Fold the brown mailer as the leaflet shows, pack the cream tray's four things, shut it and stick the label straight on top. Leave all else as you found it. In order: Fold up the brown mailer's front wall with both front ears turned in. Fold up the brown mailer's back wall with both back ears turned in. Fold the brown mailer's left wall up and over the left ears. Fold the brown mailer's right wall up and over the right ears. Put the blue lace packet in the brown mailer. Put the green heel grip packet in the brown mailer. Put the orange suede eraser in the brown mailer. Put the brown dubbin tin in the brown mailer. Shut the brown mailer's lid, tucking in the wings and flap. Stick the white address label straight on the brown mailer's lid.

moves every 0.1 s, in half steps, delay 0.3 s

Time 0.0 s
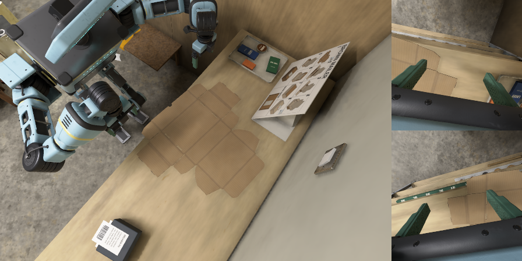C570 R435701331500600499564501577110e379681292 L516711420500600499564500577110e502690488

hold
R500496500 L500496500
R500484500e496478501 L500484500e498486501
R498468501e492462503 L500468500e497470500
R498456501499500498500e494454505 L500456500499500498500e496458501
R500450500e498452507 L500448500e496454498
R500444500e499448508 L500444500e496450495
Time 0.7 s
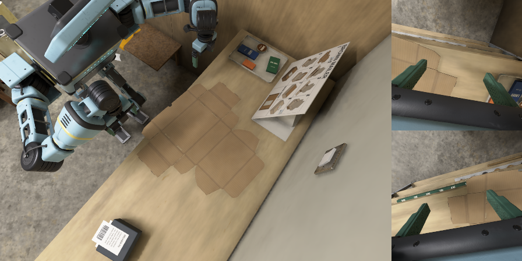C570 R435698331500600499564501577110e379679292 L516709420500600499564501577110e502689488

R500448500e498452507 L500450500e496452498
R500454500e496454505 L498454501e496452498
R500454500e496454505 L500454500e496452501
R500454500e496452505 L500452500e496454498
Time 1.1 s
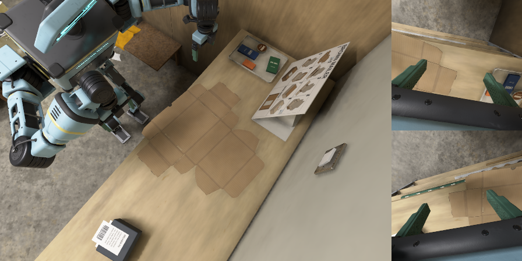C570 R435687331500600499564501577110e378668293 L516697420501600499564501577110e502679487

R500460500e496460505 L500460500e496460498
R500460500e496460505 L500460500e496460498
R502456499e495456506 L500458500e494456499
R502460499e495456506 L500460500e494456502
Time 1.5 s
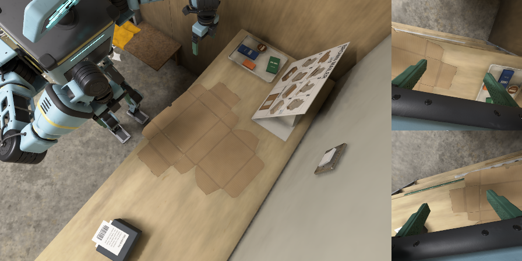C570 R435677331500600499564501577110e377658294 L516687420501600499564501577110e501669487

R500472500e494464505 L500472500e494460502
R500488500e495480504 L500488500501500502500e496476501
R502500499501500502500
L502502499
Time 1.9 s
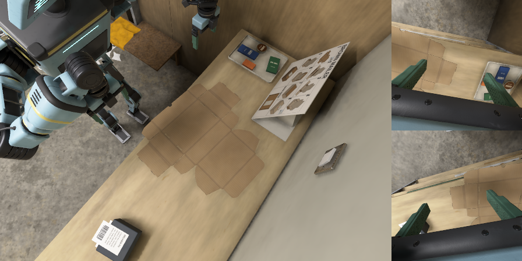C570 R435669331500600499564501577110e376649296 L516679420501600499564501577110e500660487

hold
hold
hold
B501502501
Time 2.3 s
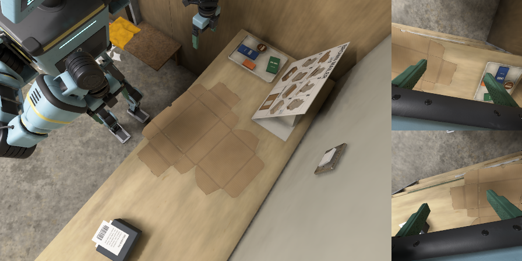C570 R435668331499600499564501577110e376647296 L516679420500600500564501577110e499657487

B504507502
B509516505
L504502502 B514524507
B516528509
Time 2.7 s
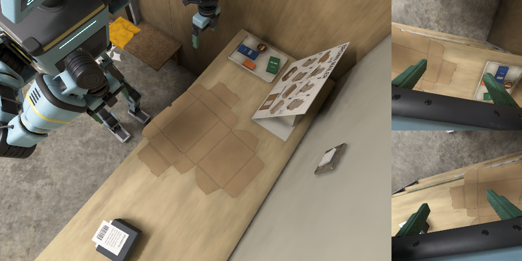C570 R435668331500600499564501577110e376647296 L516678420500600499564500577110e499657488

R504500502 B517529509
B515527508
B512521506
B507513504
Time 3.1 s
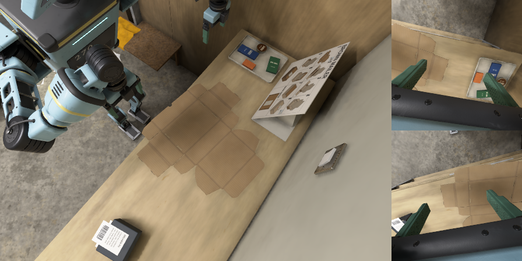C570 R449668337499600499562501579110e388647300 L528678428500600499562501578110e508657494

hold
hold
hold
hold
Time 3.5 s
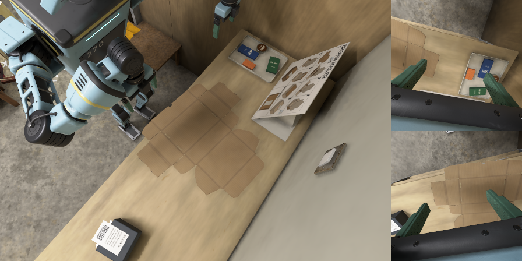C570 R460668342499600499561501580110e401647304 L537679434500600499561501579110e517657500

hold
hold
hold
hold
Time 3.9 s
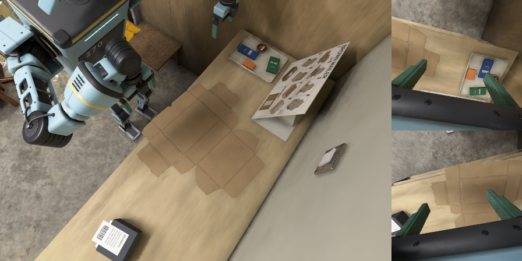C570 R458668341500600499561501579110e400647304 L535678434500600499561501579110e516657500

hold
R497530482522510516460e483504490 L502524456488512481460e500496500
R491558464543520535460e470508483 L503546410479524461460e502506493
R490570453554526542460e474510485 L502556389474530455460e504522485
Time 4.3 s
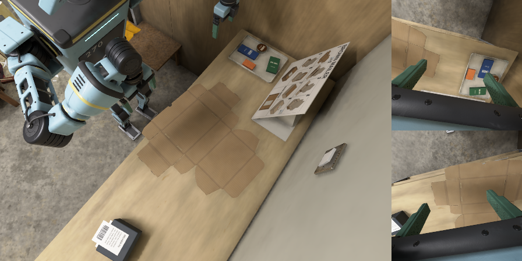C570 R458668341500600499561501580110e400647304 L536678434500600499561501579110e516657500

R491564454555526541460e486512491 L503556386473530453460e504536479
R493560458553524541463e498514497 L502552389471530451461e503546473
R495562459553526541500e511522504 L494554392470532453500
R498556467549532539500 L480558403469538455500
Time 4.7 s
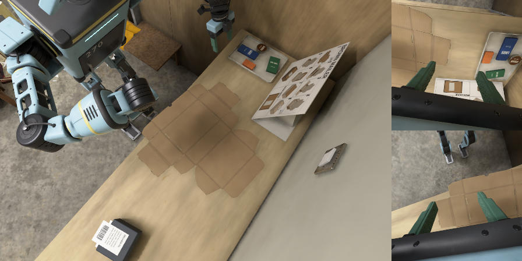C570 R457679334479593531572493569070e396648302 L536687416524596483572494569072e517658499

R498552477543538538500 L459566418471544457500
R498548494537546537500 L436570451475550463500
R500542507531552535500 L417570482480552470500
R504536519522558533500 L406570505483552478500
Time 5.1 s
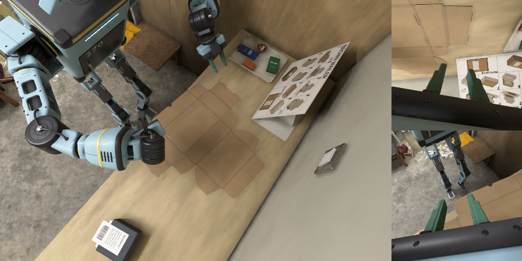C570 R456692326467564569587493548040e398654302 L534699394545577455584481552040e517669494

R505532526518560534500 L404570514486550478500
R505530531512562533500 L414570522493544468500
R506528535509564533500 L429572525498536454500e470536537
R507526537507564532500 L453564527501524442500
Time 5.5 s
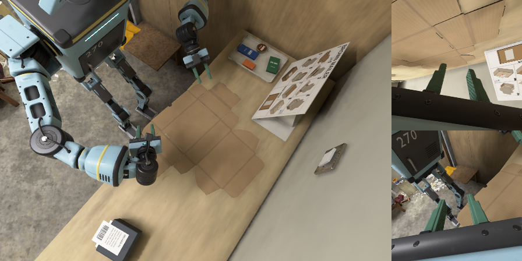C570 R456701329486541590599511511040e393666301 L516714391538560430592468522040e512679503

R506528538504564532500 L476554528504510435500
R506528538504564532500e418490486 L493544528504500432500
R505528536504564532500 L502538526506494431500
R505528534505566531500 L506532525506490431500
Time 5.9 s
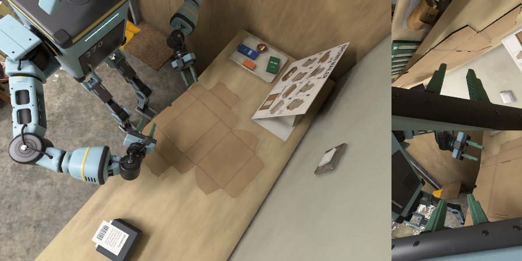C570 R458707336520535592588535468040e375670296 L503729397540546421577437502040e506687512

R502528533507566530500 L506530525506488431500e472548486
R500530530509566526500 L511534529506488431500e474544482
R499530526511566522500 L515540531507488435500
R497532522516566515500 L519542528509488461500
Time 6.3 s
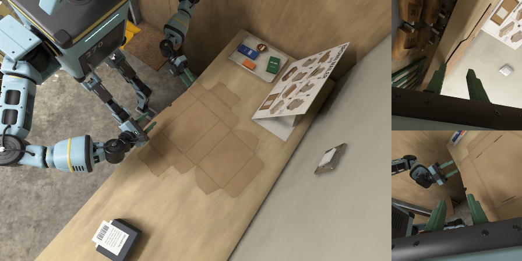C570 R459714344552540576553555435040e359668294 L503736402561523424537407502039e499700511

R495528516520566507500 L508508507502496486500
R486532508524568502500e497526502
R482532503525568497500e489564508
R480534497524566489500e488586517
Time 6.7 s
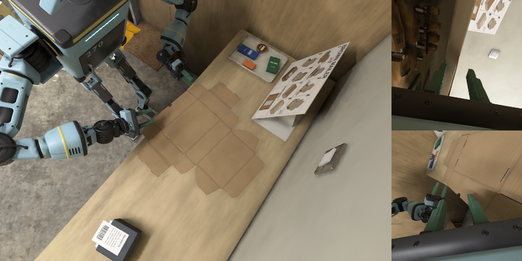C570 R459720350576543548509567426040e354663294 L504742407570500428500400501040e494708509

R481530494526564481500e494594522 L502498499
R476528491527564475500e501598529
R473526487527562473500e509600536
R471526484526562468500e515602544
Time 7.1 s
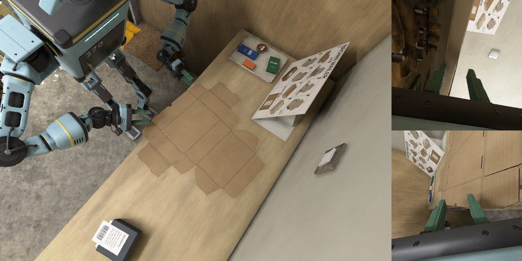C570 R455727350594532513480580444040e352674295 L504741407570500428500400500040e494708509

R471528484525562467500e519602553
R468530484523560468500e521598562
R466530485525560469500e520592567
R463532487525562469500
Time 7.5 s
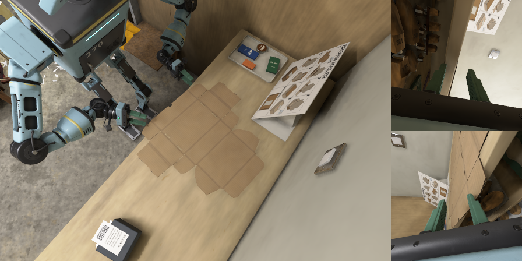C570 R449733348596514474479593471040e354694303 L504741407570500429500400500040e494708509

R464530489523558471500e499584583
R477520492513536480500e491554559
R492508496504514492500
hold
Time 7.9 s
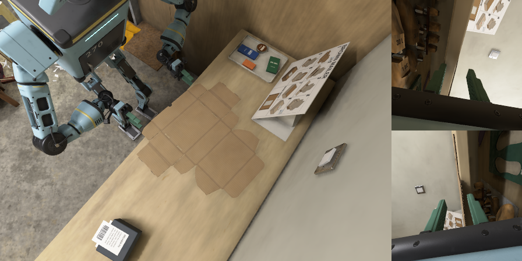C570 R441740345577502437494600496040e358714317 L504741407570500429500400500040e494708509

hold
hold
hold
R502500499
hold
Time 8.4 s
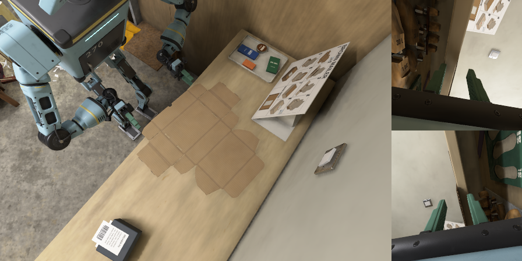C570 R439741344570500429500600500040e356721324 L504741407570500429500400500040e494708509

R502500499
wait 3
R515502486500500500496 L496500501500498500496
R529502471 L487500502500496500500
R534502465 L482502503500494500500
R530500470500500500464 L482502503
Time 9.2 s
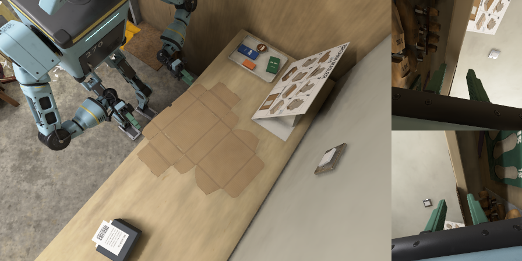C570 R440742344570500429500600500040e357721324 L504741407570500429500400500040e494708509

R522500479 L484500505500496500500
R512500489 L484500505500494500500
R504500495 L485500504500494500500
L482500503500496500500
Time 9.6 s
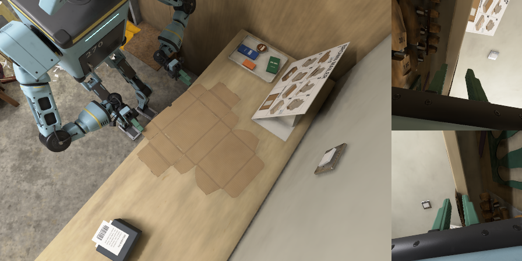C570 R446742337570499429500600500015e359719322 L501742407572500431500400500036e492710508

R502498499501500502500 L484500505500496500500
R500498500502500503500 L484500505500496500500
R494498499502496503500 L485500504500494500500
R489500496501492502500 L482500503500494500500
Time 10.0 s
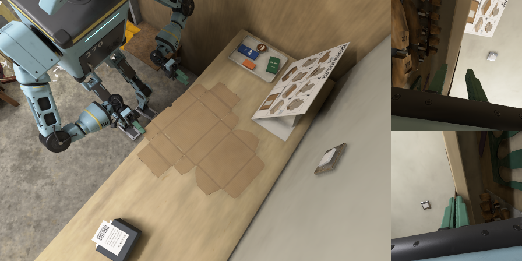C570 R447742336570500429500600500002e359719321 L497742408575500434500400500036e490713507

R485502494502488499500e481476477 L482500503e494510489
R481500492502486499500 L485500504500496500500
R484500492500484500500 L485500504500494500500
R485500494500486500500 L485500504
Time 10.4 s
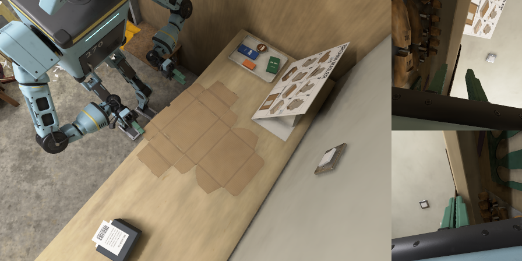C570 R446742335573502431498600501002e357717320 L494742409577500437500400500036e488715506

R490500497 L490500503500498500500
R496500498500498500500
R500500500
hold
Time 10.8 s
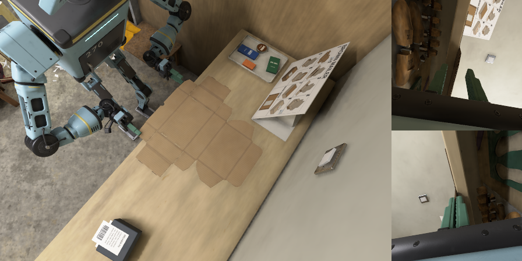C570 R442742334579502439498600501002e352712315 L491742410579500439500400500036e486717505

L502500499
L511500492
L520500483
L528500477
L531500475500500500464
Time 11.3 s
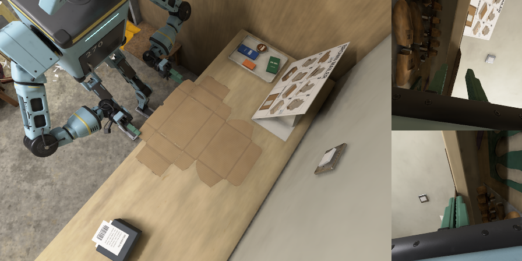C570 R442742334579502439498600501002e351711314 L491742410579500439500400500036e486717505

L524498482
L513500490
hold
L502500499
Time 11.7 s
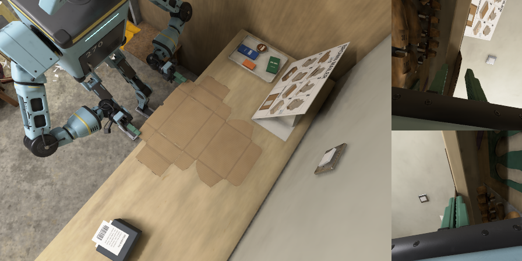C570 R442742334579502439498600501002e351711314 L497742405579500439500400500026e488717502

R500500497 L502500499501500502500
R502500496501500502500 L502498499502500503500
R502496496505500506500 L502496499506500508500
R502492496511500514500 L503494500512500516500e515486504
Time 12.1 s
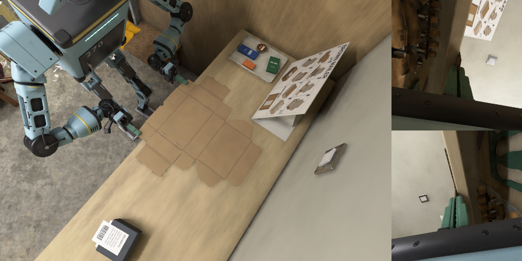C570 R442742334579502439499600501002e351711314 L498742404579500439500400500002e488717502

R502486496521500529500 L506488501521500529500
R504482495530500540500 L506484501530500537500
R502480493533500545500 L507482500534500542500
R504482492533500545500 L509484498535500547500
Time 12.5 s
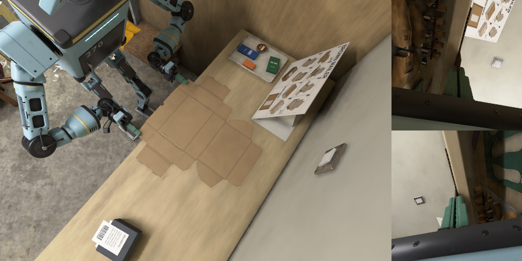C570 R443741333579512440491599507002e350710313 L498741404579512440509401493002e490716502

R506484491533500548500 L510486497535500547500
R507486490533500548500 L512486496536500545500
R506486491533500548500 L512486496536500545500
R504488495534500549500 L510488500536498545500
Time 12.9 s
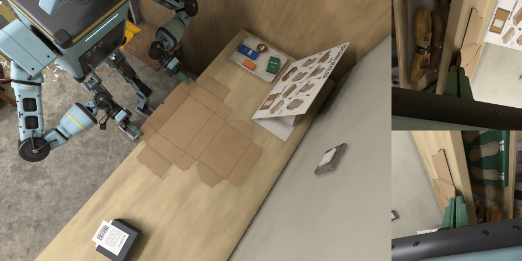C570 R444736332570548447462588530002e351703308 L499736403569548447539412471002e495710501

R500490497534500549500 L505490504537498547500
R494492505537500553500e549464486 L500492513540498550500
R487492512539500556500e553468491 L491494522542498553500
R482496519539498556500 L485496526542500553500e524470462
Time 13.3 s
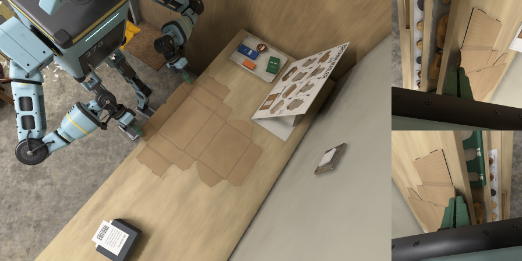C570 R446732331549579463437561548002e359695303 L500733402548579462563439452002e503705493

R478500521538498554500 L483500530541500552500e532454469
R478504521537498553500 L484504529540500550500e531448475
R480508520535498551500e547482503 L486506528541500549500e525452474
R487510512533498548500e546466498 L491508522539500546500e520458470
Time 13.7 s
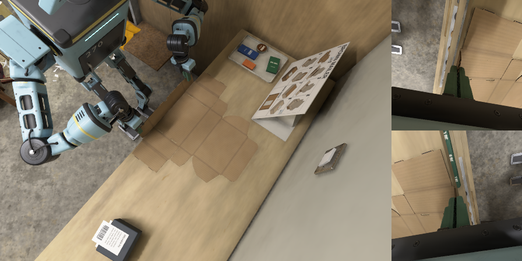C570 R444730334516598489422520560002e370688300 L498731405516598487578480441003e508699484

R495508504525500541500e543464498 L500508513530500537500e517460470
R492504503506500515500e514476495 L503506508511510512500e517458492
R486502505486500488500e481488492 L504504505488522487500e513464518
R482500506477500472500e464492489 L506500498475546473500
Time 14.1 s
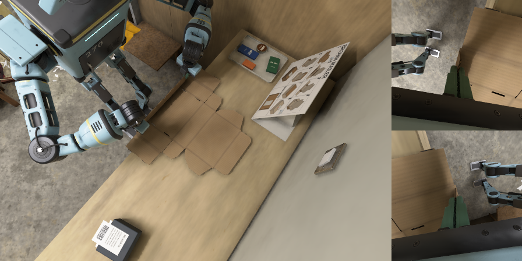C570 R442730338483598514422478559002e379684301 L495731409482598512578521441002e513689479

R482500506476500471500 L512500486473572473500
R485504504481500477500 L515500476481586477500
R490504503485500484500 L513500470488590481500
R494504499491500492500 L508500464496590488500
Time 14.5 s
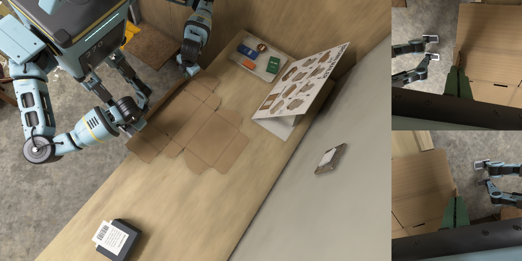C570 R440730340494600506421491561002e378681299 L496731408492600505561508422002e516682480

R498504497496498498500 L505500459501588492500
R501504494498492501500 L499502458504588495500e505484456
R505504494500484503500 L492502459505588496500e504482455
R520502490498458504500 L484502462505588496500
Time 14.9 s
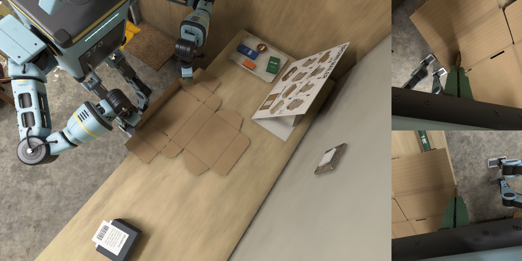C570 R438730341505600497421505561002e373681298 L498730401503600497501496400002e516680478

R534500485497428502500 L478500464504586495500
R542502489495414504500 L471502467502586496500
R546502495498410504500 L466502471503586498500
R546502505498410504500 L461502477503586498500
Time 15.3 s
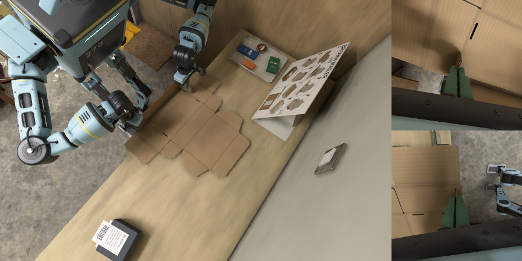C570 R441730339504600497409505541002e374680298 L495730393504600497439500420002e517677469

R547500513497410502500e548484511 L458502481503584498500
R544500522497410502500e550484513 L456502488503586498500
R543502528500412503500e549488516 L456502495503582498500
R538504534500412503500 L473502497503546498500
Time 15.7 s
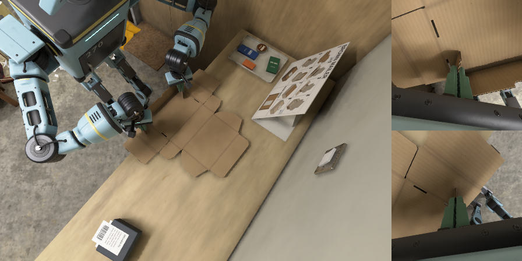C570 R450729337504600497403503476002e381678299 L489731389504600497404503473002e516675462

R531502539500412503500 L494500495500504500500
R525502544498414504500 L514500495497462500500
R519504546498414504500 L529500499496432501500
R511504549498412504500 L537500503496418501500
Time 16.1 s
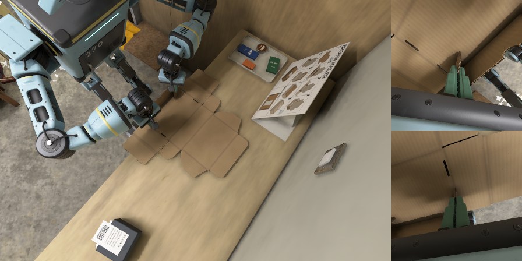C570 R459729342504600497438500421002e391675302 L482731388504600497402504518002e515674458

R504504549498412504500 L539500509496414501500
R495506546498410504500e527488513 L536500515496414501500e505504526
R489506543498412504500 L536502521497416500500e505502531
R485506536496422505500 L529502523497426500500
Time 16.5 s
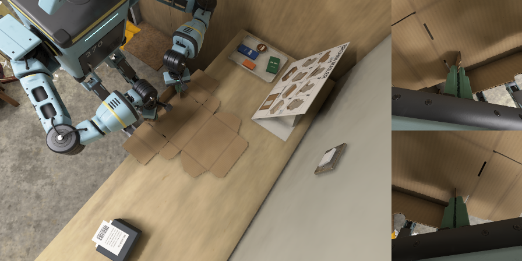C570 R462729352505600497498497400002e399674305 L488730388503600497404502470002e516675460

R483506528498436504500 L524502522497440500500
R488506514498460504500 L515502516499464498500
hold
R494504502500490503500
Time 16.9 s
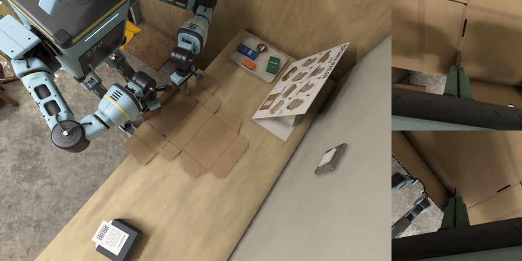C570 R460730361505600497555495416002e403671307 L494730392503600496437499423002e517677466

hold
R494504502500490503500
hold
R494504502500490503500
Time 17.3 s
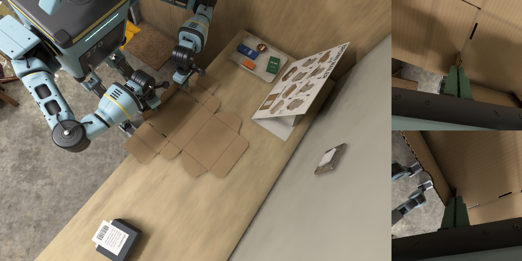C570 R459730362505600497563495423002e404671307 L495730393503600496446498416002e517677468

R492504503500490503500
R492504503500490503500
R492504503500490503500
R492504503500490503500
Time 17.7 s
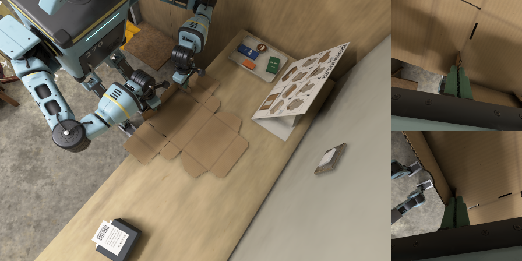C570 R459730362505600497564494424002e404671307 L495730393503600496446498416002e517677468

R494504502500494503500
R502504489499524498500 L505500504499500496500
R513502473501564494500 L504500505498500494500
R515500456500588490500 L501498504497502492500
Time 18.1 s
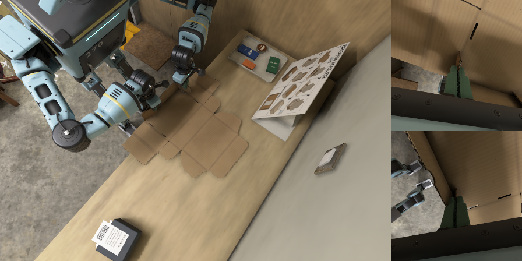C570 R459730362505600497566494425003e404671308 L495730393504600496445498416002e517677468

R511498452500594490500 L501498504498504491500
R500498450500594487500 L501498504497502490500
R493498450502594486500 L501498504496502491500
R484498452505594486500e457508479 L499498506497502492500
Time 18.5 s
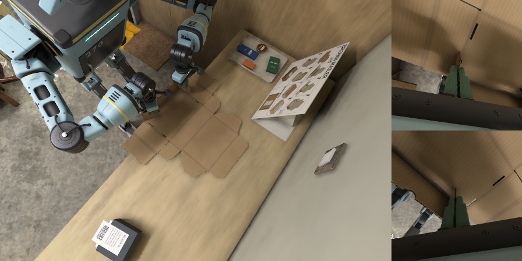C570 R461729356508600495523493403002e402672307 L495730394507600493446498416002e517677469

R478500457505590486500 L499498506497502492500
R483502473503560490500
R492502489500524497500
hold
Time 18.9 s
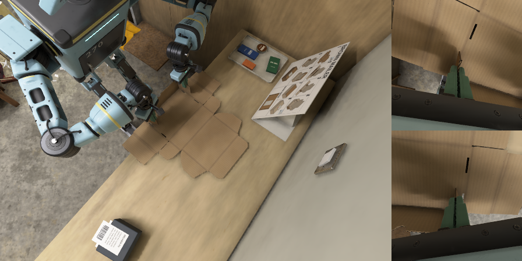C570 R460728346513599491455498411002e394674303 L495729394512599490445498416002e517677471

hold
R500504500500500500533 L501500502503500498533
hold
hold
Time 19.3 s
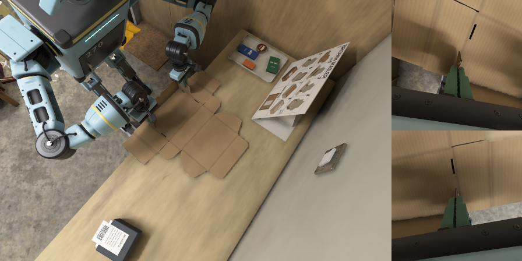C570 R458727344514599490440500420002e391675301 L494729394513599489445497416002e517677471

hold
hold
hold
R500498500 L498496501499500498500
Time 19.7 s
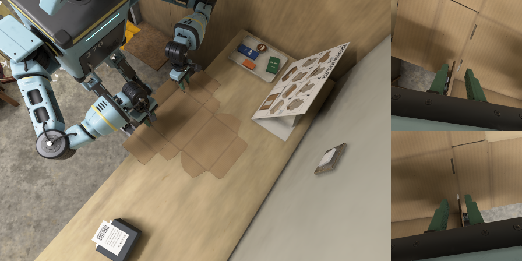C570 R458728344514599490440500420035e390676301 L495729395514599490445499416035e517677471

R489472506495504494500 L490472507495500494500
R478442511490508487500 L481442514492500489500
R471426514491508484500 L474426519489500486500
R473428517491512484540 L479428518486500485540
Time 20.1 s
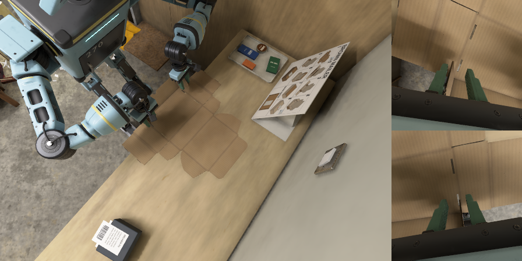C570 R458727344514598489439500421035e391675301 L494728395515598489445499416035e517677471

R498456521498532491540 L517454520470492487540
R527488527509554498540e554490522 L562484523450484490538
R542508533515566504531e564486529 L587500527441480491500
R543510535515568504500e562492533 L591500529439480488500
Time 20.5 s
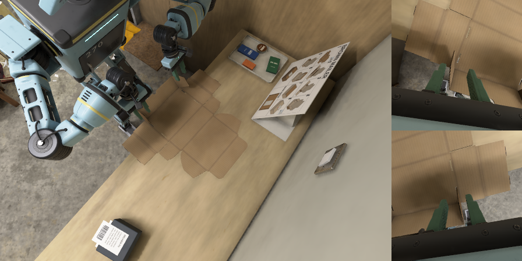C570 R452712348524595481432503427041e389670300 L490713398525594479445496416049e518671472

R541510532514568502500e557488533 L591500522439488485500
R541510532514568502500e552492533 L592502514440498480500
R544508532514568502500e546504535 L586512498454518472500
R543510535517568502500e542518536 L571522485469538465500
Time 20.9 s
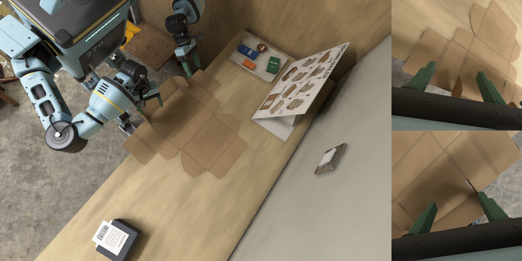C570 R461714354513598483406507467079e402668305 L508713404537576447456464418080e514673502

R543516535516568501500e536522535 L555528474483548460500
R542524533514568502500 L545530469492552459500
R541542532514564502500 L539528466495554459500
R537568530513556500500 L539530466495552459500
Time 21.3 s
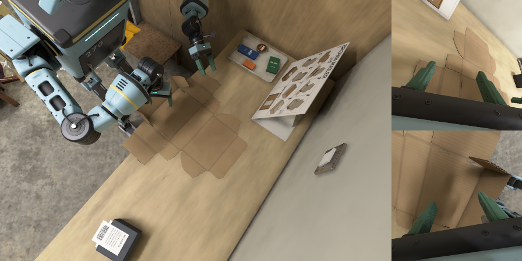C570 R470716361504599490402506518079e412668313 L525715402537548421435453441080e505673520

R524594519507536500500 L538530464495552459500
R509604506503514500500 L537530465495552459500
R500572500 L538530467496552461500
R498528501 L535532469497552460500
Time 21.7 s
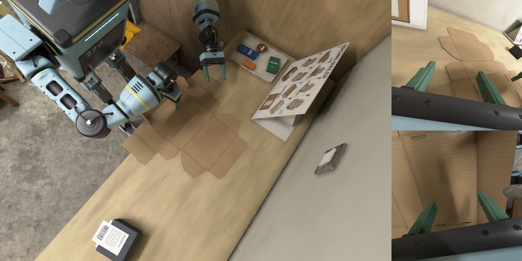C570 R479727368500600499419500558079e418676320 L533721395517535408407475474080e508674517

R500502500 L536530471496550461500
L534532472497548462500
L531528475497544465500
L529524479497540470500
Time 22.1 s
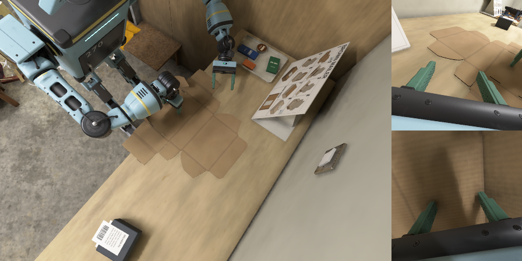C570 R479739368500600500421500561079e417684323 L541727388490531405401505512080e513676502

L527522483498534474500
L516512488498520484500
L506504495500508493500
hold
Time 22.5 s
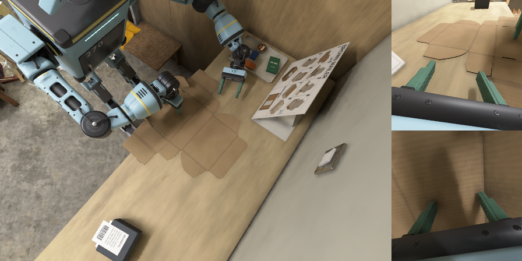C570 R479739368500600500420500561079e417684323 L548733383468533411414529542080e516681482

hold
hold
hold
hold
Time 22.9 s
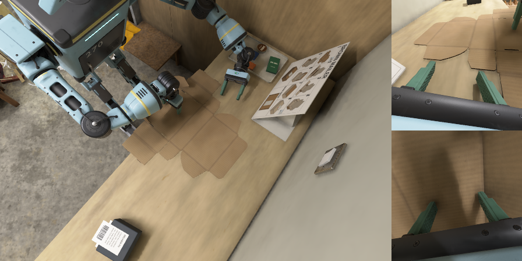C570 R479739368500600500420500561079e417684323 L549734382464535413419534547080e515683473

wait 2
R496508495500504500500 L499500476500506500500
R496518491500506500500 L499500456500512500500
R496522488500508500500 L499500461
R497518490498508497500
R497516492490506487500 L501500502500500500500
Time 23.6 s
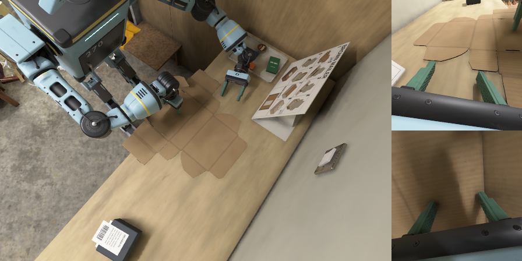C570 R479740368500600500422500562079e417684323 L549734378462534414420534549080e515684471

R498514494482502476500e489498486 L500502500
R498512494477502472500
R498512494476502471500
R500510493475502469500
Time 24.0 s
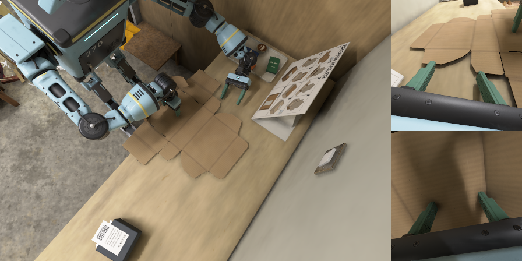C570 R478741367507600496424508565080e415686321 L549734376459534415421534551080e513685462

R500510493476500471500 L499500496
R501512494485500484500 L480500473
R502512493494500495500 L462502449
L451502437
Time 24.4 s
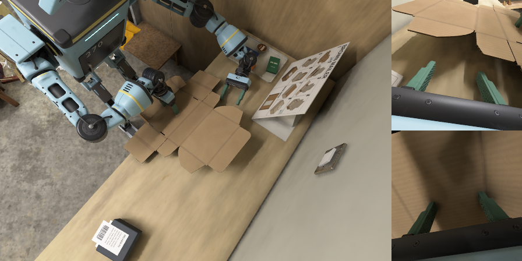C570 R478741367529593479430536561080e413685319 L549734375459534415421534551080e513685462

R502514493500500503500 L453502440
R501516492508500514500 L470500463
R501518492516500525500
R502522493521500532500 L502502499
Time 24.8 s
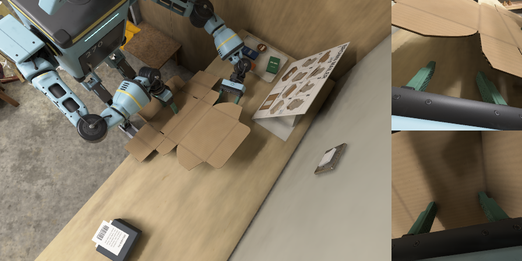C570 R478740367534591475432542560080e413685319 L540734365459534415421534552080e513685462

R501522494522500533500
R501524494521500532500
R499524496520500530500
R498524497513500520500
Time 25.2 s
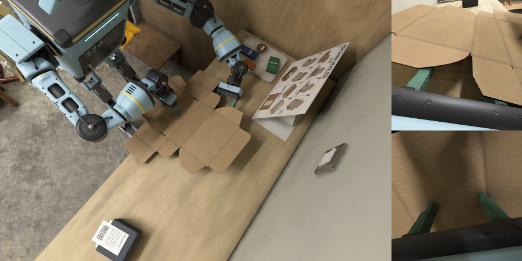C570 R478741367517598488426521564080e414685319 L538734362460535415421534551080e513685461

R498522497
hold
hold
L496490501491508492503e503492500
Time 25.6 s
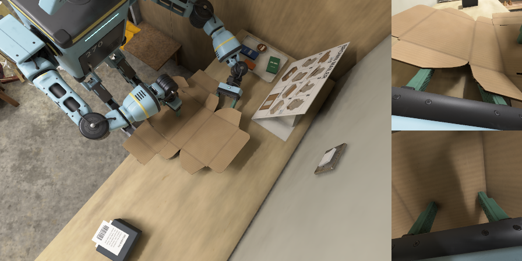C570 R478742366501600500424501565080e415685321 L538735362460535415421534551079e513685461

L490482503484516482503
L484478505481518477496
L478476507482518479494
L471472514484518485500
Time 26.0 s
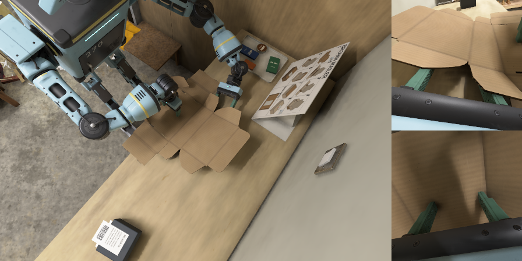C570 R478742366502600500424502565080e415685321 L537733363458533415425540553082e513684461

L460468520486518491500
L448472521491516502500
L438480517496514511485
L432494506502512519500
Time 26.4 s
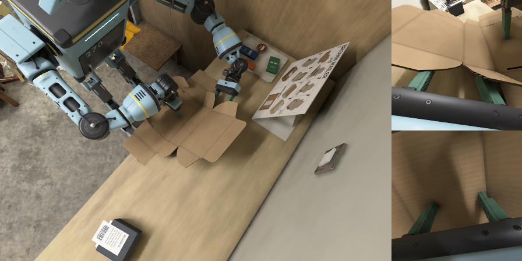C570 R478742366502600500424502565079e415685321 L532728365452529417438556555077e514683465

L432506498507510522472
L436516491513508528500
L442524486519506528474
L451526481520502527500e498504477
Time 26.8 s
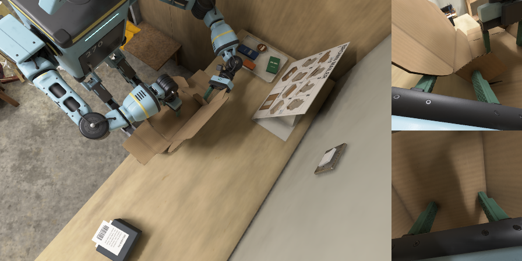C570 R478742366501600500424501565079e415685321 L521724368444523421438552559056e515683473

L464526482521500529500
L476522485521498529500
L483518488522496526500
L487516490522494526500
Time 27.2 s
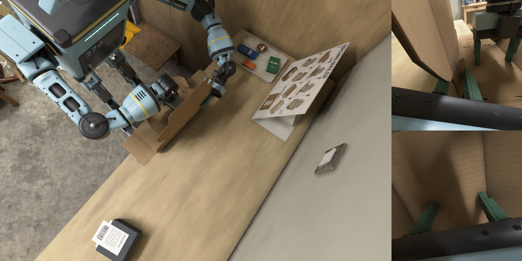C570 R478742366501600500424501565079e415685322 L510728366437521425431531566024e515684470

L486516488519494526490
L490514490513496518490
L490514493508498507490
L491512494503500500493
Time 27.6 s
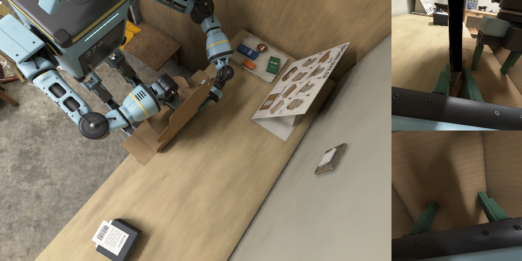C570 R478742366501600500424501565079e415685322 L508730364436519426425507566024e514685467

L491510494502502499493
L492510496503500498495
L494510495503500498495
L494510495503500498495
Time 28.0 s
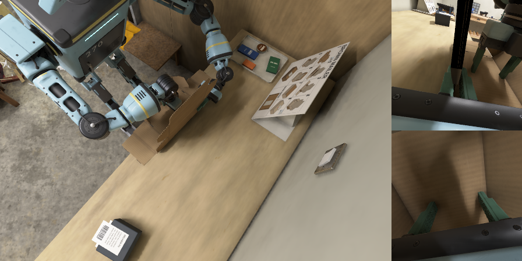C570 R478742366501600500424501565079e415685322 L507730363436517425424501565010e513686466

hold
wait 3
R496474495498498501480 L499506498502500499500
R496430491496494498500e504458485 L500504500500500500500
R496410478484478485500 L502504503
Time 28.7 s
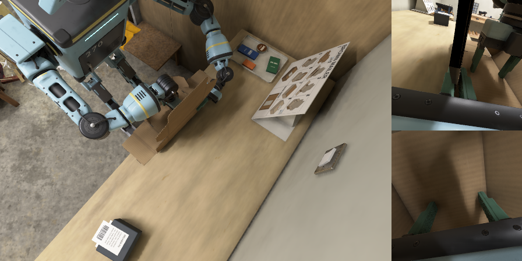C570 R478742366501600500424501565079e415685322 L507730364435517426425501566009e513686466

R489422466473462473500
R485444459469454468500
R486460458466452468500
R487468460466452468500
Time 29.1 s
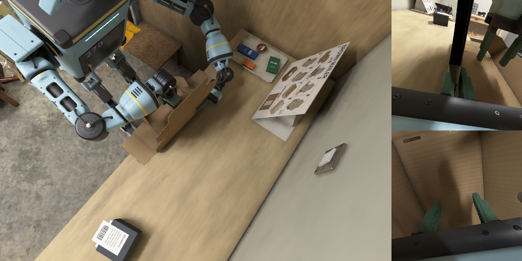C570 R478730364505600495420507560059e415678318 L507730363435517426425500566009e513686466

R487470460468452467500
R486472461468452467500
R486472461466452468500
R483472460467450469500
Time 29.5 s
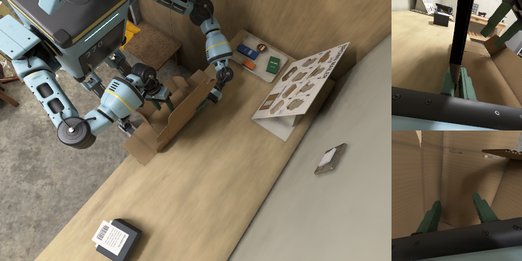C570 R474720355534591477411539523059e406670309 L507730364435517426425500566009e513686466

R481476457467448472500e398482456
R474482452468446477500e383478463
R472486449468444481500
R470494443468444487500
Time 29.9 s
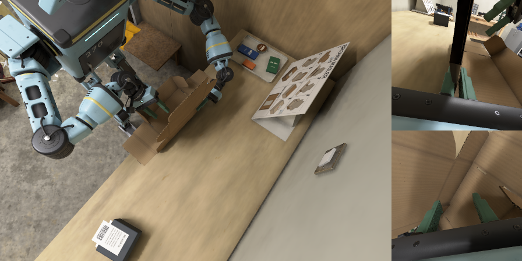C570 R471713347563573474423560479059e390666300 L507730364435517426425500566009e513686466

R472504436467444489500
R482512432464444489500
R490518430462444486500
R500524430462446483500
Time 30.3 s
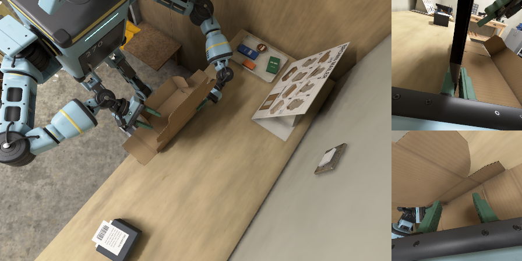C570 R465710336581558488449558437059e364662294 L507730364435517426425500566009e513686466

R505526429461448481500
R505528429460448480500
R506530431460448480500
R512538436467446479500
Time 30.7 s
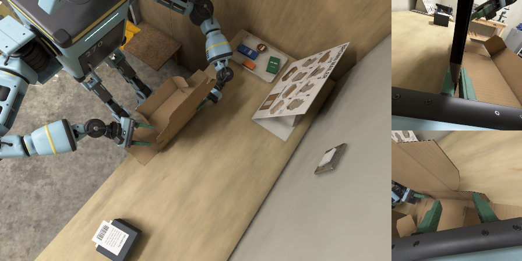C570 R462713321587549507485539409059e346659295 L507730364435517426425500566009e513686466

R521546442473448477500
R531550457486456478500
R538548474498464481500
R542544483505470484500
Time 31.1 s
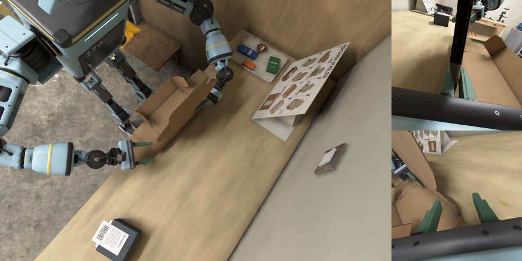C570 R463720306587541528526511404059e348661294 L507730364435517426425500566009e513686466

R532532489506480488500
hold
hold
hold
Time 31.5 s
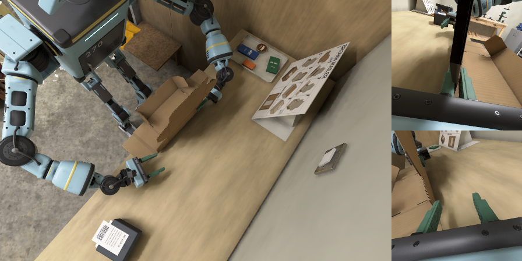C570 R470730299581530551553500416059e365674295 L507730364435517426425500566009e513686466

R520504520
R535506544500498500500
R521506559500494500500e511500502
R494502559502494499500e492494496
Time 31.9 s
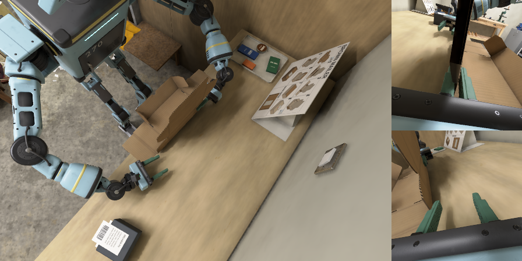C570 R471732298579527554556500417059e369677296 L507730364435517426425500566009e513686466

R475500561502492499500
R473498565503488498510
R494496566504482495500
R519494566504476495478
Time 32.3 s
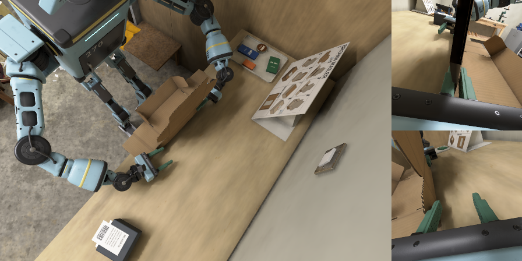C570 R475733309578527557559500419059e370677297 L507730364435517426425500566009e513686466

R537496563505474496500
R545496557505474496462
R543498555505474496500e578510524
R538496554505476496500
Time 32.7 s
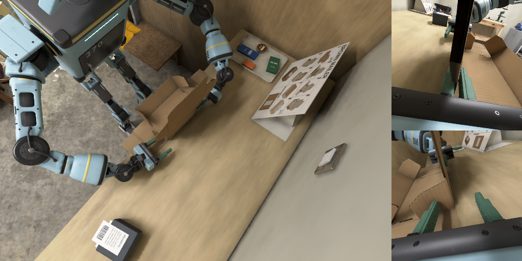C570 R474732323571524567569499427061e371678297 L507730364434517426425500566009e513686466

R523498535502484499500
R510502513
hold
R499500498500500500477
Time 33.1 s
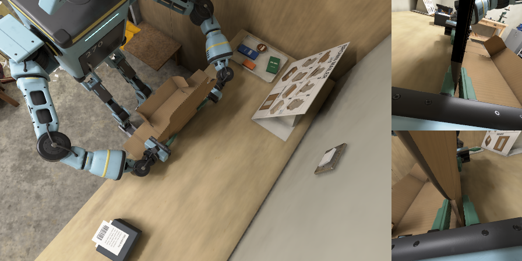C570 R483731335557519580581500442023e387681302 L508730364435516425424500566009e513686466

R502500499
hold
hold
hold
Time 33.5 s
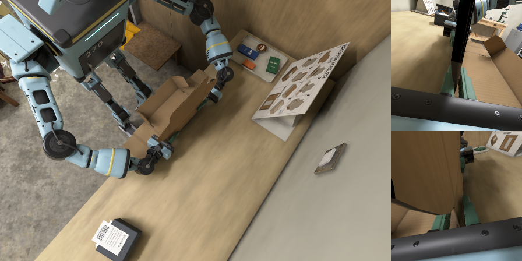C570 R484732336555519581583500444021e389681303 L508730364435516425424500566009e513686466

hold
R500500500
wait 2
R502504499 L500504497502500499540
R502506499 L501506494503498498540
L500504490503498498536
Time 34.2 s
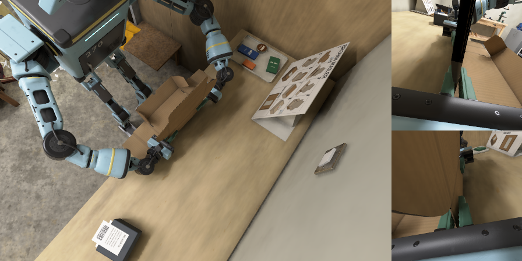C570 R484732336555519581583500444009e389681303 L507730364435516426425500566009e513686466

L497504490
L497504490502498499500
R501508502 L500504493503498498509
L514504512
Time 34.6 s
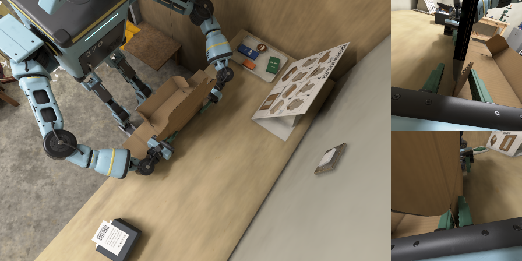C570 R484732336555519581583501444009e389681303 L508731363436518425424500565054e513686466

L529500533505500496500
L543496548505496496500e513478538
L544494552503492498500e512478546
L542494553504490499500
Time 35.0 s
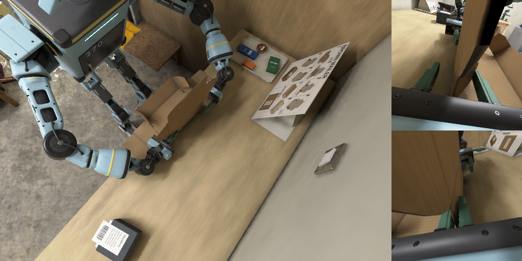C570 R484732336555519581583501444009e389681303 L510732365437519425423500564064e513686466

L540490550504486499500
L523492545508474497500
L507492542513460498500
L498490544516452498500
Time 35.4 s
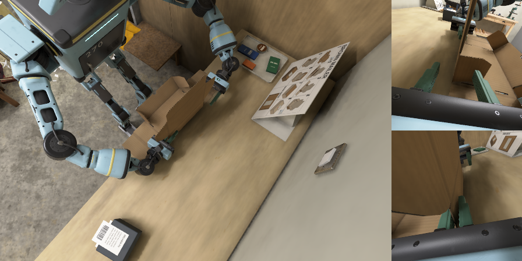C570 R484732336555519581583500444009e389681303 L519730376442522421419500559064e516682475

L497488550518446497500
L498486554520442497500
L497484560522440496500
L497486562520438497500
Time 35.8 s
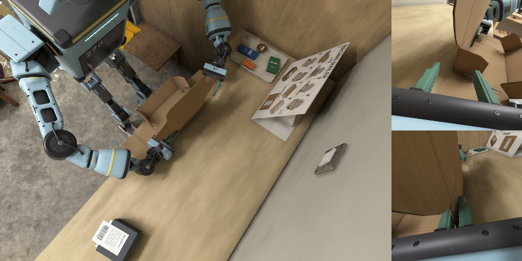C570 R484732336555519582583500444009e389682303 L520728385469532410405497532064e515677496

L494488566516436498500e476468555
L489494566511438502500
L481504562496444508500
L478510554480450510500
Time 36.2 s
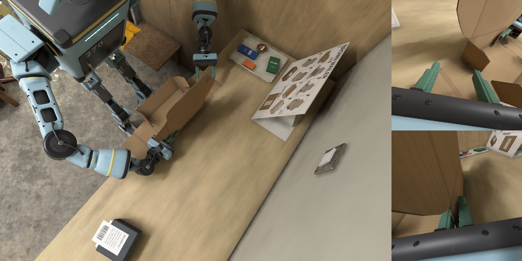C570 R484732336555519582583500444009e389682303 L520725398511545412401497487064e511666513

L475516551467456509500
L472518546458460511500
L467520547454460512500
L464522549451458511500e492554489
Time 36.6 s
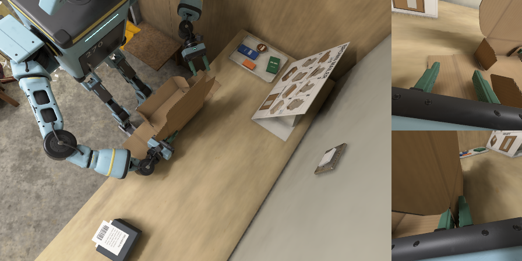C570 R484732336555519582583500444009e389682303 L515726411542542420414489449064e505669523

L464528549448458514500
L465534546448460517500
L471556534448468521500
L482580516446480525500
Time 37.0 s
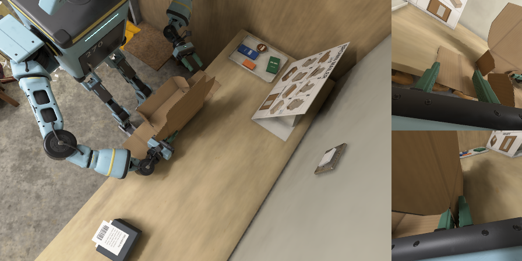C570 R484732336555519582583500444009e389682303 L509730422563520425435462434064e501679525

L490598497445488526500e480582450
L496606488447494527500e478578444
L498580487463498520500
L500536493484500512500
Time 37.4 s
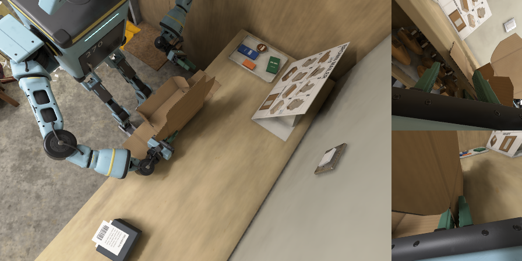C570 R484732336555519582583500444009e389682303 L503743428575505435457428445064e497695519

L502508499
hold
hold
hold
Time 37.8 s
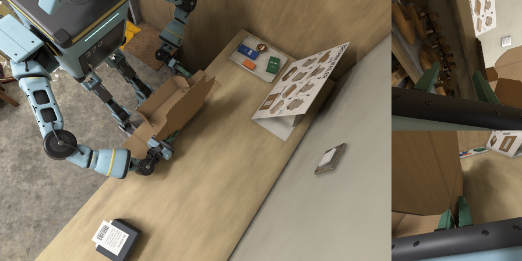C570 R484732336555519582583500444009e389681303 L503757426576499435467413462064e493707510

R502508499502500503500 L538502474
R503506498506500508500 L570496453500502500500
R505506496510500513500 L558462464
R505506496511500514500 L522432489e523458518
R505506496508500511500 L503416490498500501500e522458519
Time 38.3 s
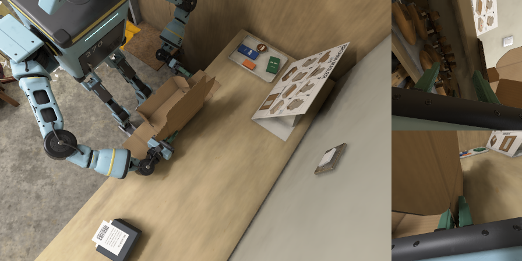C570 R484732336555518582583502444009e390682303 L506757425576500435468413462064e494707510

R503506498507500510500 L499416478497500502500
R502506499503500508500 L488422467490500507500
L473430460484500512500
L463436453482500513500
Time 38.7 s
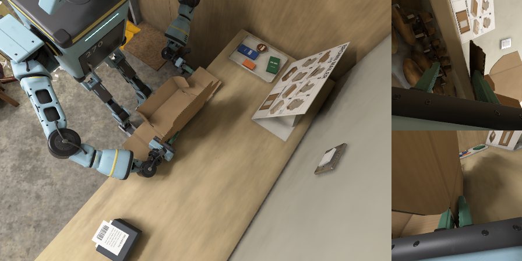C570 R485732335553516583582514445009e392682304 L513745419576500435468413463064e499700511

L459448451484500512500e506520461
L458462454489500508500e504526455
R498508501497500500500 L461472457492502506500e499528456
R497508502490500493500 L467482462492500506500e497528462
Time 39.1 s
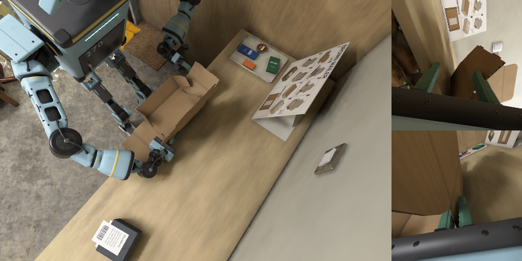C570 R485731335553516583582517445009e393682305 L508730412576500435475408470063e500699509

R495508506484500485500 L473486467492500506500e495524464
R494508505483500480500 L480492473494500505500
R494508505485500484500 L485496476495500504500
L493500470494500505500
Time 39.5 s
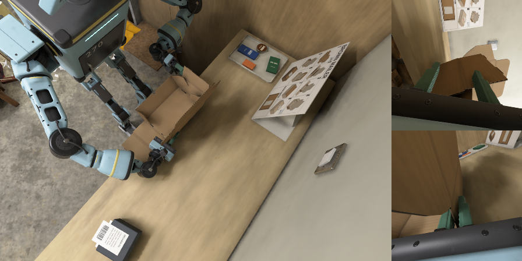C570 R485731335553517583582515445009e392682304 L500723403576500435480405477064e500705500

R498508501496500498500 L501500462490500507500
R498506501497500500500 L518500457
L531500455
L540500453504502499500e516488471
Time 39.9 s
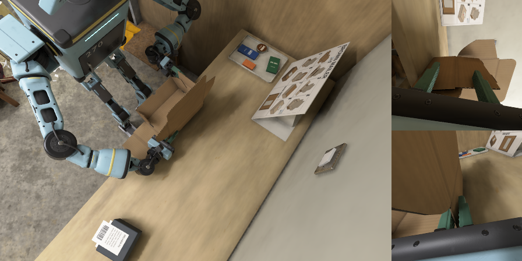C570 R484732336555518581583501444009e389682303 L496722397576500435484403482064e499709494

L539502456505502496500e517486470
L531502465506500495500
L520502473510498493505
L508502477518498484500
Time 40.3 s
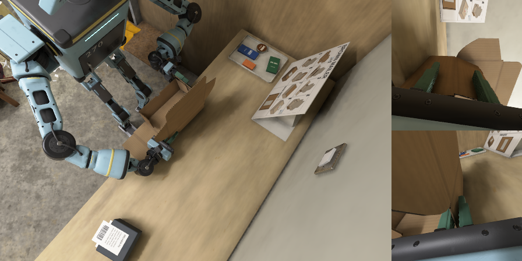C570 R484732335557519580582500442009e388682302 L501722389576500434486402484064e500709488

L500504480527498475497
L495506484532498476500
L494508485534498479496
L494508485537500483500e509490471
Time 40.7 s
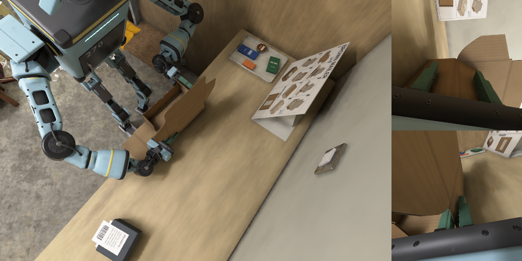C570 R484732334557519580581499442009e388682302 L505722384575501434479405475069e502707485

L494510485540500487496e512484469
L495512486542502489500
R499506516 L495516486541502492500
L496516488542504496500
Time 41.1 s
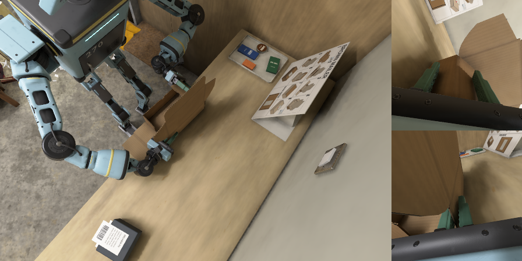C570 R484732334557519580582499442009e388682302 L504723382575505434465419454064e504705481

L497518490543506498490
L498518491543508501500
L497518492544508505500
L498518494543508508500
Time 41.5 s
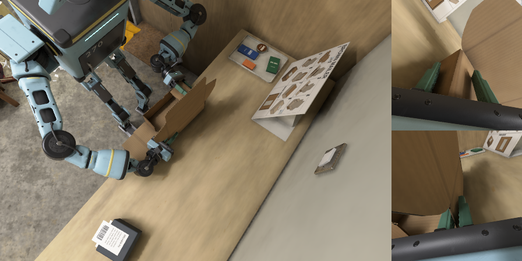C570 R484732334557519580582500442009e388682303 L502726380573520435458438434061e506702477

L499518496543508508490e518468474
L500518497542512503490
L499518498543518498492
L500518500544520495500
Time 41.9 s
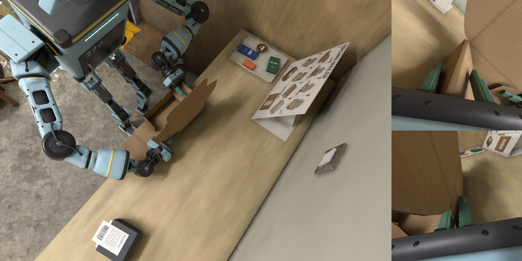C570 R484732334557519580581501442009e388682302 L502729380568539439453459422053e509697475

L498518501544522495490
L500518503542522493490
L501516504541520495490
L502514506534514502500
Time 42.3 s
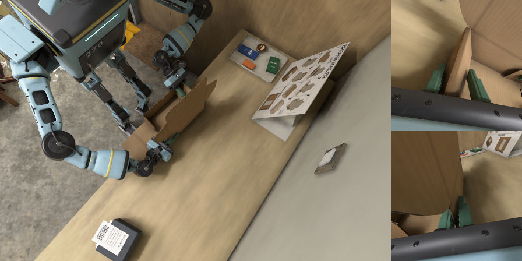C570 R484732334557519580581500442009e388682302 L501732381561556444442483420041e512690473

L502512509526506511500
L500504510518494521497
L502498509516486528500
L512494496516488528500
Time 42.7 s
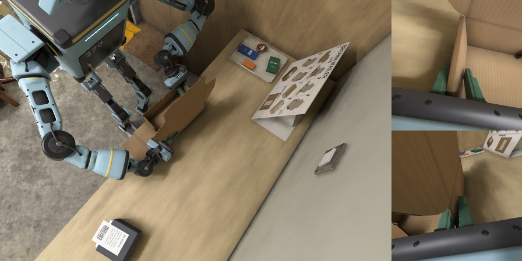C570 R484732334557519580581499442009e388682302 L500735383554568451431503428028e515684471

L524494482518494524500
L536496471512498513500
L539498466
L539500466e501488477
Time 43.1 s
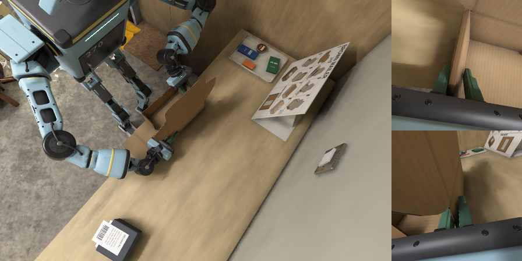C570 R484732335556519580582500443009e388682303 L501735384543582462434500425026e516681470

L536502471502500499490
L526504481502500499473
L513504490
L504502495
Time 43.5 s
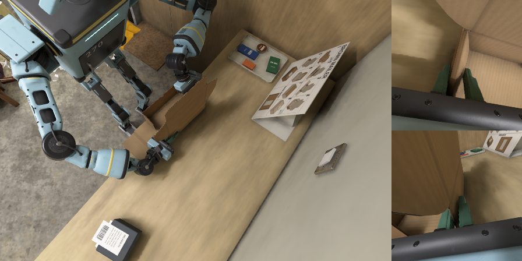C570 R484732335558519580581500441009e388682302 L508734378538586467434499424027e516678466

L501502502
L495502506
L490502510
L492502506
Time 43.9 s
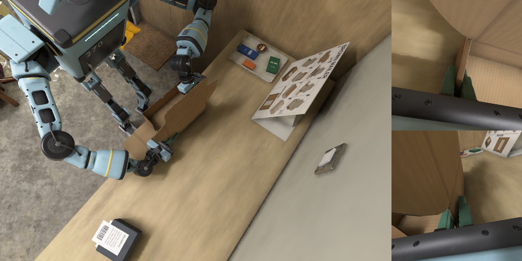C570 R484732334558519579580499441009e387682302 L511735376536587466433499426009e516677466

hold
hold
hold
R500506507500502500540 L500504500500498500500
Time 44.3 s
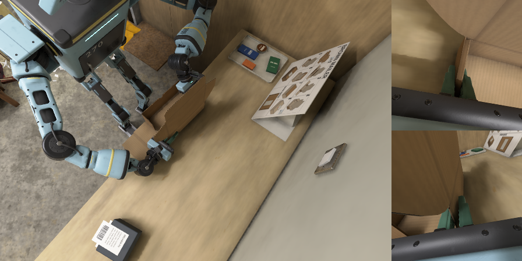C570 R484732335556519580582500443009e388682303 L509735378537587466434500425009e517677467

R501504502500508500540 L500506500500500500500
R503500490498512501538 L501506502
R502498486498512501500
R503498488500512500500
R499498486500512500509
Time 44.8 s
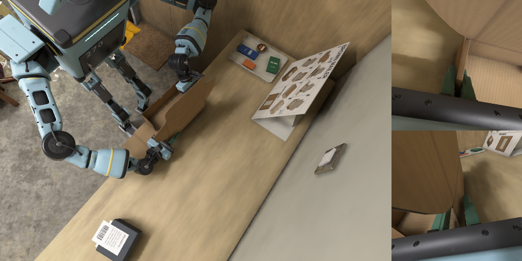C570 R484732335559519579580500440031e387682302 L509735378537587466434499425009e516677467

R484498472498508501500e477488489
R465498456e469482485
R457496449498504501500e461482484
R456496451498508504500
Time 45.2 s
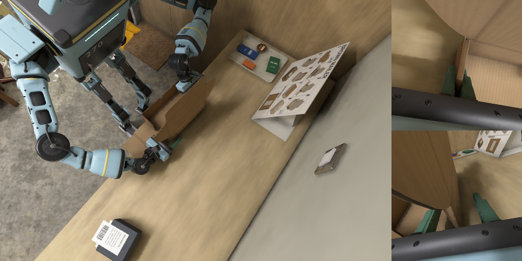C570 R484732333565519573575500434064e383682301 L509735378537587466433499425008e516677467

R456492451498512504500
R457492455498514504500
R456490471496528508500
R453490487495544514500
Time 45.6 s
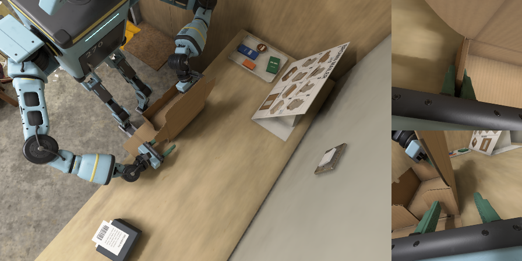C570 R476731323568522570572500430064e375678298 L509735378537587466433500425008e517677467

R446488495496554518500
R442488496496558521500
R439486495495560524500
R438488497493562525500
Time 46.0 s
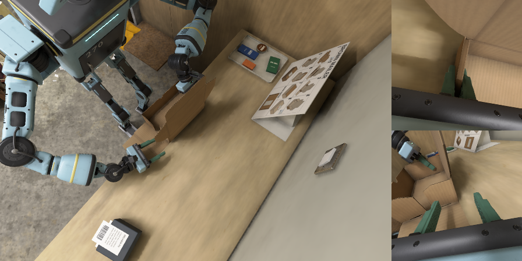C570 R466729316580528553555502417064e357674295 L509735378537587466433500425008e517677467

R433490497494562522500
R429492498498564517500
R434494502504560505500
R444502509509552488500
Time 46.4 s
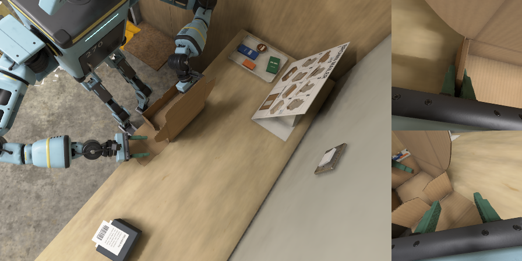C570 R454726316589543514513504401064e336670298 L509735378537587466433500425008e517677467

R448510514512546476500
R449514518515544466500
R449518523517542460500
R449520525518542454500
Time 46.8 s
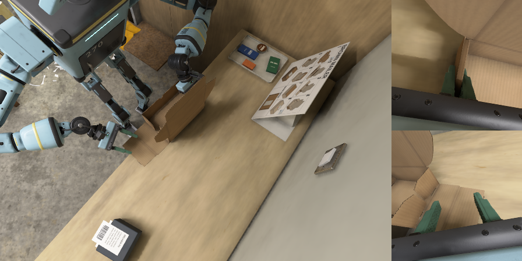C570 R439725317585547477471507405064e326672302 L509735378537587466433500425008e517677467

R446524528520544453500
R446530528521542452500
R449538525521540452500
R467562519527530453500
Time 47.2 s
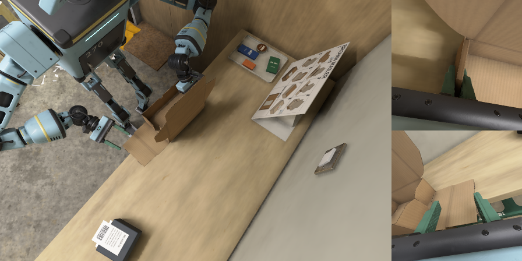C570 R428729321585527455448530420064e324683306 L509735378537587466433500425008e517677467

R488586514533518451500
R506600508536510451500
R512602506534506455500e535566541
R511568504521502472500
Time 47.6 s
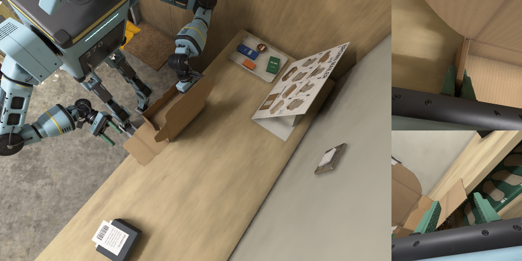C570 R418737327576509435445562444064e326700314 L509735378537587466433500425008e517677467

R504526502509500488500
hold
R500500500501500502500
R505500496
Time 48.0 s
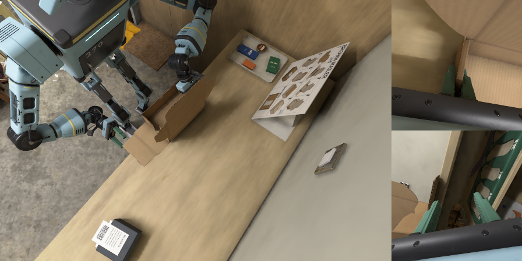C570 R420756328574499433466586462064e332714323 L509735378537587466433500425008e517677467

R536500468
R569496439500498500500
R556466448
R519434478
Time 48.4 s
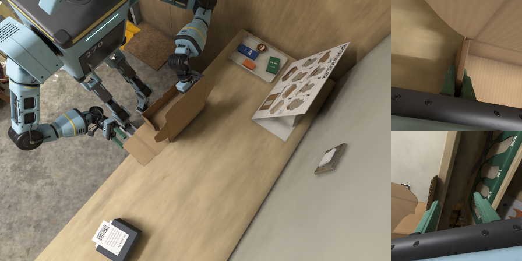C570 R420757328574500433467587463064e332714323 L509735378537586466433500425008e517677467

R502418503e488464474
R508418514503500498500
R522424526510500493500
R529430536513500488500
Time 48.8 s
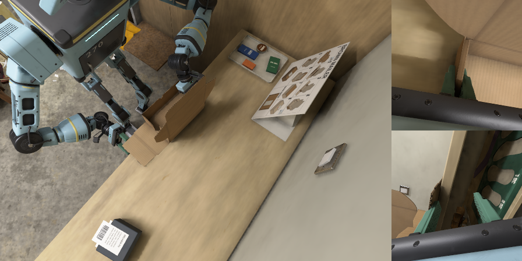C570 R429750319574500433467587463064e334710318 L509735378537586466433499425008e517677467

R536438545515500486500
R540448547515500486500
R540460547512500489500e543534518
R535472544508500491500e545532517
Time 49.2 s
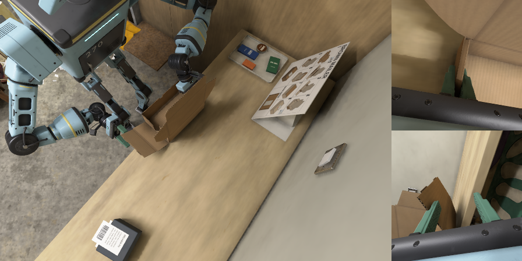C570 R433733324574500433471590468064e335708316 L509735378537586466433499426008e517677468

R531482539507498492500
R528488534505498494500
R522492526506500495500
R523494518505500496507
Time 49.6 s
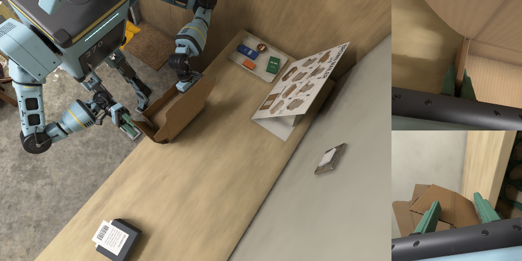C570 R441724334574500433479595477064e344715320 L509735378536586465433499426008e516677468

R547494503504500495500
R572494486505500494500
R571496478500500500500e552500496
R553502478491500512500
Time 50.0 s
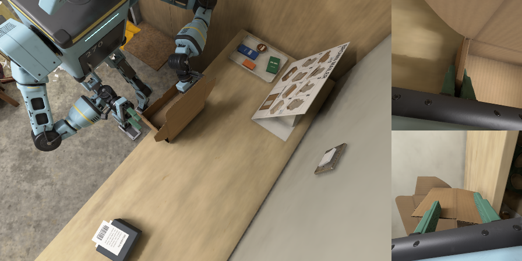C570 R447722339574500433482597481064e350720324 L509735378537586466433499426008e517677468

R533506491478500521500
R521508504471498529500
R516510511471498534500
R513510510472498536503
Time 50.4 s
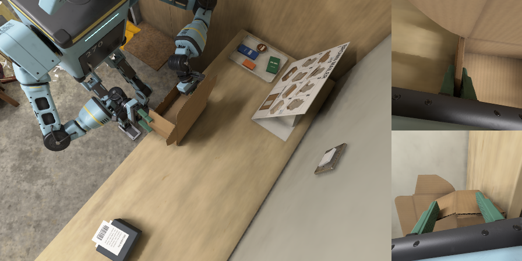C570 R459721336574499433483596479071e359721324 L511735379539587469437501422011e516677466

R510512510476498538500e524492492
R509514508480498540492
R509516508482496543500
R506518508485494544500
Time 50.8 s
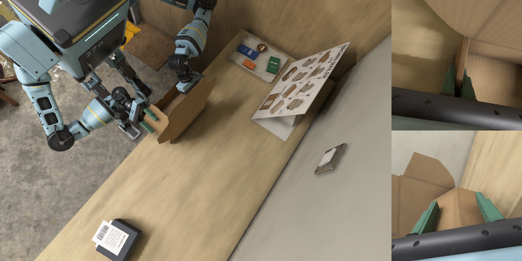C570 R463722337575502434462584460073e363720323 L510735378538587467435500424009e516677467

R502518506486492545500
R502520506489492546489
R501520504492490543500
R497520502495488544500
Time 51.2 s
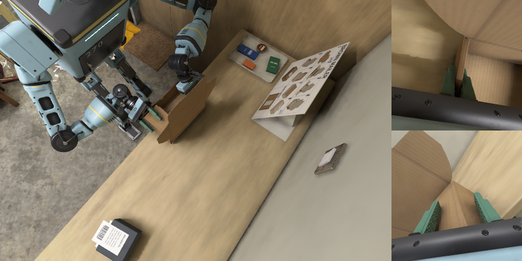C570 R464725339574515434442563449065e368719322 L510735378538587467435500424008e516677467

R496520501498488544500
R494524502499488546484e522478483
R491524502497486542500
R492518499496484538500
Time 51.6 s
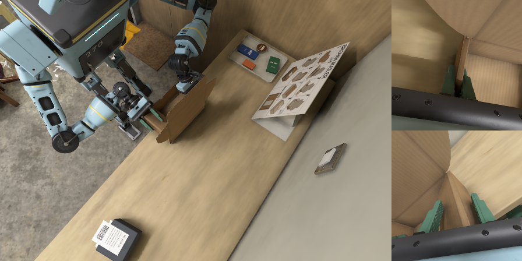C570 R465728340571534438430540441055e372716320 L510735378538587467434500425008e516677467

R492518499495482536500
R490518497495482536491
R488518497493482535500
R489514496492480533494
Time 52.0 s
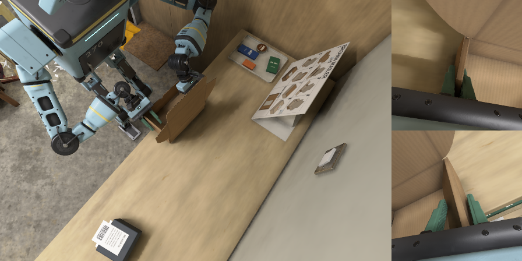C570 R463732340564553445428517433039e375711316 L510735378538587467434500425008e516677467

R490512493500486527500
R493510490508496521500
R498502487519508518500
R505496484528516517500
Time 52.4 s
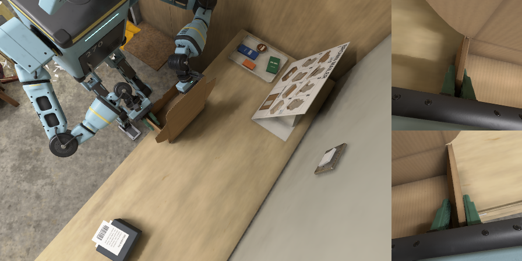C570 R462735340557566451437497423025e377707313 L509735378537587467434500425008e516677467

R516492478526512518500
R525492474520506517500
R533494468511502512500
R537498465504502505500
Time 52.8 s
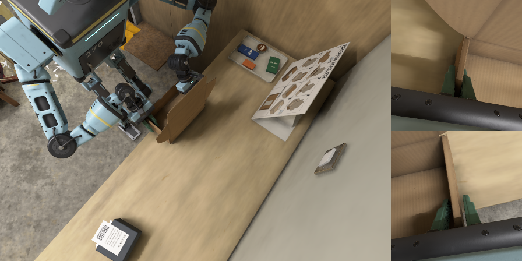C570 R461735339545579460435498424025e378705311 L509735378537587467434499424008e516677467

R538500464
R535502469500502500475
R522502476
R508500484
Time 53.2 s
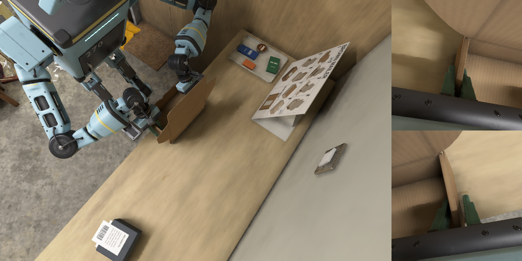C570 R467734333537587467434500425025e383702311 L509735378538587467434500424009e516677467

R497502490
R493502490497504500500
R488502497
R484500502
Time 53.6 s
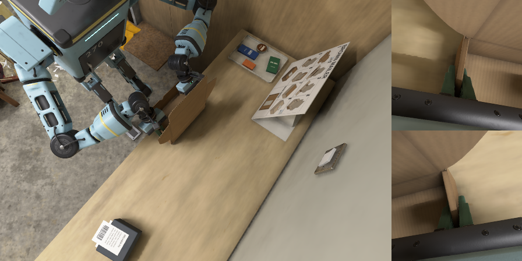C570 R472735329538587468435501424009e385700310 L510735378538587467435500424009e516677467

R487500502
hold
hold
hold
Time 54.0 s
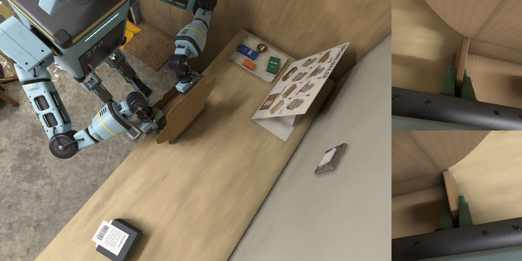C570 R470735330537587468434500425009e384701310 L509735377537587467434500425009e516677467

R502500496 L505502504
R506500495500500500500 L506500501
R519500488500498500500 L516500495500498500500
R533500481500496500500 L526500488500496500500
R541500477500496500500 L532500486500494500500
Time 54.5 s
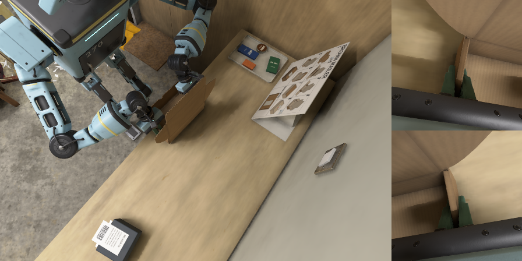C570 R470735330537587468434500425009e383701310 L509735377537587466434500425008e516677467

R543500478500494500500 L533500488500494500500
R543500478 L533500488499494498500
R541500477498496501514 L533500488499494498514
R520500480492496503510 L525500497506496495511
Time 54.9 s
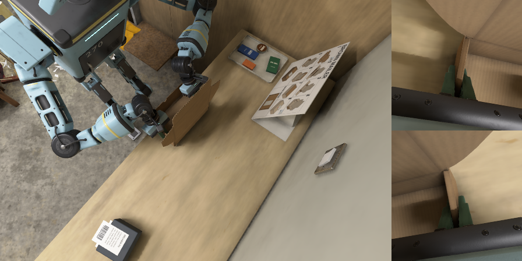C570 R476735326538587469437500423008e386700311 L514735375538587468436500423008e516677465

R500502483488498507500 L516502508513496490500
R492502489486500508500 L508502511512498489500
R493504490489502508500 L506504511510500490500
R493514490492502506500 L507512510
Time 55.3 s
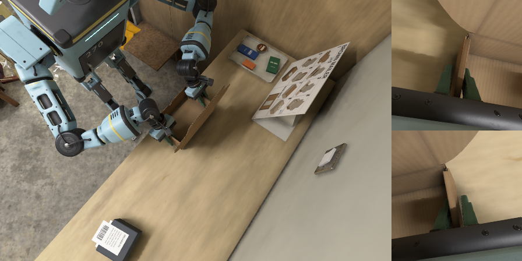C570 R483735322538587468440497420019e391698311 L520735373541587472439503421020e516676463

R493522490 L507522510
R492532489 L508532511504498499500
R490536487 L510538513
R492542486 L510542513
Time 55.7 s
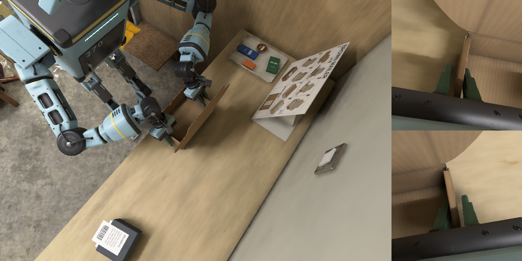C570 R482735322536586463440490420021e393697312 L520735374545586475439509421021e516676460

R491546484 L511546512
R491546484 L512546513
R492546483 L514544512
L514544512
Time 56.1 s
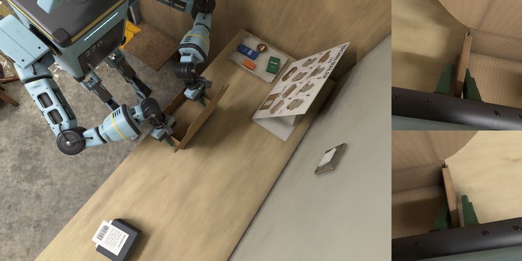C570 R482737322535587464440491420020e393697312 L520737374543587476439509421021e515677460

R494544482 L516542511
hold
hold
hold
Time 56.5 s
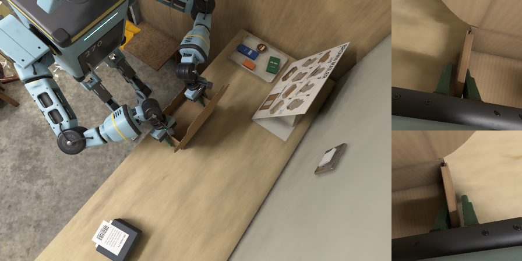C570 R482738322533588466440491420020e393697312 L520738374541588478439508421021e515677460

hold
hold
R500532487496502491500 L511532502491500492500
R505522494502502486506 L506522495485498496505
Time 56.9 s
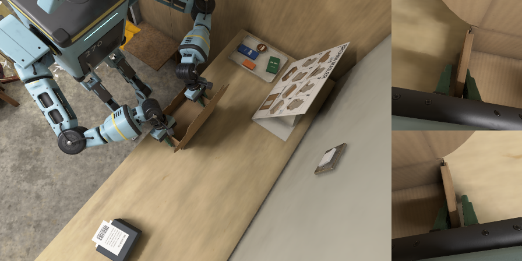C570 R482738322532588466440491420020e393698313 L520738374541589478439509421021e515677459

R509506498501500484500 L504506492483498498500
R510490500501500484500 L503490490485500496500
R509484498 L504482492
R504482499 L502480496
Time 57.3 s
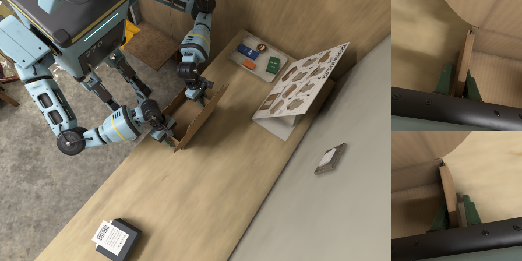C570 R482738322534589470439496421026e392698312 L519738374538589475440503420026e515678461

L499488498
R498496501
hold
hold
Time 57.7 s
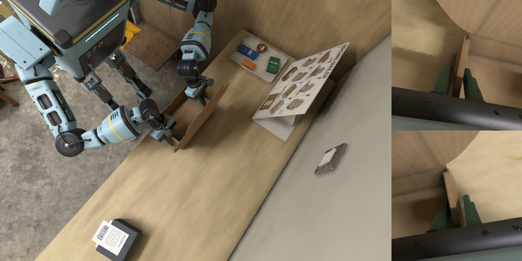C570 R483734322539587470439500421026e391698311 L520734373539587470440500420026e516677463

hold
hold
hold
R501504502 L498504501
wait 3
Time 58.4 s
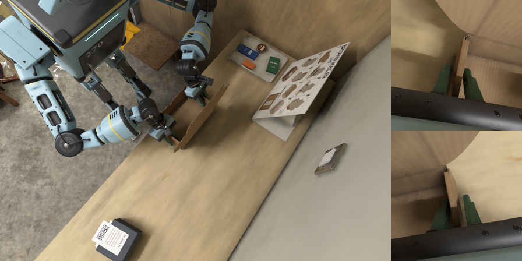C570 R483734322540586469439500421026e391698311 L520734373540587470440500420026e516677463

R496508495492500506500 L504508505508500494500
R494512492484500512500 L506512508516500488500
R495516494484500512500 L506514505516500488500
R496516495489500508500 L505516504511500492500
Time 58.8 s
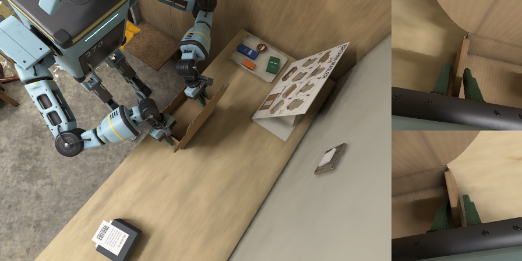C570 R483734322539586469439499421026e391698311 L520734373540587470440501420026e516677463

R496524498 L502524503506500495500
R497532500 L501532502
R499540498498500501500 L501540502e498512497
R499544498497500500491 L501546502500500497491
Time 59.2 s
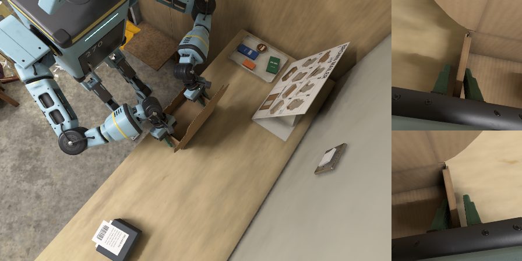C570 R482736321533586461440487421026e394697312 L520736374547586479440513421026e515677459

R500546497 L503548500
R500548497 L503548500
L508548504
R498546491
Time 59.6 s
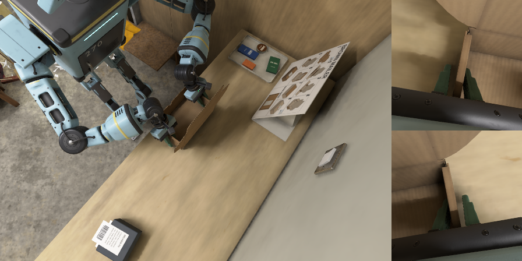C570 R482738322532588464441488420019e395697313 L520738374544588479438512422019e515676458

hold
hold
R500544490 L510544503
R500542490 L510542503
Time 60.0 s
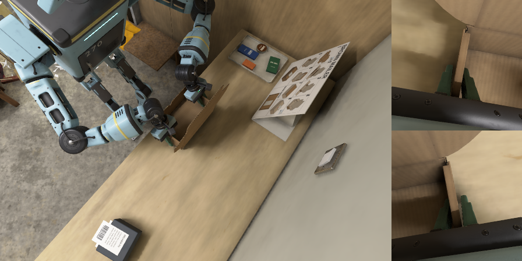C570 R482738322530589465441489420018e395697313 L519738374541589480438512423017e515677458

R500530490 L510530503
R501516492488504491508 L510516503493496488509
R504502495496504485500 L506502498485496494500
R506490498504504479516 L504490495479496498517
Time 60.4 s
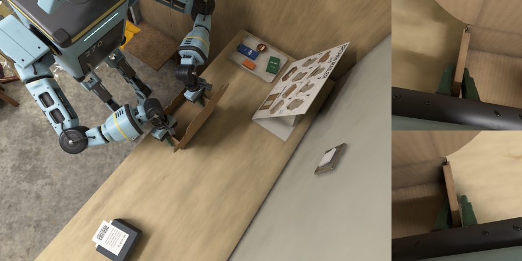C570 R482739322530589466441489420018e395697313 L519738374541589480438512423017e515677457

R506490498502502483500 L504490495483498498500
R504486499 L503486498
R497454502 L499446498
R491412504496498495514 L500400503498498497534
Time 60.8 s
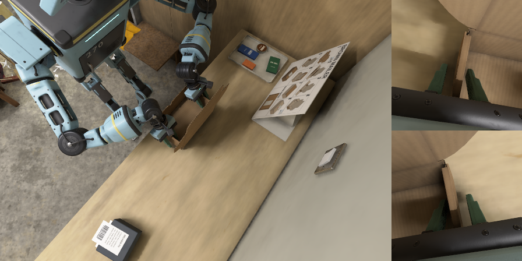C570 R483737322535588468439496421036e393698312 L520737373540588474439504421036e516677460

R485398496489488486500 L502386523
R479410486482476476500 L506404548500500503500
R475436473475466466500 L517454580
R476456471469460461500 L532504606500498503500e502490610
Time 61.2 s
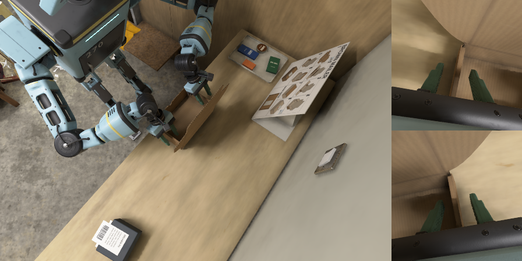C570 R482724323540585467441496420050e392694310 L520722374542586472440504420057e517672462

R474474472467458459500 L552530613
R474476472466458458500 L570526608500498503500
R471480471466458458500 L580524600
R471478471468458457500 L583522598502498503500
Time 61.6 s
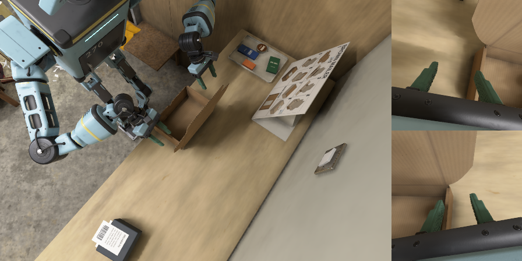C570 R476710318568564465461490408050e376690302 L525714392541587472440502420070e519665479

R473476470468458457500 L586522598
R479476468472458459500 L587522597
R503478453487464465500 L587520597500498503500
R529482439505476476500 L585520594
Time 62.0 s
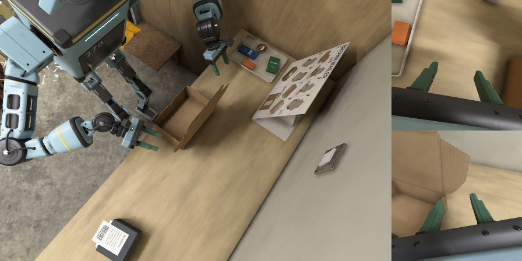C570 R470705312592532477485474405050e349687300 L542719413540588473441502419070e515665502

R553488438521492492500 L576520586
R565492447530506507500e565474477 L566516576e484490529
R569496452536512515500e575458474 L562514571
R570500450540514520500e579448476 L565514574498498501500
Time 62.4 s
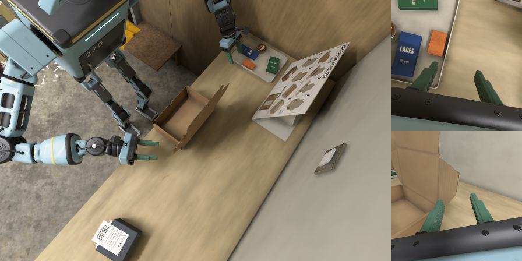C570 R472700302599510497500470405050e340687302 L561723434539588473442501419070e509664517

R571498452540514520500 L566516576500498503500
R549498466528510514500 L548512554
R519498486 L519506523
hold
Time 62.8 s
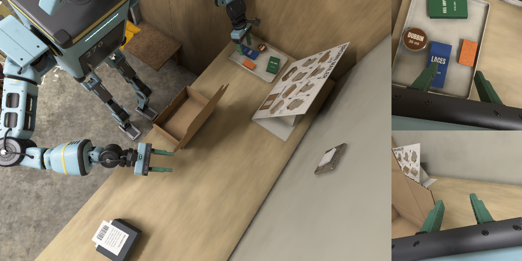C570 R487699290597522493494497400050e355679297 L575726449539588472442500418070e506663522

hold
hold
hold
R502500499
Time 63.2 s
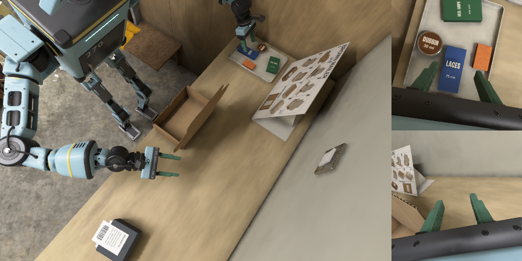C570 R491698287596526493491505401050e363672295 L579727454538588473442500418070e506663523

L500500497
hold
hold
hold
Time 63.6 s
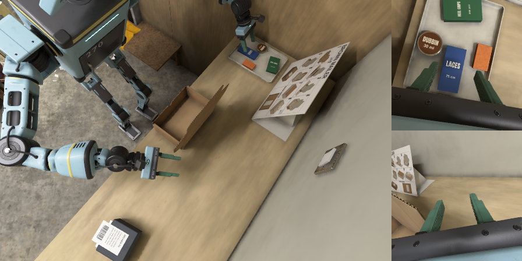C570 R491698287596526492491505401050e363672295 L579727454538588473442500418070e506663523

L506530505500502500496
L512560506
L509570506500502500496
L503558500500500500496
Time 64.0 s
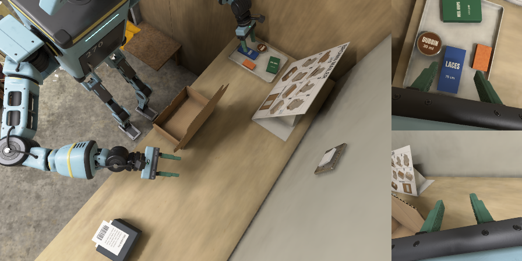C570 R491698287596526492491505401050e363672295 L580727454538588473442500418070e506663523

L498534501
hold
L498510501
hold
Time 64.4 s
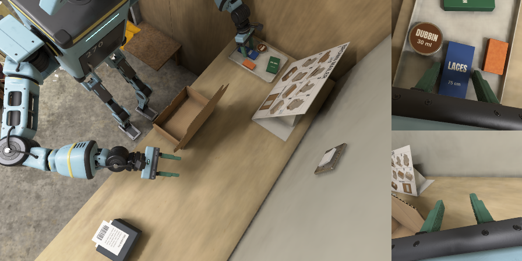C570 R491698287596526492491505401050e363672295 L581740454538588472442500419062e507667520

L498510501501500502496
hold
L498512501501500502496
hold
L498512501501502502496
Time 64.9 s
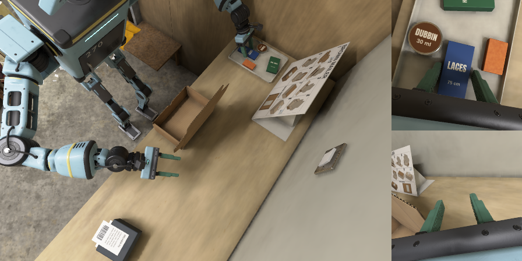C570 R491698287596526492491505401050e363672295 L581740454539588472442500419059e507667520

hold
L498512501501500502496
hold
L498512501501500502496
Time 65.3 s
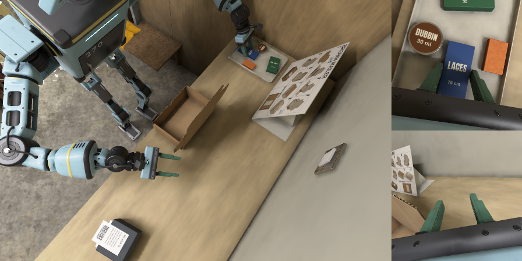C570 R491698287596526492491505401050e363672295 L581740454539588472442500419052e507667520

hold
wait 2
L495458496501500502506
L486410488
L462402459
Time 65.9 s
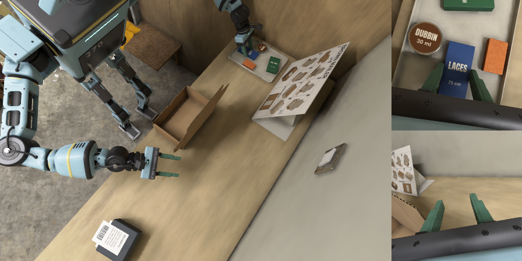C570 R491698287596526492491505401050e363672295 L581740454539588472442500419049e507667520

L430438430e503482498
L416466410e511488484
L411478404500502500500
L410486405
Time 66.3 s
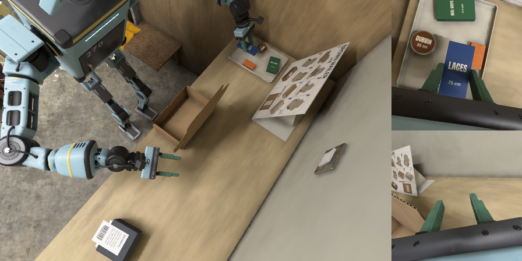C570 R491698287596526492491505401050e363672295 L575725449538588472442500419049e506664522

L408486406
L407486405500502500500
R500500500 L410484405e530504433
L411486407e532498422
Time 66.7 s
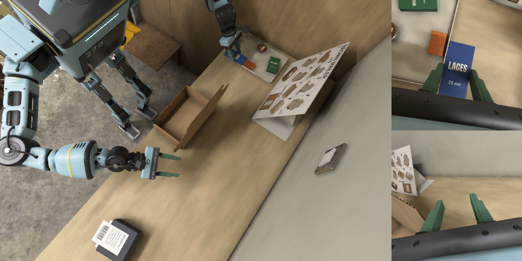C570 R491698287596526492491505401050e363672295 L556720429538588472441500419049e509663517

L410486405e530502413
L410486405500502500500
L411484404
L418490399
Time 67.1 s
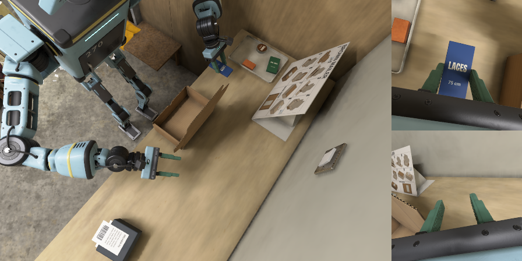C570 R491698287596526492491505401050e363672295 L536717409538588472440500420049e515664503

L424492392
L433494386500502500500e495502372
L438502387e483500373
L449532401
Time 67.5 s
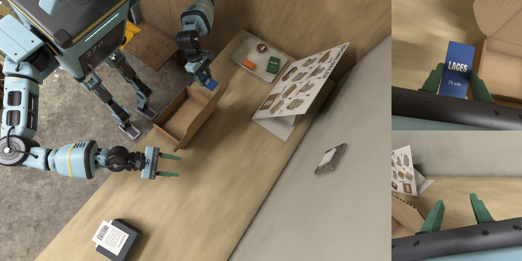C570 R491698287596526492491505401050e363672295 L517714388538588472440500420049e519666480

L463568420
L487602452
L503616480
L508594497
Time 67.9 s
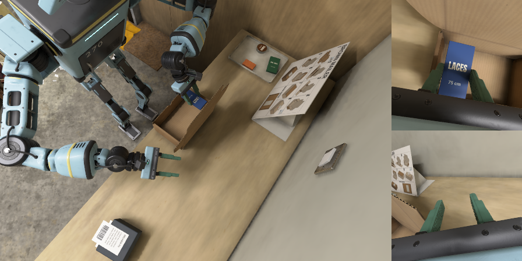C570 R491698287596526492491505401050e363672295 L505718366537588472439501421049e516667454

L504558502
L501526502
L500512503500500500514
L501506502500500500513
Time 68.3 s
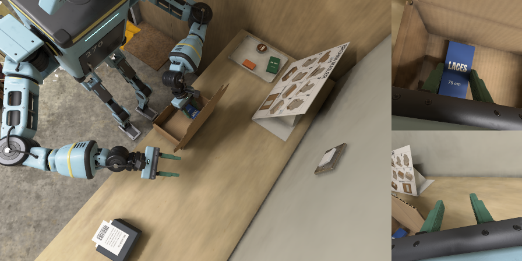C570 R492698287596526492491505401050e363672295 L505738361537588472439500421049e511678447

hold
hold
hold
hold
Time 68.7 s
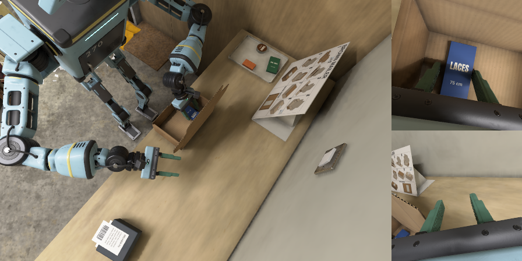C570 R491698287596526492491505401050e363672295 L505740361537588471439500421061e511680448

L500450500
L501394502500500500540
L508364511500500500540e522422509
L516378528502498499540e521430522
L538420561499494498530e524454559
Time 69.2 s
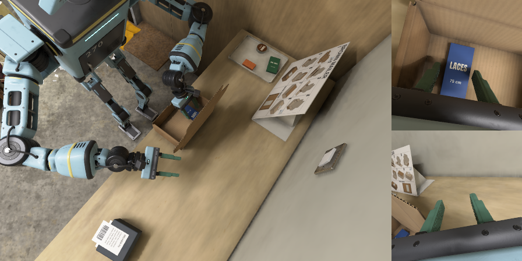C570 R491698287596526492491505401050e363672295 L505733361537588471439500421062e511679448

L559470596499492498500e526484603
L573504612499492498500e521500622
L581516609499492498500
L592520596500490497500
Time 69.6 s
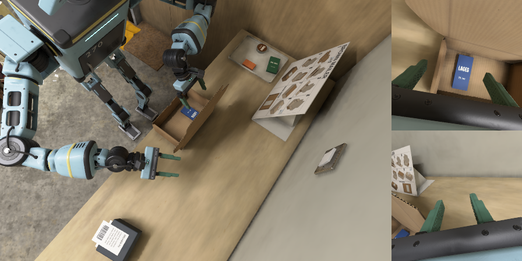C570 R491698287596526492491505401050e363672295 L510712370539588471441500419110e516665454

L604518582499490496500
L615516571499492496500
L621516565499492498500
L623514561499490498500
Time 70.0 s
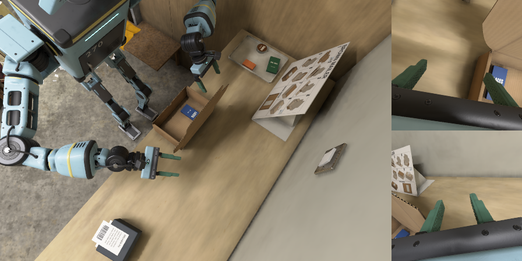C570 R491698287596526492491505401050e363672295 L529715392542587473446500416110e519666480

L621514559498490497500e493494535
L620514561499492496500
L623514561499492496500
L623514561498492497500
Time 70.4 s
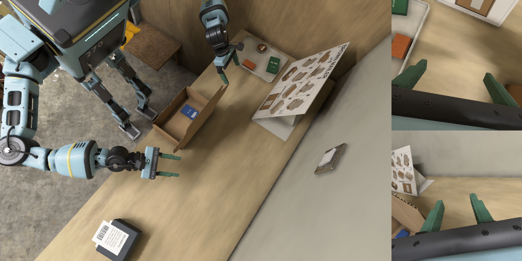C570 R491698287596526492491505401050e363672295 L555718406546585475452500412110e517666494

L621514559496492495500
L620514558499490496500
L617514557499490496500
L604512550498492497500
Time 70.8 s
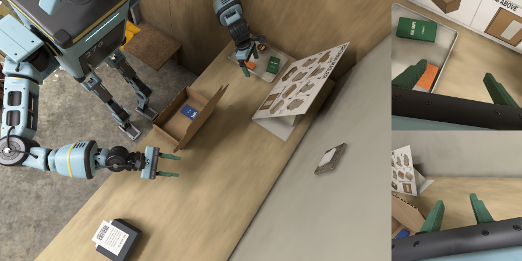C570 R491698287596526492491505401050e363672295 L581721418549584477457500410110e517666497

L589512543498494497500
L575508534500496497500
L544504519500496497500
hold
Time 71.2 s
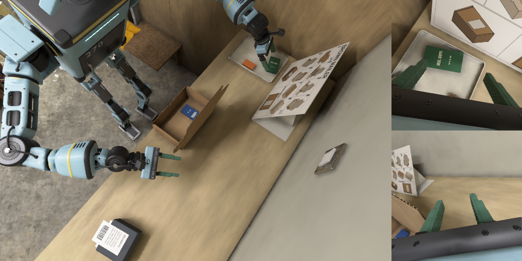C570 R491698287596526492491505401050e363672295 L605724430552583479463500407110e518668491

hold
L499500498
L500508500
L500534497
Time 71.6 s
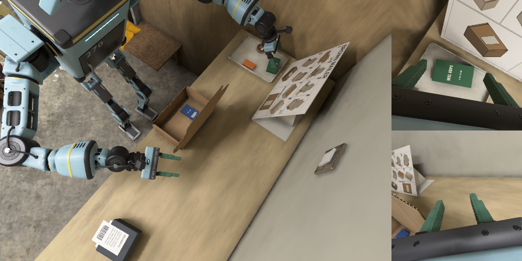C570 R491698287596526492491505401050e363672295 L613725434554582480465500406110e518670484

L500558497e499520478
L500566497
L502556499
L500534500
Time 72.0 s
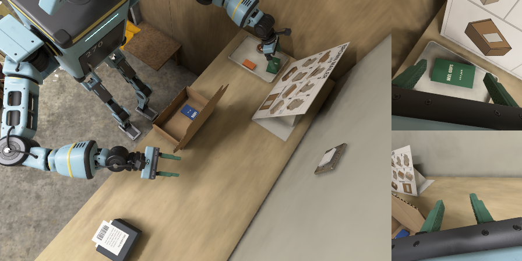C570 R491698287596526492491505401050e363672295 L613730434554582480465500406110e518671483

hold
hold
L499500498500500500496
hold
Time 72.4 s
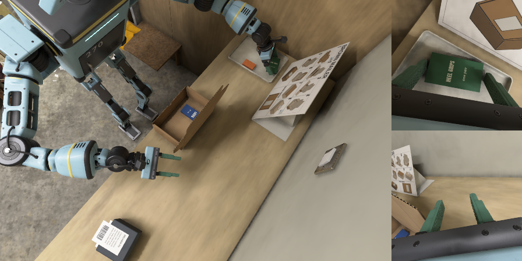C570 R491698287596526492491505401050e363672295 L614739434554582480465500406110e517676478

L500502500500500500496
hold
L500500500500500500496
hold
L500500500500500500496
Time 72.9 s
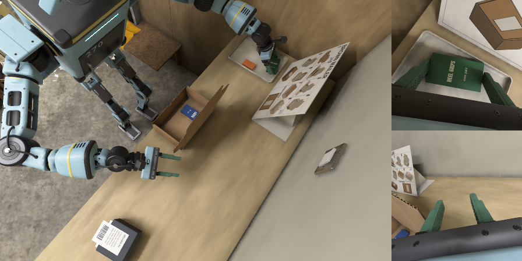C570 R491698287596526492491505401050e363672295 L613740433554582480465500406102e517676478

hold
L500500500500500500496
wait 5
L500498500
hold
hold
L497492500
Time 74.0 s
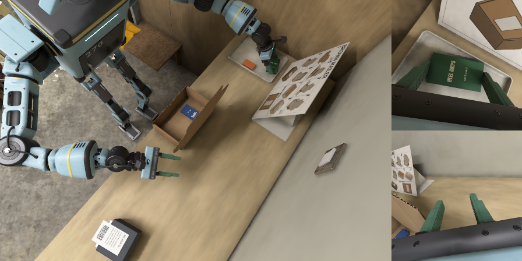C570 R491698287596526492491505401050e363672295 L613740433554582480465500406098e517676478

L493444498
L484400492500502500500
L454412479500504500500
L426452468501506502500
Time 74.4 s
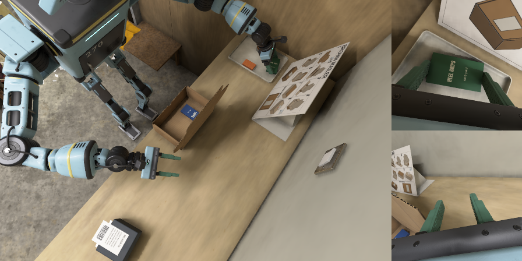C570 R491698287596526492491505401050e363672295 L613739433554582480465500406098e517676479

L407476459500506503500
L391482451498508501500
L378488446500510500500
L373490443500510500500
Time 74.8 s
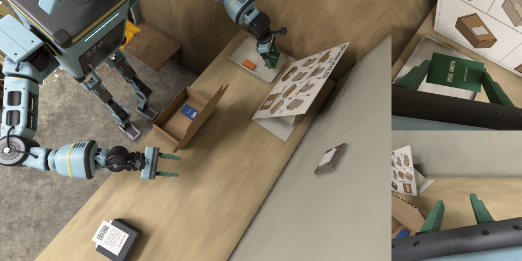C570 R491698287596526493491505401050e363672295 L604723429554582479463501407098e518668491

L373490443500510503500
L371490441500510503500
L371490441501510502500
L371490441500510500500
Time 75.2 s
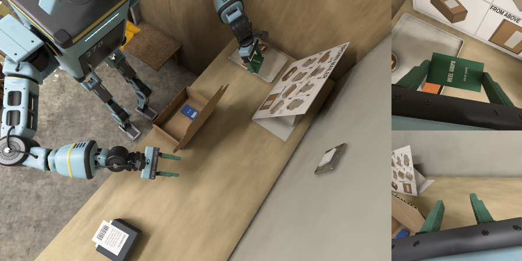C570 R491698287596526493491505401050e363672295 L579719419553581475457500410098e516667500

L371490441498510501500
L371488441500508503500
L376488437501508502500
L380490429500510500500
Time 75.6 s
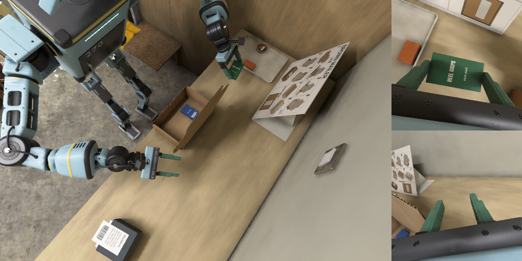C570 R491698287596526492491505401050e363672295 L552716407551582472451500413098e516667499

L392492418500508500500e508506397
L409494401500506500500e503504376
L423496386500506500500
L429500381
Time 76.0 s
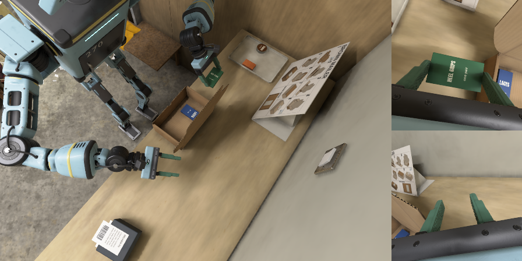C570 R491698287596526492491505401050e363672295 L525714394548582468445500416098e518670486

L432496378500504500500
L431498380500504500500
L437510385500504500500
L454540397497504500500
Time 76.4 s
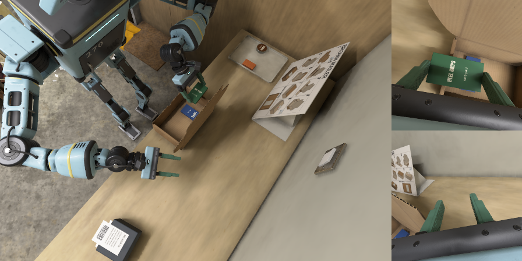C570 R491698287596526492491505401050e363672295 L507713371547582467442500418098e516671458

L475576419497504500500
L500610450
L515614476
L514586495
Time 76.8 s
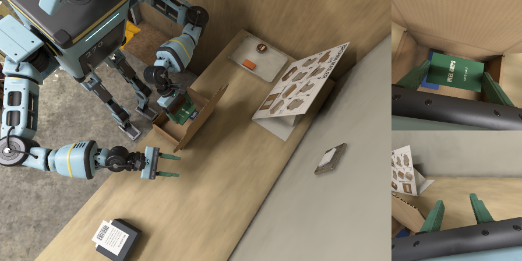C570 R491698287596526492491505401050e363672295 L494716347546582466440500420098e505673433

L506548501
L502522503
L503508500500500500514
L503502500
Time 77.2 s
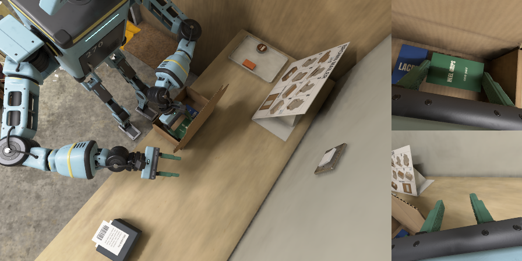C570 R491698287596526492491505401050e363672295 L495737340546582465440500420098e499683429

hold
hold
hold
hold
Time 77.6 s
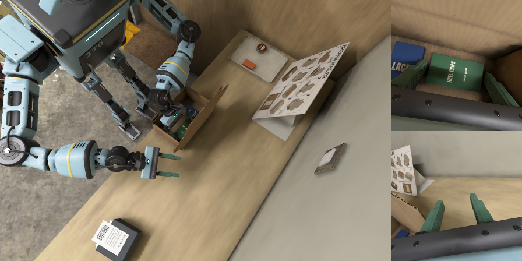C570 R491698287596526492491505401050e363672295 L495740340546582465440500420110e498685429

L500446500
L501392502500500500496e520440497
L506368511500498500500
L513382528501494502496
L535420564501486504496
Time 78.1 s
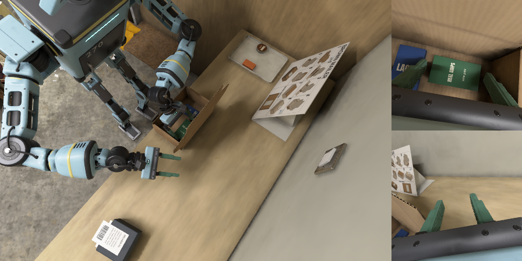C570 R491698287596526492491505401050e363672295 L495732340546582465440500420110e499683429

L553464598499480508496
L563496615500476510496
L564508619500474510496
L562514621499474508496
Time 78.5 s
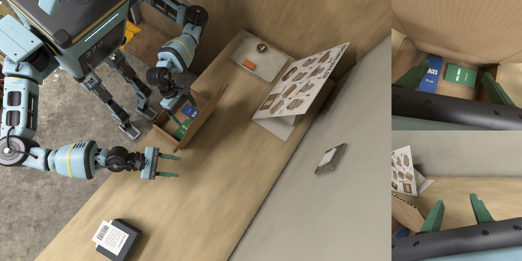C570 R491698287596526493491505401050e363672295 L500711349546583468445498416100e506671434

L564516619499472508496
L570516618500468510496
L575516611500464513496e511496602
L585520601499456516496
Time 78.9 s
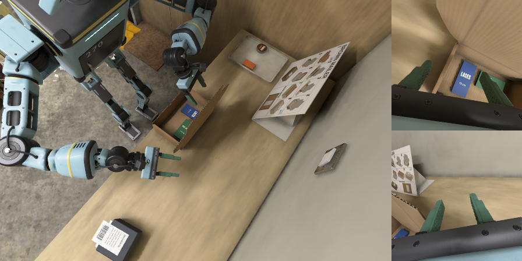C570 R491698287596526492491505401050e363672295 L514712374546585475462494408092e515673456

L595522591499448518497
L600522585497444520500
L602522581497442520500
L603522578499440518500
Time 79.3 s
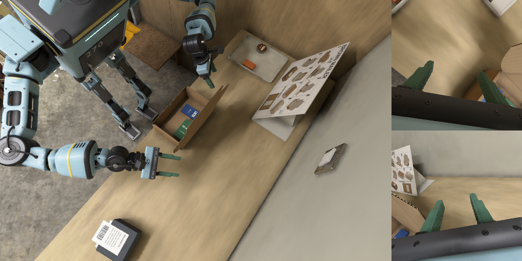C570 R491698287596526492491505401050e363672295 L531716397542590488491491401085e518673478

L603520578499440518500
L601520579497440520500
L599520576497440520500e502492489
L590518568498446517500e505492474
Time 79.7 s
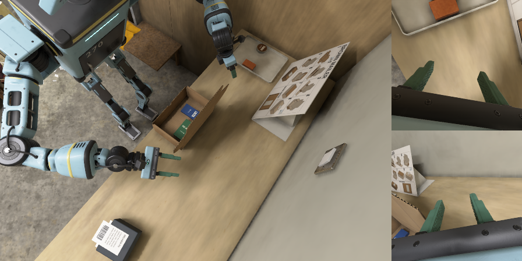C570 R491698287596526492491505401050e363672295 L553721414531595502535491407085e517673486

L581514559498454514500e505492464
L562512546500464510500
L534504522501480504500
L509502506
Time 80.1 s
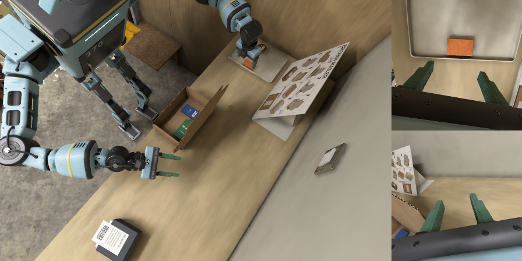C570 R491698287596526492491505401050e363672295 L574725430513599510571497430085e518672484

hold
hold
L500530500500500500496
L501560502
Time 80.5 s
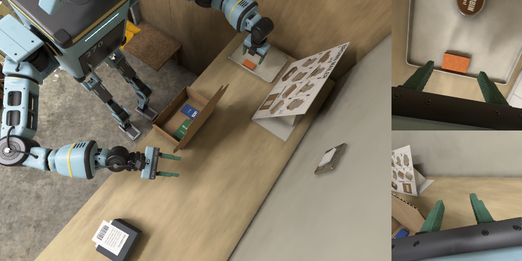C570 R491698287596526492491505401050e363672295 L580726434508599511580500440085e518672479

L501570502500502500496
L500556500499502498496
L499534498
L500512500
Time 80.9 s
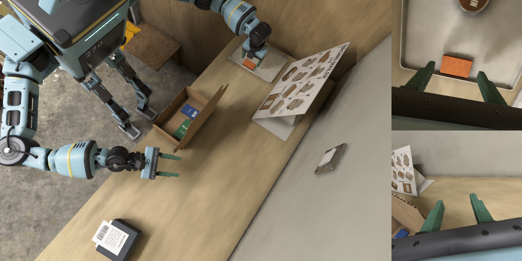C570 R491698287596526492491505401050e363672295 L580734435508599511580501440079e518674478

hold
L500500500500500500496
hold
L500500500500500500496
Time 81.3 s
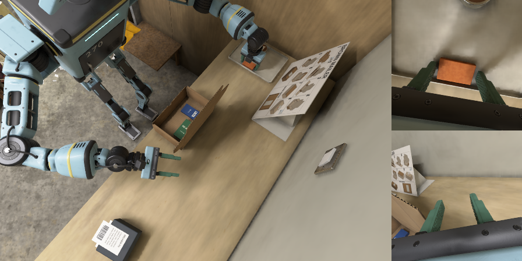C570 R491698287596526492491505401050e363672295 L580740434509599511579500439077e517678477

hold
L500500500500500500496
hold
L500500500500500500496
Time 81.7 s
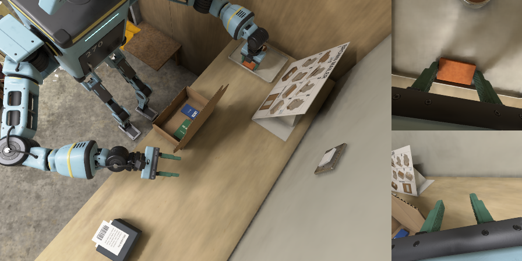C570 R491698287596526492491505401050e363672295 L580740434508599511579500439069e517678477

hold
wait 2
L495444496500502500500
L483396488500510500500
L452400466500530500500e507462532
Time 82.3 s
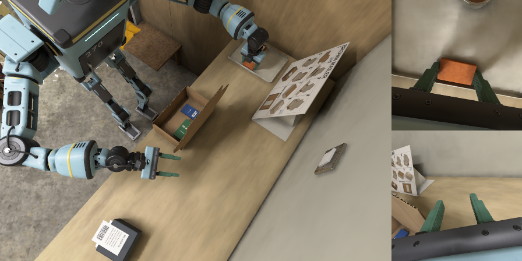C570 R491698287596526492491505401050e363672295 L580740434509599511579500439064e517678477

L417442442501550502500e503480530
L398468429501562502500
L390478425501566502500
L387482422500566503500
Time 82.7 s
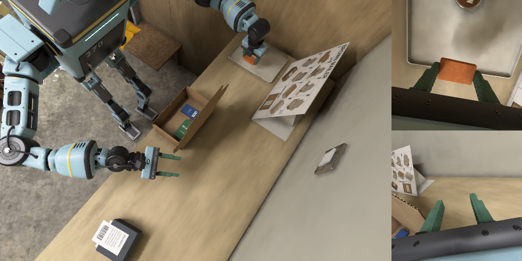C570 R491698287596526492491505401050e363672295 L576725431510599510573499431064e518672482

L385484419500568503500
L385484419500568503500
L386482420501568502500e502496459
L388484419501566502500e502494446
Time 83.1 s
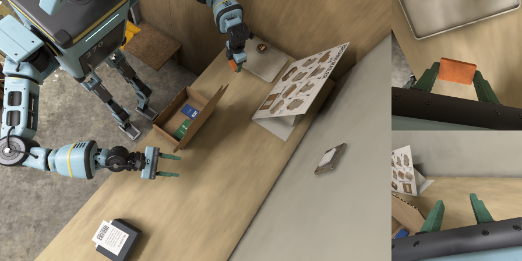C570 R491698287596526492491505401050e363672295 L553719416514599505534500406064e518672484

L391486414500560500500
L396490408498546501500
L403492400498534501500
L410496395500528500500
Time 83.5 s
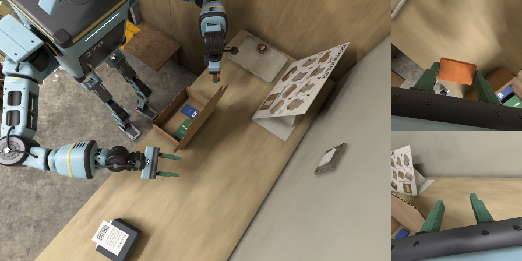C570 R491698287596526492491505401050e363672295 L528715399514599498484500401064e518672476

L414498394500524500500
L413498393500522500500
L412502396500522500500e454490395
L421526407497520500500
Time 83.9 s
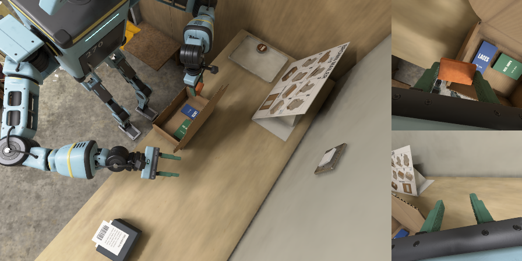C570 R491698287596526492491505401050e363672295 L507714378513599494457500410064e515673455

L436558423497516500500
L462598456500510500500
L487620482
L500600500
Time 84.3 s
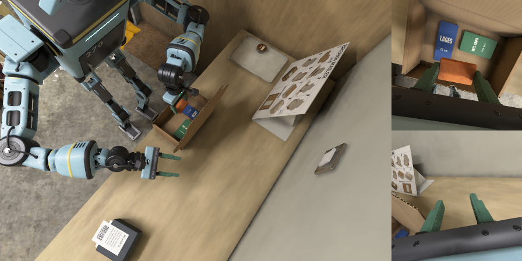C570 R491698287596526492491505401050e363672295 L489716356512599492443500418064e505672433

L502562503
L504528502
L503512500498500501514
L501504502498500501512
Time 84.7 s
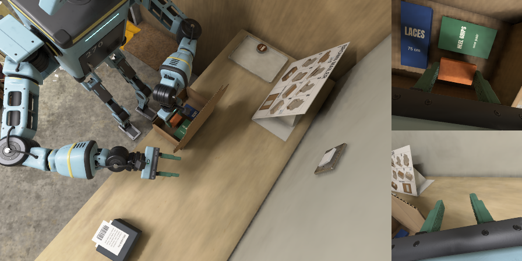C570 R491698287596526492491505401050e363672295 L483737350511599492439501421064e499682428

L500502503500500500500
L500502500
hold
L500500500
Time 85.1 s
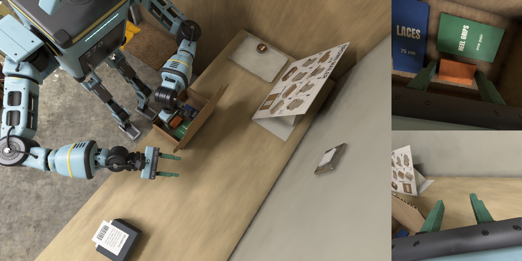C570 R491698287596526492491505401050e363672295 L484741350511599491439500421076e498684429

hold
hold
L500444500
L501390502500500500505
L508366507499498498500e522430499
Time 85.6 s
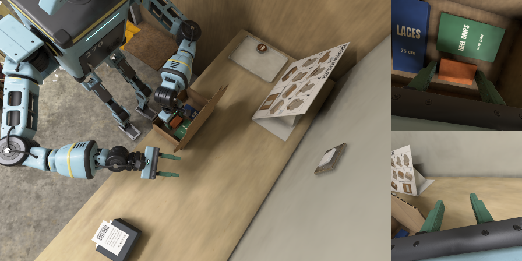C570 R491698287596526492491505401050e363672295 L484741350511599492439500421076e498684429

L517378522500494500500
L542416553502488499497
L567464587503482498500
L580496605500478497500
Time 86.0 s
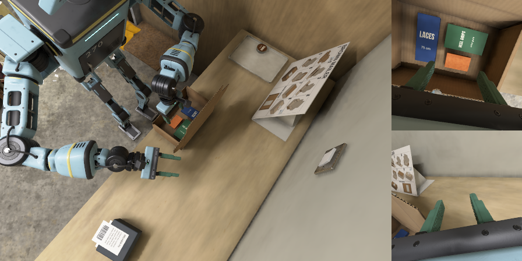C570 R491698287596526492491505401050e363672295 L485719352512599491440500420081e501676429

L581510609500478497500
L580514608500478497500
L582516606502476496500
L585516604501474494500e520498607
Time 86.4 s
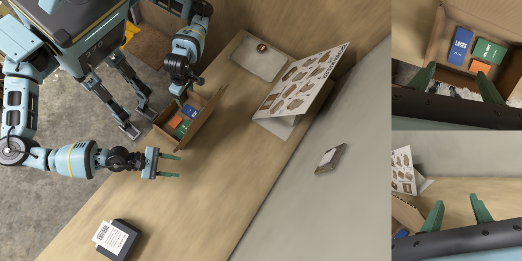C570 R491698287596526493491505401050e363672295 L499712370514599493451501413078e511671443

L590514600501474494500e514494602
L596514596501470494500e506494592
L600514590501466494500
L604514587501464494500
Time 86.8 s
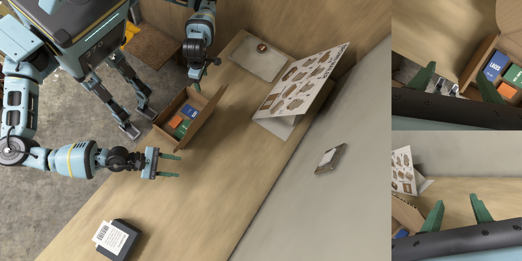C570 R491698287596526492491505401050e363672295 L517715392519598496468502405078e517673467

L606514586501464494500
L606514586501464494500
L603514585501464494500
L603512585501464492500
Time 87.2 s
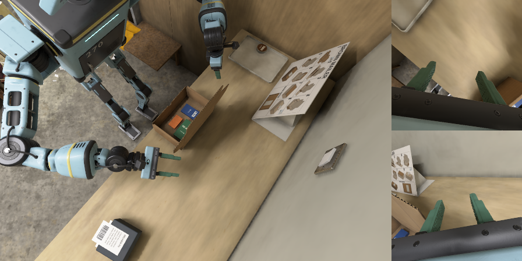C570 R491698287596526492491505401050e363672295 L539718412523597501493503400078e518672485

L603512585501466492500e495490526
L603512585500466493500
L604512587500464493500
L603514585501464492500
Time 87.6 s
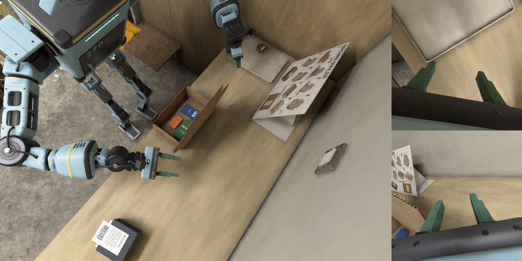C570 R491698287596526492491505401050e363672295 L561721430526596508519503402078e517671494

L602512584501464492500
L593512575500468493500
L584510567500472493500
L564506549501478494500
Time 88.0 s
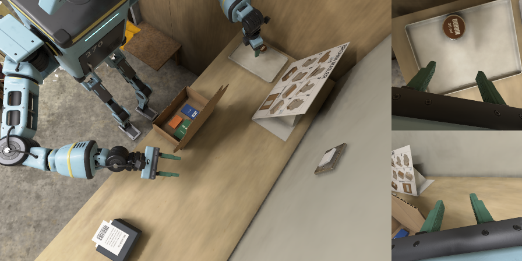C570 R491698287596526492491505401050e363672295 L584724448527595516545502411078e516670496

L532502523
L508500504
L500498497
hold
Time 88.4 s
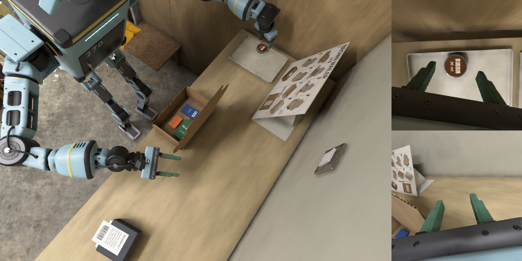C570 R491698287596526492491505401050e363672295 L600726461526594521561500421078e518670487

hold
hold
L500500497
hold
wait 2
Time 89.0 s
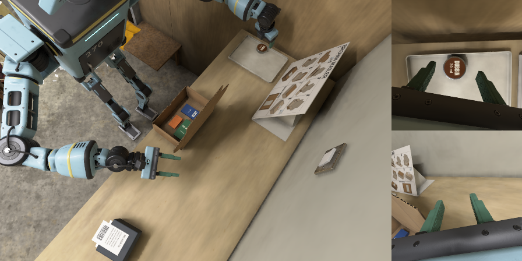C570 R491698287596526492491505401050e363672295 L600726461527594521561500421078e518670486

L502530499500500500496
L502560499
L500570500500500500496
L500556500
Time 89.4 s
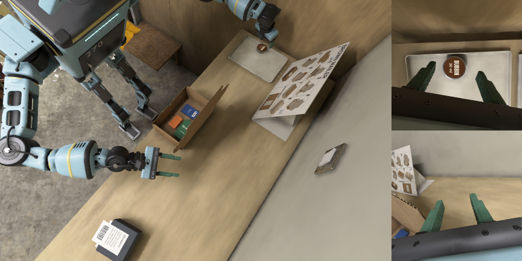C570 R491698287596526492491505401050e363672295 L600726461527594521561500421077e518670486

L500534500
hold
L500502500
L500500500500500500496
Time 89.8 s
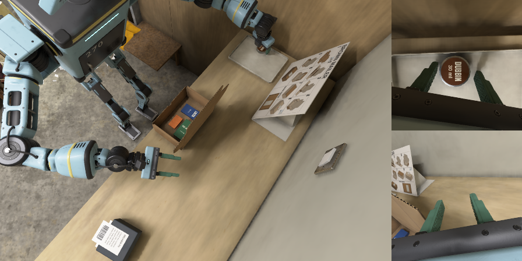C570 R491698287596526492491505401050e363672295 L601739461527594521561500421070e517676483

hold
L500500500500500500496
hold
L501502502500500500496
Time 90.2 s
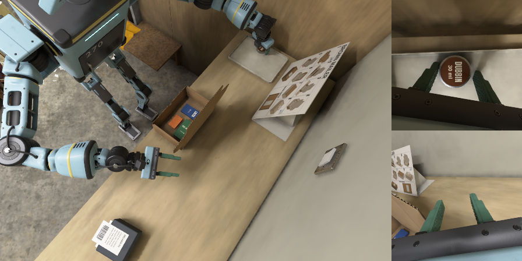C570 R491698287596526492491505401050e363672295 L601740461527594521561500421066e517676482

hold
L500500500500500500496
hold
hold
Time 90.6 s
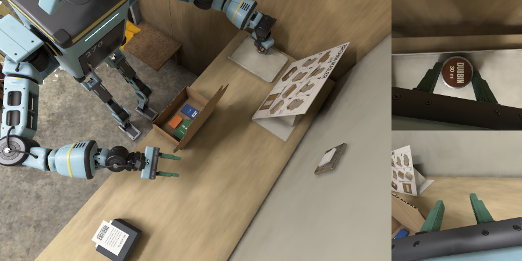C570 R491698287596526492491505401050e363672295 L601740461527594521561500421058e517677482

L500500500500500500496
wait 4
L498498501
hold
L501500502
hold
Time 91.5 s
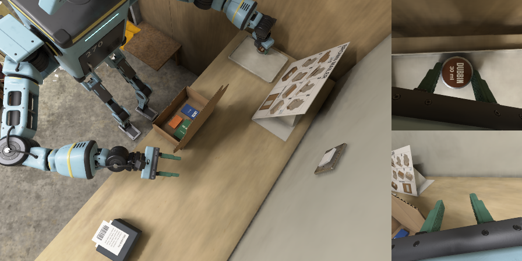C570 R491698287596526492491505401050e363672295 L601740461527594521561500421056e517677482

hold
L495446496500502500500e506472525
L487400490500504500500
L463408470500512500500
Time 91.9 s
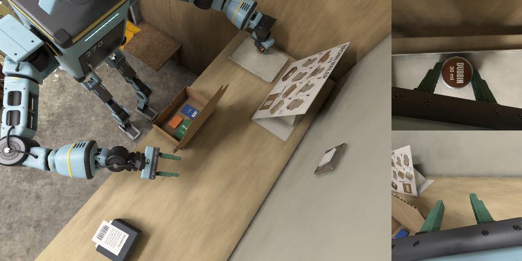C570 R491698287596526492491505401050e363672295 L601740461527594521561500421056e517677482

L439446448500522500500
L423470433501530502500
L410482422500534503500
L402488416500536503500e493496525
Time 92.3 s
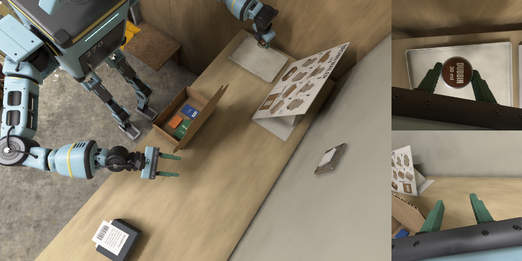C570 R491698287596526492491505401050e363672295 L595724456529594519555500417056e518670490

L398490414500538503500
L397488412498538501500
L397490412498538501500
L399490411501538502500
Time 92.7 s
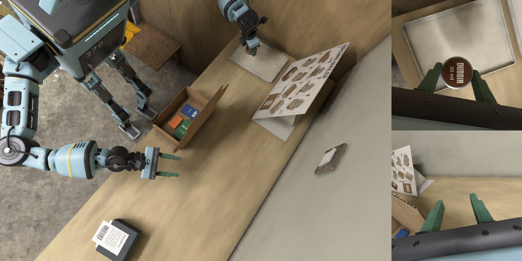C570 R491698287596526492491505401050e363672295 L576720440533594511533500406056e516670498

L399490411501538502500
L397488412500538500500e509500461
L398488414498538501500
L398488414500538503500
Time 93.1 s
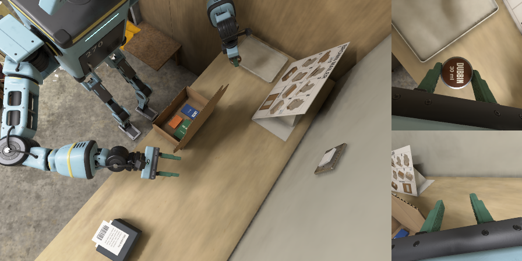C570 R491698287596526492491505401050e363672295 L554718422535594502505500400056e516671496

L399488411501538502500
L404488407500536500500
L410492402500534500500
L420494395500532500500
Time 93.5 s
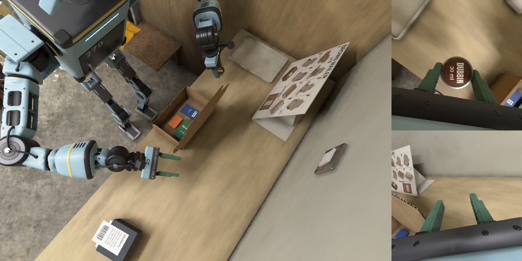C570 R491698287596526492491505401050e363672295 L532715404533594492477500403056e518671486

L429496388500530500500e488496397
L438508389498528501500
L445532396498526501500
L462566421498520501500
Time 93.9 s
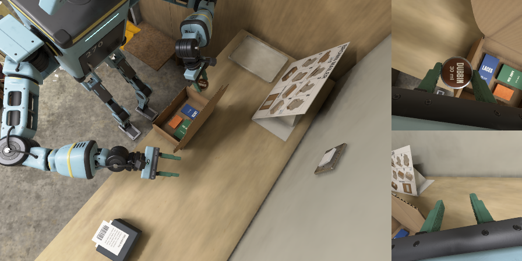C570 R491698287596526492491505401050e363672295 L513714382531594485454501411056e517673466

L486602458
L502604486
L504576499499502498500
L504540502
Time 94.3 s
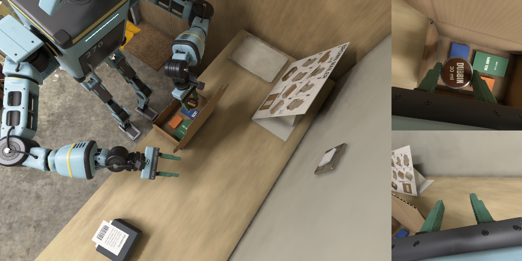C570 R491698287596526492491505401050e363672295 L503723363527594480440500420056e512675447

L501516502
L501506502500498500514
L501502502500498500512
L500502500
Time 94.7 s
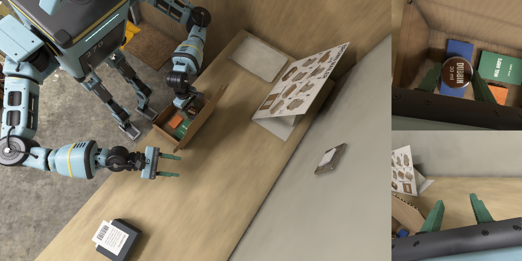C570 R491698287596526492491505401050e363672295 L504737362527594479439500421056e509683447

hold
hold
hold
L500454500
L501406502497502500472
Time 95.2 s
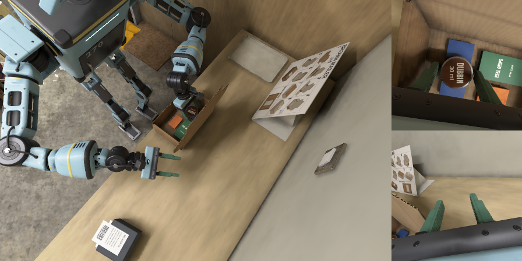C570 R491698287596526492491505401050e363672295 L504738362528594479440500420068e509684447

L505386504491510494500
L509398508482520489500
L514418512470532480500
L515438514461540474500
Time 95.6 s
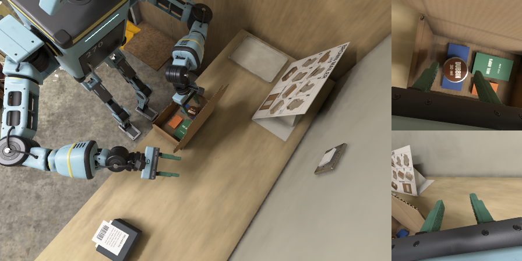C570 R491698287596526492491505401050e363672295 L504725362528593477439499421060e511679447

L515454514457544472500
L514462515455544473500
L512468519455544473500
L510468520457544472500
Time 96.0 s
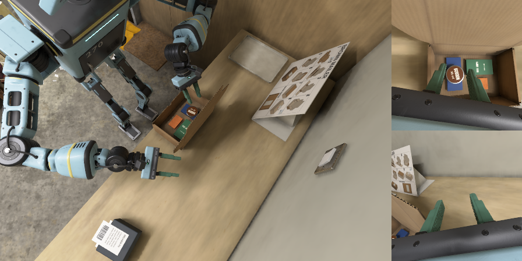C570 R491698287596526493491505401050e363672295 L507708365533580449421494440040e516674461

L509466518456544471500
L507466520454544472500
L507466522455544473500
L506466525457544472500
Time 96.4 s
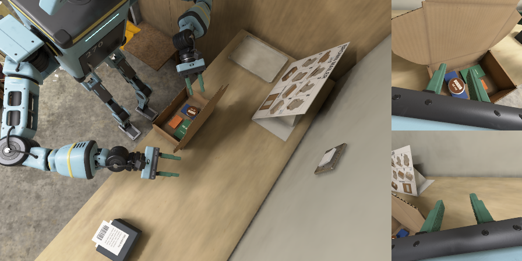C570 R491698287596526492491505401050e363672295 L509701368524551418405497470040e517677485

L506466525457544472500
L505466526457546472500
L507466527458548474500
L515466524467550475500
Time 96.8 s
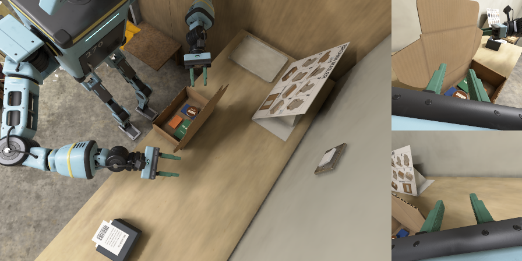C570 R491698287596526492491505401050e363672295 L510693373502519402401513501040e513677502

L533470511490550480500e522466459
L550478497518546487500
L558492481545530497500
L561500472562514503500
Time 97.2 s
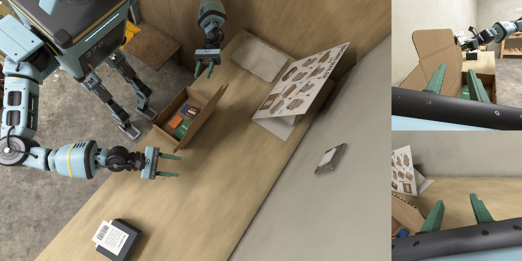C570 R491698287596526492491505401050e363672295 L514686379469495405411535528040e513673505

L561504467568506504500
L560504470568504504500
L554502475560502503500
L546500478550502503500
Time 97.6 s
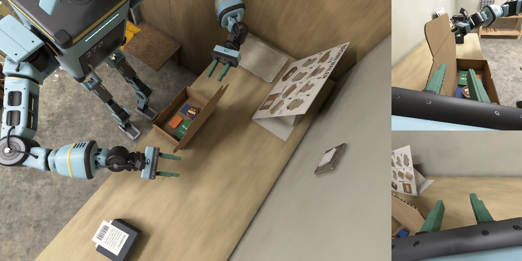C570 R491698287596526492491505401050e363672295 L526685375451527417419521555040e519659490

L537502483542502503500
L522500489527502503500
L505500494510500500500
hold
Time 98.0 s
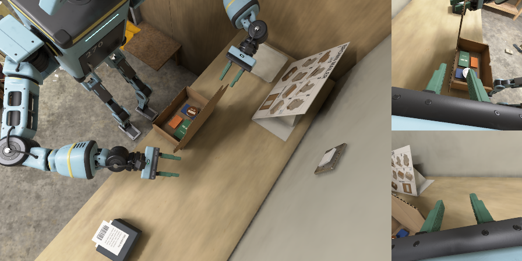C570 R491698287596526492491505401050e363672295 L537685370448556436421495561040e519646467

hold
R496500498 L485516484500500500492
R494500495 L469532465
L462540459e497510482
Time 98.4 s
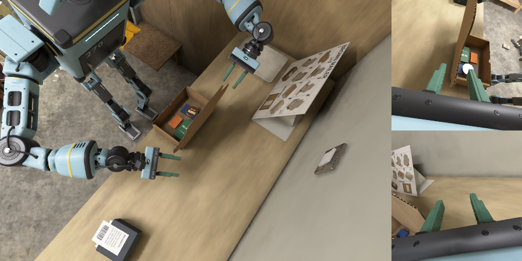C570 R491698287596526492491505401050e363672295 L539685369447561441421490560040e517645458

L463540460e496508481
L461538461
L465536463
L478522477
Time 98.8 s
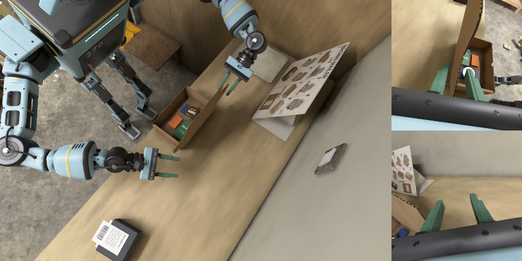C570 R491698287596526492491505401050e362672295 L533692362447562441421490560032e516646456

L491508492500500500468
hold
L501500502
hold
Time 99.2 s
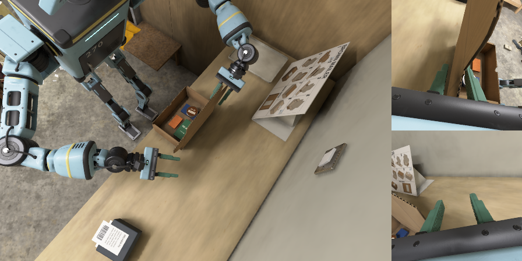C570 R491698287596526492491505401050e362672295 L527698356447562441421489560032e515649452

hold
hold
R501500504
R506498528500502500500
R508498554500506500505
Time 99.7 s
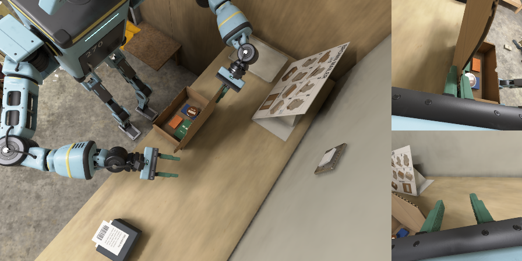C570 R491698287596526492491505401050e362672295 L527698356447561441421489560003e515649452

R496496565500508500500
R486494568499506498511
R491494572500492497500
R504498572503476498507 L486500488
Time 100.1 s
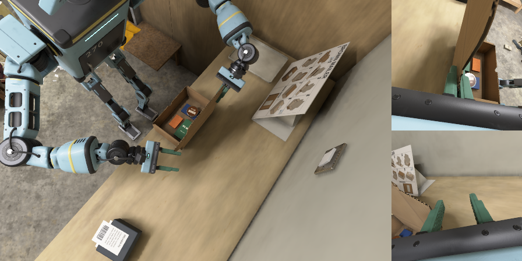C570 R491698293596526489487505401053e362676296 L528698357447561441421489560003e515649452

R515502551503468500500
R519504538504464499500
R518502524503468498500
R516500515502472499500
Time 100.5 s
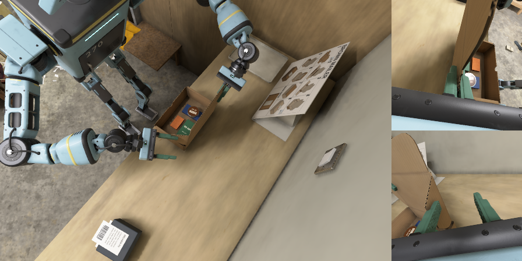C570 R489697306597525498497506400064e360679297 L528698356448562440420490559003e516649453

R516500508502476499500
R516498508502476499491
R521498512503470498500
R524498515503462498500
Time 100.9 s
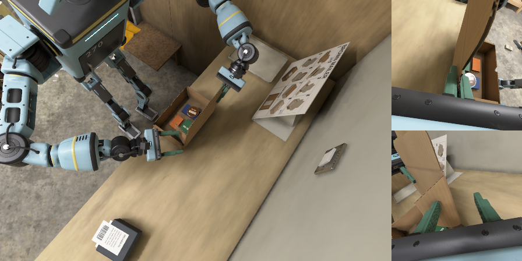C570 R493697311595524521520508402064e366665294 L527698356448562441421490560003e516649452

R526498518504458495500
R526498521504458495465
R523498525506458495500e571524525
R522498526508460494500e569546526
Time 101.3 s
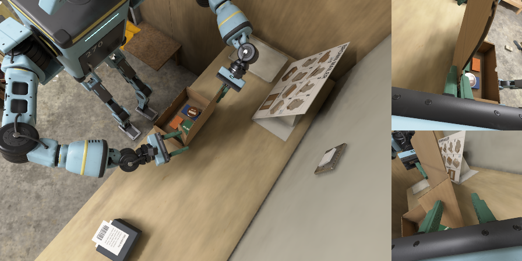C570 R496697314587521544543509410055e378651296 L527698356448561441420490559003e516649452

R516498528510460490500
R510498530512462489492
R504500522508478494500
R500500513504492499487
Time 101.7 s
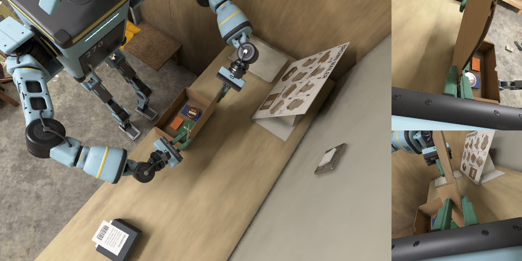C570 R500697319570515570569510429020e394655300 L528698356448561440420490559003e516649453

hold
hold
hold
hold
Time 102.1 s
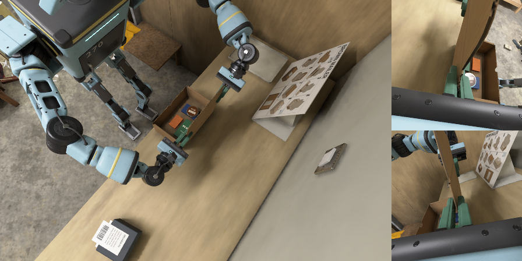C570 R500697322559509580580510441007e403662305 L527698356447562442421489561003e515649452

hold
L499500498497500500521
hold
hold
L501500502500498500500
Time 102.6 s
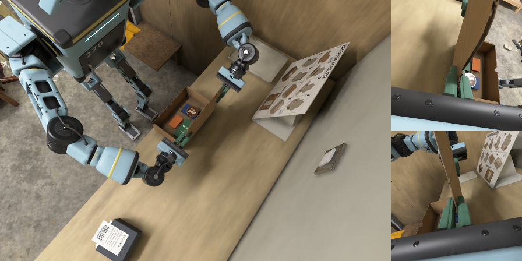C570 R500697322558509581580510441006e403662305 L527698356447562442421489561003e515649452

L506502511492498506496
L515506531479496516500
L523510548468496524500
R501500502 L525508554465496526500
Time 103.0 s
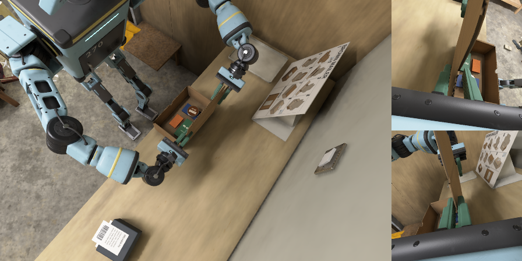C570 R501697322559509580579510440006e403662305 L527698356447561441421490560024e516649452

L515508541474488519500
L503504520490472507500
L492500506503460498500e505472584
L488498504508450494500e501454582
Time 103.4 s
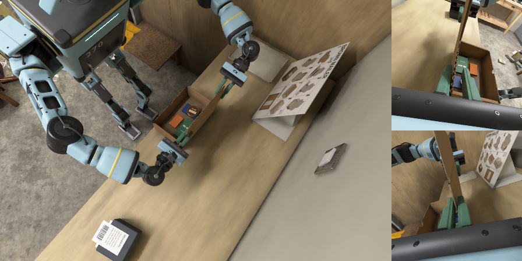C570 R501697323559509580580510441006e403662305 L531699364441540429421490560020e519659463

R500500497500504500500 L487498502511444494500
L484498499511440494500
L484496495511438494500
R502500499499504498500 L482496493511436494500
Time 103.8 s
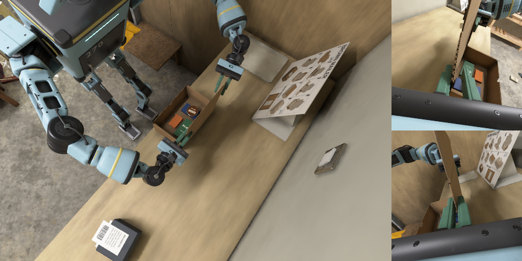C570 R500697322558509581580510441006e403662306 L531700367463538415407490537020e520656480

R498500501496504495500 L482494493510436493500e480388443
R496500505495504494500 L482496496508436491500e479416428
R494502509490504490500 L479502498508436491500e484454422
R491502512488504487500 L477506499507436492500e493496420
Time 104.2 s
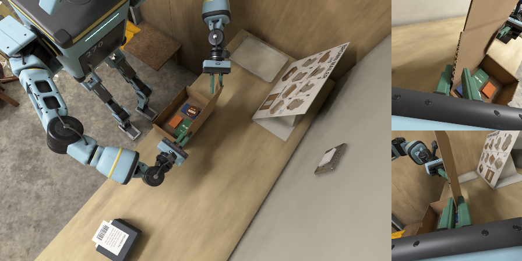C570 R500697322558508581580510441006e403662305 L527700366504546411401492491020e518639483

R485502514486502481500 L472508499506436495500e500528420
R482504519483502478500 L470510500502438496500
R479506518482502476500 L470512500490444490500
R477508519481500474500 L472512499478450484500
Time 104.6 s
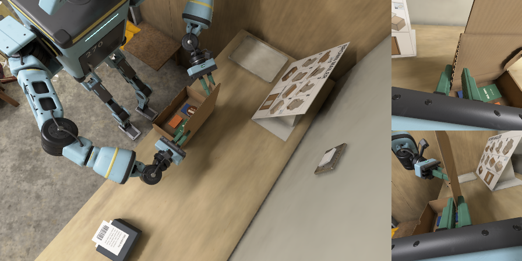C570 R498697323560509580580501440006e399661303 L524700366546549426416499446020e515629468

R476510521480500473500 L473512500473462480500
R476514521480500473500e469506488 L474512502473472480500
R476516521480500473500e473508490 L476514505478484484500
R477518519483500473500 L479516506483496488500
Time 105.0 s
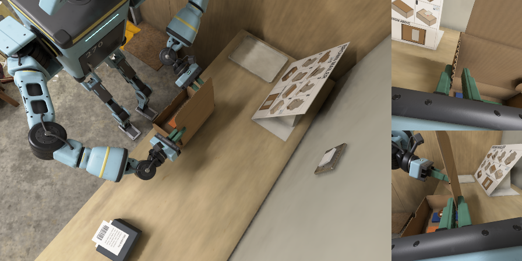C570 R494697327562509578578479441006e392660300 L518702367576542450445498416020e513638448

R479520518484500475500 L482518506484502489500
R482518516484498479500 L480516507488502491500
R490514510490498487500 L464504515495504494500
R496508505 L445492523e492496483
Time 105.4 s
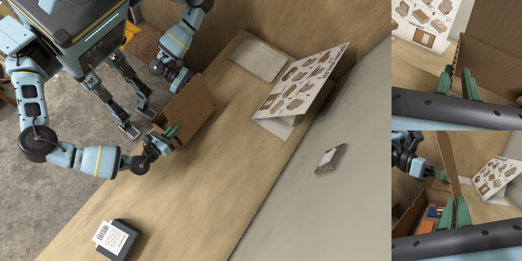C570 R489699331564508577571455446006e385662297 L514706369586525456457491410020e510648438

L435486531500506497500
L433482530502506499500e486492478
L427470519503506500500e457442445
L426454505503506500500e428396424
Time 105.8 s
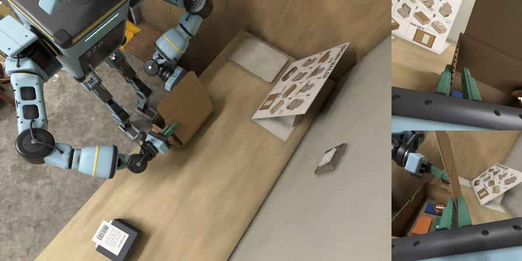C570 R486701333563507578567444451006e382664297 L507707373587519454455488411020e509651436

L440438480508508501500e433388450
L458426457511508504500e460408490
L468420444512510506500e477424512
L470420443512512506500e483432520
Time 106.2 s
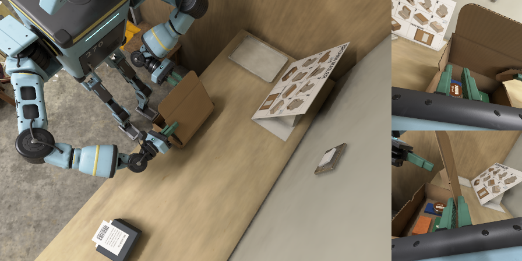C570 R486701333564508577566444451006e382664297 L492701378584520450451490413020e500640426

L470420440512512506500
L472426436512510506480
L484446422511508504500
L495468409507508502500
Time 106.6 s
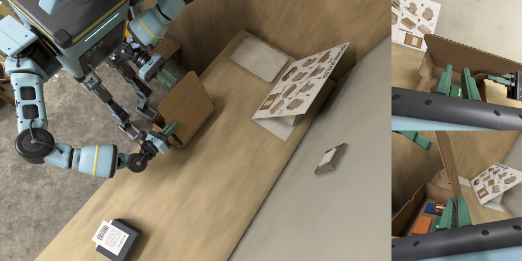C570 R486701333564508577566444451006e382664297 L484685368580527446445495417020e494623426

L507494402
L513514410
R502504499504502502500 L505528449
L493536490
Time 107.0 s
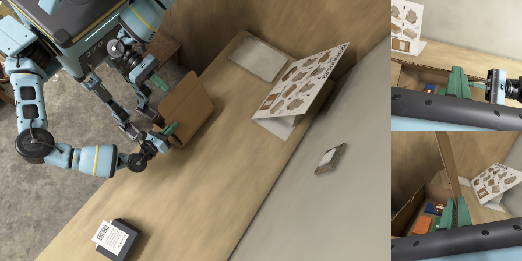C570 R486701333564508577566444451006e382664297 L480673351575534444440500420000e489617426

R502504499 L482540513e490514483
L478546517
R500504500 L481552514
R500504500502500499500 L486556511
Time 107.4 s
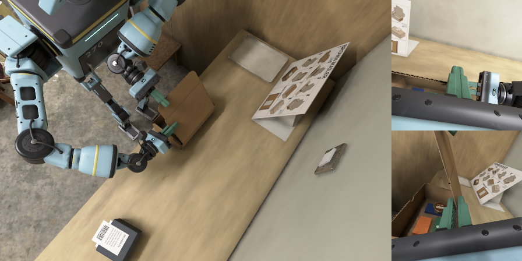C570 R487701333564508576566444450006e382664297 L481677340575534443440500420000e486622420

R497506502498500497500 L495554506
R495508504496500495500 L497550502
R492508506497500492500 L501556502
R491506504496500491500 L500554500
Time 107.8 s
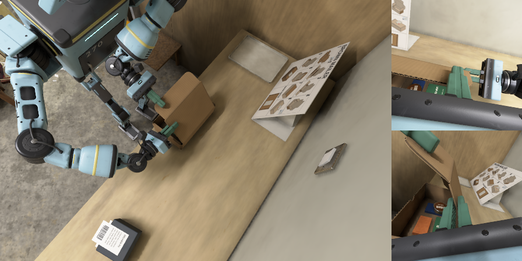C570 R486701333564508576566443450006e382665297 L476685344575534443439500421000e485626416

R489510506492500486500e482524499 L496558505
R486514508490500483500e477536499 L495562506e505550486
R484520512487500480500e474542502 L496562505e511560492
R484522512485498476500e475542503 L498560504e507556490
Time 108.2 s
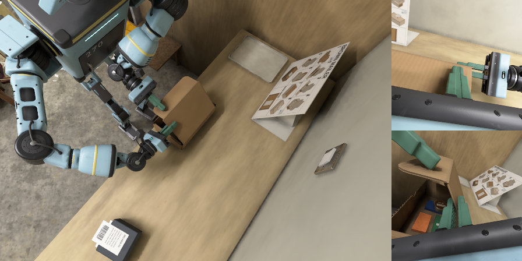C570 R485704334565508576561436454007e380667296 L475694344575533443440500420000e484631413

R484524512485498476500e475546506 L500556503
R486522511489498478500e473554510 L498550501
R489512508495498486500e482540509 L503534500
R492504506
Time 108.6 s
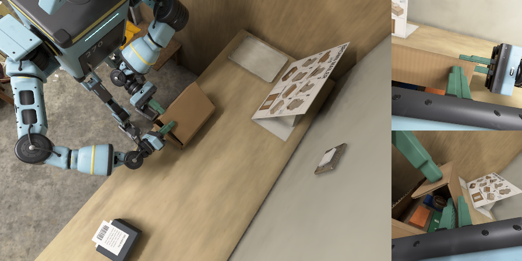C570 R482708336566507575549421463007e375674297 L474705345575534443439500420000e484642410

R495498506
hold
R494500509503496500500 L510514497
R490510513497496490500e487540512 L509530498
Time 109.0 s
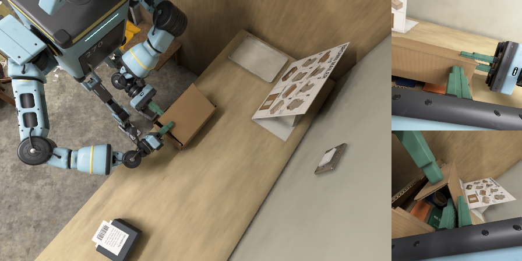C570 R481711337568506573540413470007e371682298 L472710346575533443439500421000e483646409

R486518515490496480500e477574527 L507544500e507542500
R486522515489494478500e476584535 L504550499e512556503
R488520514491494482500e482574536 L505538504502500503500e512540506
R488514511496496488500e489548526 L500500520505500506500
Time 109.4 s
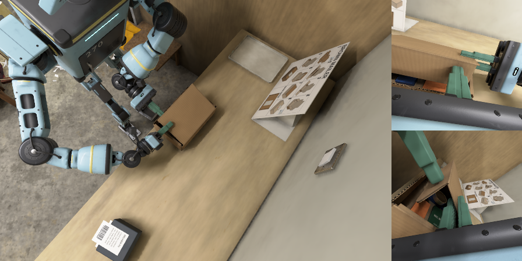C570 R480713337568505573534410475007e370685299 L472713346575533443439500421000e483647408

L499462533510498513500
L517440532517498522500
L532444523521498529500
L554464505517500522500
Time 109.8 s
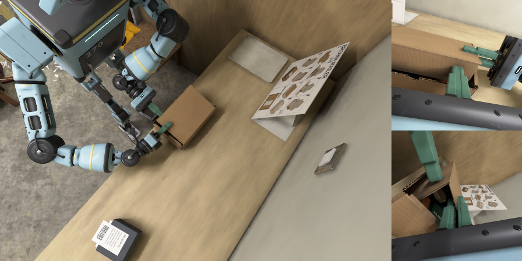C570 R479715338568503573524405482006e367699305 L470717349573538443439500421000e485653409

L563490491510500513500
L546516488
R498506501503498500522 L521528492501500502500
R500502500 L506522495
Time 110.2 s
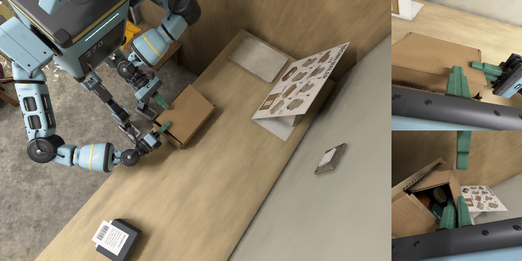C570 R478716339567503574524405482006e366699305 L479707353566556450439500421000e496643421

R499500498e501508504
R499496496e498510507
R494502492501500502500e493512508
R484502479e484510505
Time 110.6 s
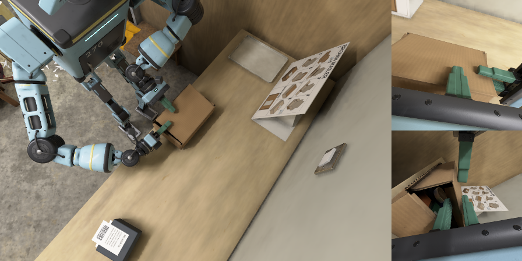C570 R478715339567503574524405482027e366699306 L483711351565557450439500420000e499645423

R474502465e478510504
R466504451e472512506
R460504443e470514507 L500504500
R457500442e472514509 L498514501
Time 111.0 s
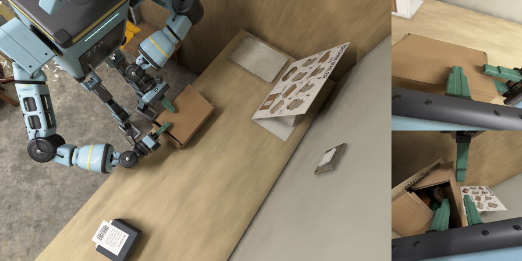C570 R476715336567503574525405482028e365701307 L483711351565557450439500420000e499645423

R461498447e477512509 L495520504
R476500468 L495514504
L498506501
R502500499
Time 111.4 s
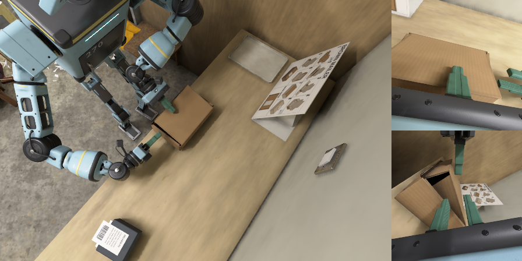C570 R467716324567503574525405482028e359704308 L483712351565557450439500420000e499645423

hold
R500500497498506501503 L500506500
R499504486490530503500e452504506 L498514501
R497506472482552506494e417500509 L497522502
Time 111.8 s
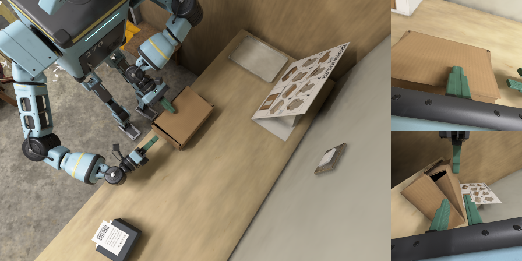C570 R465716322567503574525405482028e357705309 L483713351565557450439500420000e499646422

R494504465478562507500e408482504 L495526504
R493502463476562505500e420462492 L497524502
R488502467481554504500e439454485 L498516501
R485502469484544502500e458446481
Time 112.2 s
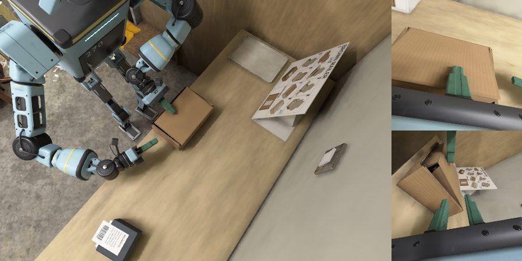C570 R465717318583512554524404484025e348705310 L482717352565557450439500420000e498648422

R485502469486538501500
R466500451483542498500
R438502429481548492500
R426502423480540487500
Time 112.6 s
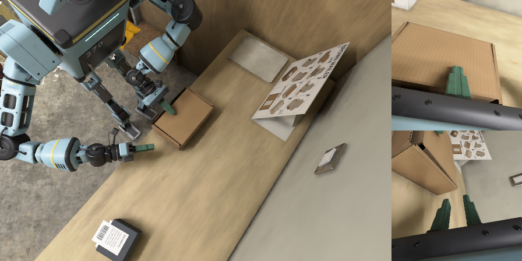C570 R463717311596519518521403490025e335695307 L482719352565557450439500420000e498650421

R430502432485528486500
R432500436488520487500
R424500432486520485500e463464507
R413502423484522482500e470450500
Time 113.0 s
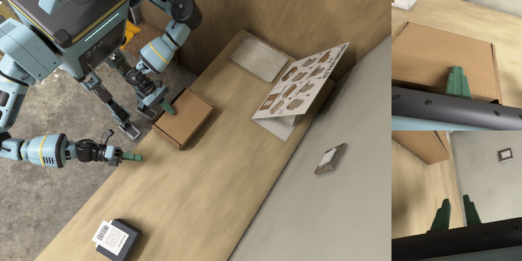C570 R450717298598514487513401498025e325685307 L482719352565557450439500420000e498650421

R406502418483522480500
R404500414483524480500
R402502416483526480500
R402502416483526480500
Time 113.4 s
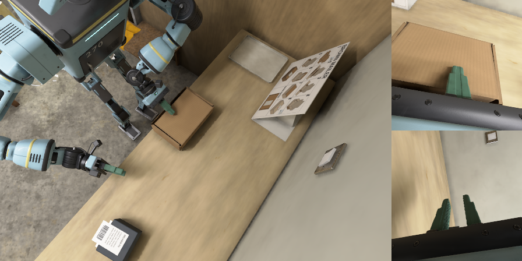C570 R433717283596500471502400507025e316678309 L482719352565557450439500420000e498650421

R401502414483526480500
R403504413484524482500
R430512405496516491500
R466520398511506502500
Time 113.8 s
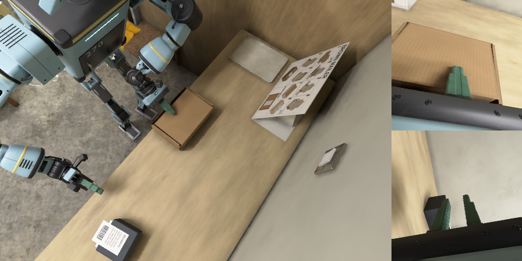C570 R412717265588482457490403521025e313672309 L482719352565557450439500420000e498650421

R512524406527494513500
R548530427537484523500
R553526448535484524500
R530516470522492516500
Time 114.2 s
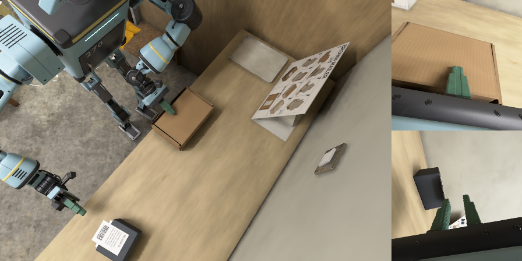C570 R400720245584480450488403520025e314676310 L482719352565557450439500420000e498650421

hold
hold
hold
hold
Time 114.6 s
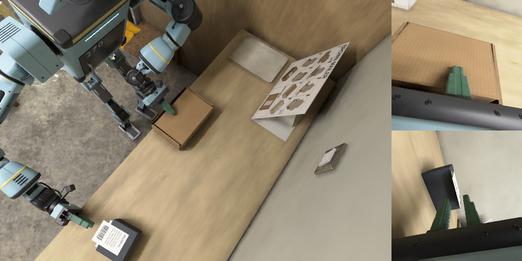C570 R408724236590500455500400500025e318679308 L482719352565557450439500420000e498650421

L500506500
L500510500
L500512500
L500512500
L500512500
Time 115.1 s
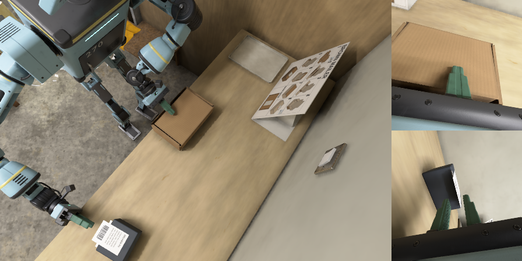C570 R407724236589500455500400500025e318678308 L482720352565557450439500420000e498650421

L500512500
L500512500
L500500500500500500500
hold
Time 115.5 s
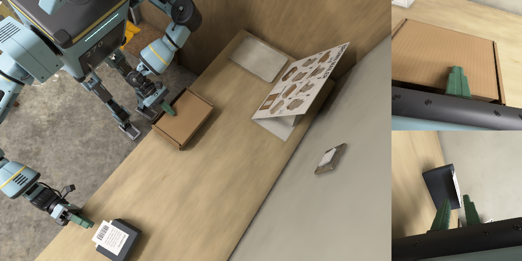C570 R407724236589500455500400500025e318678308 L482722352565557450439500420000e498652421

hold
hold
hold
hold
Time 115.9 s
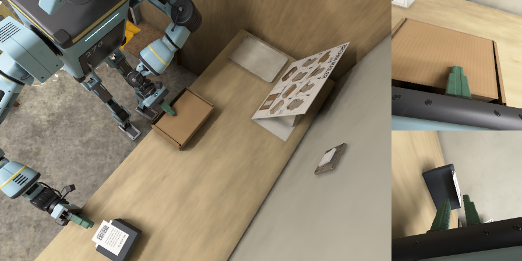C570 R407724236589500455500400500025e318678308 L482722352565557450439500421000e498652421

R503500498 L503496500501500502532
R518500491 L511466502505506504500
R534500482 L524440502506512505500
R542498479 L541448505512520509500
R542500479 L553472508517528512500
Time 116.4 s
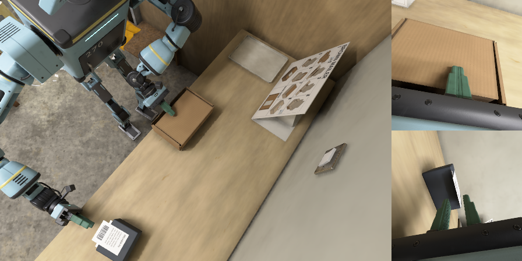C570 R408724236589500455500400500025e318679308 L482722352565557450439500420006e498652421

R535500484 L559484509518532514500
R526500488 L557488510518532514500
R514500492 L557488510517530512500
R505500496500500500474 L557488510517530512500
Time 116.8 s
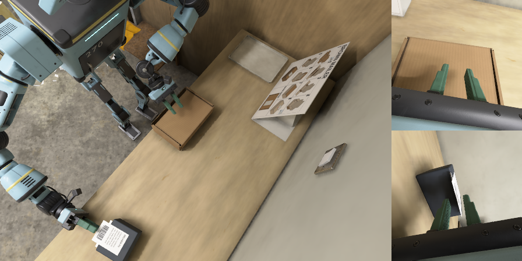C570 R415724231589500455500400500025e324684307 L490712353554565447429502430032e506642433

L556488511518532514500
L553488511515530514500
L535492507509518508500
hold
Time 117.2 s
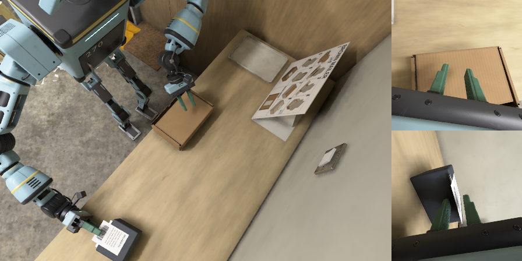C570 R419724229589500455500400500023e327686306 L502709354535576446414502449032e512636448

hold
hold
hold
R483454508
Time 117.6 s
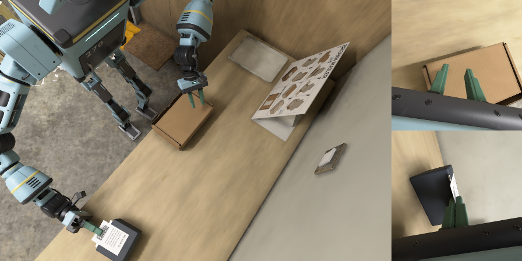C570 R419723229589500455500400500000e327686306 L509708356522582447408500461032e513633454

R472410519
R487412550500502500500
R516454582500504500500
R538480599500506500500
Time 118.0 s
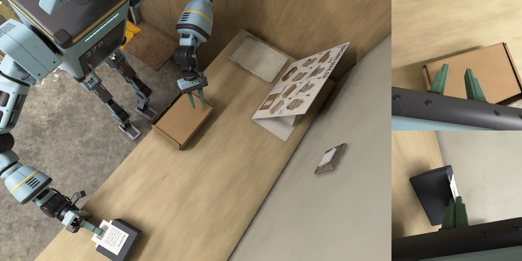C570 R418721230589500455500400500000e325683306 L509708356522582447408500461032e513633454

R552486603500506500500
R560490607500506500500
R564490609500506500500
R565492611500506500500e516546501
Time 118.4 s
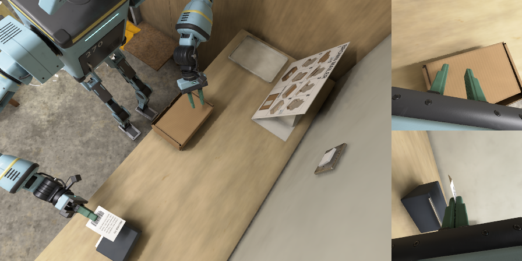C570 R420708245588500453500400500000e316669307 L509708356522582447408500461032e513633454

R565490614500506503500
R566490616500506503500
R566492616501506502500
R561492602500506500500e565566497
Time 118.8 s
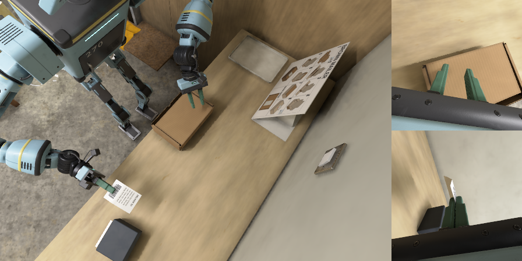C570 R434706269586500450500400500000e317675308 L509708356522582447408500461032e513633454

R548494581e572520479
R540494567498502501500e573492468
R537496563e579486469
R537494567498502501500e593484471
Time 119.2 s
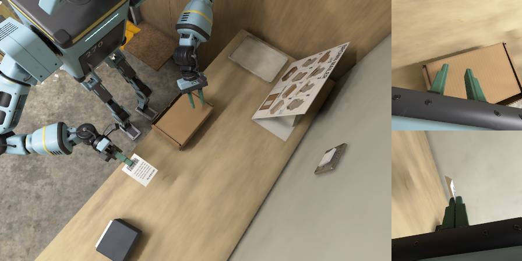C570 R448704293584501445500400499000e327691308 L509708356522582447408500461032e513633454

R540492575498504501500e611484475
R545492581500504500500e625488484
R554494592500504500500e649490499
R563494605501506502500e669492519
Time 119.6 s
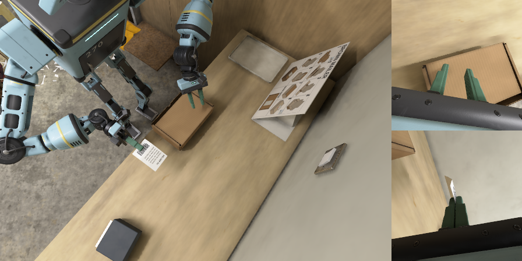C570 R456702307583500444500400500000e345689301 L509708356522582447408500461032e513633454

R568506609e666508546
R572526606500504500500e645526564
R572550596e617544577
R569560586
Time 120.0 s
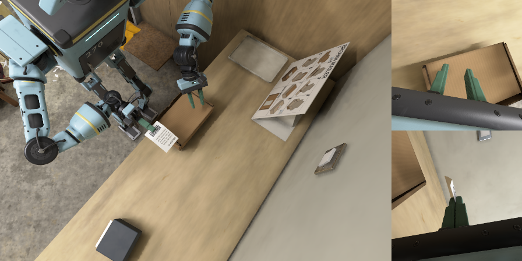C570 R468701327581500441500400500000e376687301 L509708356522582447408500461032e513633454

R544546552
R516518521
hold
hold
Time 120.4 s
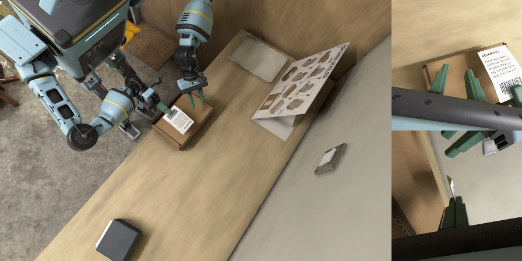C570 R484710347579500439500400500000e402695316 L509708356522582447408500461032e513633454

hold
hold
R500500497
hold
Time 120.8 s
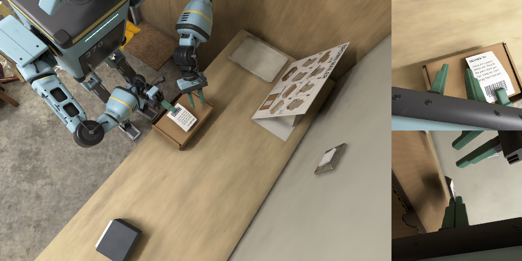C570 R486712350580500439500400500000e404696318 L509708356522582447408500461032e513633454

hold
hold
R500520497 L490512473
R502540496500498500500 L478526444e483516438
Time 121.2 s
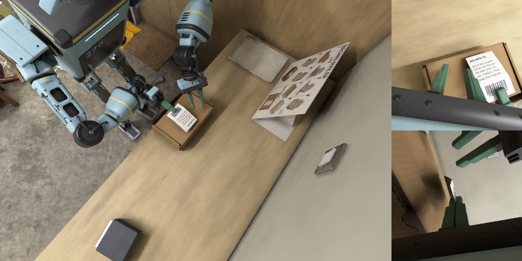C570 R486712350580500440500400500000e404696318 L509708356522582447408500461032e513633454

R500538497 L472534431e478520427
R500522497 L473534433
R500514503 L471544444500502500500
L475548456
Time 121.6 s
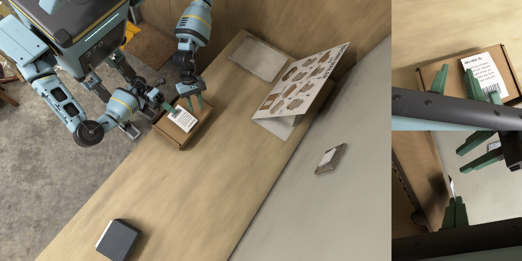C570 R486716349580500440500400500000e403698319 L507710350522582447408500461032e511635447

R500500500 L484540475
L494526492
L500514500
R500500500500500500514
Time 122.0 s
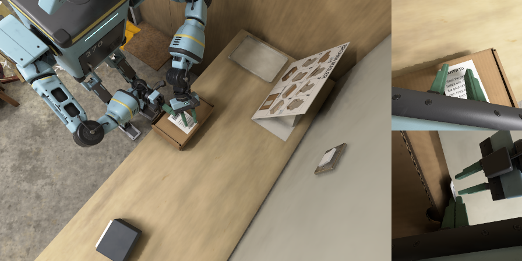C570 R486720349580500440500400500000e403699319 L501719338522582448408500462032e506642434

R498498501500500500511
R498494501
R495500504
R489500508500498500500
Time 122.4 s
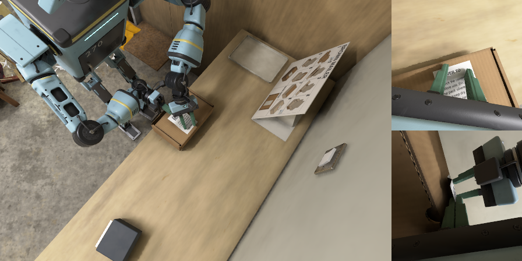C570 R486719349580500440500400500001e403699319 L500721337522582447408500462032e506644433

R471502524500492500500
R453502537500484500500
R435502546500472500500
R429508545500462500500
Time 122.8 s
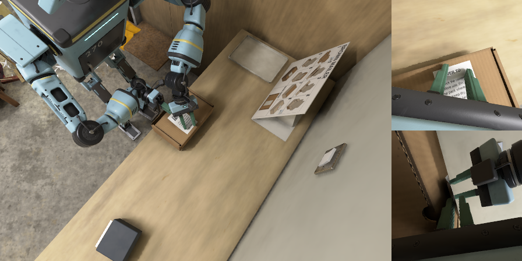C570 R485718350581501441501400500010e402698319 L500721337522582447408500462032e506644433

R457530527500460497500
R494550505500462497500e467476465 L500514503
R506540495500474500500 L490514510
L479516518
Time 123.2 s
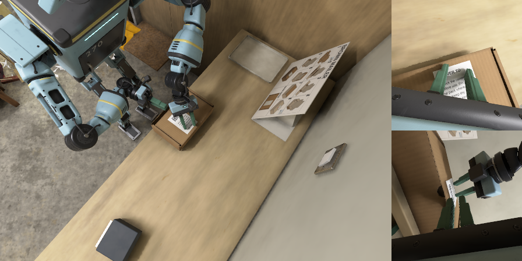C570 R472719359590501457501400500011e395698314 L500721337522582447408500462032e506644433

L468516524
L465516526e500498500
L465516526e501492504
L466516528
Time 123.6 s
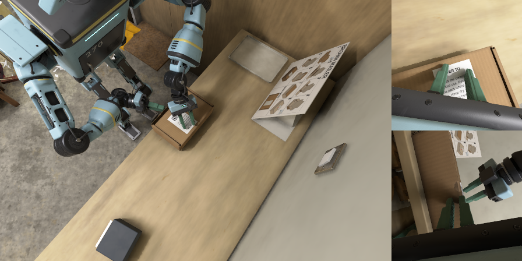C570 R471726360597500475500400500011e391695309 L499721338523581446408500462032e506643434

L466516528
L464516529
L466514528
L466514528
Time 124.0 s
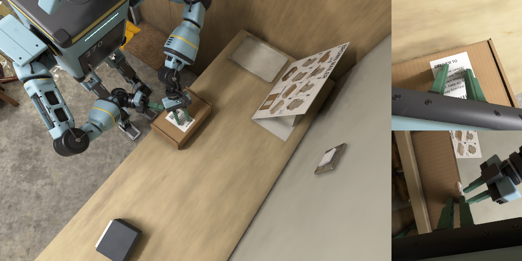C570 R471726360597500475500400500011e391695310 L493722342523581446408500461032e507642435

L464514529
L466512528
L477512519
hold
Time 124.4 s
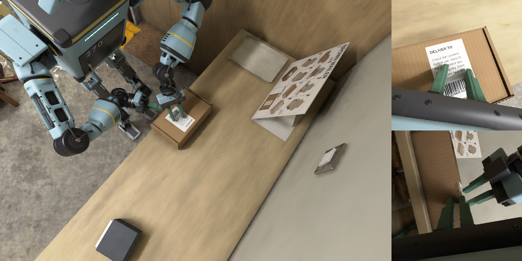C570 R471726360597500475500400500011e391695310 L487722347523581446408501461032e507641436

hold
hold
R492502506 L500496503
R477500509500498500539 L506482498
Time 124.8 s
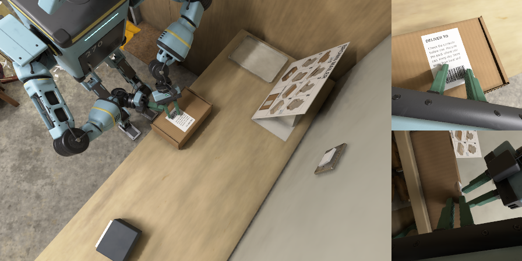C570 R471726360597500475500400500011e391695310 L482722350523581446408501462032e507641436

R456494485500488500500 L535474474
R443486450502476499500 L563480453
R436484431502470499500e379424431 L572500446
R436484431502468499500e346434447 L566516451
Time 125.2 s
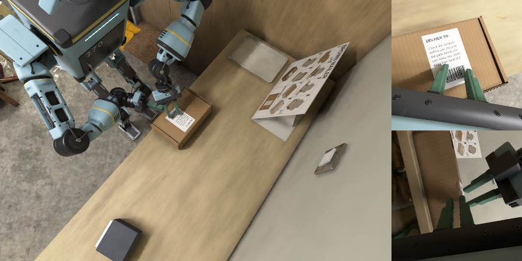C570 R469726361597501475501400500017e390695310 L483720350522582447408500462032e507640437

R436482433502466499500e330444472 L540524470
R437484439500470500500e341452494 L514522489
R459492461498480501500e402468503 L502518499
R485500484e465490503 L501516502
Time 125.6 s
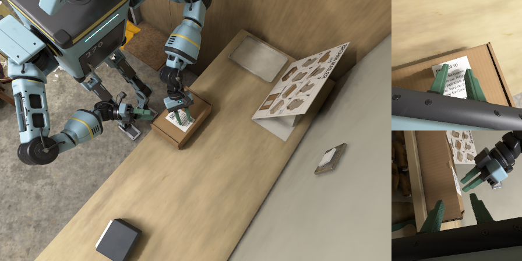C570 R456723349600500495500400499050e365683298 L497720340521582448408500462032e506642434

hold
hold
L501518502
hold
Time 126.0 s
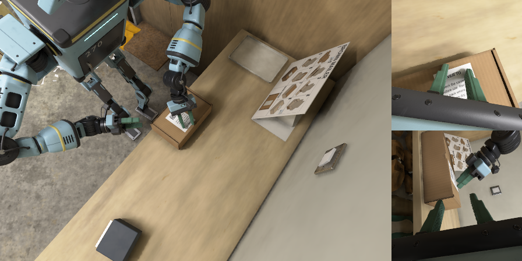C570 R447721341600501510501400500050e343675297 L498721338522582447408500462032e506643433

hold
hold
hold
hold
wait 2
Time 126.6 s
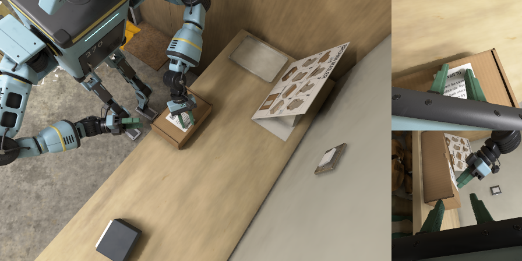C570 R447721341600501509501400500050e343676297 L498721338522582447408500462032e506643433

L494472515501498502538
L489432533e508442534
L497418562e516432565
L502444596501500502500e526448588
R501502502 L508464611e528464601
L512468613e524470609
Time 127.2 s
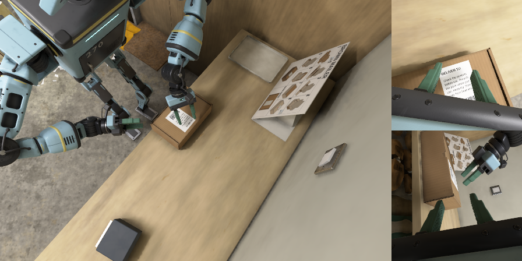C570 R447721340600501509501400500050e343675297 L497712343523582447408500461063e507638437

L510472614e516474612
L508472608
L504482569
hold
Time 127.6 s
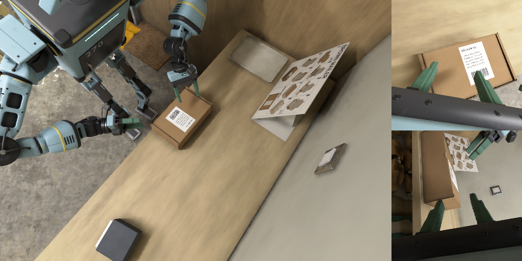C570 R447721340600501509501400500050e344676297 L499704366522582447408500461070e513629457

L501502502
hold
hold
hold
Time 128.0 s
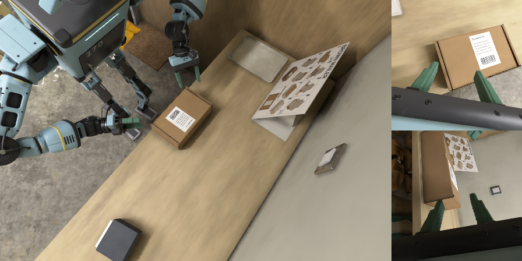C570 R447721341600501509501400500050e343676297 L500701378522582447408500461070e514626473

hold
L499500498
hold
hold
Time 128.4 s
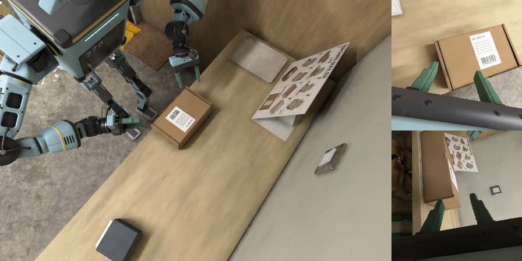C570 R447721340600501509501400500050e344676297 L500701378522582447408500461070e514626473

hold
hold
hold
hold
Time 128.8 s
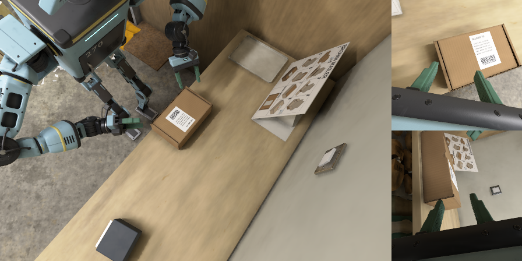C570 R447721340600501509501400500050e344676297 L500701378522582447408500461070e514626473

hold
hold
hold
hold
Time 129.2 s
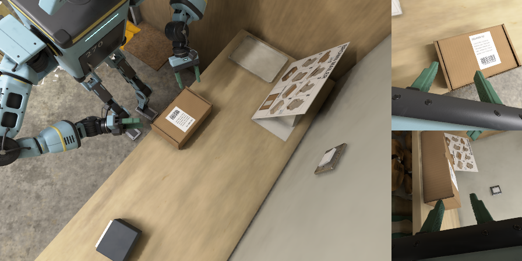C570 R447721340600501509501400500050e344676297 L500701378522582447408500461070e514626473

done
